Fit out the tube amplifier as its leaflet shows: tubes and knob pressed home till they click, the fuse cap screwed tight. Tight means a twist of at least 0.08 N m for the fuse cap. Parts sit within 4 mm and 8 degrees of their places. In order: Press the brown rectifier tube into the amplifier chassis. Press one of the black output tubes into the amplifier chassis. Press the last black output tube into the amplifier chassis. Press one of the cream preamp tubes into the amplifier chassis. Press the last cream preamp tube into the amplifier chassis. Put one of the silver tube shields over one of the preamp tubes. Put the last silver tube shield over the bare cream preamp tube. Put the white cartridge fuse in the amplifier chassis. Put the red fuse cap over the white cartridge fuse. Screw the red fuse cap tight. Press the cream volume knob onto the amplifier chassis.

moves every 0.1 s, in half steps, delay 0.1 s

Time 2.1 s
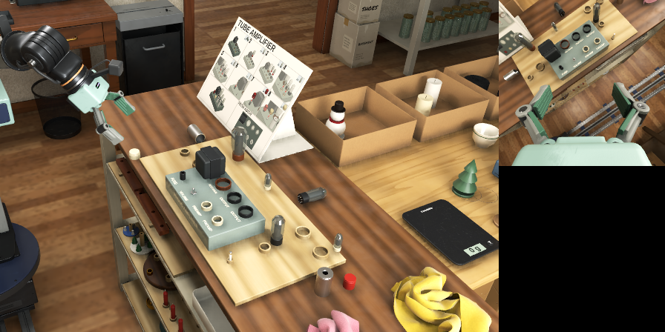C535 R441661507563577502493508401096e387626521

hold
B503500501
B509500504
B519500509
B530499514
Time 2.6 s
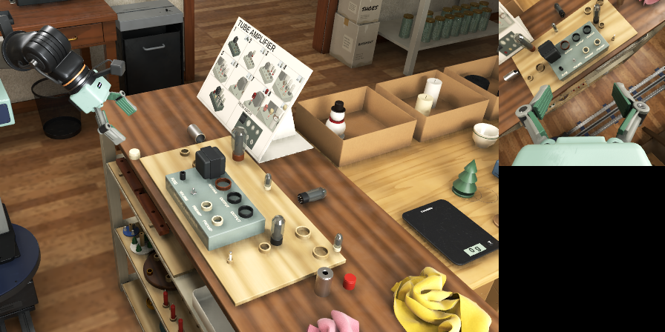C535 R443661507563577502494508401096e388626520

B540499519
B548498523
B555497526
B562496529
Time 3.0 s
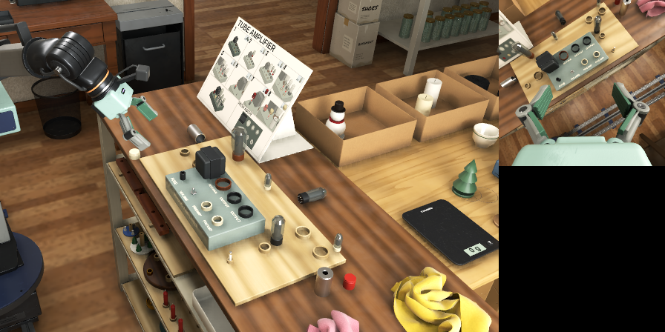C535 R460661501563577507500508400096e404626511

B567495531
B570492533
B572490534
B572489534
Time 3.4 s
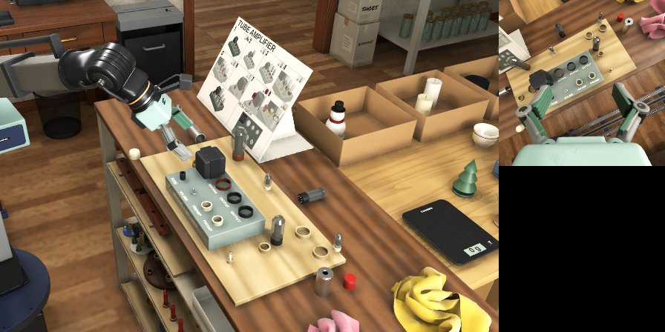C535 R479661495562577512508508401096e421626501

B571488534
B568486533
B564485531
B559485528
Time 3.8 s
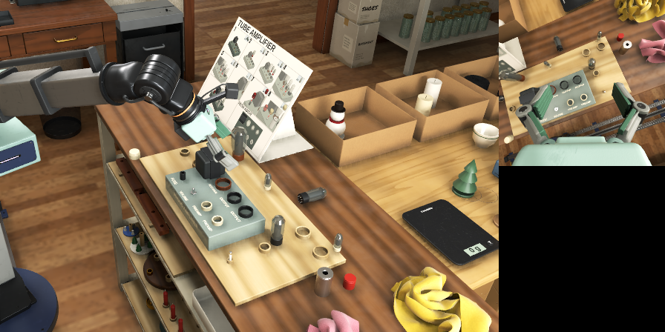C535 R501662488561577518518508402096e442626489

B552485525
B544486522
B536489518
B527492513
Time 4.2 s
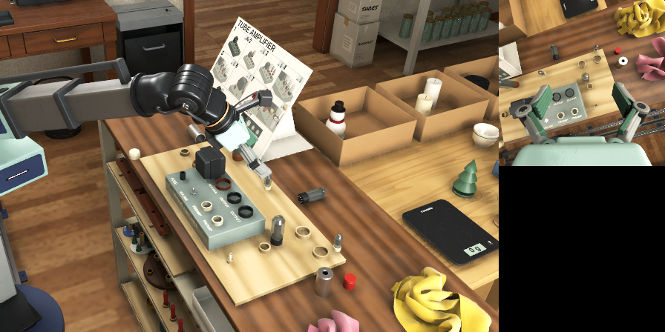C535 R515661483559577522525508403096e458626480

B517494508
B507497504
hold
hold
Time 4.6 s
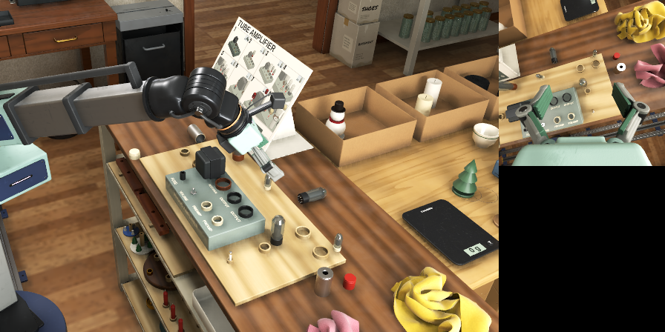C535 R520662482559577523527508404096e464626476

hold
hold
hold
R494504527499498503500
R490510558497494505466
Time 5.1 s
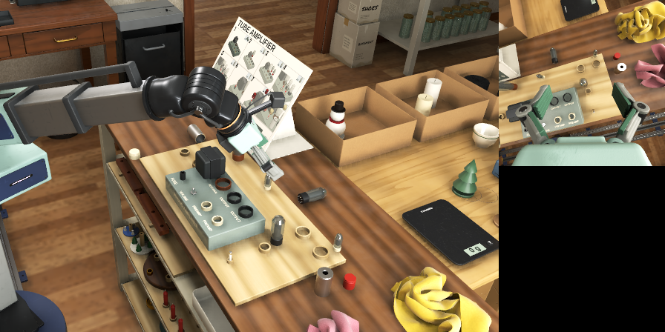C535 R520661482559577523527508404096e464626477

R484516598496490508500
R480520625494486508500
R477524640492484509500
R475526647490484509500
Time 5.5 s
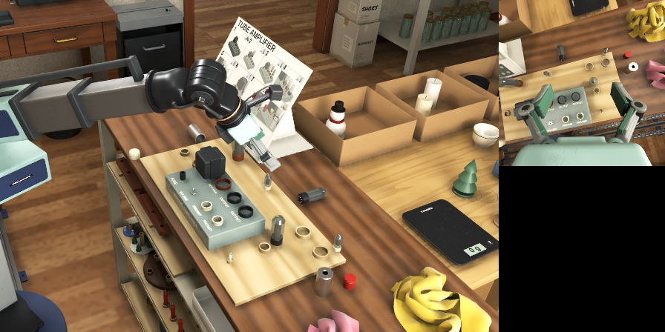C535 R518663494556580524531507405084e464626487

R473528650491484511500
R475528647493484511500
R475530647493484511500
R475530647492484509500
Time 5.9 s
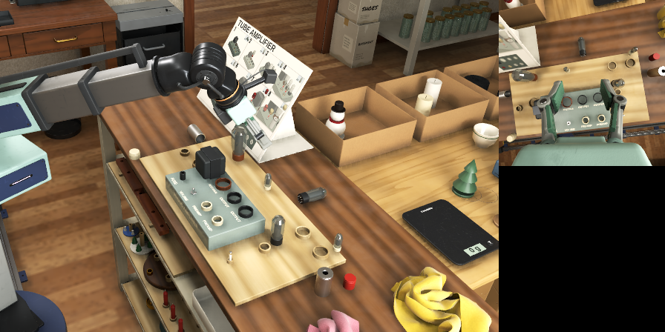C535 R514668518549584524539504408062e463628507

R475532647490484509500
R475532647490482509500
R474536645492482509500
R475540643492482509500
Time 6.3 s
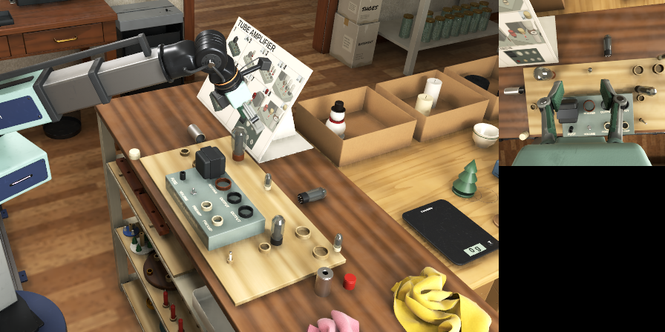C535 R510673542542587524546502411062e462631527

R475546641492484509500
R479554633492486507500
R483560602494488506500
R490560564
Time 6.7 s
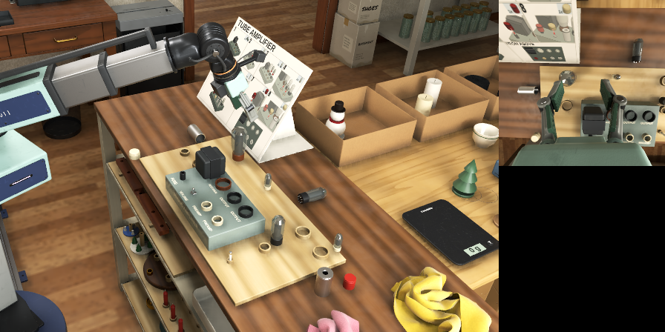C535 R506680564536590524554500416062e462636547

R495546529
hold
hold
hold
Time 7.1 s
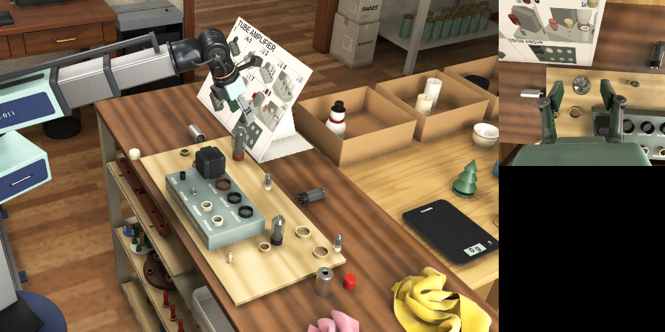C535 R505688573534591523557500418062e462642554

hold
R495522497
R492544496
R492568496
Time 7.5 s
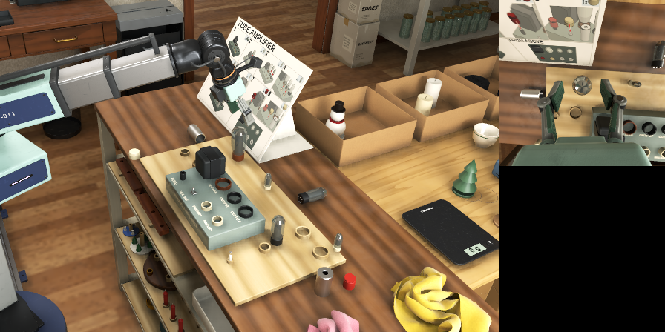C535 R505690573533591523557500418062e462643554

R496578499
R498576501
R500562500
R500542500
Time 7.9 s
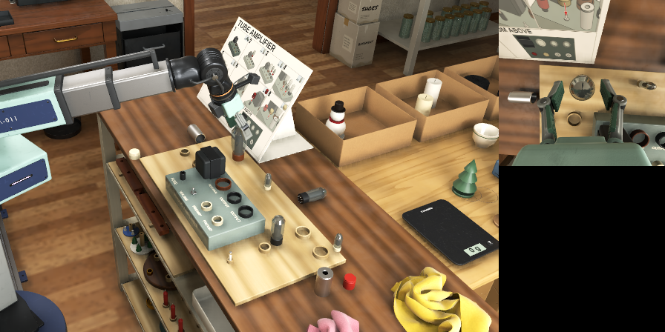C535 R504702572533591523557500418062e461652554

R500526500
hold
hold
hold
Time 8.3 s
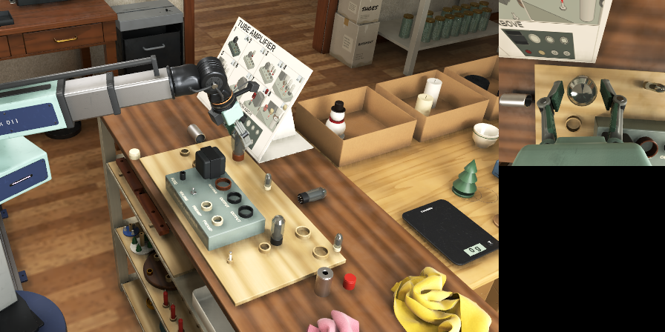C535 R504706572533591523557500418062e461657554

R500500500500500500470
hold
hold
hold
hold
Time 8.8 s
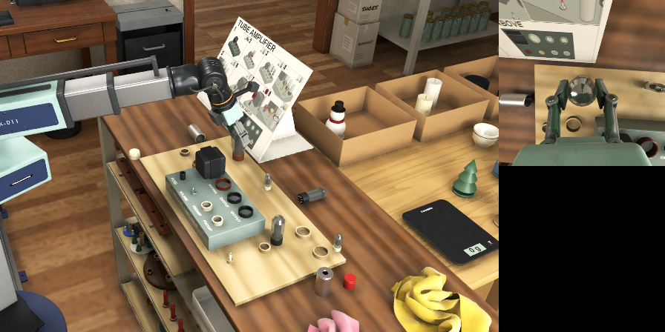C535 R504706572533591523557500418043e461658554

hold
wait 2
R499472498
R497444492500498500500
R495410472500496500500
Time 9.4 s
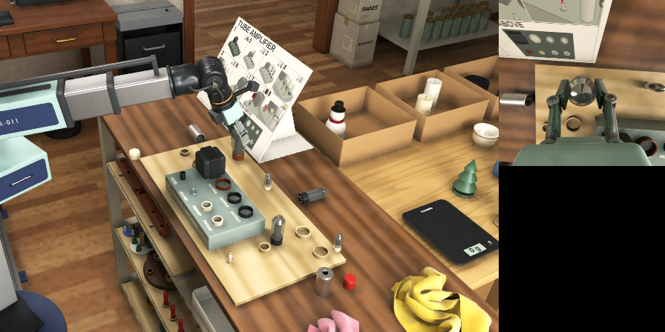C535 R504704572533591523557500418042e461657554

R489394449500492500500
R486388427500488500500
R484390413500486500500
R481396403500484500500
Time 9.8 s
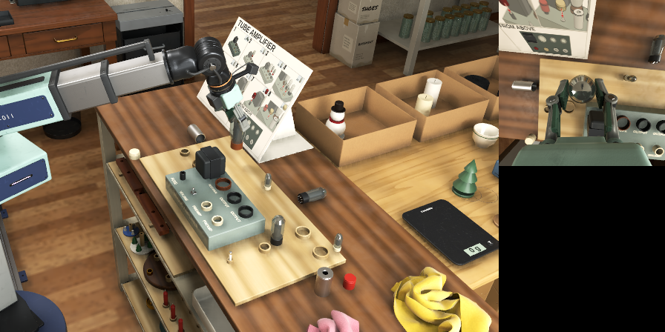C535 R502688564532591525561500420043e460644548

R480404395498482501500
R478412389500482500500
R478426383498480501500
R476454377500480500500
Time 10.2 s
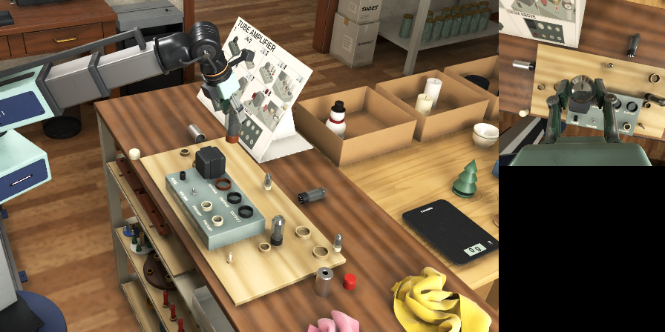C535 R499672547530591528568500427042e459630533

R476490377500480500500
R480544401500484500500
R486588433500488500500
R493602466
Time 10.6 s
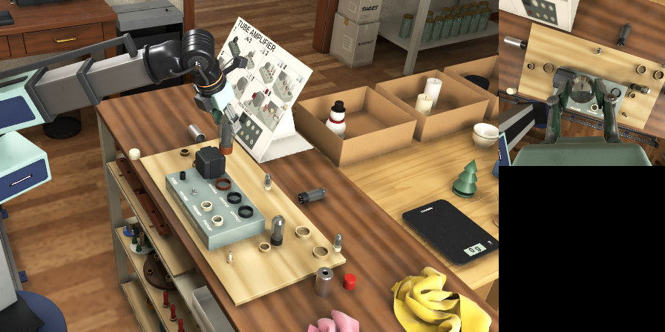C535 R495672529527591531575500434042e457627515

R498590486
R498558494
hold
hold
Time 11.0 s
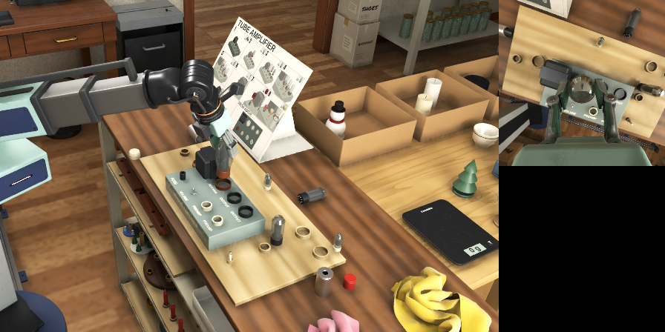C535 R495685526526591531577500436042e456640511

hold
hold
R501508502
R501516504
R501524504
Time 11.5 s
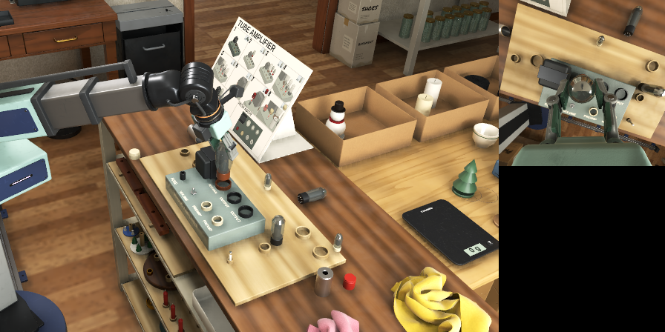C535 R495687526526591531576500436042e456642511

R501524502
R500522500
R500518500
R500512500
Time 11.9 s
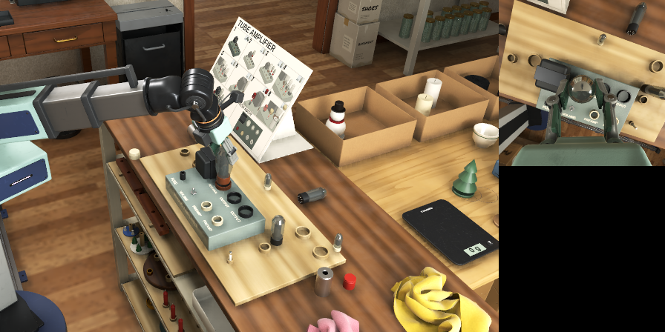C535 R495690527526591531576500436042e456644511

R500506500
hold
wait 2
R500504500
R500508500
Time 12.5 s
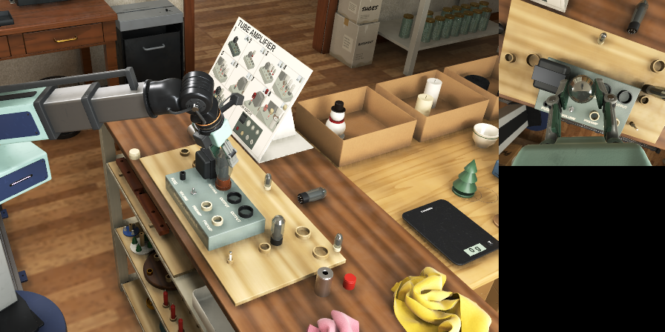C535 R495691527527591531576500436042e456645511

R500510500
R500510500
hold
hold
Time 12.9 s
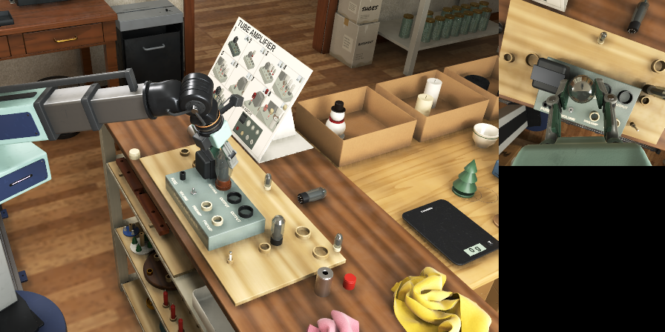C535 R495692526527591531576499436042e455646511

hold
R501502502
R500500500
R500498500
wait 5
R501500502499500503515
R500500500499500503510
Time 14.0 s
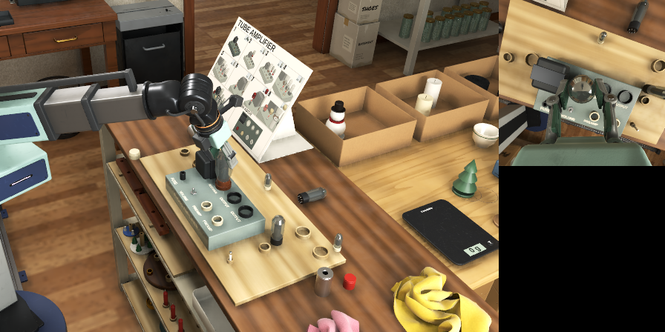C535 R495692526527591531576499436042e455646511

hold
hold
R500496500
R500474500500500500500
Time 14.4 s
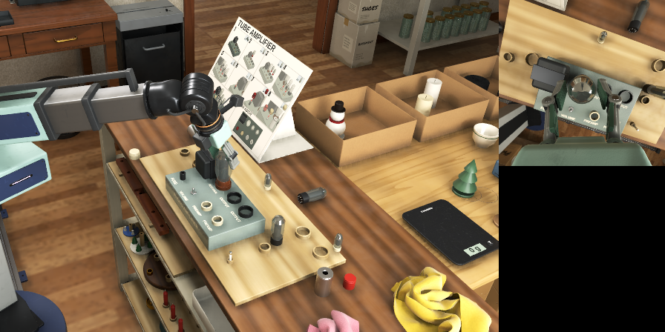C535 R495692526526591531576500436052e456646511

R500446500
R501410497500502500500
R508390491500504500497
R528396470502514499500
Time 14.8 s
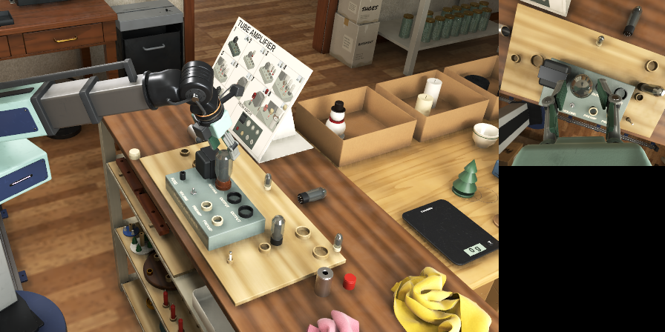C535 R495683526526591531576500435052e456640511

R551422443502526499500
R572464419502538499500
R584502405502544499500
R588534402501546497500
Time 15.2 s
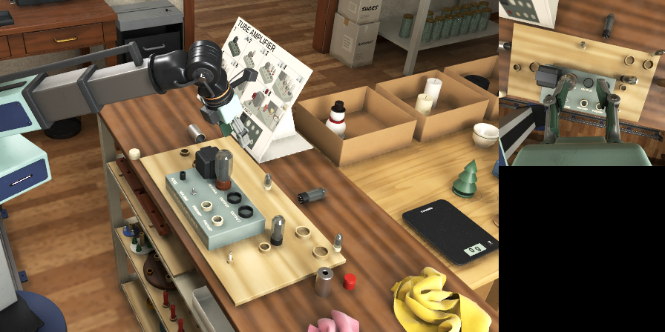C535 R504672515532591526564500423049e463628504

R586552402501544497500
R583562405501544497500
R579570409499542498500
R577578414499542498500
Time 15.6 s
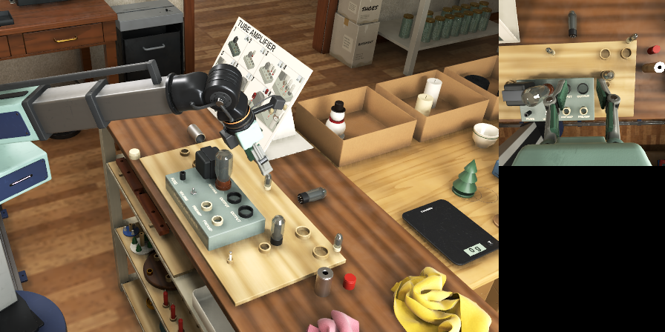C535 R516679502537591520546501411049e470633496

R571584420499538498500
R551580439499528498500
R532570462499518498500
R513548483
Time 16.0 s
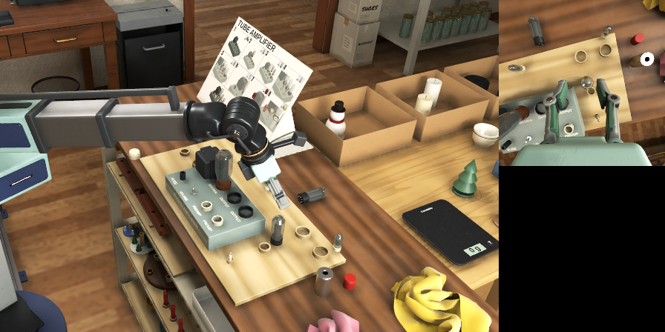C535 R527692490541590512528500404049e479644489

hold
hold
hold
R500500500
hold
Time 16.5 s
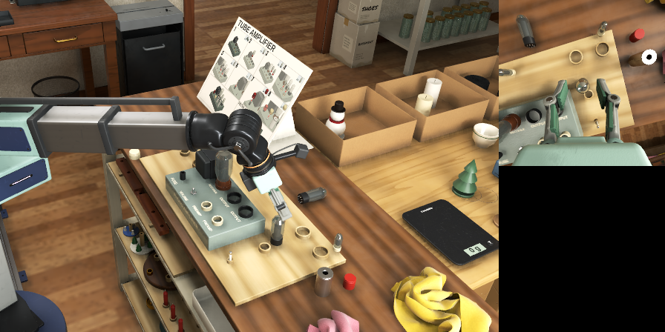C535 R528697488542590511525500403049e480650488

R500508500
R499522498
R499540498
R499554498
R500558500
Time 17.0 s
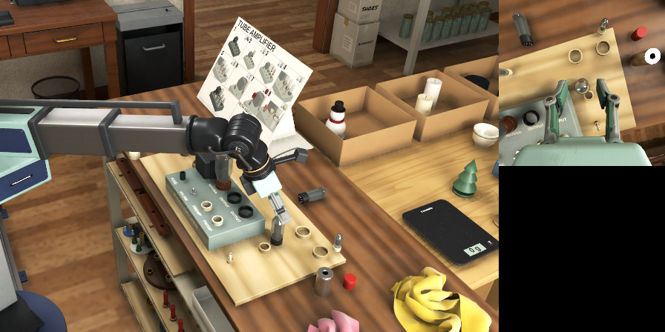C535 R528700488542590511525500403049e480652488

R500550500
R500538500
R500526500
R500516500
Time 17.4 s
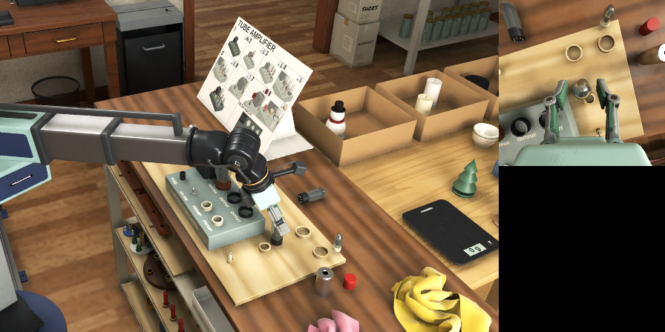C535 R528708488542590511525500403049e480659488

hold
hold
R500500500500500500470
hold
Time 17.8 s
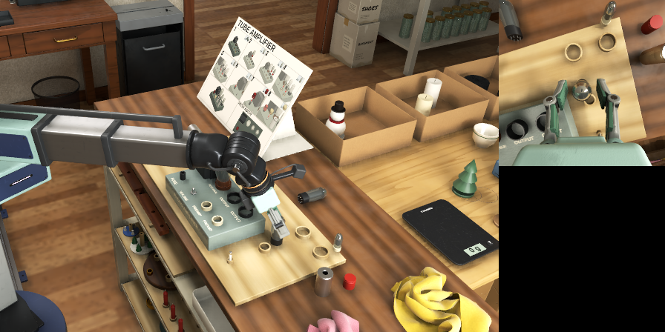C535 R528710488542590511525500403049e480661488

hold
hold
hold
hold
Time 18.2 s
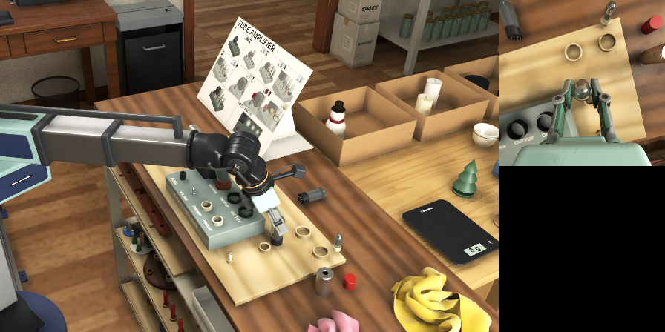C535 R528710488542590511525500403029e480661488

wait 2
R500476500
R498448501
R493412504
R483392512
R460390526
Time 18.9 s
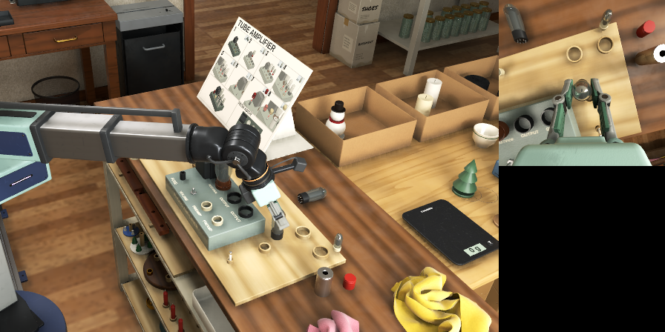C535 R528703488542590511525500403029e480655488

R438402542
R415432555
R407462562
R425500552
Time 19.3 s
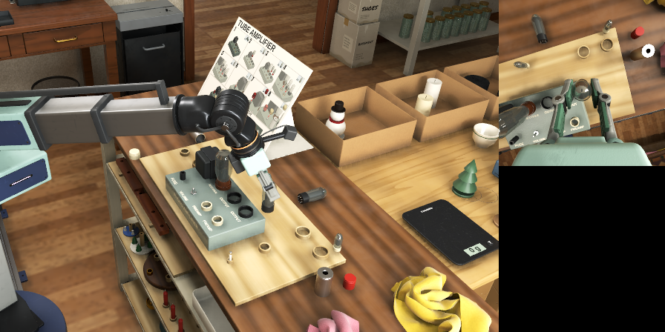C535 R520687494542590511525500403029e472642493

R450526533
R478532516
hold
hold
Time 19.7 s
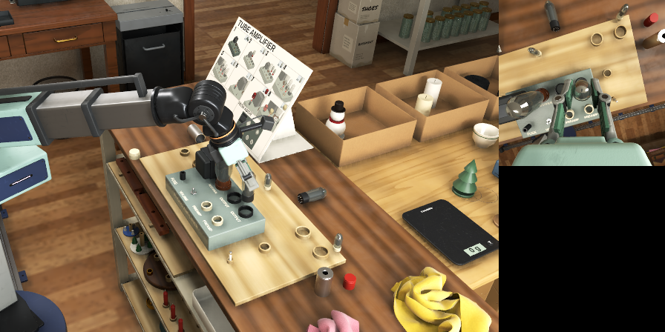C535 R510689500542590511525500403029e462644499

hold
hold
R500518500
R500534500
R500542500499500498500
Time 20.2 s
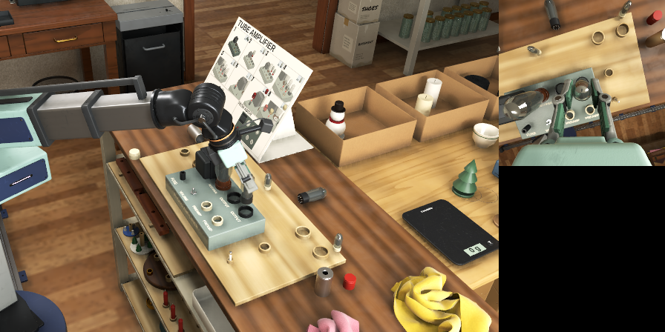C535 R509690501542590511525500403029e462644499

R500536500
R500528500
R500520500
hold
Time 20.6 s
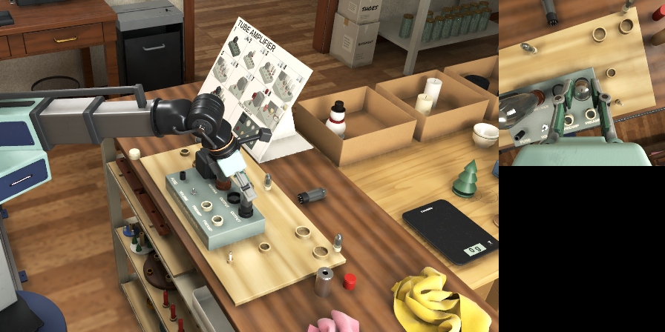C535 R509696501543590511525500403029e461650499

hold
hold
hold
R500504500
R500508500
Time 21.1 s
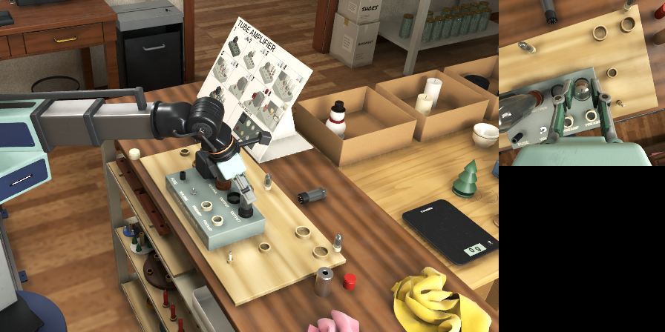C535 R509698501543590511525500403029e461651499

R500512500
R500510500
R500510500
hold
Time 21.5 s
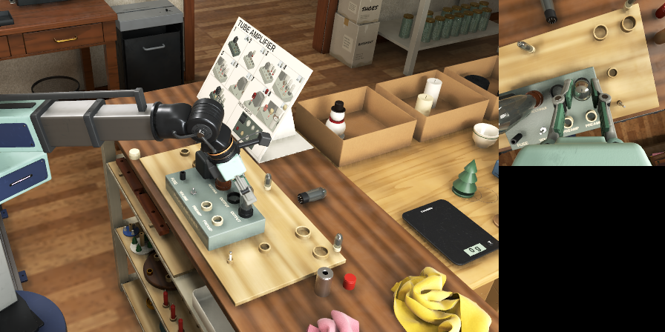C535 R509698501543590511525500403029e461652499

hold
R500504500
R500500500
hold
R500498500
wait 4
R500500500500500500515
R500500500500500500510
hold
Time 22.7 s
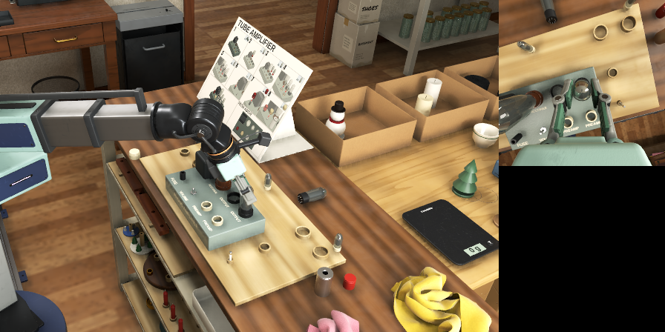C535 R509698501543590511525500403030e461652499

hold
R500496500
R500474500
R500446500
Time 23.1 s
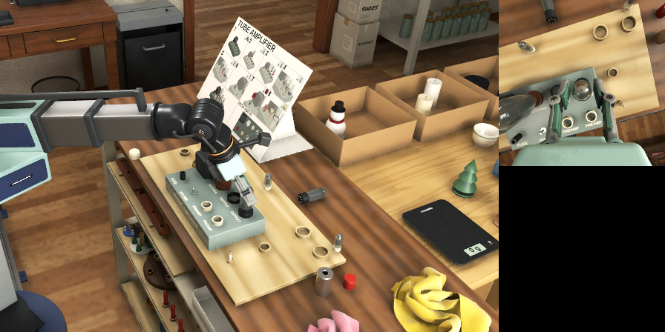C535 R509698501543590511525500403040e461652499

R503410503501500502500
R511390509499498504500
R538404527497494516500
R567436550492490528510
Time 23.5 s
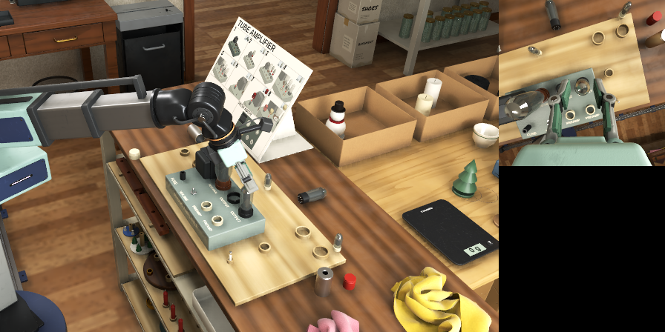C535 R510687501542590511526500403040e462642499

R593482566489488537500
R602518574486488540500
R602542574486486540500
R600558574486486540500
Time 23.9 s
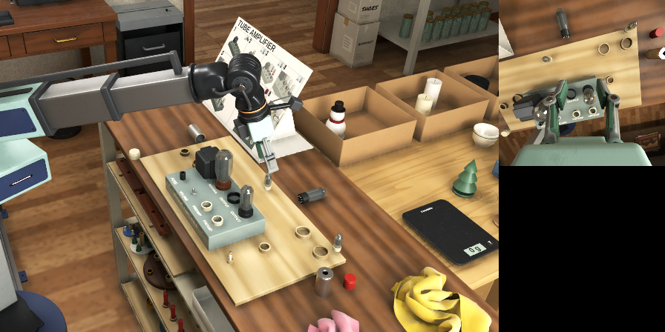C535 R522680510525596508531500405050e484632508

R598566573485486539500
R595572572485488539500
R594576568485488537500
R591580567484488535500
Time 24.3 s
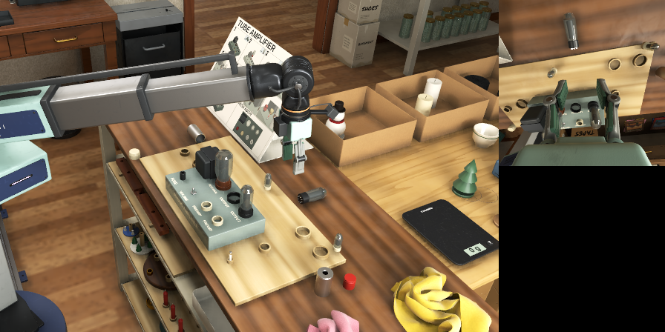C535 R538690521503600501538500408050e512638521

R588586564483488533500
R583588561485488530500
R562584547487492523500
R541572529492494515500
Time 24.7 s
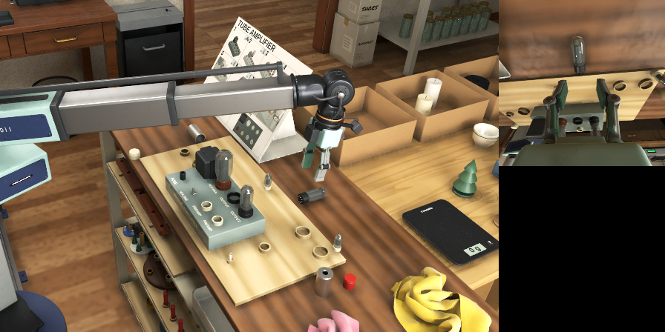C535 R552703532484598492544500410049e536650535

R517548513
hold
hold
R500500500500500500500
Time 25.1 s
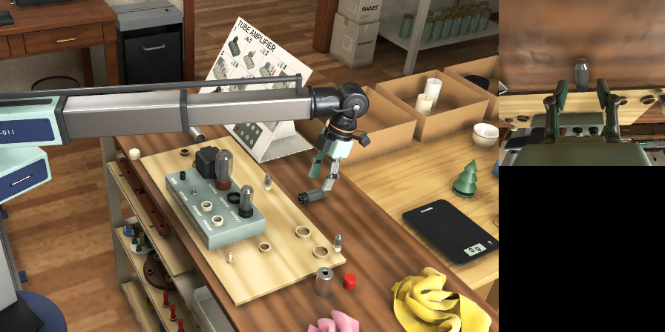C535 R557713535478597488547500411050e545660540

hold
hold
R500520500
R497540499
R497556499
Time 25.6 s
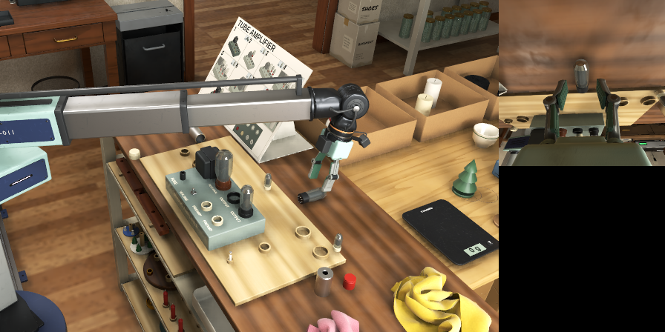C535 R557714535478597488547500411049e545660540

R497556499
R500544500
R500530500
hold
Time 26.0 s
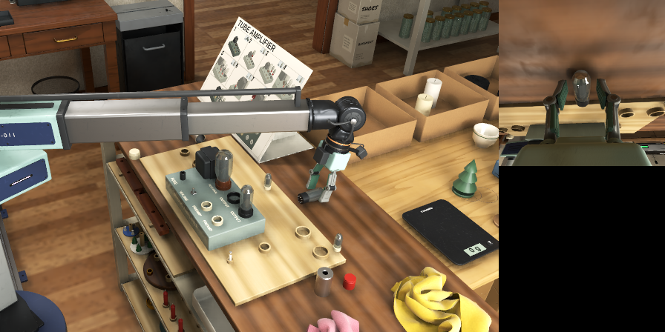C535 R557723535478597488547500411050e545669540

hold
R500502500
R500502500500500500470
hold
R500500500
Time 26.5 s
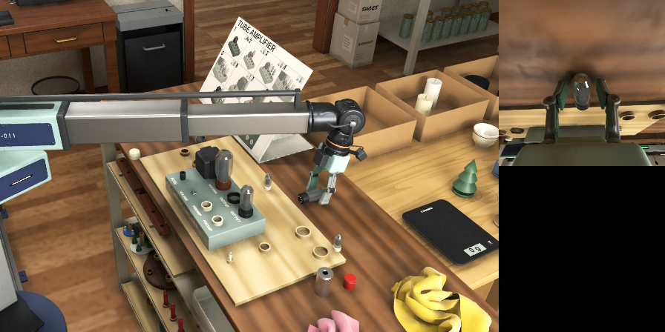C535 R557724535478597488547500411048e545670540

hold
hold
hold
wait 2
R500472500
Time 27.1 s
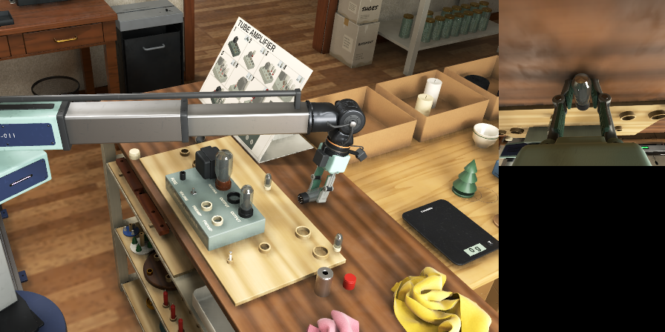C535 R557724535478597488547500411029e545669540

R495444497503500495500
R476412491509500482500
R451396480518500467500
R425396470527498449500
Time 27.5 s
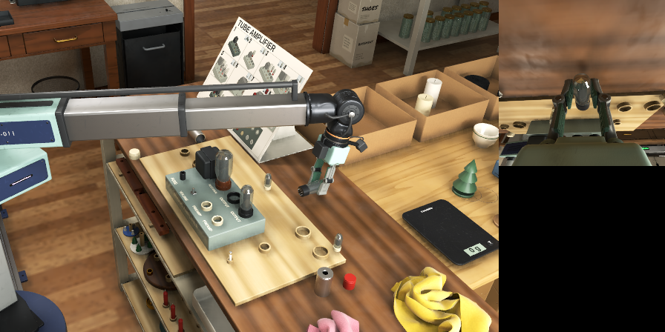C535 R556715535482598490547500411029e543663539

R410402462534498436500
R400414459538498429500
R398424458541498426500
R395430457543498425500
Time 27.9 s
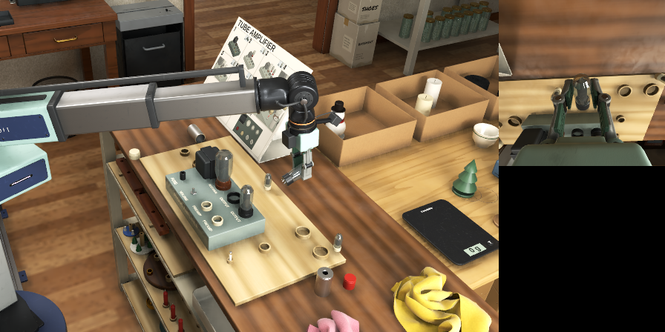C535 R542700529516598508548500412029e513648526

R395436457543498425500
R395440457543498425500
R395446457543498425500
R393452457543498425500
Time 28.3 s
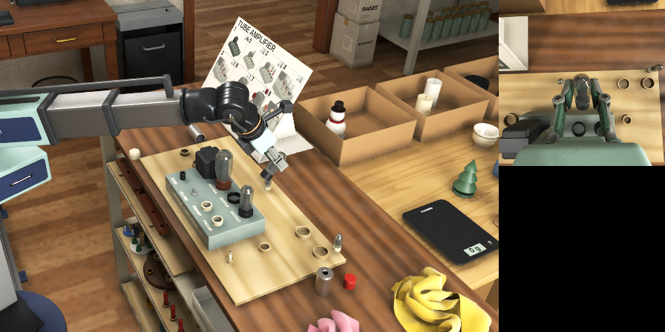C535 R525689522553579530549500413029e474648510

R393462457541498426500
R398482458540500430500
R407504459538500435500
R435532469527500455500
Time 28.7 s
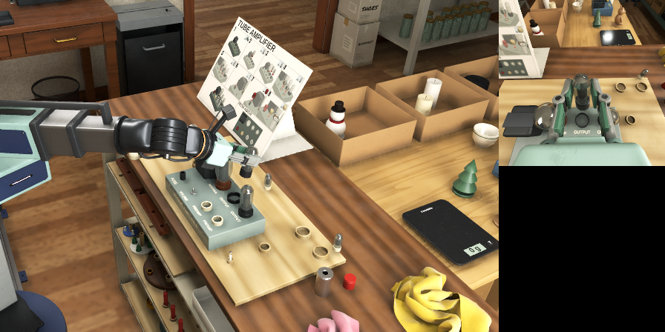C535 R508684516578543545550500413029e442660497

R465550482515500474500
R487544494
hold
hold
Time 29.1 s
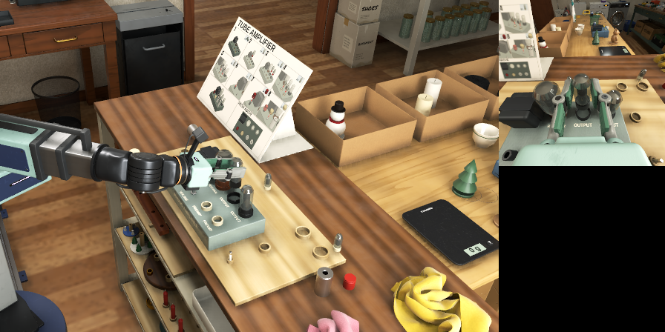C535 R501690513584526548550500413029e430675492

hold
hold
hold
R501518502
R501536502
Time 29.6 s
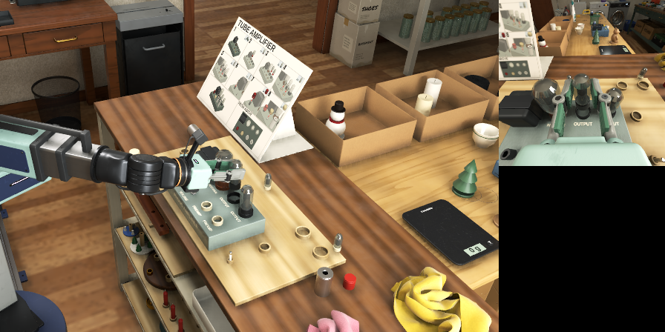C535 R501691513584526548550500413029e430676492

R501542502
R500538500
R500526500
R500520500
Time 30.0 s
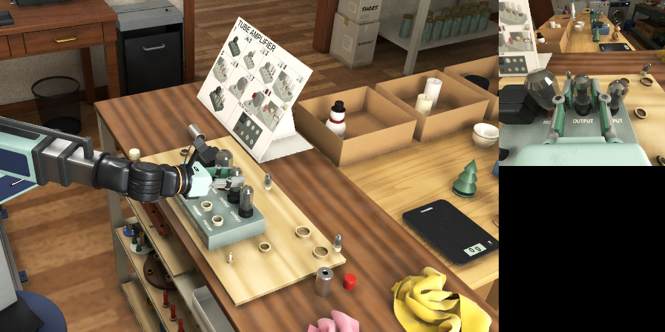C535 R501697513584526548550500413029e430681493

hold
R500506500
hold
hold
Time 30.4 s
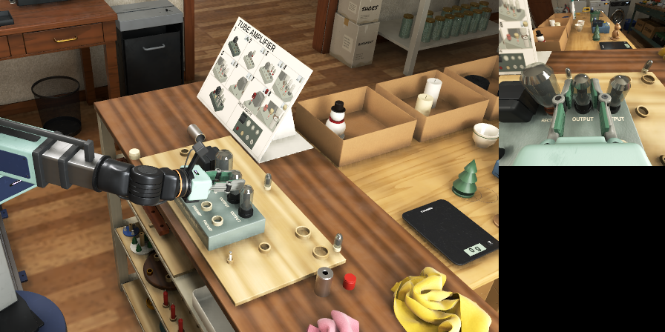C535 R501699513584526548550500413029e430683493

hold
R500504500
R500508500
R500510500
R500508500
hold
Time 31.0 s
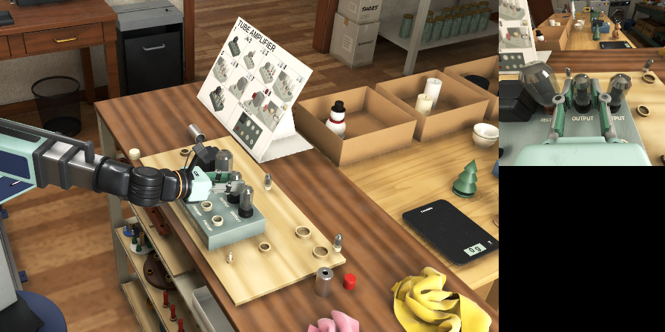C535 R501700513584526548550500413029e430684493

hold
R503502501
R500500500
hold
R500498500
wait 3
R500498500500500500515
R500500500500500500510
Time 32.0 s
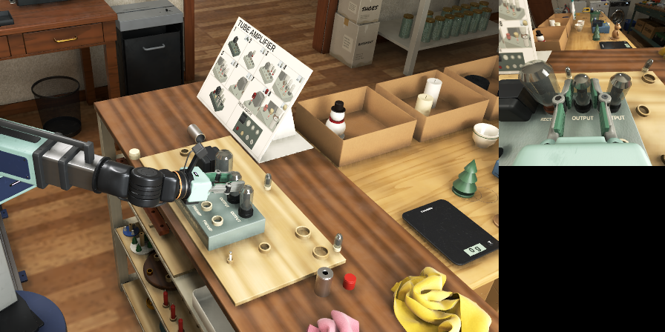C535 R501700513584526548550500413029e430684492

hold
hold
hold
hold
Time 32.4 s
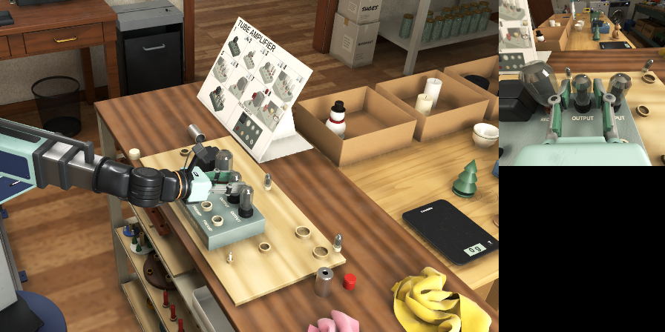C535 R501700513584526548550500413039e430684492

R500486500
R500458500
R500422500
R501388502
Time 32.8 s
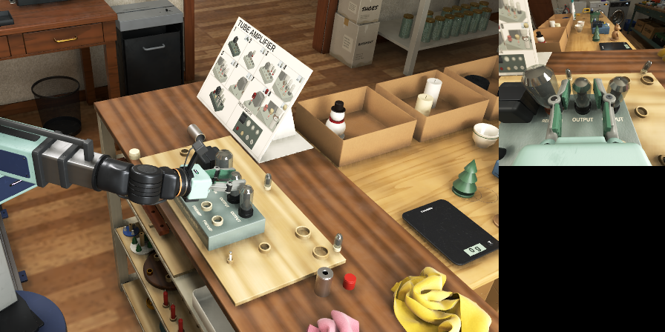C535 R501697513584526548550500413039e430682492

R508388510496502508500
R521414525489502518500
R533454537483504531497
R543492547479504538497
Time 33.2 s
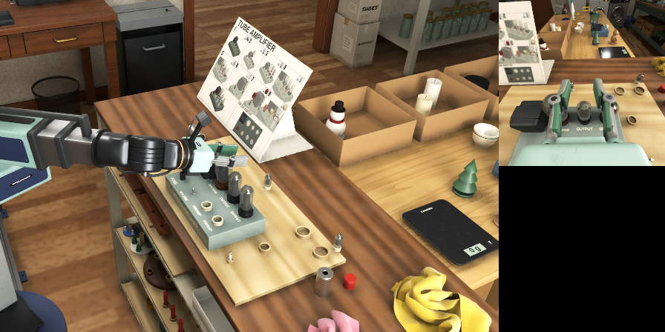C535 R503681515582532547549500413039e431667494

R546516550476506542500
R547532552476506544497
R545540555475506544500
R545544555475506546500
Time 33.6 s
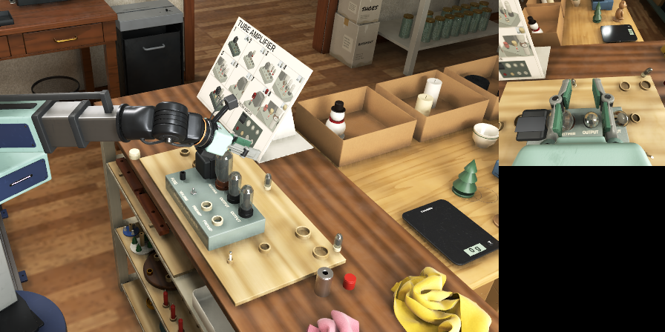C535 R510683523573556539547500412036e442656503

R545548555475506546500
R545552553477506545500
R545556553477506545500
R545562553477506545500
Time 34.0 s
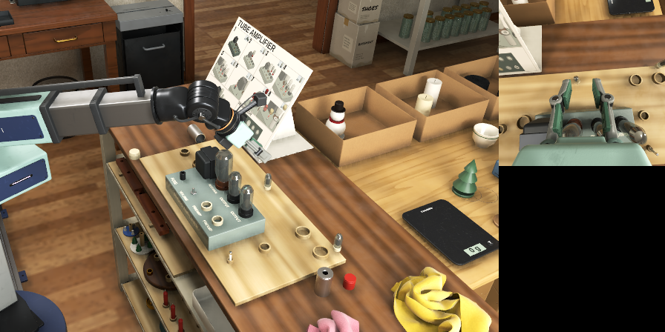C535 R517691531558577528544500410036e458652515

R538564546480504540500
R528566535487502530500
R515554520491502518500
R507536508
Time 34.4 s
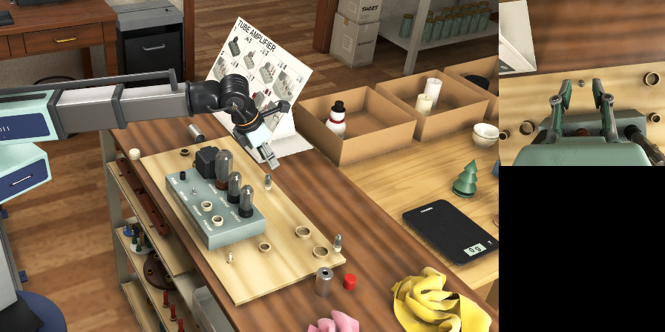C535 R523701539541589519542500409036e475653527

hold
R500504500501500502500
hold
hold
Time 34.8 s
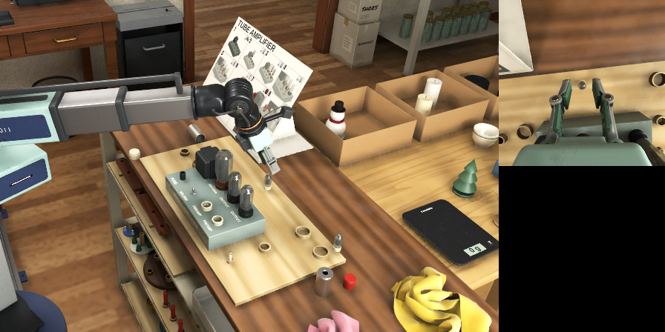C535 R524704539538591517542500409036e477656529

R500522500
R497544499
R497562499
R499562498
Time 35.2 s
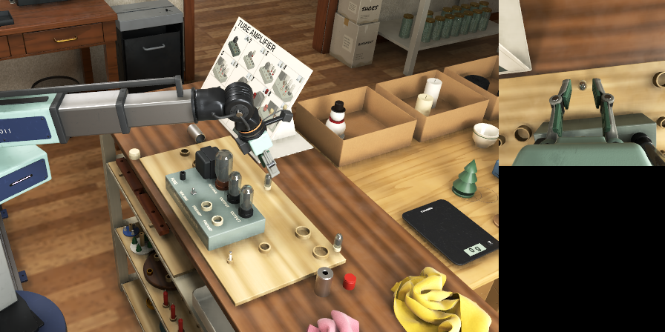C535 R524708539538591518542500409036e477658529

R500548500
R500532500
hold
hold
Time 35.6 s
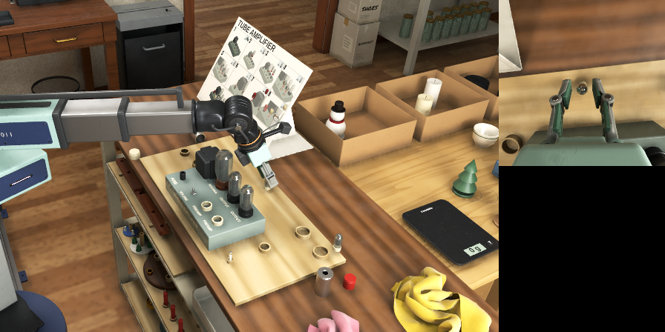C535 R524716539538591518542500409036e477665528

hold
R500500500500500500473
hold
hold
hold
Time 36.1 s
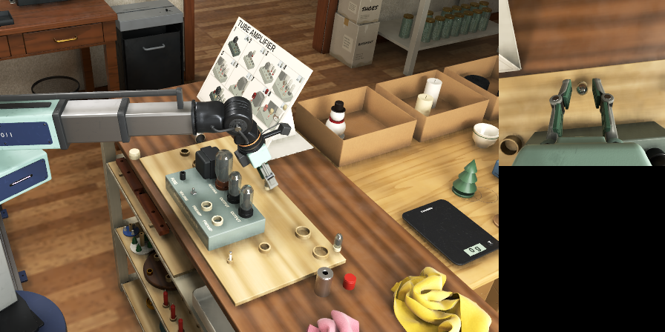C535 R524716539538591518542500409020e477666528

hold
hold
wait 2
R499472498
R497444497
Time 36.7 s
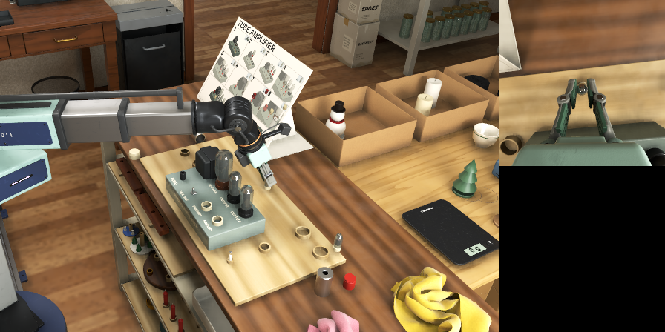C535 R524716539538591518542500409017e477666528

R493406492
R485382486
R475370477500502500500
R462370466
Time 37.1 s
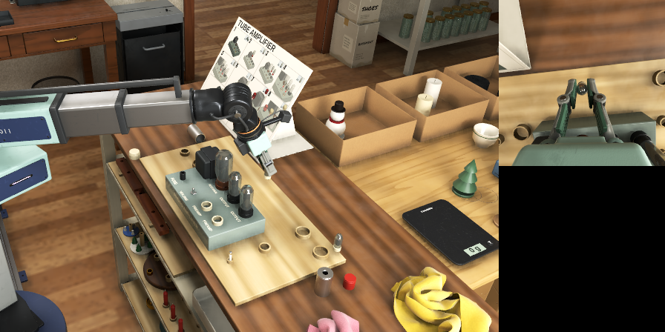C535 R523704538538591518542500409017e476656528

R446380452500504500500
R434392440500504500500
R421410427500504500500
R412430417500506500500
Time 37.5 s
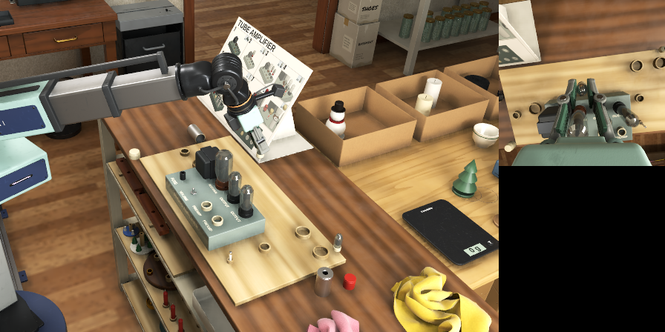C535 R515684531539591517540500408017e469639522

R404458412500506500500
R398482407500506500500
R400516409500506500500
R407546415500506500500
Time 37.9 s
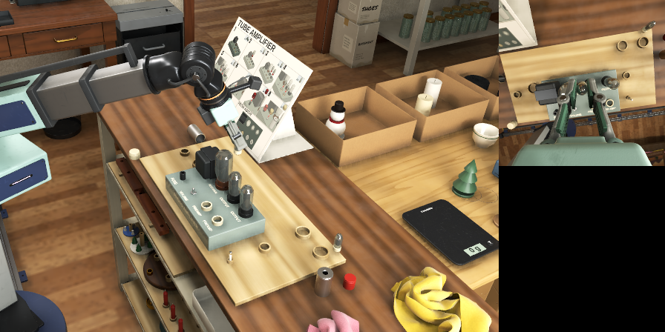C535 R501675518539590516537500407017e455632511

R427582431
R448606452501504502500
R470606472
R486590488
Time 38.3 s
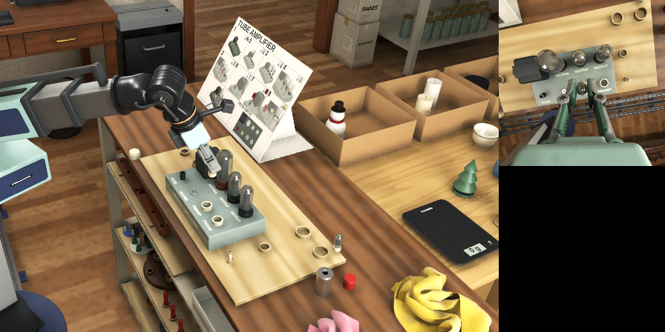C535 R488685506540590515535500406017e441641502

R494556496
R499528498
hold
hold
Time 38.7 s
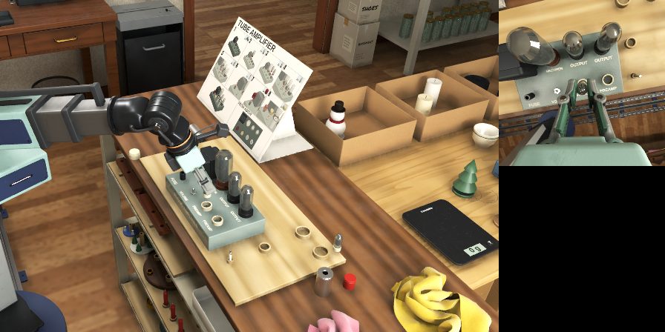C535 R486697504540591515534501406017e439651501

hold
R498516501
R497530499
R497536499
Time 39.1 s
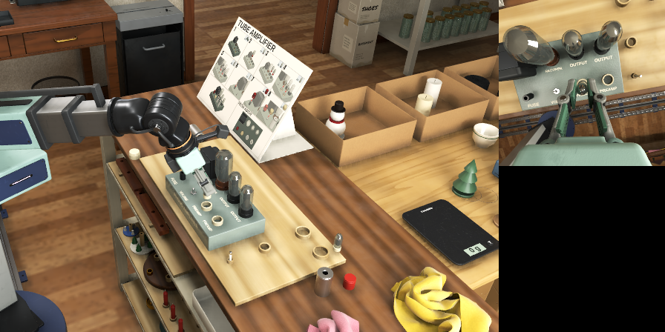C535 R486698504539591515534501406017e439651501

R499530498
R500522500
R500518500
hold
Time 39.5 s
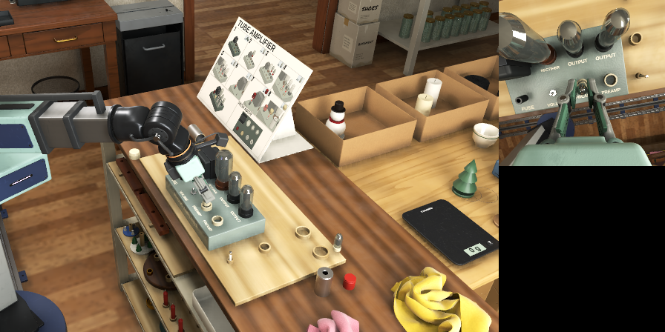C535 R486703504539591515534501406017e439655500

hold
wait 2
R500504500
R500508500
R500510500
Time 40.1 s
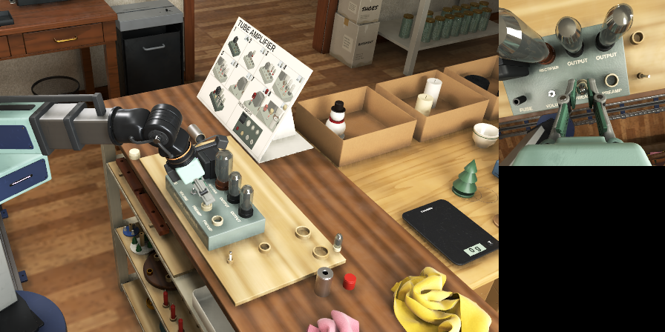C535 R486704504539591515534501406017e439657500

R500510500
hold
R500510500500500500500
hold
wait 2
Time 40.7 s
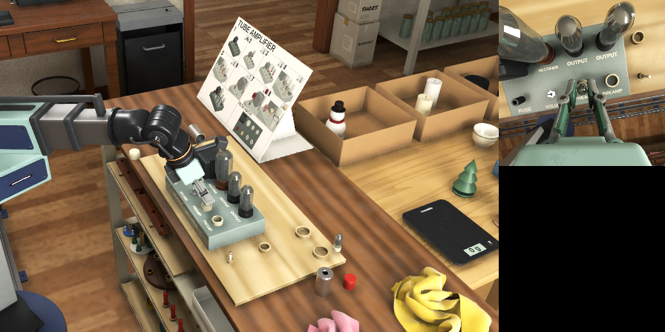C535 R486705504540591515534500406017e439657501

R500504500
R500500500
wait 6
R500500500500500500515
R500500500500500500509
hold
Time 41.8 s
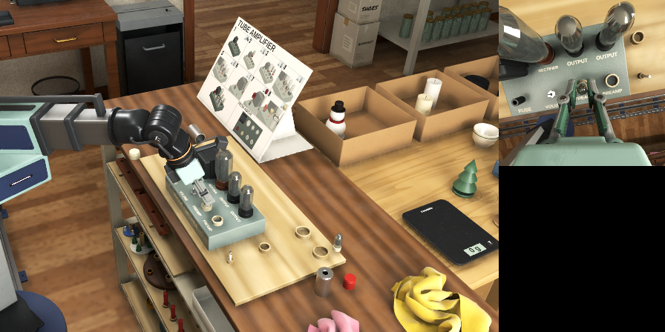C535 R486705504540591515534500406020e439657501

hold
hold
hold
R500496500
R500474500
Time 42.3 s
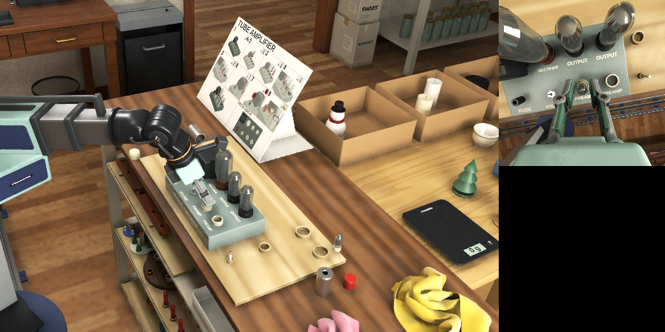C535 R486705504540591515534500406027e439657501

R500444500
R506410498
R516388497
R549394488500502500500
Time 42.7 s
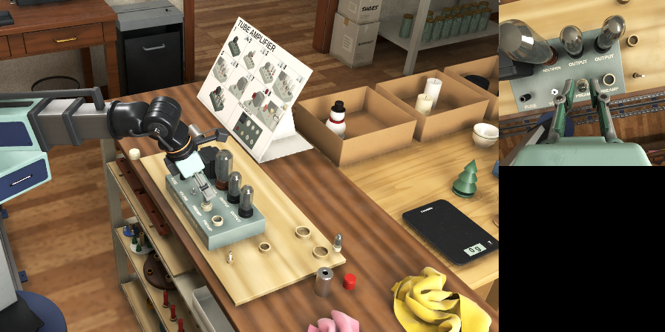C535 R486698504540591515534500406027e439651501

R584416479501502497510
R615450471501504497500
R632478465501504497500
R638498465501504497500
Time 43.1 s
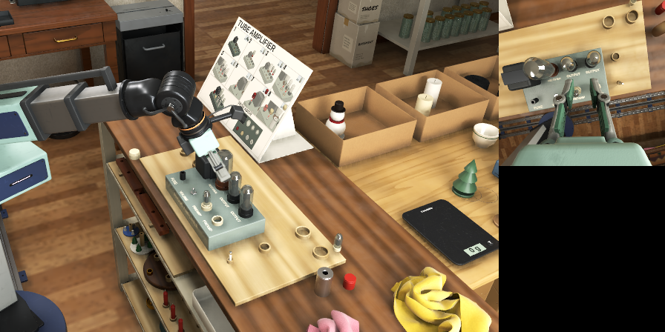C535 R496683501541590514533500406033e450639498

R638514465501504497500
R638524465501506496500
R635530464
R634536464499506496500
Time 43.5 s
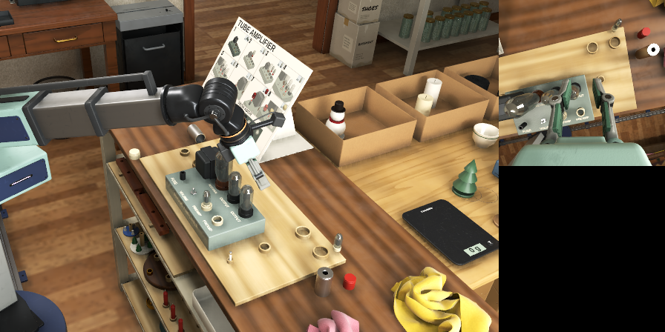C535 R518684496542590514531501405037e471639493

R634540464
R632544465499504496500
R632548467501504497500
R630552466501504496500
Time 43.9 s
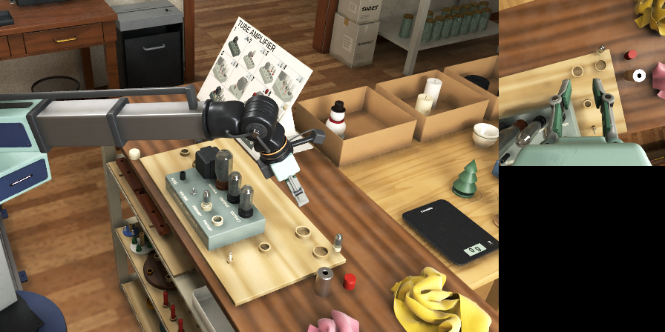C535 R539690490543589513528500404037e491644488

R622558468501504497500
R593560476499504498500
R560560484
R529542493499502498500
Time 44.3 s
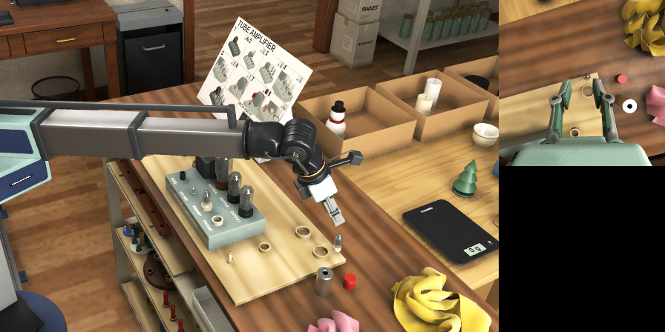C535 R559699485545589512526500404037e510652483

hold
hold
hold
hold
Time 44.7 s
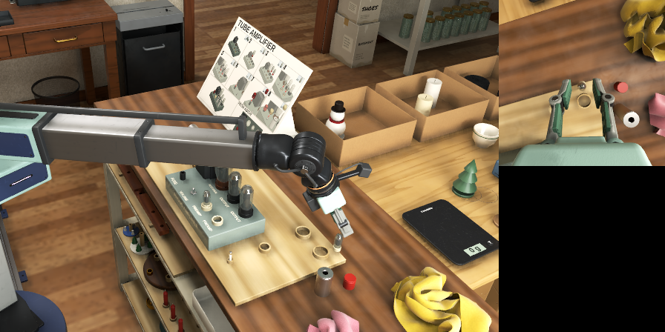C535 R563704484546588512525500403037e513656482

R498522501
R498544501
R498562501
R498564501
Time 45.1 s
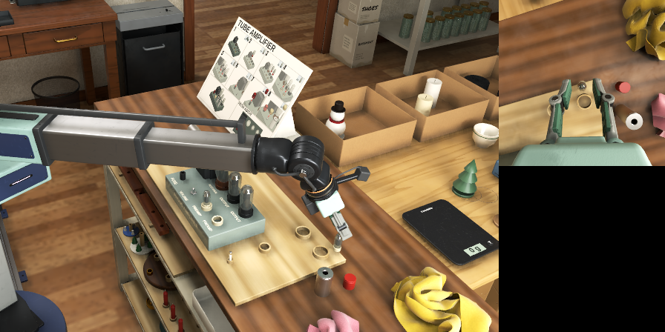C535 R563709484546588512525500403037e513661483

R498550501
R500532500
R500516500
hold
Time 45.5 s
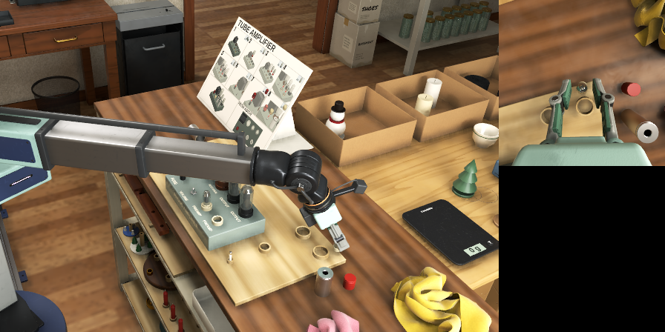C535 R563716484546588512525500403037e512666483

hold
R500500500500500500472
hold
hold
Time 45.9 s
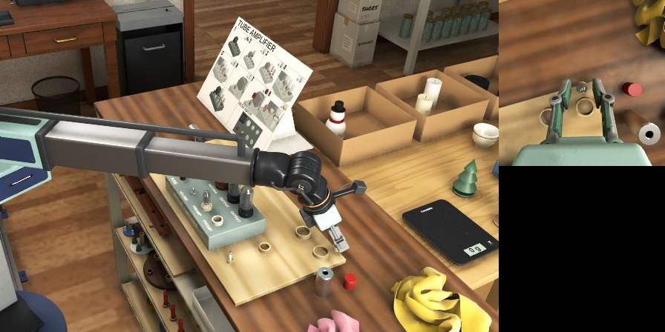C535 R563716484546588512525500403029e512667483

hold
hold
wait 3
R500472500
R498442501
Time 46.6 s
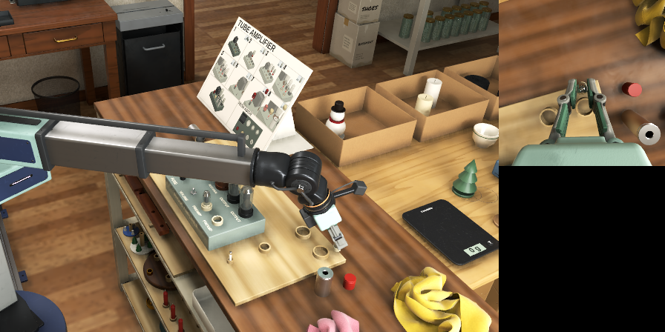C535 R563716484546588512525500403017e512667483

R492406501
R480386502
R447390505
R413406510
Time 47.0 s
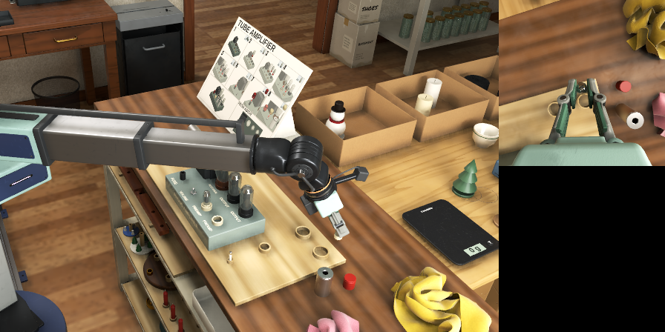C535 R562704484546588512525499403017e511657483

R384434513
R368452514
R361468514
R358476515
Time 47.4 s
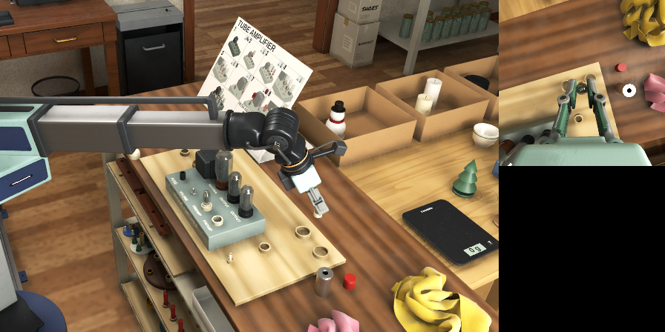C535 R546691486546588511525499403017e496646485

R358486515
R358492515
R357500513
R358506515
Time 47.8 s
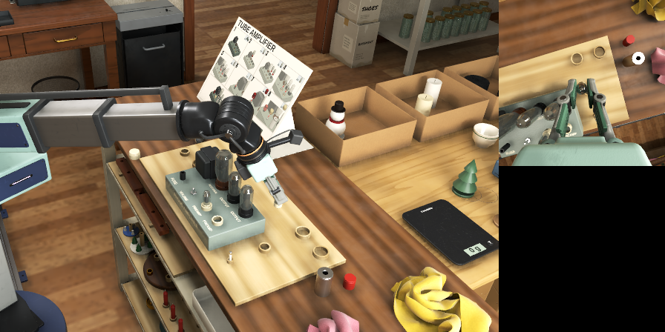C535 R520688488546588512525499403017e468643488

R360518515
R366530515
R398544510
R437552506
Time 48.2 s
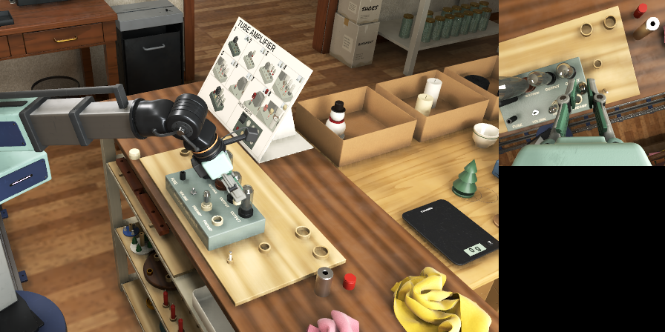C535 R500690491546588512525499403017e451646490

R473542502501500502500
R492526501
hold
hold
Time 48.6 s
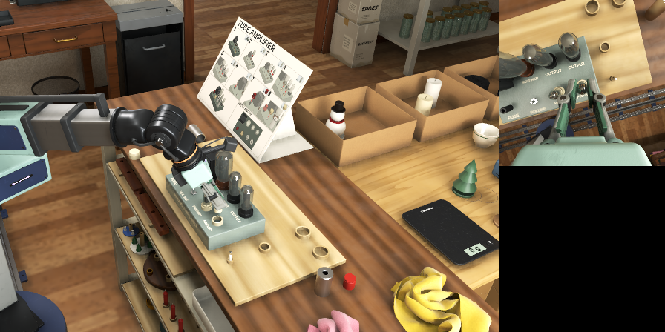C535 R492697491546588512525500403017e443652491

hold
R500514500
R500526500
R500532500
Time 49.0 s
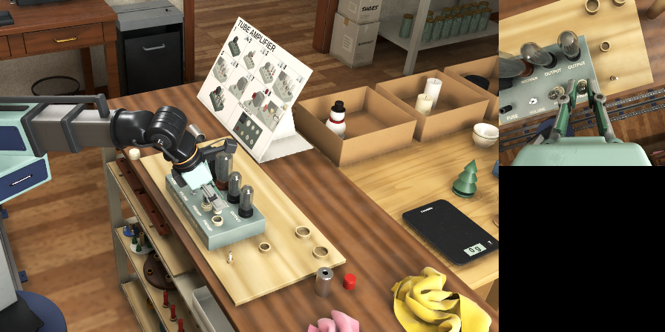C535 R492698491545588512525500403017e443652491

R500530500
R498524501
R500518500
R500512500
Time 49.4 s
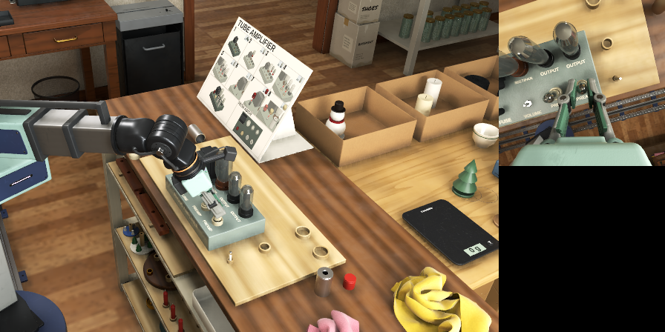C535 R492703491545588512525500403017e443656491

R500506500
hold
hold
R500504500
R500508500
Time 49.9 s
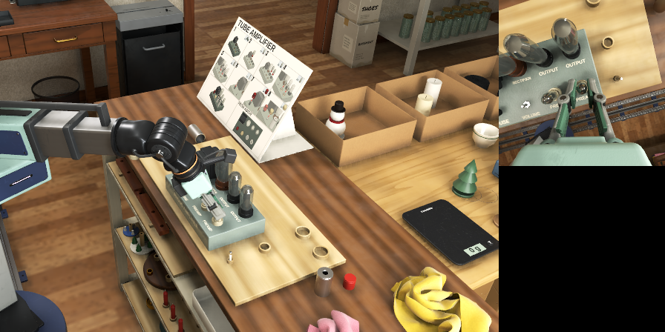C535 R492704491545588512525500403017e443658491

R500510500
R500510500
hold
hold
R500504500
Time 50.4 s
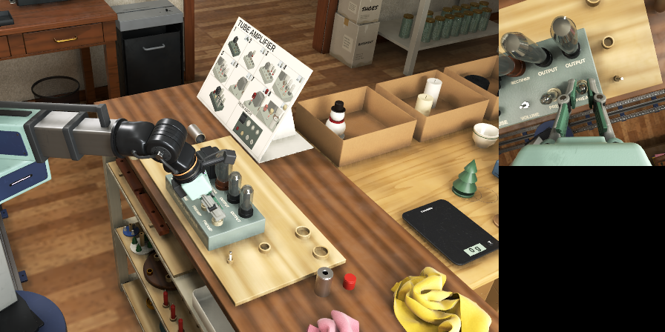C535 R492705491546588512525500403017e443658491

R500500500
R500498500
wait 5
R500500500500500500515
R500500500500500500510
hold
hold
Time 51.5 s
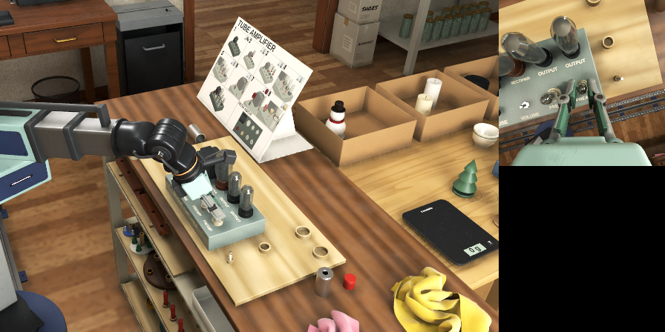C535 R492705491546588512525500403022e443658491

R500496500
R500472500
R500442500
R505406496
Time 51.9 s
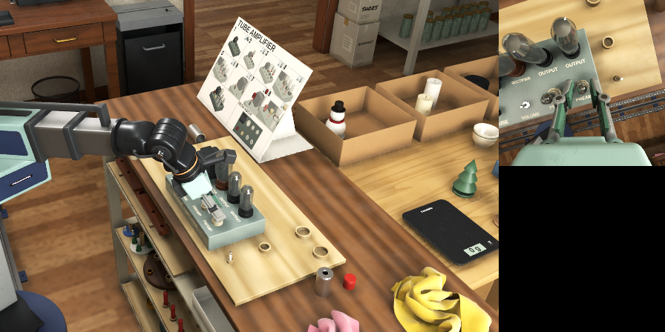C535 R492703491545588512525500403028e443655491

R516384491
R546394472500502500500
R577418453500504500525
R605458436
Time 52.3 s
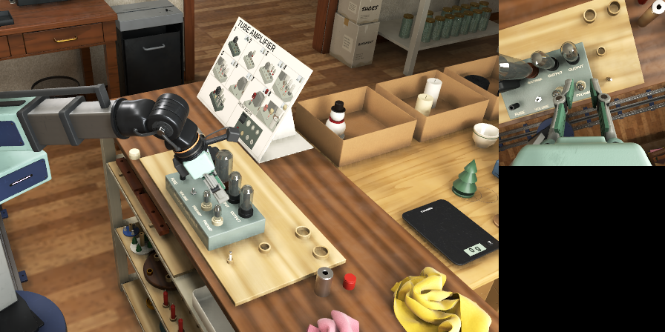C535 R494688490546588512525500403028e445644490

R619488427500504500500
R622512424500504500500
R622526424500506500500
R621536426500506500500
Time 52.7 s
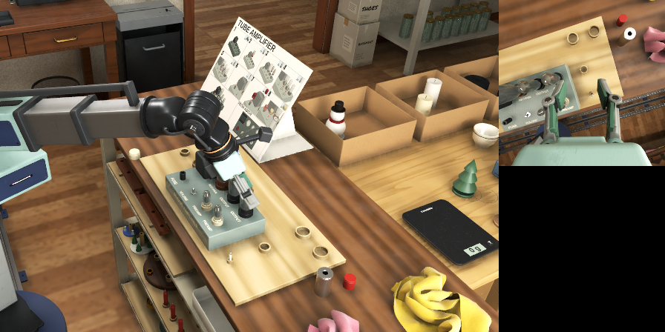C535 R514684478546588510523500403053e468640478

R619546427500506500500
R619550427
R617556428499506498500
R616560430
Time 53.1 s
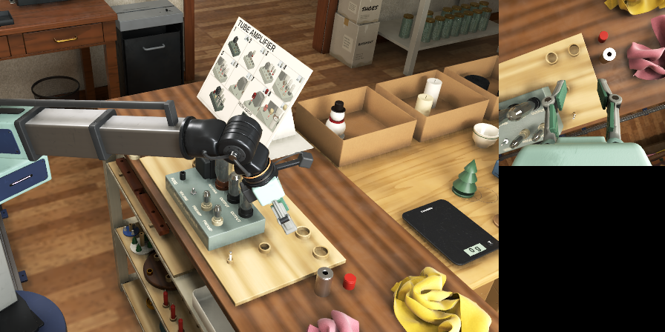C535 R531690467545589510520500402053e482644470

R607568435499506498500
R582568450
R552564466
R524544484
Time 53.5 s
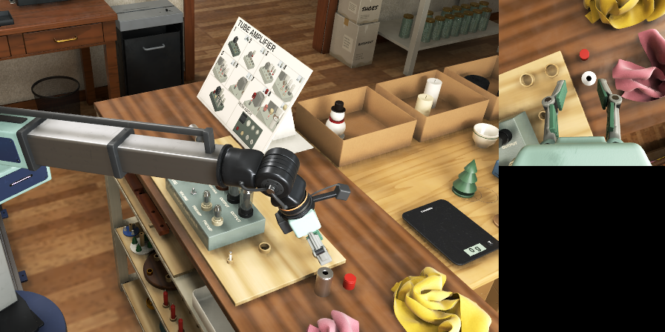C535 R549700457546588508518500402053e499653461

hold
R502508499500500500500
hold
R500500500
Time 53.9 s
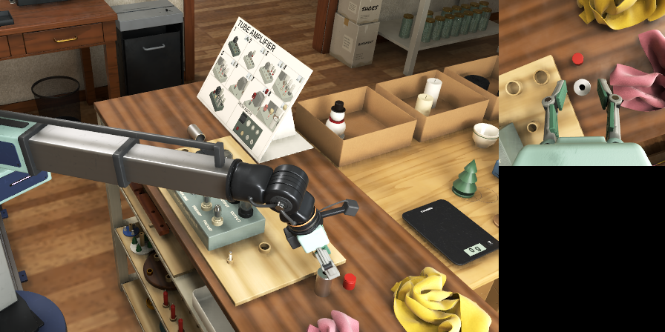C535 R552706455547588508517500401053e502658459

hold
R500508500
R500522500
R500540500
R500554500
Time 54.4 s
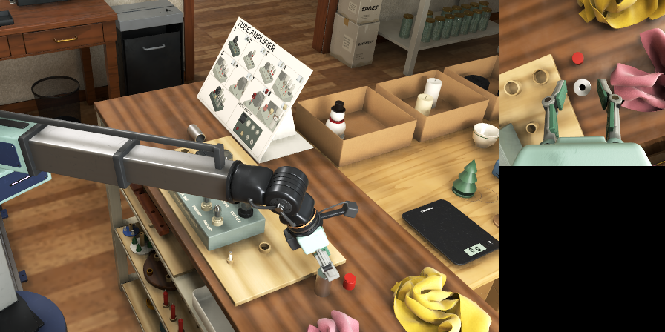C535 R552707455546588508517500401053e502659459

R500556500
R500548500
R500534500
R500524500
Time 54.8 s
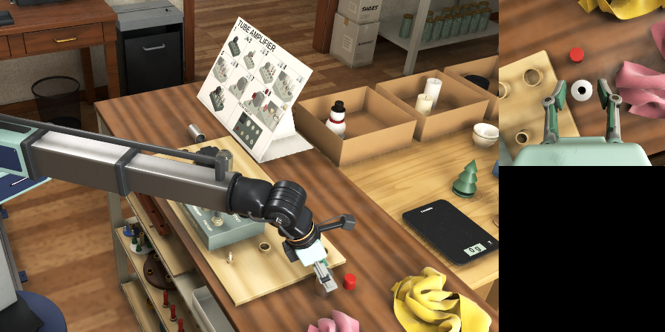C535 R552716455546588508517500402053e502666459

R500514500
hold
hold
R500500500500500500470
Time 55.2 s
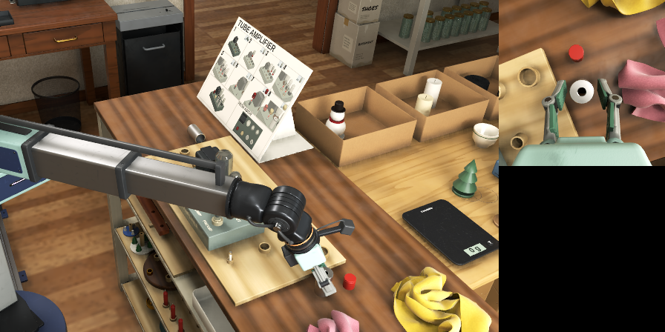C535 R552718455546588508517500402053e502669459

hold
hold
hold
hold
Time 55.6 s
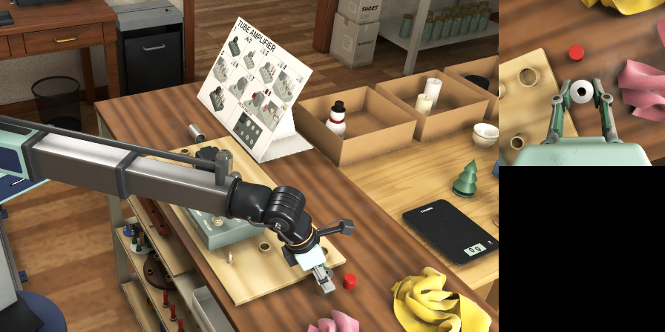C535 R552718455546588508517500402033e502669459

hold
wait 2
R496474501
R489446506
R463420523
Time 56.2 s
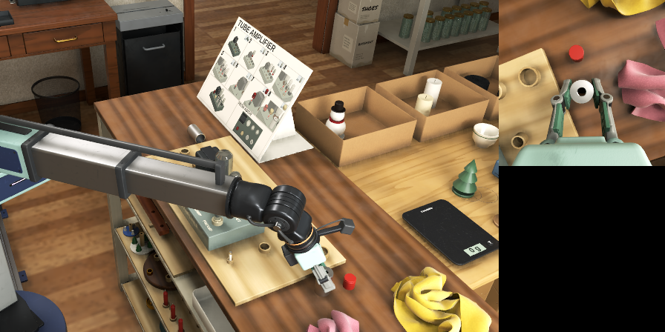C535 R552717455546588508517500402033e502668459

R433414541
R407418558
R393424567
R387432571
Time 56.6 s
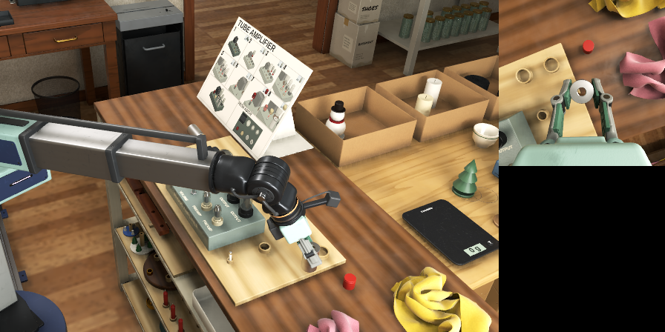C535 R541703461546588508517500401033e494657464

R385438572
R383442572
R383446572
R381448575
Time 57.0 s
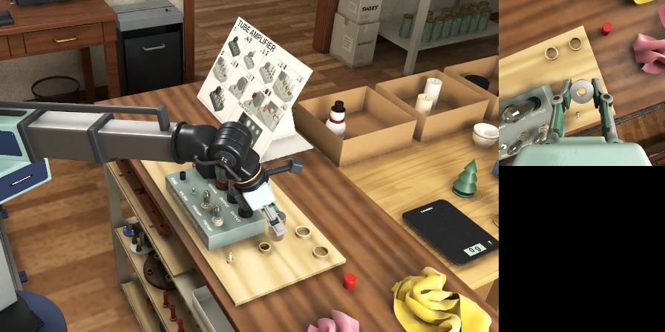C535 R520692474547588508517500401033e471646477

R380452575
R378456576
R381466573
R406490558
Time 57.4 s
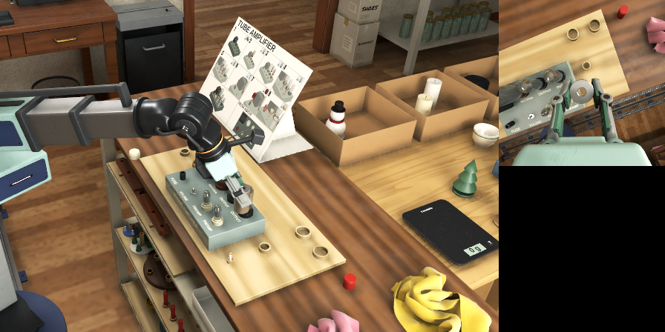C535 R504685485547588508517500401033e456642486

R437512540
R468522519
hold
hold
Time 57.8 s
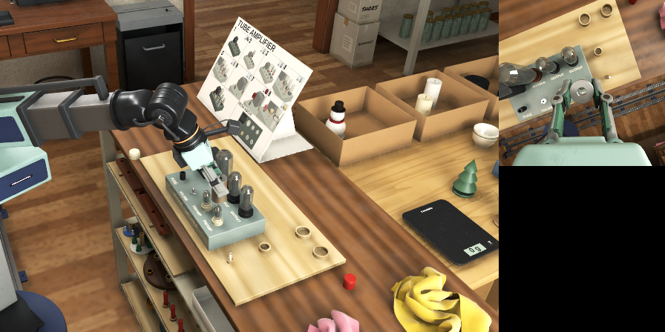C535 R493686491546588508517500401033e444642493

hold
hold
R498516501
R498536501
R498556501
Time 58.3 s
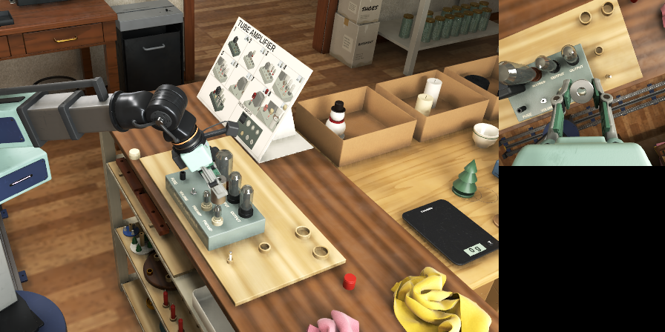C535 R493687491546588508517500402033e443643493

R498564501
R498564501
R500556500
R500546500
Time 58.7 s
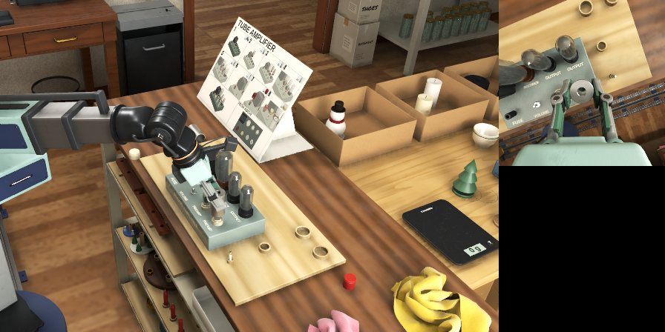C535 R493697492546588508517500402033e443651493

R500534500
R500524500
R500516500
R500510500
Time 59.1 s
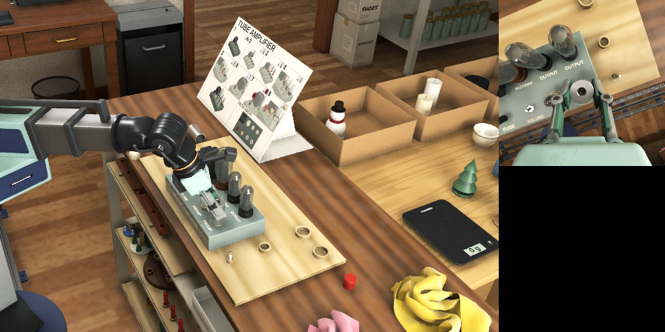C535 R493703492546588508517500402033e443657493

hold
hold
hold
R500500500500502500514
R500500500500502500509
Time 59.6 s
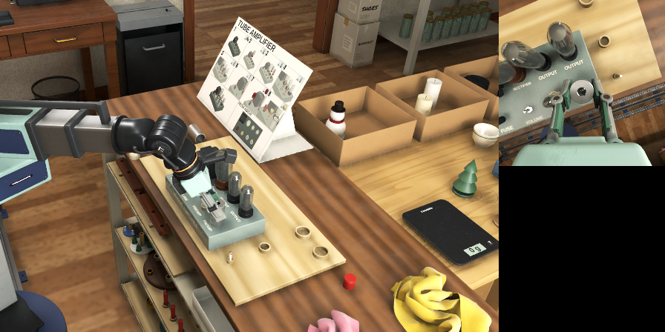C535 R493704492546588508517500401033e442658493

hold
hold
R500486500
R500458500
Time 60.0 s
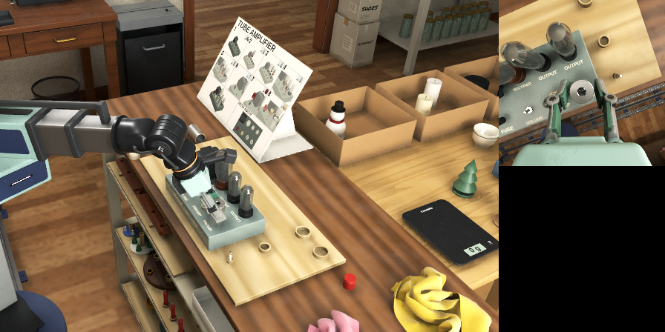C535 R493704492546588508516500401042e442657493

R500420500
R500386500
R496378520500490506500
R487392557497472516500
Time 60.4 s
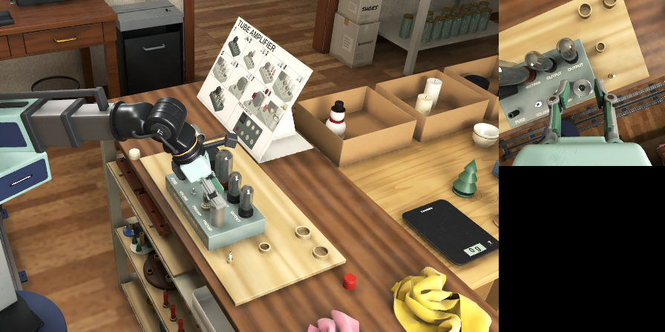C535 R493691492546588508517500401042e443649493

R480424599493452523500
R473458629489438531500
R469484643485430532510
R467502648482428533500
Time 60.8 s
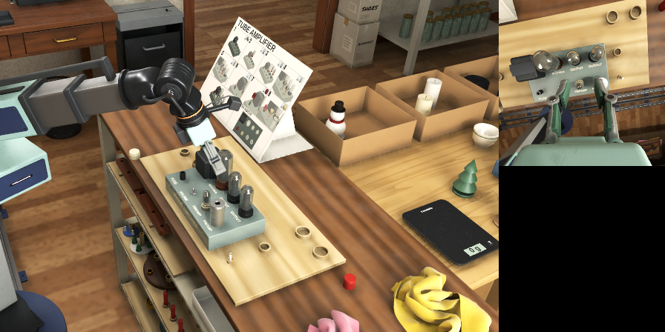C535 R490679506532594513540499408042e447635501

R467512650479426532500
R467518650474426530500
R468522647473426528500
R468526647470428525500
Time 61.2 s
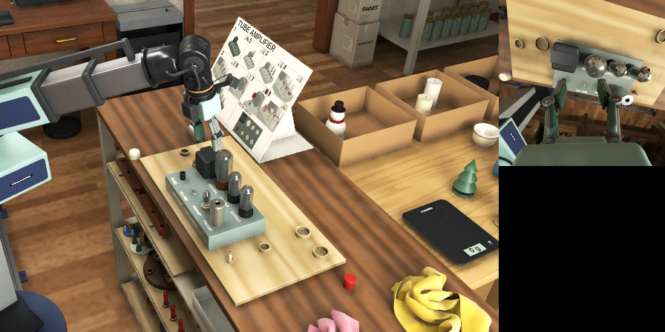C535 R485681530511599510573499432052e454632521

R468528645469428521500
R470532645466428518500
R471534642465428514500
R471536642465430509500
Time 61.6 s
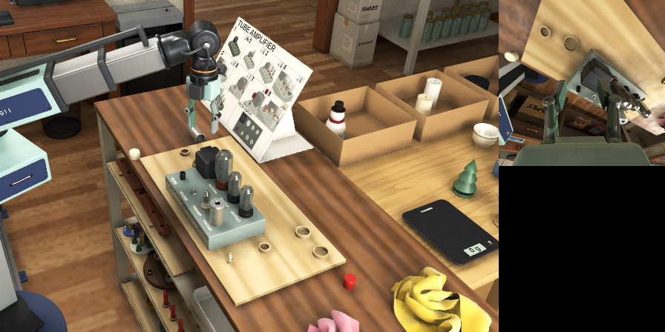C535 R480685553498600493594499466052e457635549

R472540640464430506500
R472544640465430501500
R474548639465432497500
R475552637465432495500
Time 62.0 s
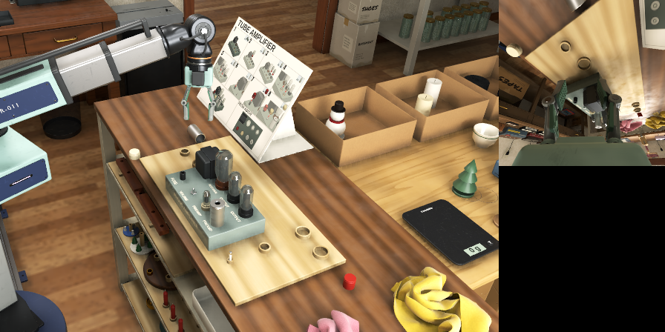C535 R475692576502596473600500505052e453642578

R476562632468434492500
R479574627469438489500
R482580605475450489500
R488580571485466492500
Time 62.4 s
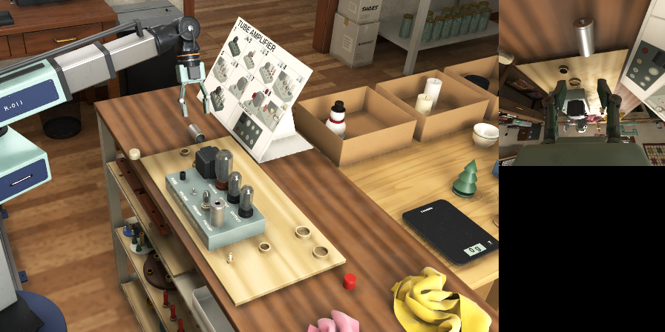C535 R472702597519589459592500540052e443653604

R493564536492482496500
R498540513
hold
hold
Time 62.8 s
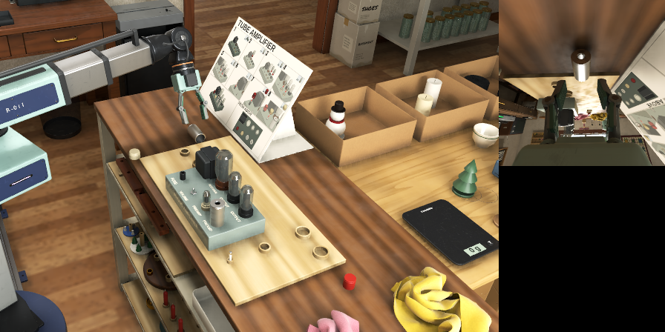C535 R471712604526586456586500550052e437665613

hold
hold
R501520497
R501542496501502502500
R501560496
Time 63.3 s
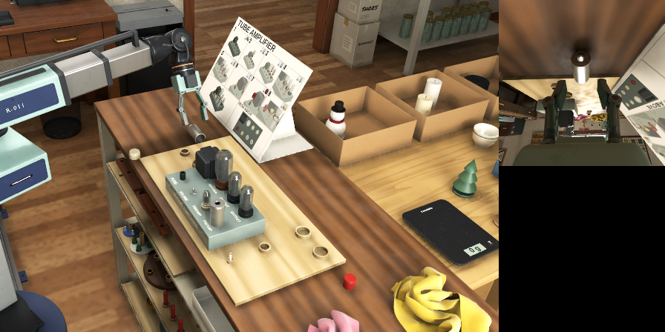C535 R471714604525586457586500550052e437667613

R501560497
R499546498
R500530500
hold
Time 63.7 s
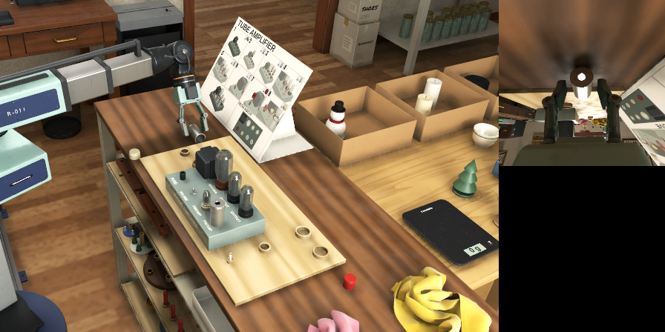C535 R471722603524587456587500550052e437673613

hold
R500502500
R500500500502502499470
hold
R500500500
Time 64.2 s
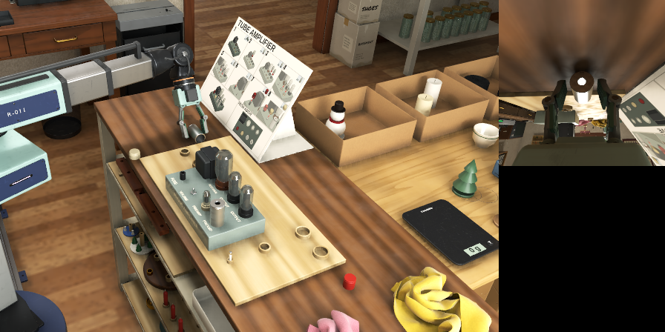C535 R471723603524587457587500549052e437674613

R500500500500500500500
hold
hold
hold
hold
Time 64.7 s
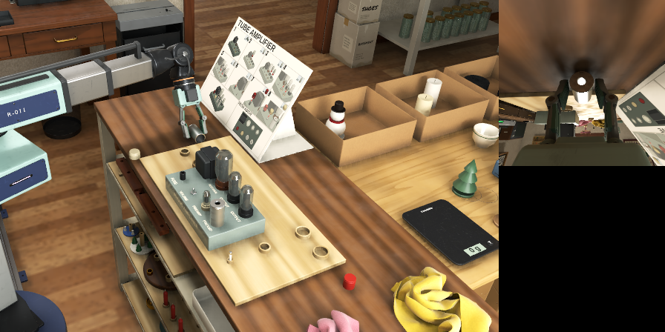C535 R471723603524587457587500549034e437674612

hold
hold
R499472498
R500442494503502501500
R502406480508510504500
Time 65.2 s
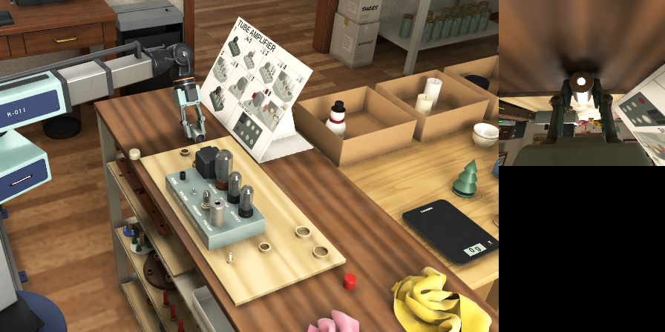C535 R471722603524587457587500549033e437672612

R504386461515518508500
R507382437525530513500
R508388415534540514500
R511402398543548515500
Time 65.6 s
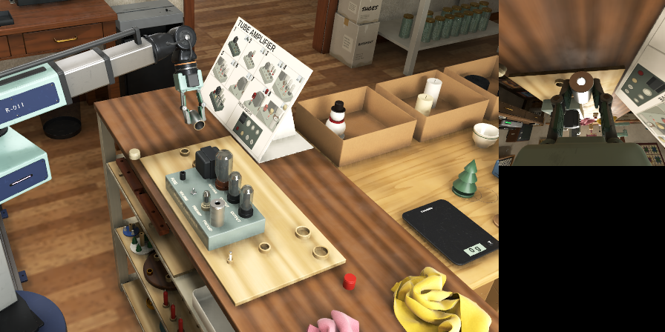C535 R471707598518590462591499542033e441658606

R512416384551554513500
R514432375556558511500
R515444373559562506500
R517456372559562501500
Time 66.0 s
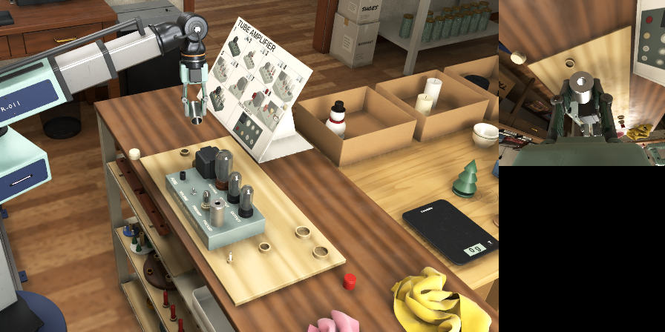C535 R473692581503599484599499515033e449642580

R519462372558562496500
R518470370558562491500
R518474370556562486500
R518480370556562479500
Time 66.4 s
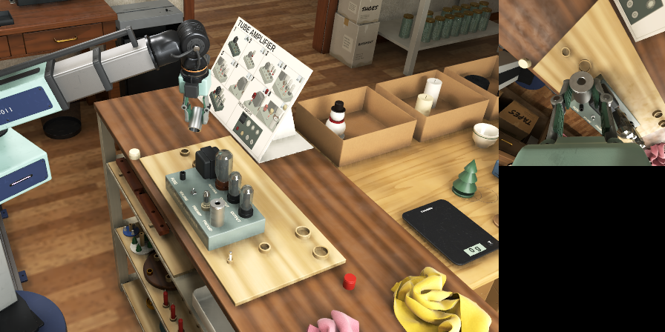C535 R476685561504599516598499480033e450637547

R520484369555562476500
R522488369551562470500
R521492367550562467500
R521496367544564462500
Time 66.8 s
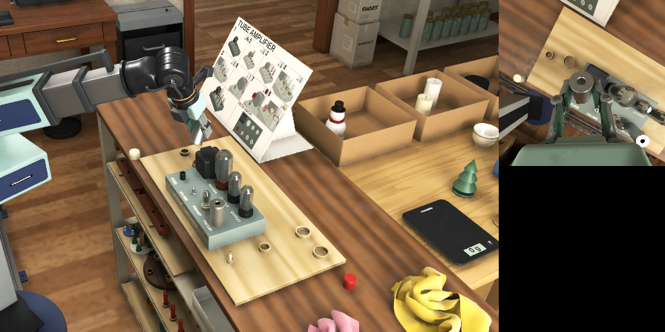C535 R479682540525588541585500448033e441640518

R521498367543564457500
R523504364537564454500
R522512369533560453500
R516526396523548461500
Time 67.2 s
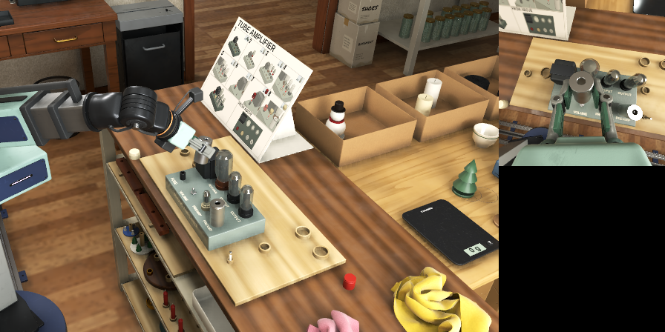C535 R482682518558567546562500422033e426650498

R510536429514534472500
R505532465
hold
R501508496
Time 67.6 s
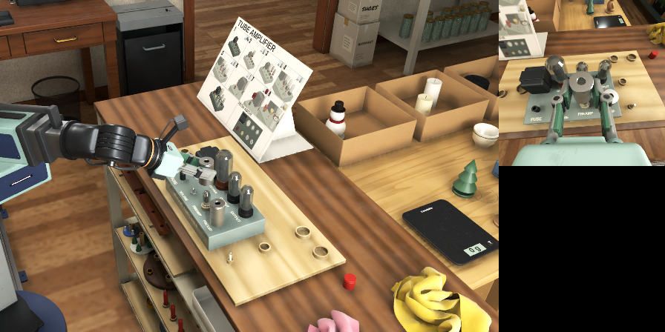C535 R485686504578550537543500410033e417662491

hold
R500502500500500500500
hold
R501510502
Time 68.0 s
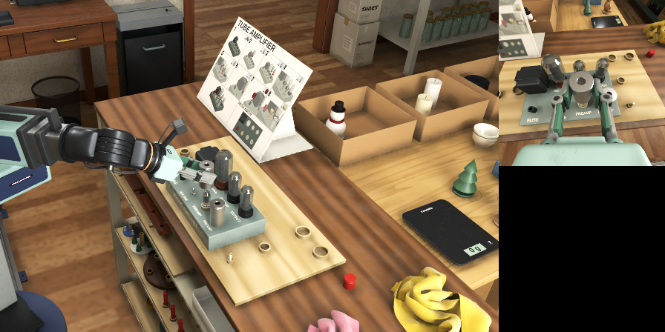C535 R485687503579550536542500409033e417663491

R501528504
R501546504
R501562502
R500566500
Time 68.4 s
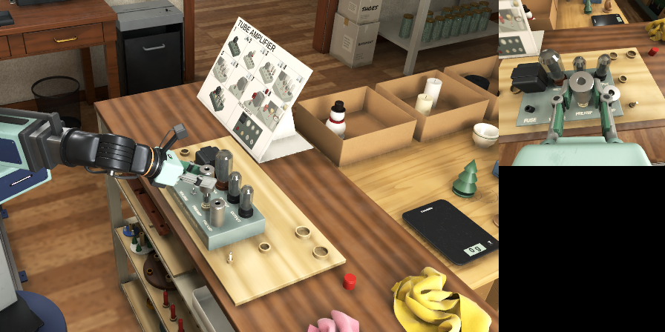C535 R485692504579550536542500409033e417666491

R500562500
R500550500
R500540500
R500528500
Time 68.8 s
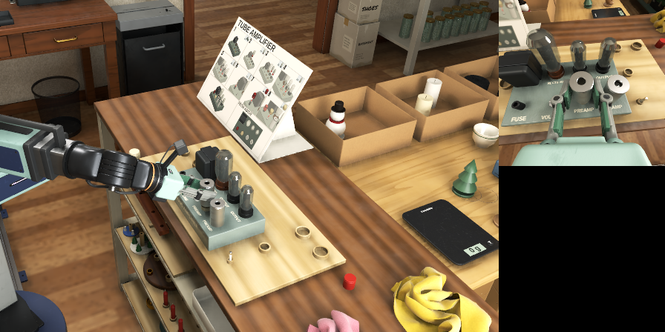C535 R485701504579549536542500409033e417674492

R500522500
R500514500
hold
hold
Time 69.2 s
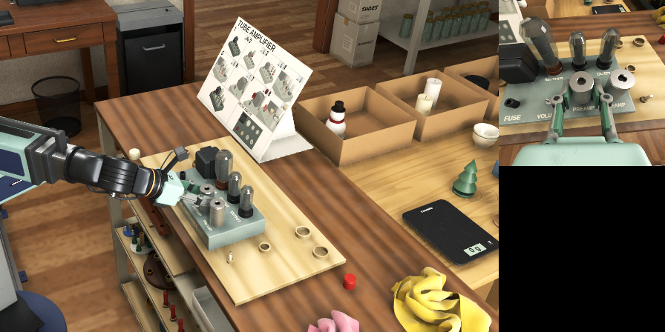C535 R485705504579550536542500409033e417677492

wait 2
R501502502500500500514
R501502502500500500509
hold
R500500500
hold
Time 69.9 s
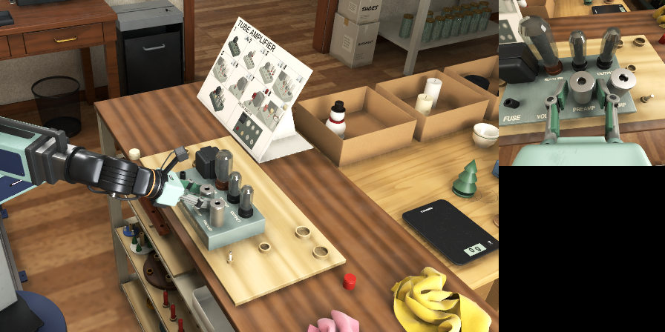C535 R485705504579550536542500409042e417677492

hold
R500494500
R500472500
R500444500
R501408497
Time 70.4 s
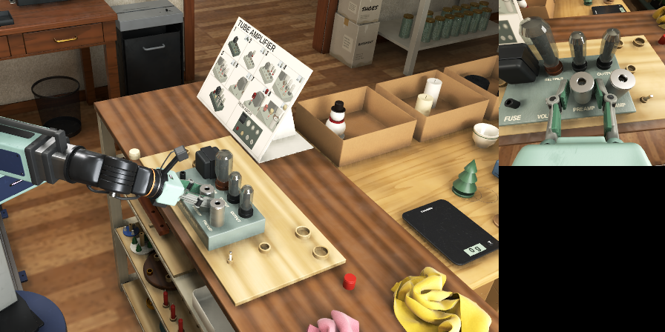C535 R485704504579550536542500409042e417676492

R504386492497502505482
R514388472494504515500
R525406450490508527500
R535444427486510534500
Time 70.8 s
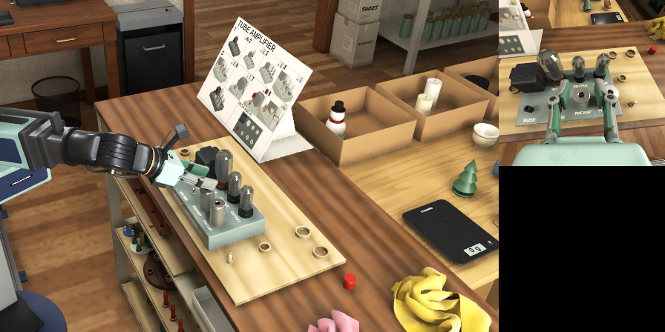C535 R485688503578552535541500409040e418663491

R540480417484512541500
R541514413483514544500
R541536413483514545500
R540558411483514545500
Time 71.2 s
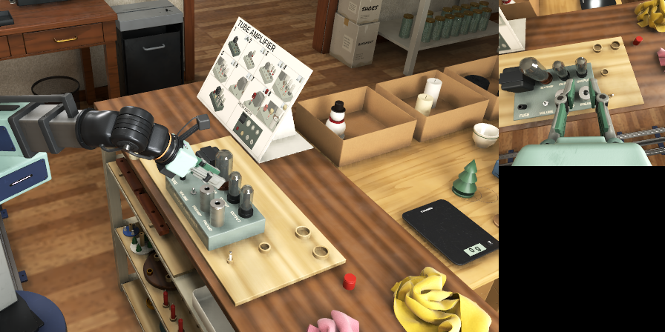C535 R492683489565572524535500406024e434648483

R539576414485514545500
R537596420486514540500
R533608432488512535500
R521604455492508526500
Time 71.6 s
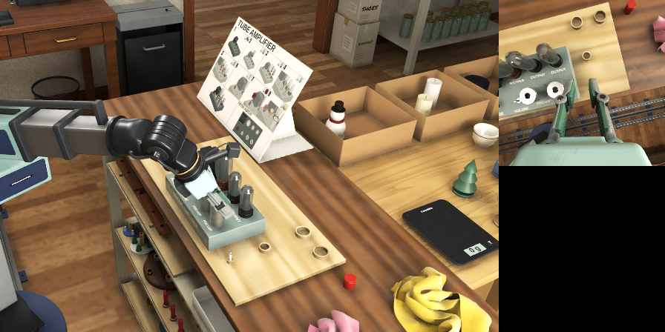C535 R498693477549586515529501404024e447650477

R511588475
R503556491
hold
hold
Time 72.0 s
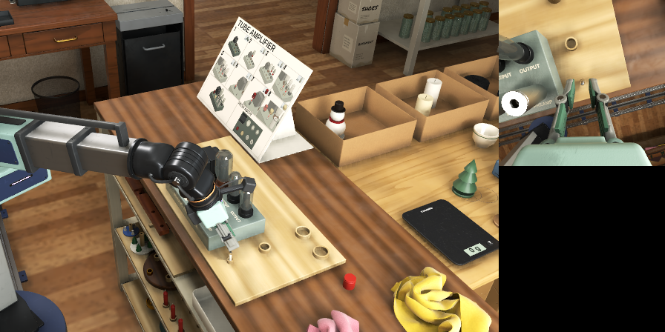C535 R500709471540591511525500403024e455660474

hold
hold
R500514500
R500526500
R500536500
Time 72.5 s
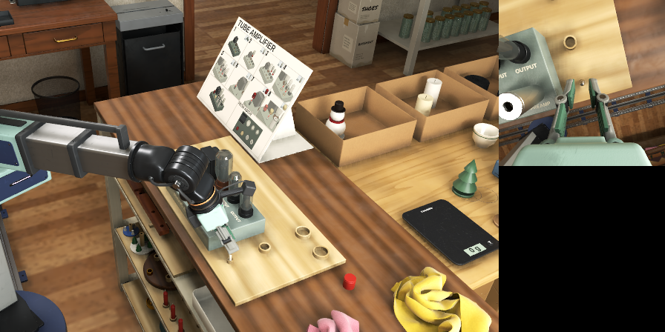C535 R500710471540591510525500403024e455661474

R500534500
R500528500
R500520500
hold
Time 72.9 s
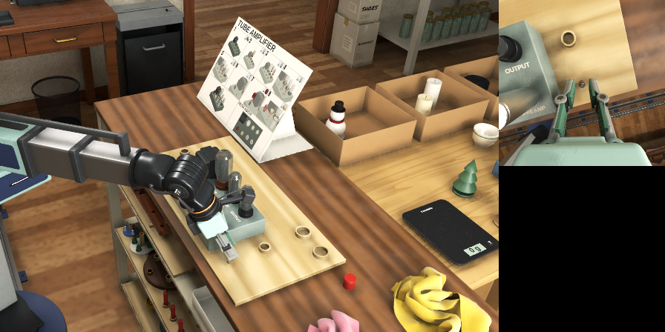C535 R500715471540591510525500403024e455665474

hold
hold
R500500500500500500476
hold
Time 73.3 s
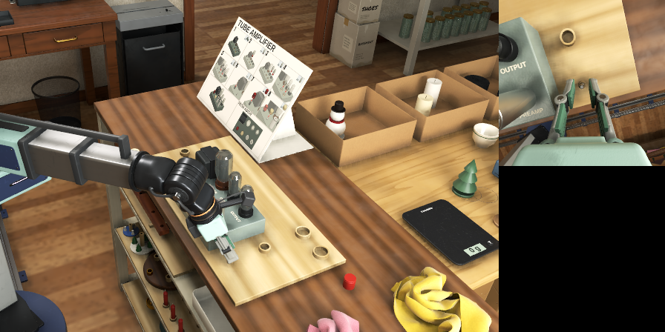C535 R500716471540591510525500403024e454666474

hold
hold
hold
hold
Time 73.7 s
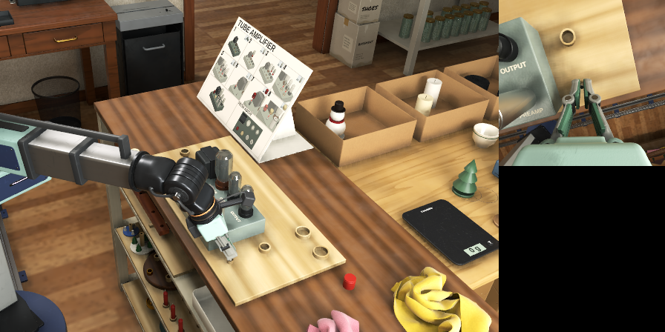C535 R500716471540591510525500403005e455666474

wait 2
R500472500
R499442503
R494404508
R490382520500498500500
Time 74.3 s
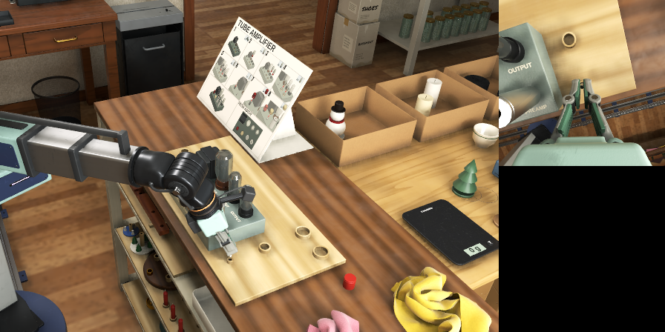C535 R500711471540591510525500403005e454664474

R480374540
R468380561500496500500
R454400585500496500500
R443424603500496500500
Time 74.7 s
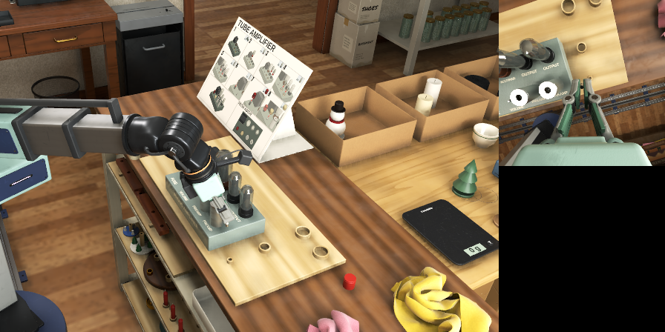C535 R496690479540591511527500404005e450644481

R436450618500494500500
R432472626
R431492628501494502500
R431506628501494502500
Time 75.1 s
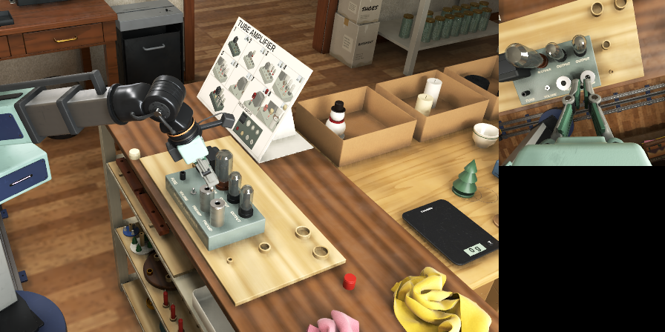C535 R487683496540591511529499404005e443639493

R431520628501494502500
R432530627502494499500
R434540625502494499500
R438550617502494499500
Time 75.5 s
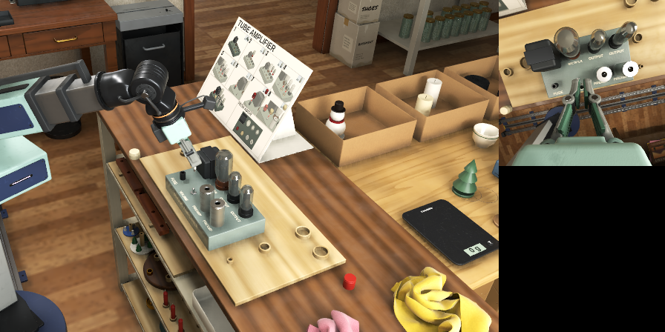C535 R476686517539591512532499405005e432641510

R452556590
R469558559
R483542526
hold
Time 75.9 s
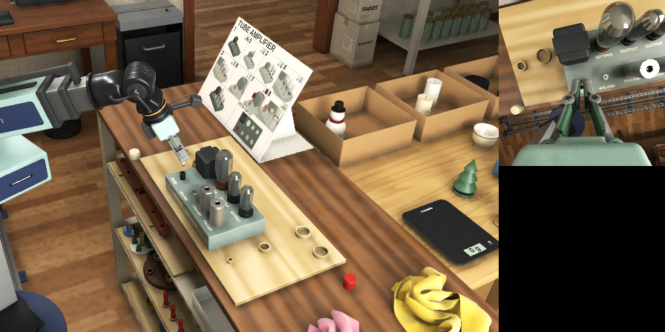C535 R469695531539591514534500406005e423649523

hold
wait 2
R502508499
R502516499
R503520501
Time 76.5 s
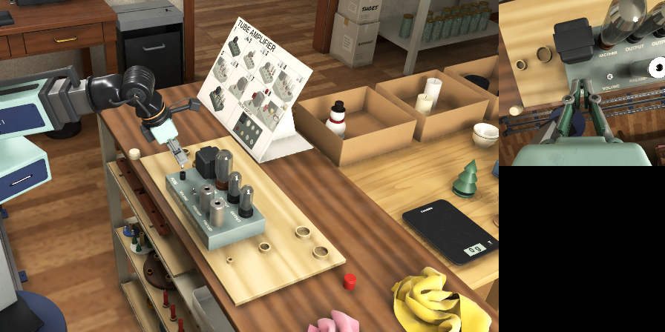C535 R468697532538591514534500406005e422652524

R500518500
R500514500
R500510500
R500506500
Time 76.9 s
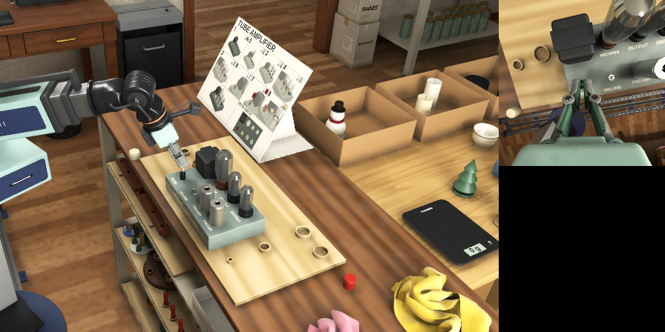C535 R468700532538591514534500406005e422654524

hold
hold
hold
R500512500
R500524500
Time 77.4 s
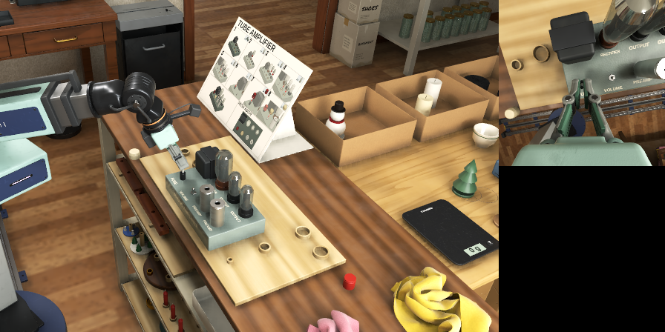C535 R468701532539591514534500406005e422655524

R500526500
R500522500
hold
hold
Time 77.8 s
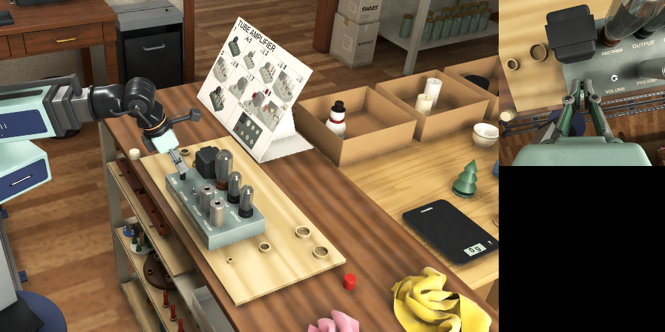C535 R468704532538591514534500406005e422657524

hold
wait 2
R500500500498500501514
R503500501498500501508
hold
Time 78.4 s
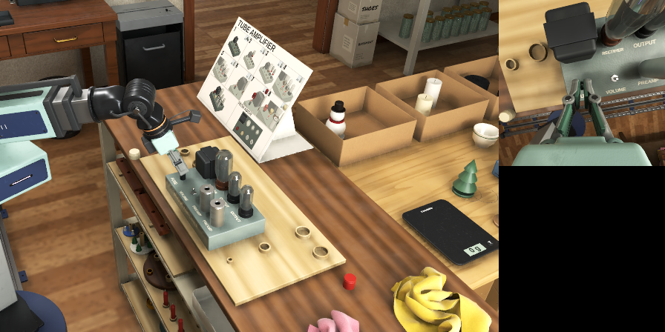C535 R468705532538591514534500406007e422658524

hold
R500500500
hold
R500496500
R501472497500498500500
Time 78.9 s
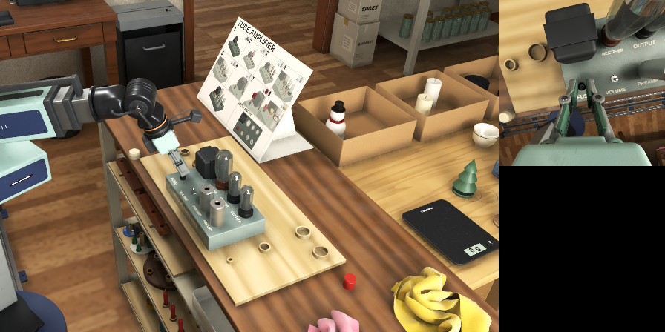C535 R468705532538591513534499406014e422658524

R507444496500494500500
R522412484501480502500
R542398469497464505500
R570402450496442508500
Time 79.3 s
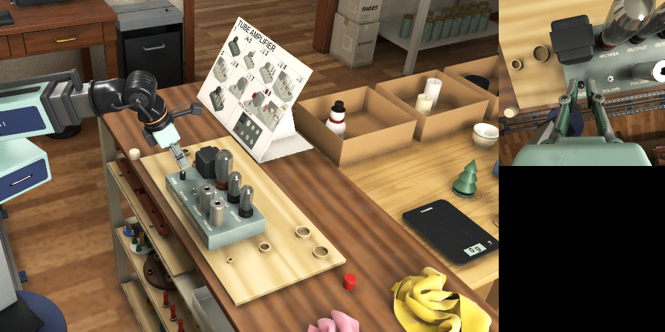C535 R470696531537592515539500408014e426648521

R590420435493424511531
R608446425493410511500
R616468418490404509500
R619486414488400508500
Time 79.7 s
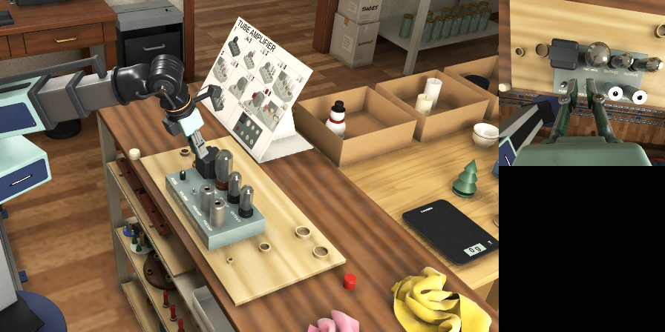C535 R482684522526594523568499426020e443638511

R619498413487398506500
R619508413485398505500
R619516413486398502500
R619524413485400501500
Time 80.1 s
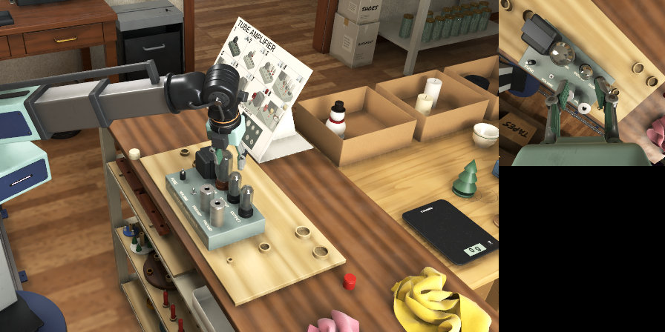C535 R501683508508596526596500473045e473635498

R617528413485400499500
R617532413484402497500
R617536413485402494500
R617540413487402492500
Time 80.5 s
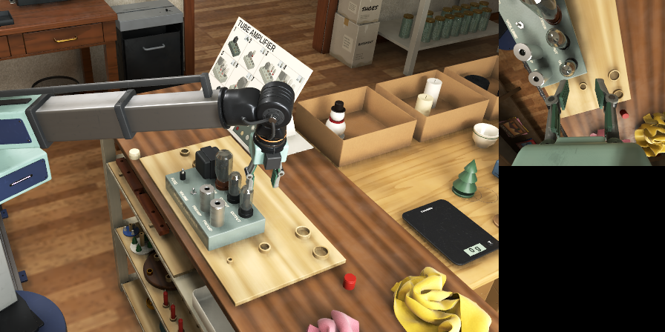C535 R520687494495598519596500528045e499637488

R617544415489402491500
R615548416488402489500
R616550418490404489500
R614556418492406488500
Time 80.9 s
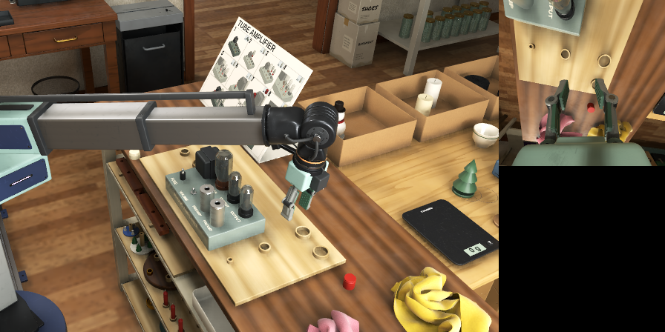C535 R541695479492599507562499578045e523643479

R614558418494406487500
R610566419496408487500
R604570426498414486500
R577572445498436488500
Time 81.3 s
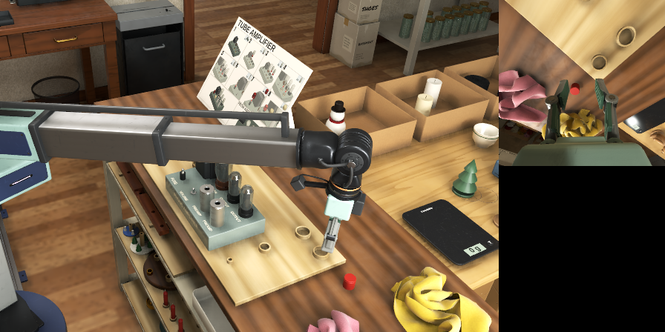C535 R557703467495600502522500598045e535649472

R550568467499458492500
R522548484
hold
hold
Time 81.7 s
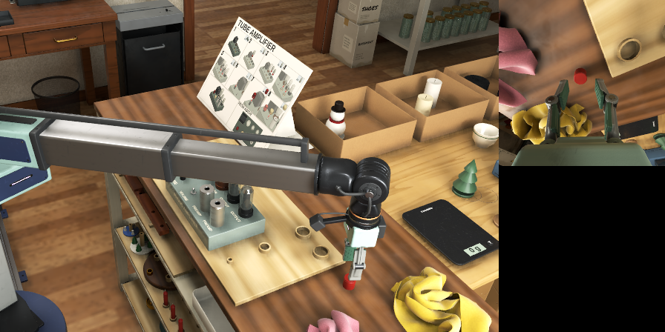C535 R567714460500600500492500600045e543659466

hold
hold
R502516499
R501532497
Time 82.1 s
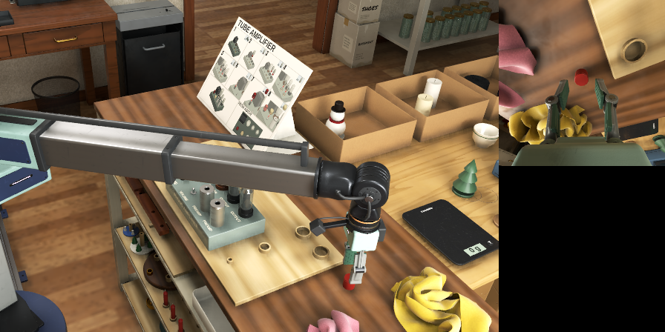C535 R567715460501600500491500600045e543660466

R501546497
R500546500
R500536500
R500524500
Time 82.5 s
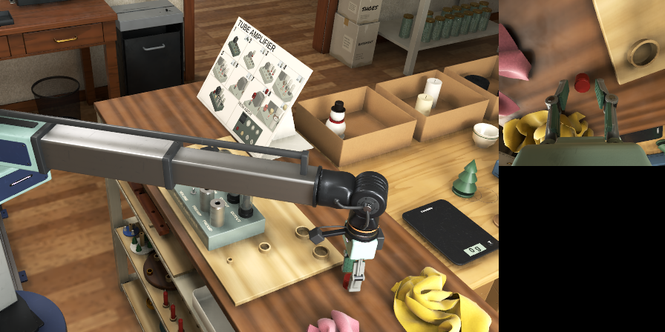C535 R567721459501600500491500600045e543665466

R500512500
hold
hold
R500500500500500500470
hold
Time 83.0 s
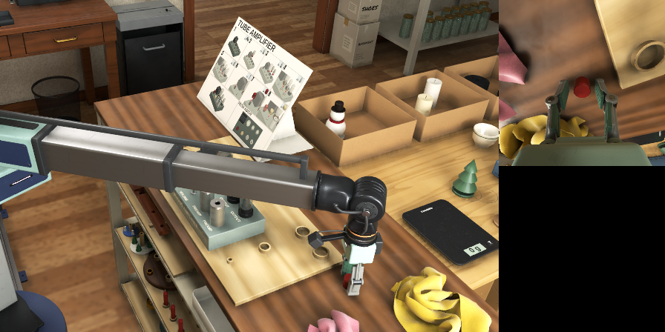C535 R567724459501600500491500600045e543668466

hold
hold
hold
hold
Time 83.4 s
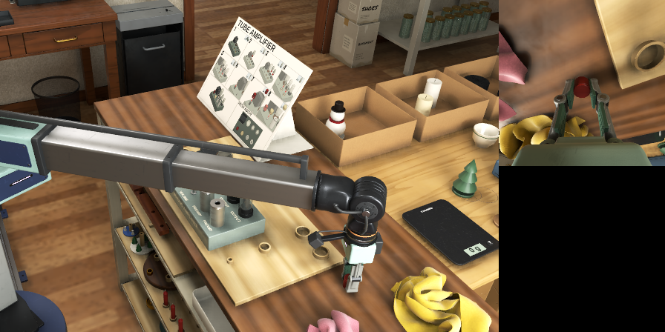C535 R567724459501600500491500600025e543668466

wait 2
R499472503500498500500
R492442507500492500500
R468410523500474500500
R440398543500454500500
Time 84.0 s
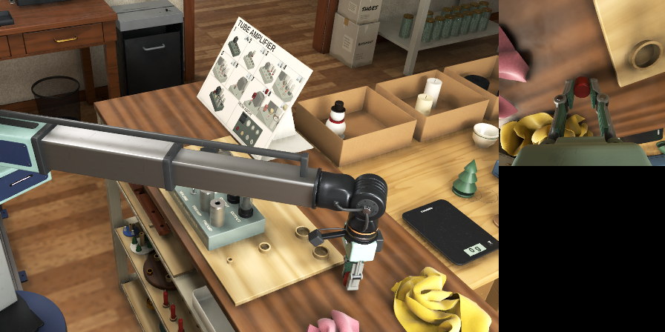C535 R567720460501600500490500600025e543665466

R415402562500434500500
R400408573500420500500
R393418579498414501500
R390424581498410501500
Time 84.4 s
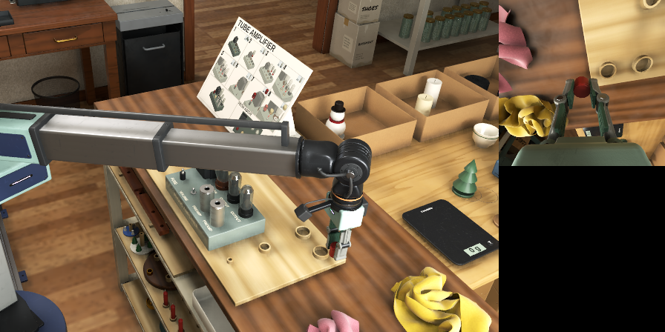C535 R556705468501600500461500592025e531651473

R388430581498408501500
R385434584501406502500
R383440587501404502500
R381444587501404502500
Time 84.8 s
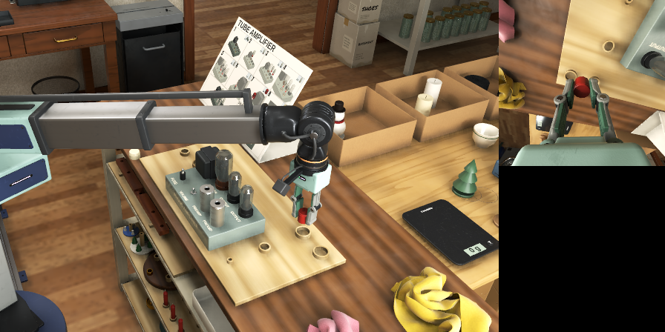C535 R536691483501600500417501556025e509638489

R379448586501402502500
R379454588501402502500
R378458589500400500500
R376464591500400500500
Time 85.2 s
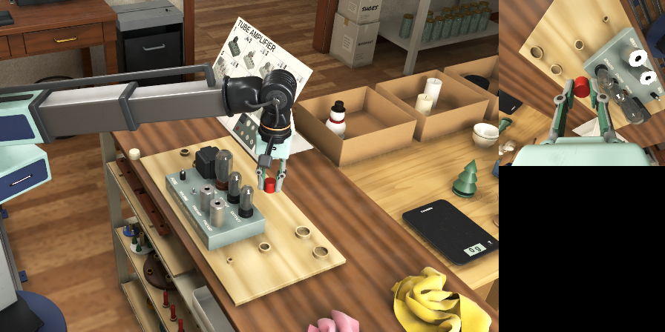C535 R519684495500600500401500512025e495633499

R376470589500398500500
R374478592501398502500
R374488590501398502500
R374500592501398502500
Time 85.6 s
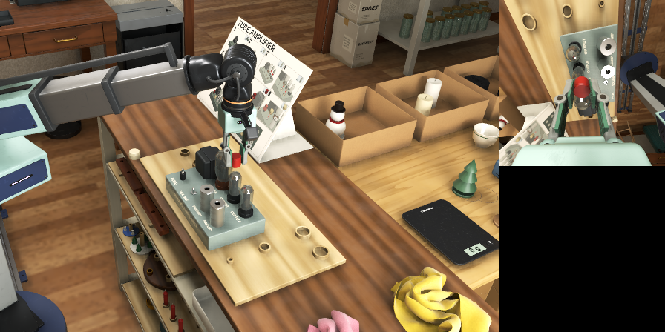C535 R499679510501600500410500457025e475629512

R376520589500400500500
R383544585500404500500
R400576573500418500500
R422602557501436502500
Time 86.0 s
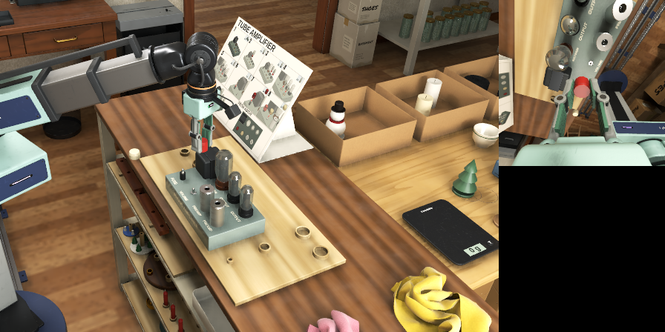C535 R479681524501600499446500416025e455632525

R452606535503460501500
R475594519503478501500
R492560507
hold
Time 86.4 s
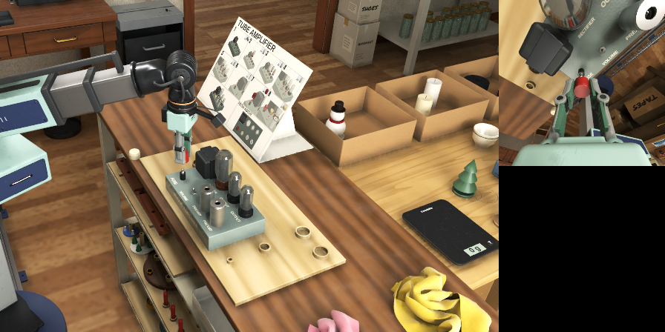C535 R469696532500600500473500404025e445646530

R500510500
hold
hold
R500512500
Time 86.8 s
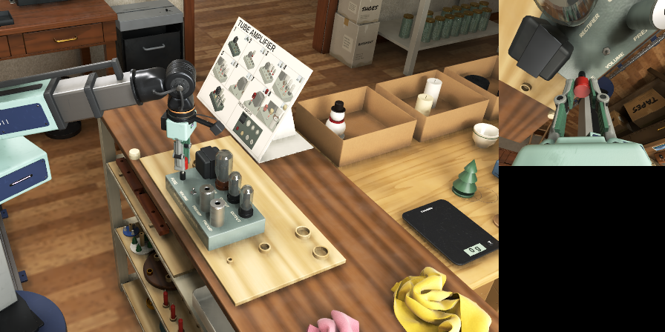C535 R469700532500600501474500403025e445649530

R498522501
R498528501
R498526501
R500520500
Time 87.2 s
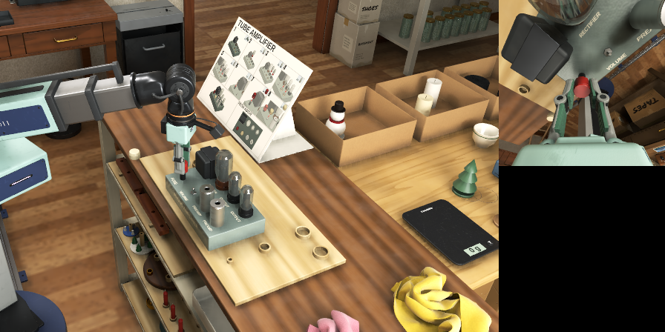C535 R469703532500600500474500404025e444651530

R500514500
hold
hold
hold
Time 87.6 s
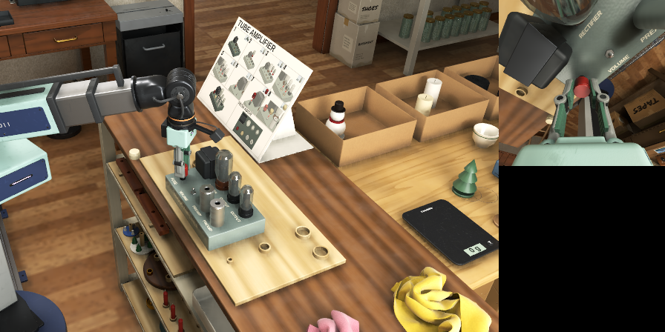C535 R469706532500600500474500404025e444653531

hold
R500502500500544500500
R499502498500590500500
R499502498500628500500
R499502498500640500500
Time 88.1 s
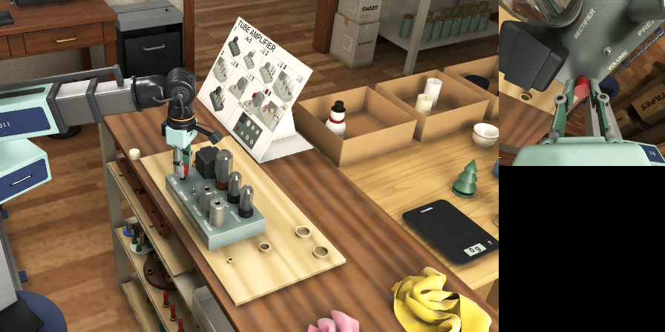C535 R469706532500600500457500410025e444654531

R499502498500644500500
R497502499500644500500
R497502499500646500500
R497502499500646500500
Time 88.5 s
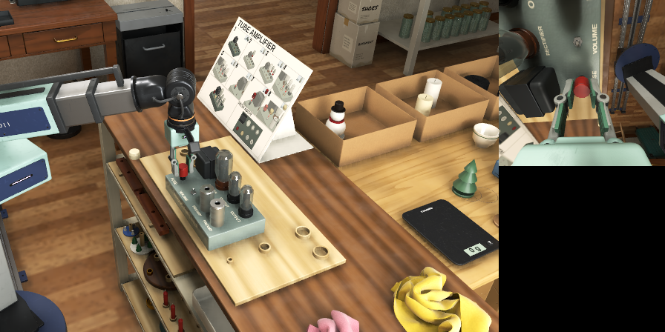C535 R469706532500600500403500475025e444654531

R497502499500646500500
R497502499500646500500
R497502499500646500500
R497502499500646500500
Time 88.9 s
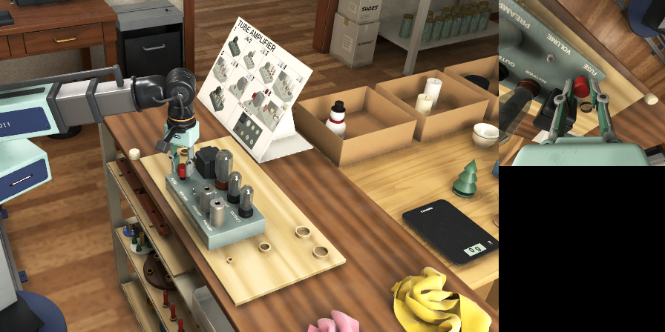C535 R469706532500600500410500544025e444654531

R497502499500646500500
R497502499501646502500
R497502499501646502500
R496502499501646502500
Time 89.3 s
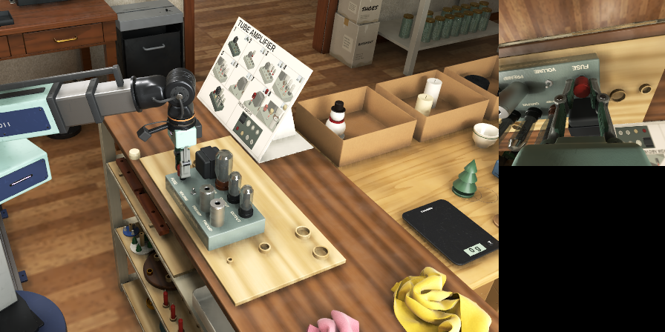C535 R469706532501600500469500595025e444654531

R496502501501646502500
R496502501501646502500
R496502501501646502500
R498502501501646502500
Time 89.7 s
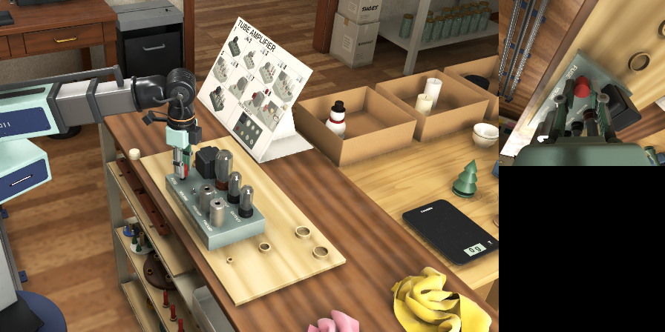C535 R469706532500600500547500588025e444654531

R498502501500646500500
R498502501500646500500
R498502501500644500500
R498502501502644499500
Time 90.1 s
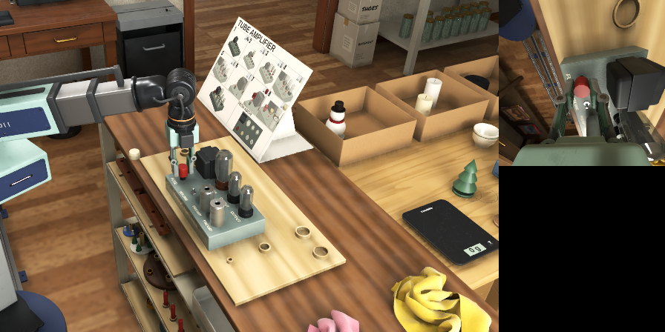C535 R469706532500600500596500527025e444654531

R498502501502646499500
R498502501502646499500
R498502501500646500500
R498502501500638500500
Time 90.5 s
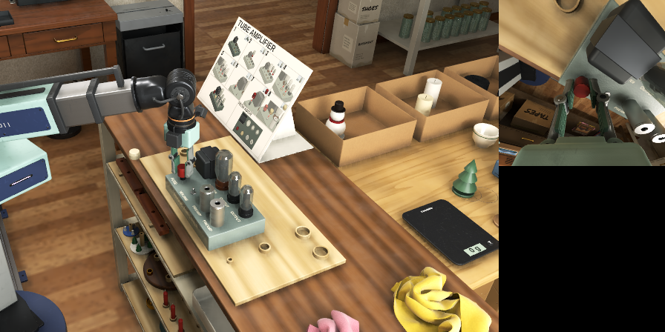C535 R469706532500600500587500450025e444654531

R500502500500602500500
hold
hold
hold
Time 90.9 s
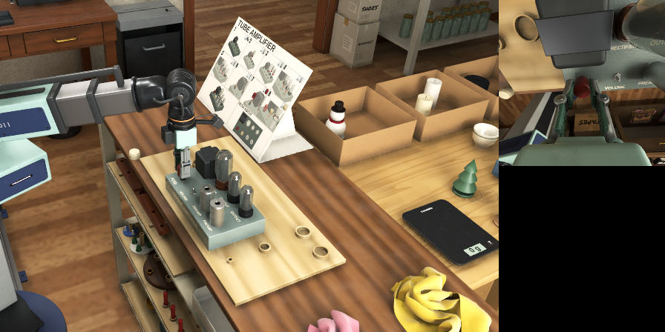C535 R469706532500600500541500409025e444654531

hold
hold
R500502500500500500514
R500502500500500500508
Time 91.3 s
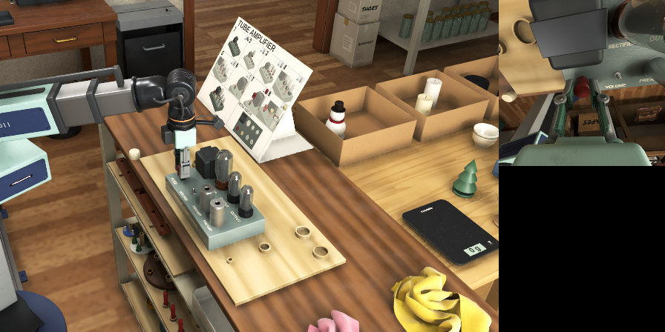C535 R469706532500600500539500408025e444654531

hold
hold
hold
hold
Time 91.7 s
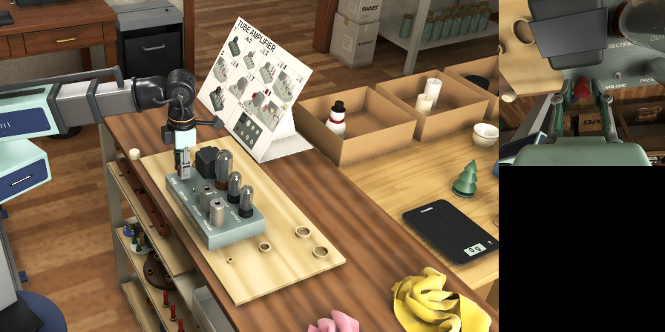C535 R469706532500600500538500408033e444654531

R500500500500476500500
R500500500500432500500
R500500500500390500500
R500500500500366500500
R500500500500358500500
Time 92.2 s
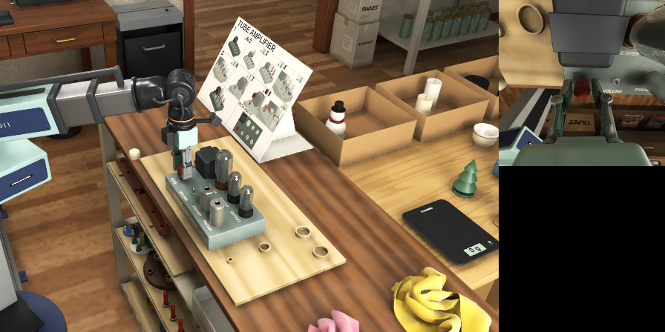C535 R469706532500600500562500422033e444654531

R500500500500354500500
R500500500500354500500
R500500500500352500500
R498500501500354500500
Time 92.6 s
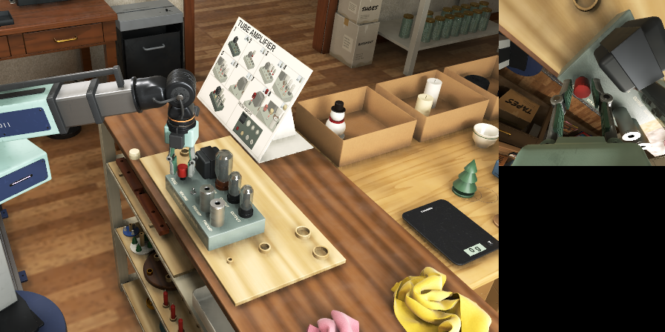C535 R469706532500600500600500500033e444654531

R498500501500354500500
R500500500500354500500
R500500500500354500500
R500500500500352500500
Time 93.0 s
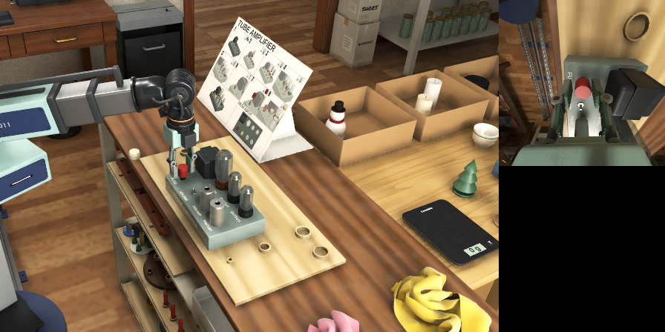C535 R468706532500600500576500565033e444654531

R500500500500352500500
R500500500500352500500
R500500500500354500500
R500500500500354500500
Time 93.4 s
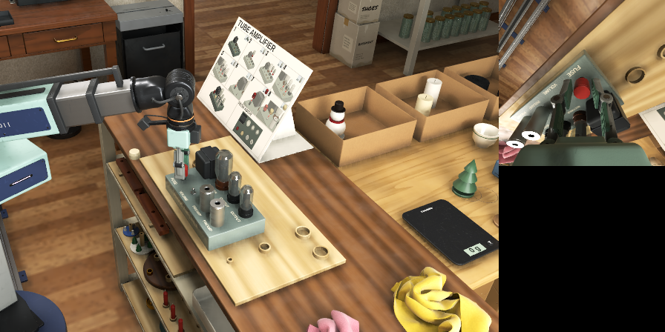C535 R468706532500600500505500600033e444654531

R500500500500354500500
R500500500500378500500
R500500500498420501500
hold
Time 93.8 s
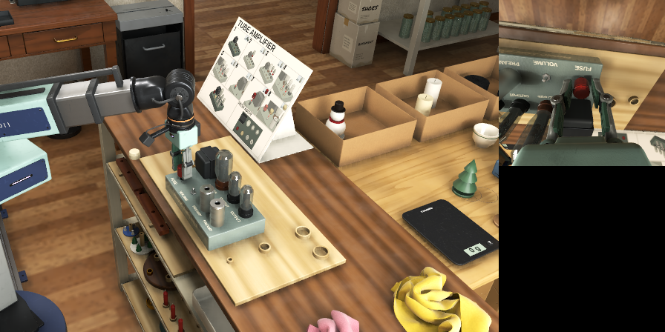C535 R468706532500600500428500569033e444654531

hold
R500500500500498500487
hold
hold
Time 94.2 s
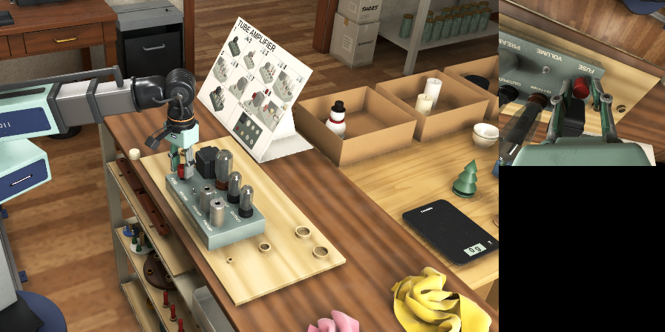C535 R468706532500600499421500562033e444654531

hold
hold
hold
R498500501500524500500
R498500501500568500500
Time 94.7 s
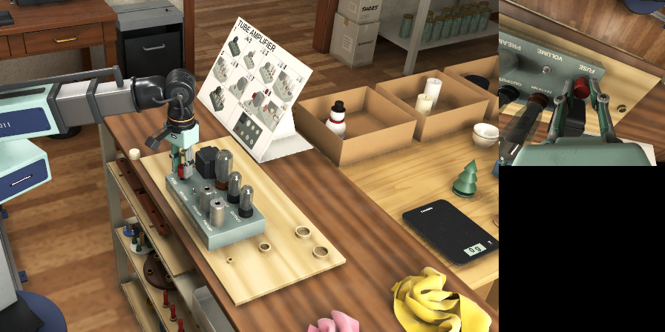C535 R469706532500600500421501562025e444654531

R498500501500608500500
R498500501500634500500
R498500501500644500500
R498500501500646500500
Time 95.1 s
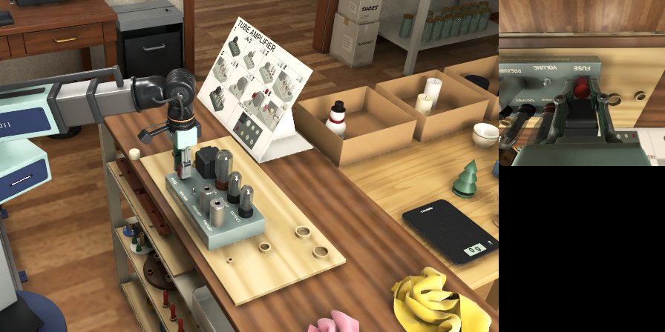C535 R469706532500600499457501590025e444654531

R500500500500646500500
R500500500500646500500
R500500500500646500500
R500500500500648500500
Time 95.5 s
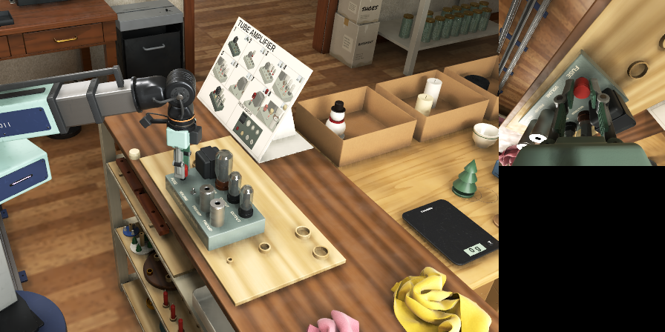C535 R469706532500600499536501593025e444654531

R500500500500648500500
R500500500500648500500
R499500498500646500500
R499500498500646500500
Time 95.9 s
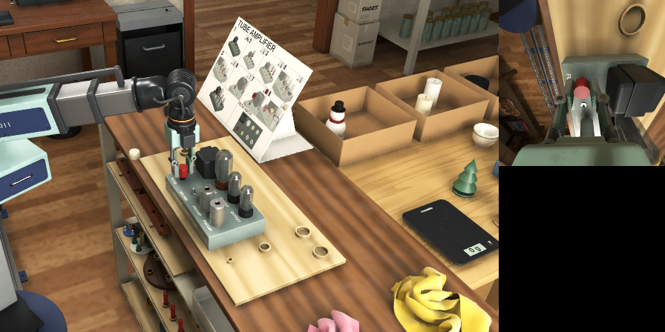C535 R469706532499600500592501538025e445654531

R499500498500646500500
R499500498500646500500
R497500499500646500500
R497500499500648500500
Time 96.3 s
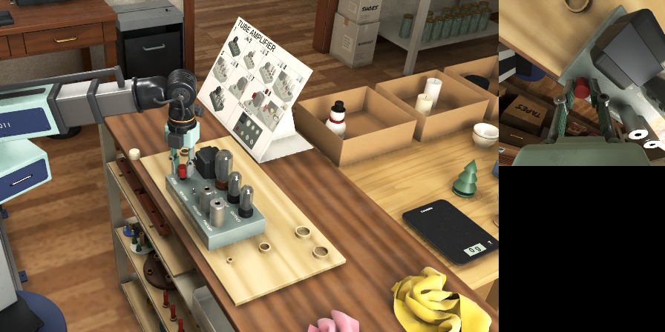C535 R469706532500600500591501460025e445654531

R497500499500624500500
R497500499500580500500
hold
hold
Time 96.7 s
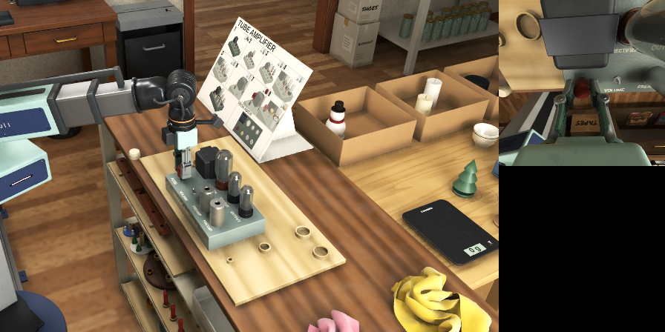C535 R469707532500600501544501410025e444654530

hold
hold
R500500500500500500500
hold
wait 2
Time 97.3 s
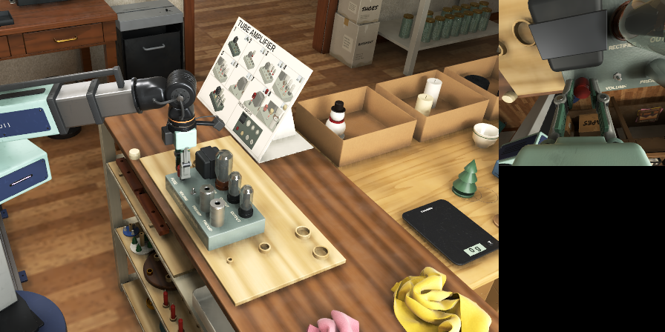C535 R469707532500600501538501408025e444654530

R500500500500500500515
R500500500500500500508
hold
hold
hold
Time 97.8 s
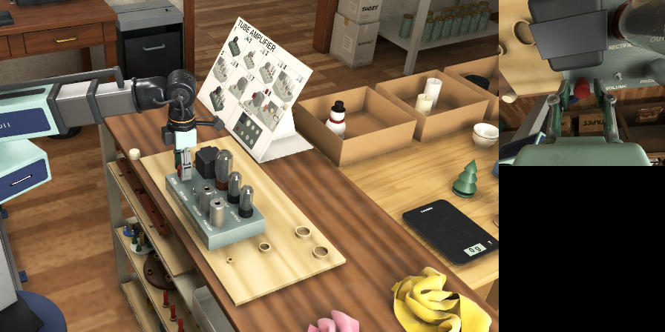C535 R469707532500600501538501408040e444654530

hold
R500500500500496500500
R498500501498462501500
R498500501498420501500
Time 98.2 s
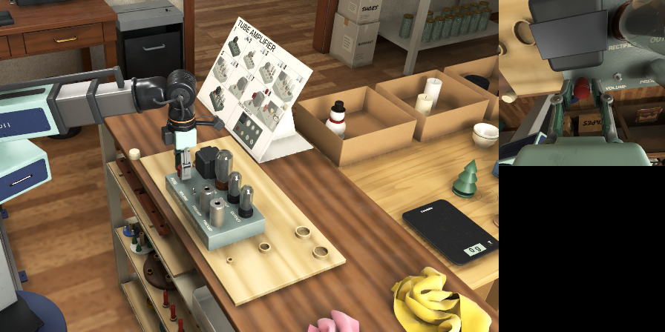C535 R469707532500600501539501408034e445654530

R498500501500382500500
R498500501500362500500
R498500501500356500500
R498500501500354500500
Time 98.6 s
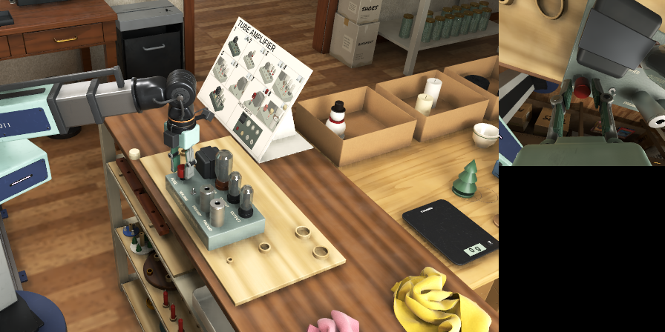C535 R469707532500600500585500448034e444654531

R500500500500354500500
R500500500500352500500
R500500500500352500500
R500500500500354500500
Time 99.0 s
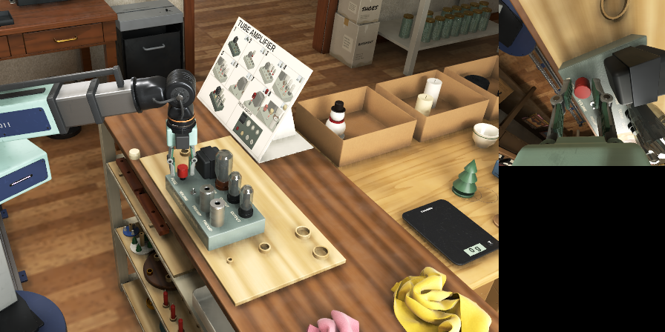C535 R469707532500600500597500526034e444654531

R500500500500354500500
R500500500500354500500
R500500500500354500500
R500500500500354500500
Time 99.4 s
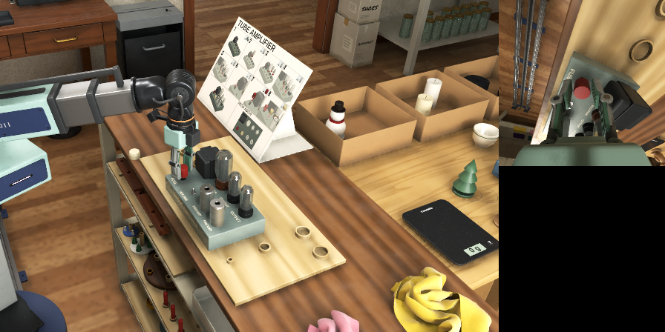C535 R468707532500600500548500588034e444654531

R500500500500354500500
R499500498500352500500
R499500498500352500500
R500500500500356500500
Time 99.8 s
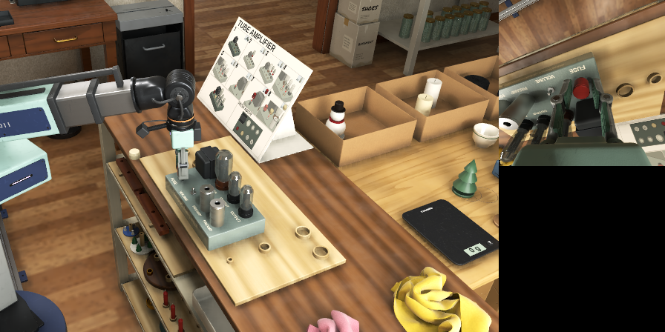C535 R468707532500600500469500595034e444654531

R500500500500390500500
R500500500500434500500
hold
R500500500500492500487
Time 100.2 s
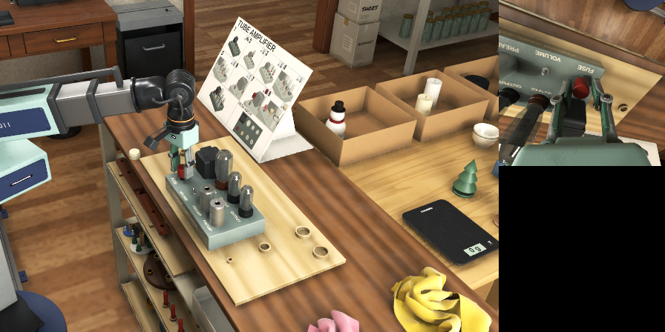C535 R468707532500600500422500563034e444654531

hold
hold
hold
R498500501500504500500
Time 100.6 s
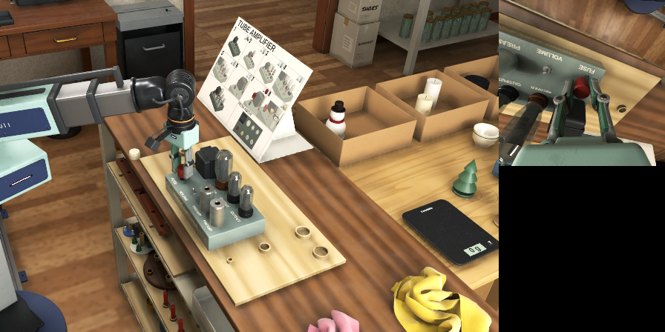C535 R469707532500600500421500562026e444654531

R498500501500538500500
R498500501500582500500
R499500503500620500500
R499500503500640500500
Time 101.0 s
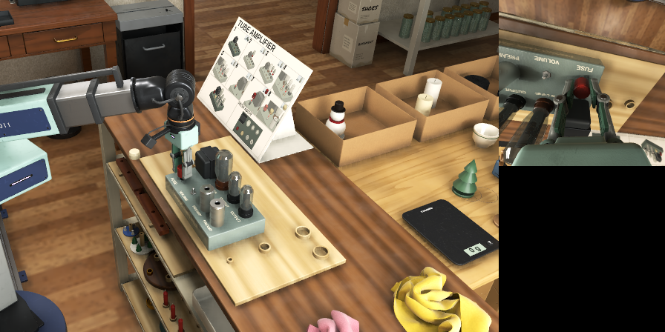C535 R469707532500600500439500579026e444654531

R499500503500646500500
R498500501500650500500
R498500501500650500500
R498500501500650500500
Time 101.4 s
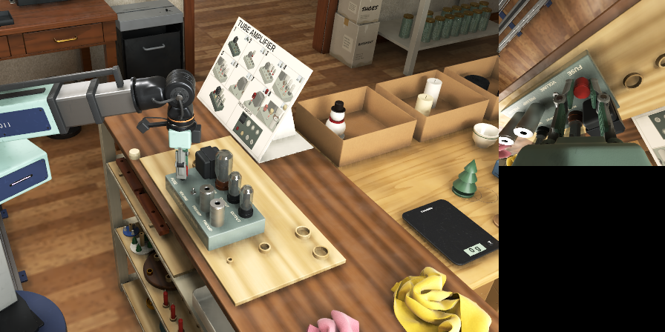C535 R469707532500600500524500597026e444654531

R498500501500648500500
R498500501500650500500
R500500500500650500500
R500500500500650500500
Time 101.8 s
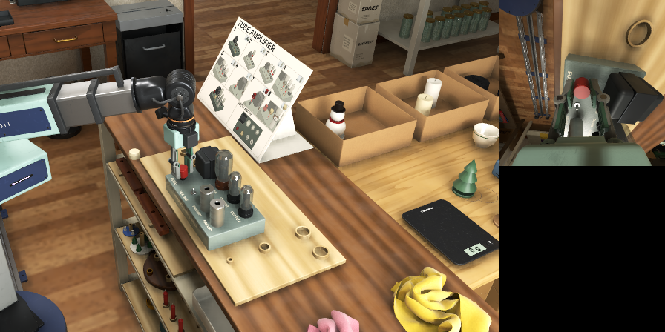C535 R469707532500600500582500557026e444654531

R500500500500648500500
R498500501502648499500
R497500499502650499500
R497500499500648500500
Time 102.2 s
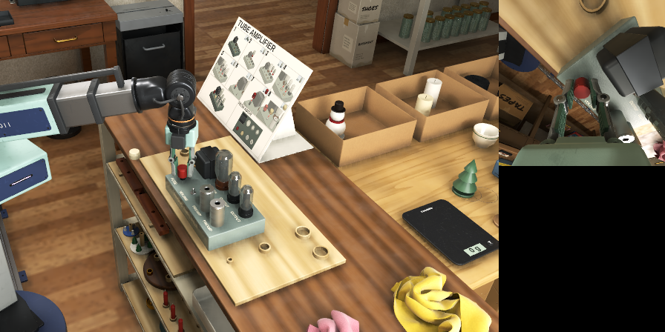C535 R469707532500600500598500478026e444654531

R497500499500628500500
R497500499500602500500
R497500499500580500500
R498500501500568500500
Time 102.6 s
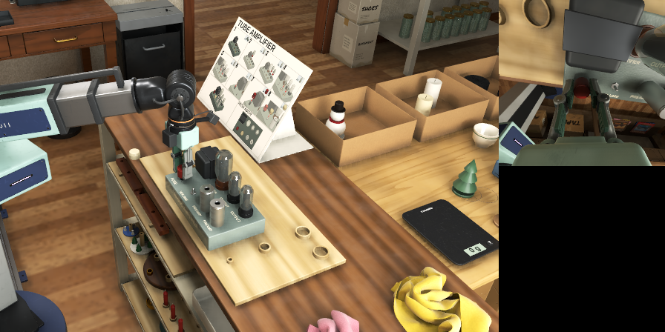C535 R469707532500600500562500422026e444654531

R499500503500550500500
R501500502
hold
hold
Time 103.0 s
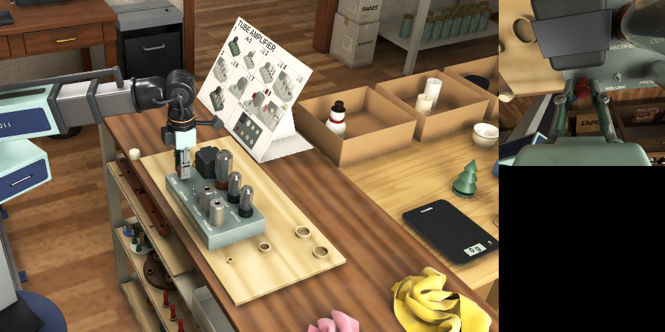C535 R469707532500600500540500408025e444654531

hold
R498500501501502502514
R498500501501502502510
hold
hold
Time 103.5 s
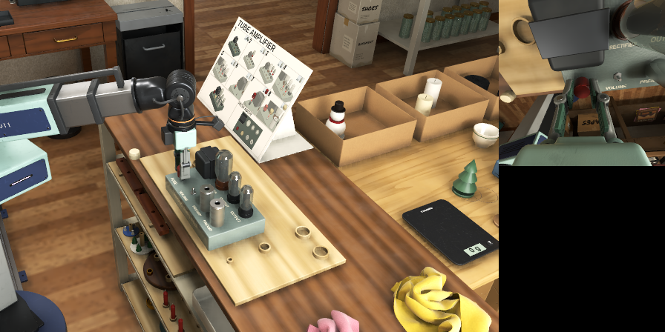C535 R468707532500600500539500408035e444655531

hold
R502478499
R500450500
R491418511501488497500
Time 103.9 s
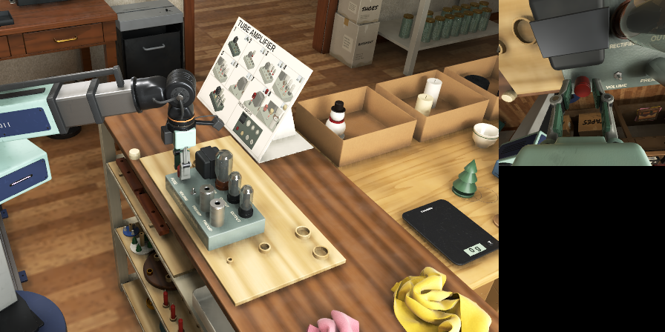C535 R469705532500600500539500408035e444654531

R477402525503472495515
R458418545505450490500
R444448560507432489500
R435484570511422488500
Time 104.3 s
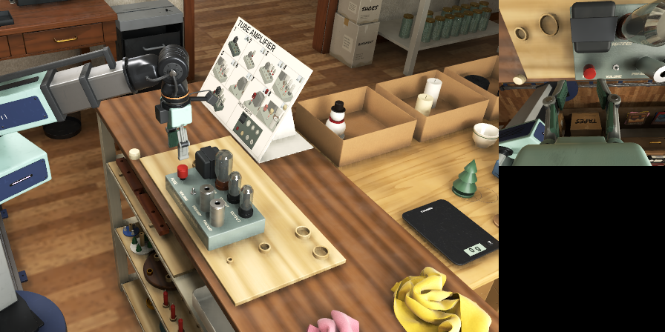C535 R464691538504600503557500418050e438641534

R432508575511416490500
R430524576513416489500
R431532578514416491500
R428540576516416492500
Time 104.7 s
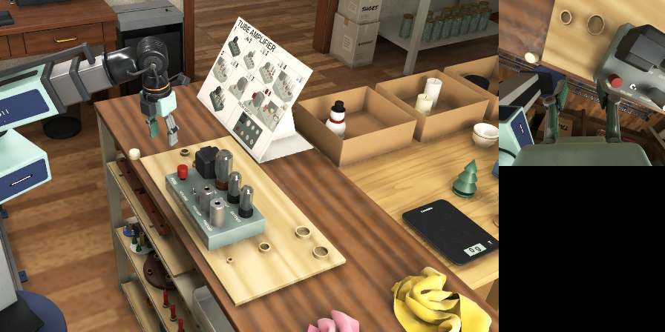C535 R454692548506599510585500448050e429643538

R428546576517416494500
R428552576518414496500
R428556576518414498500
R428562576518414503500
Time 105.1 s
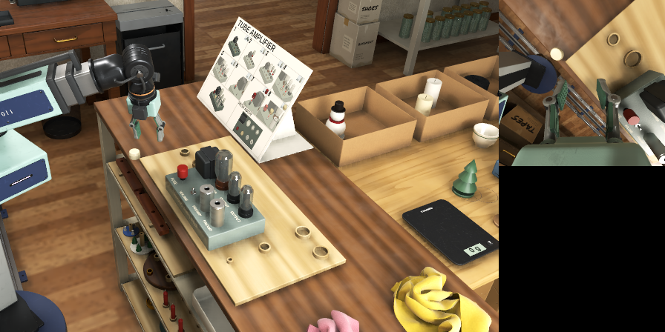C535 R443700561502598521600500492050e419650543

R430568574518418503500
R442570561514432504500
R459568541509454503500
R478550522505476503500
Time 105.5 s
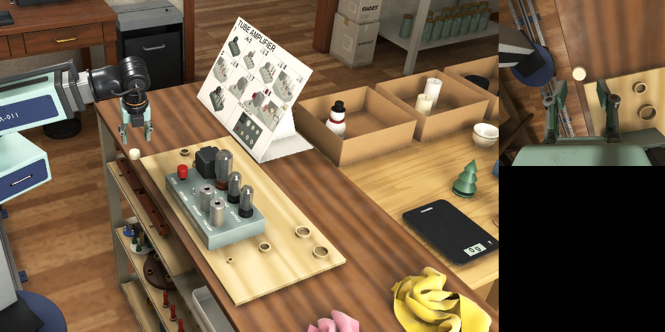C535 R432711572490596528594500535050e414660549

R490530509503490501500
hold
R500502500
hold
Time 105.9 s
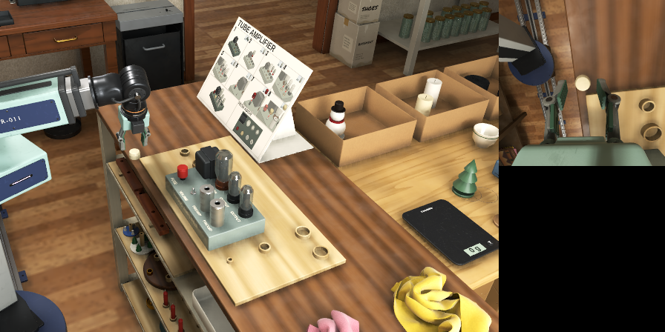C535 R430716574487595528591500542050e414665551

hold
R502514499
R504528499
R504540499
R502540499
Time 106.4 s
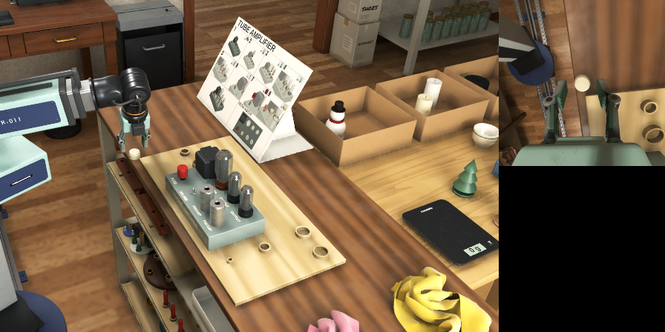C535 R431718574487595528591500542050e414666551

R499530498
R500522500
hold
hold
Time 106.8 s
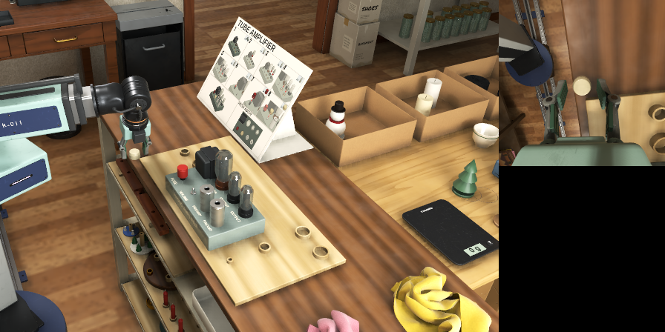C535 R431723573487595528591500541050e414671550

hold
R500500500500500500470
hold
hold
hold
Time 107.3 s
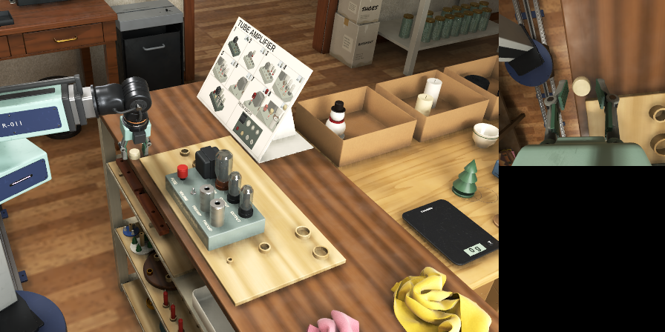C535 R431724574487595528591500541039e414671550

hold
hold
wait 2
R501470497
R504440494500504500500
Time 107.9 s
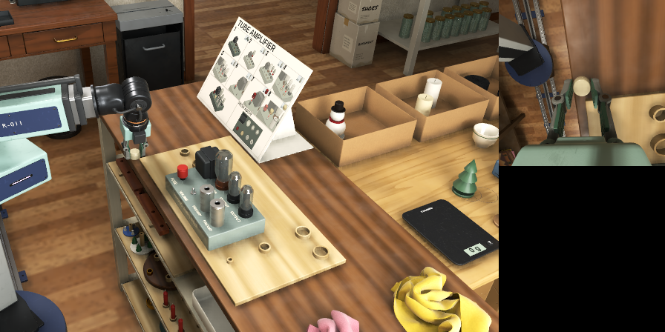C535 R431724573487595528591500541030e414671550

R520406477500516500500
R539392453500534500500
R562396425500554500500
R578410405500568500500
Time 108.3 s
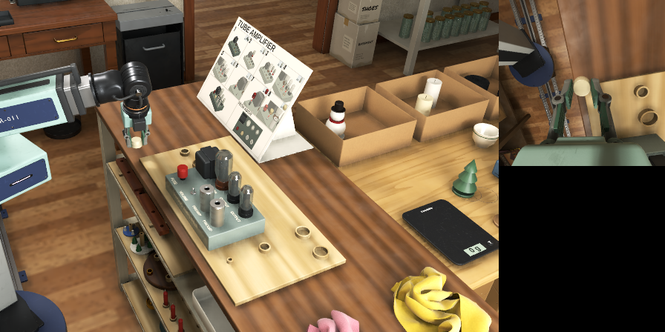C535 R434709569490595529595500532030e415662548

R588432391500578500500
R597446384500584500500
R599460379500586500500
R602470376500588500500
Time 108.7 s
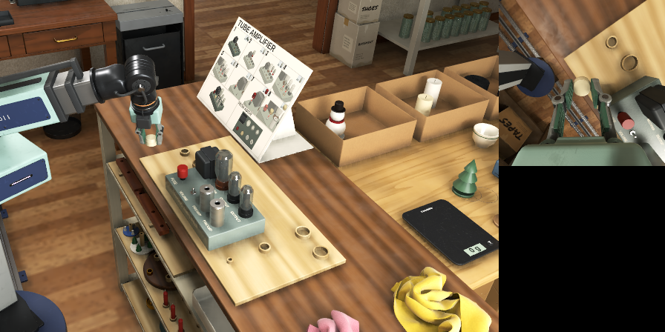C535 R448698552503595531600500490030e421651534

R604482373498590501500
R604492373498590501500
R604506373498590501500
R597520380499586498500
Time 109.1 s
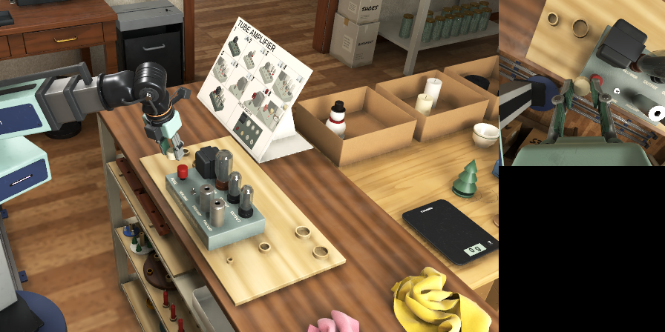C535 R464695533517595526583501445030e430648520

R574538406499568498500
R547550438499544498500
R524542469497522499500
R509526489
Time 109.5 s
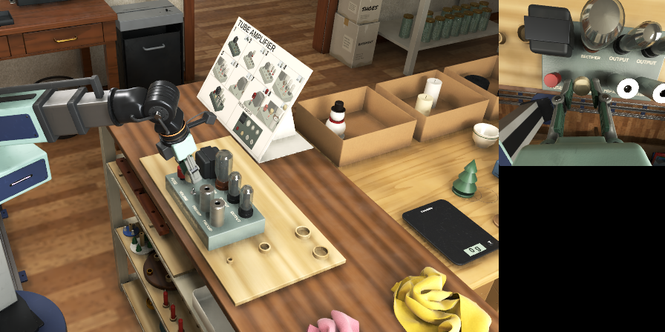C535 R476701518525595519559501419030e437651511

R503510497
hold
hold
R500508500
R497514499
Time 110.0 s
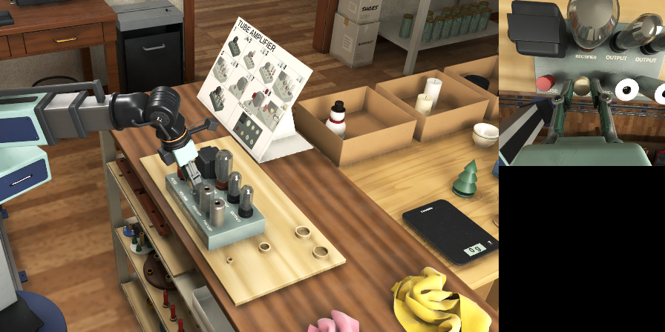C535 R476703517526595518557500418030e437654510

R497516499
R500514500
R500512500
R500510500
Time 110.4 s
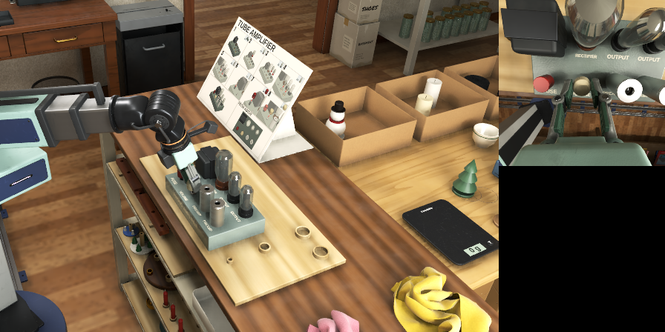C535 R476705517526595518557500418030e437656510

R500508500
hold
hold
hold
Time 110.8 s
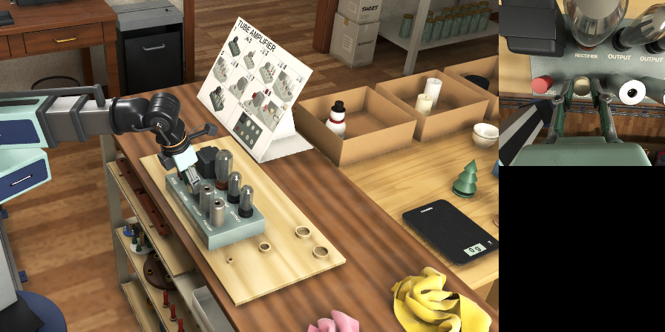C535 R476706517526595518557500418030e437657510

hold
R500506500
R500512500
R500516500
R500514500
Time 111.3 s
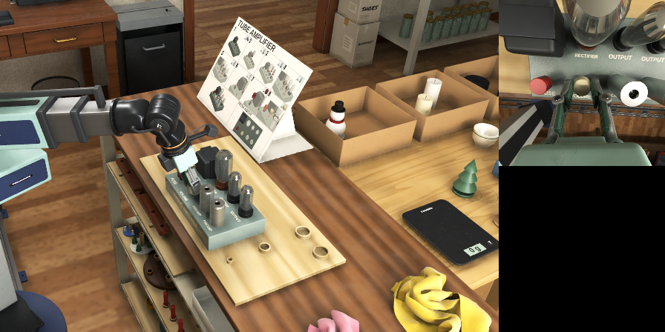C535 R476707517526595518557500418030e437657510

R500512500
R500510500
hold
hold
R500504500
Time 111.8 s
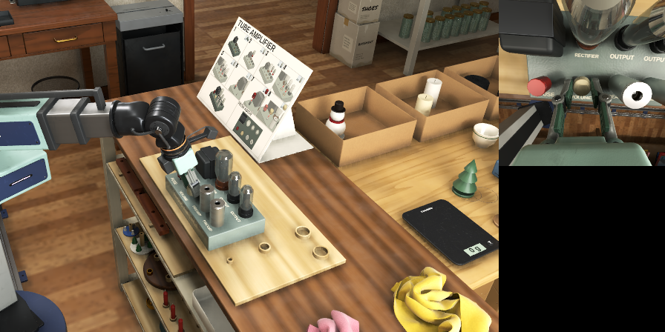C535 R476709517526595518557500418030e437659510

R500500500
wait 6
R500500500500500500514
R500500500500500500510
hold
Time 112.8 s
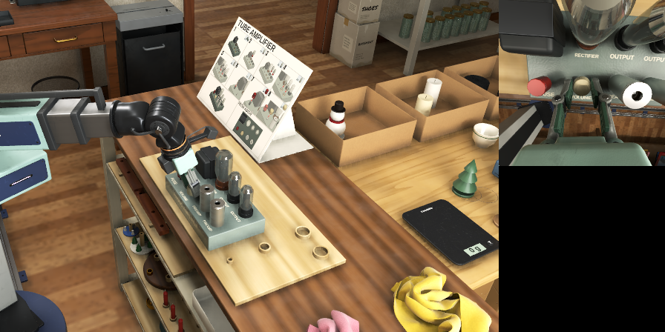C535 R476709517526595518557500418031e437659510

hold
R500496500
R500478500
R500454500
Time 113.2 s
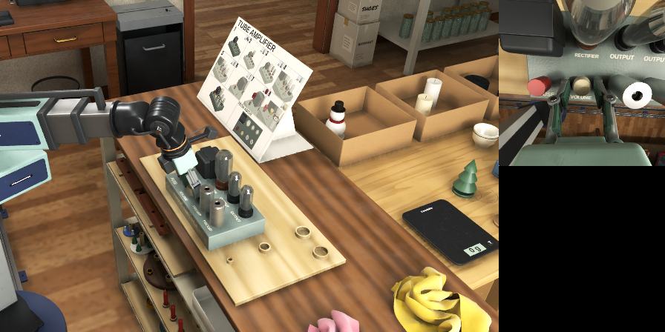C535 R476708517526595518557500418040e437658510

R498422501501500502500
R496398499
R485382501
R475376500500500500530
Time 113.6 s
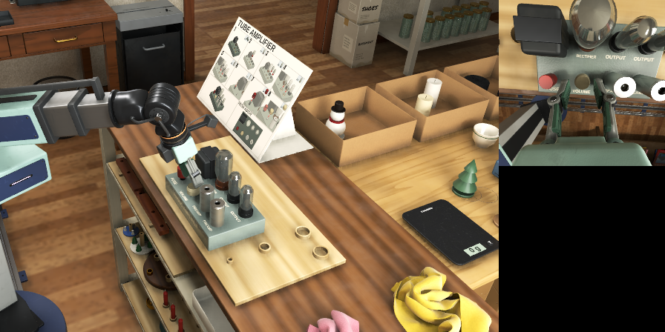C535 R476698517525595518557500418040e437650510

R463378502
R453386503
R448400502
R446418503
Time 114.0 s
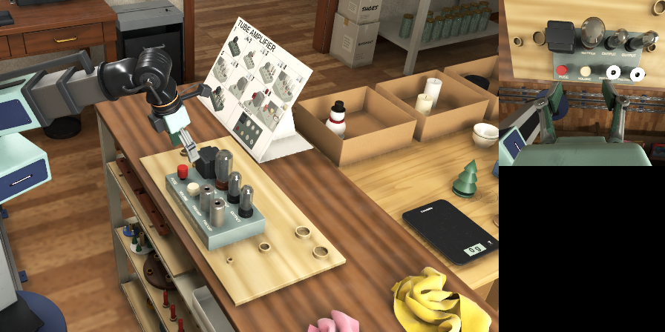C535 R470677518525595518557500418070e432630511

R450440502
R458458501
R473476501
hold
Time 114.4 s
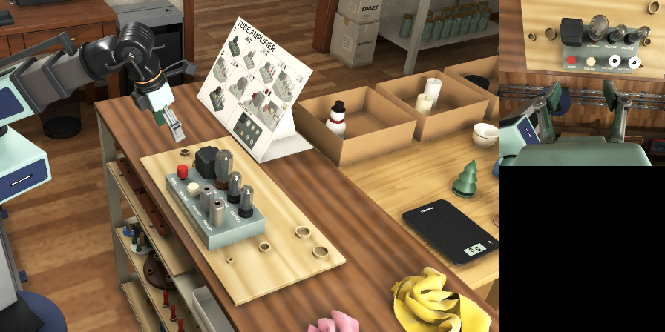C535 R463667518526595518557500418070e426624511

hold
hold
hold
hold
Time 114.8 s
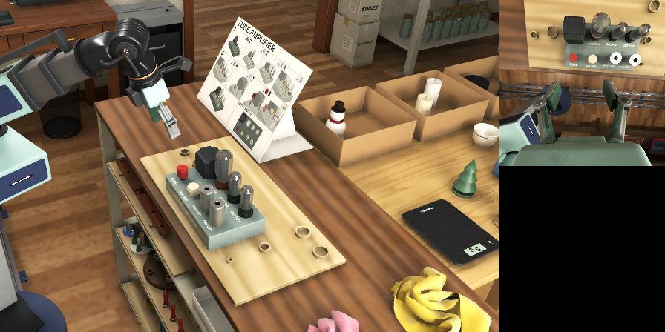C535 R461666518525595518557500418070e425623511

hold
hold
hold
hold
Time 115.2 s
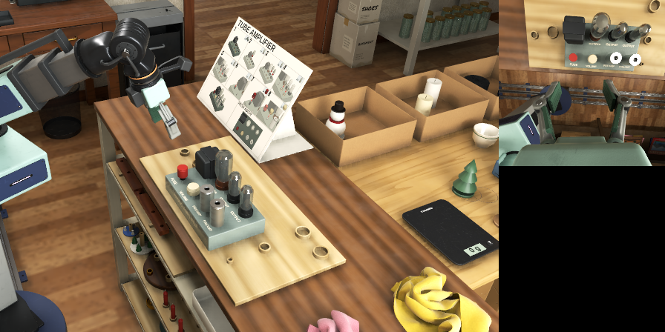C535 R461666518525595518557500418070e425623511

hold
hold
hold
hold
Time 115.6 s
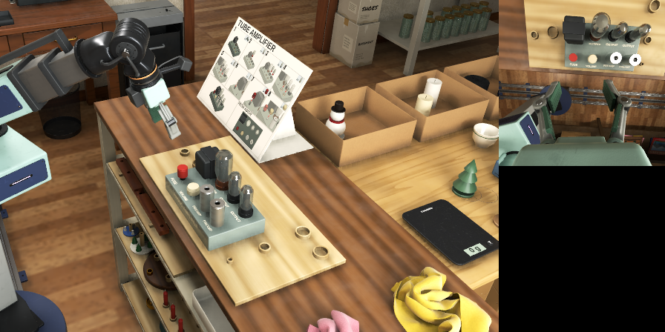C535 R461666518525595518557500418070e425623511

done
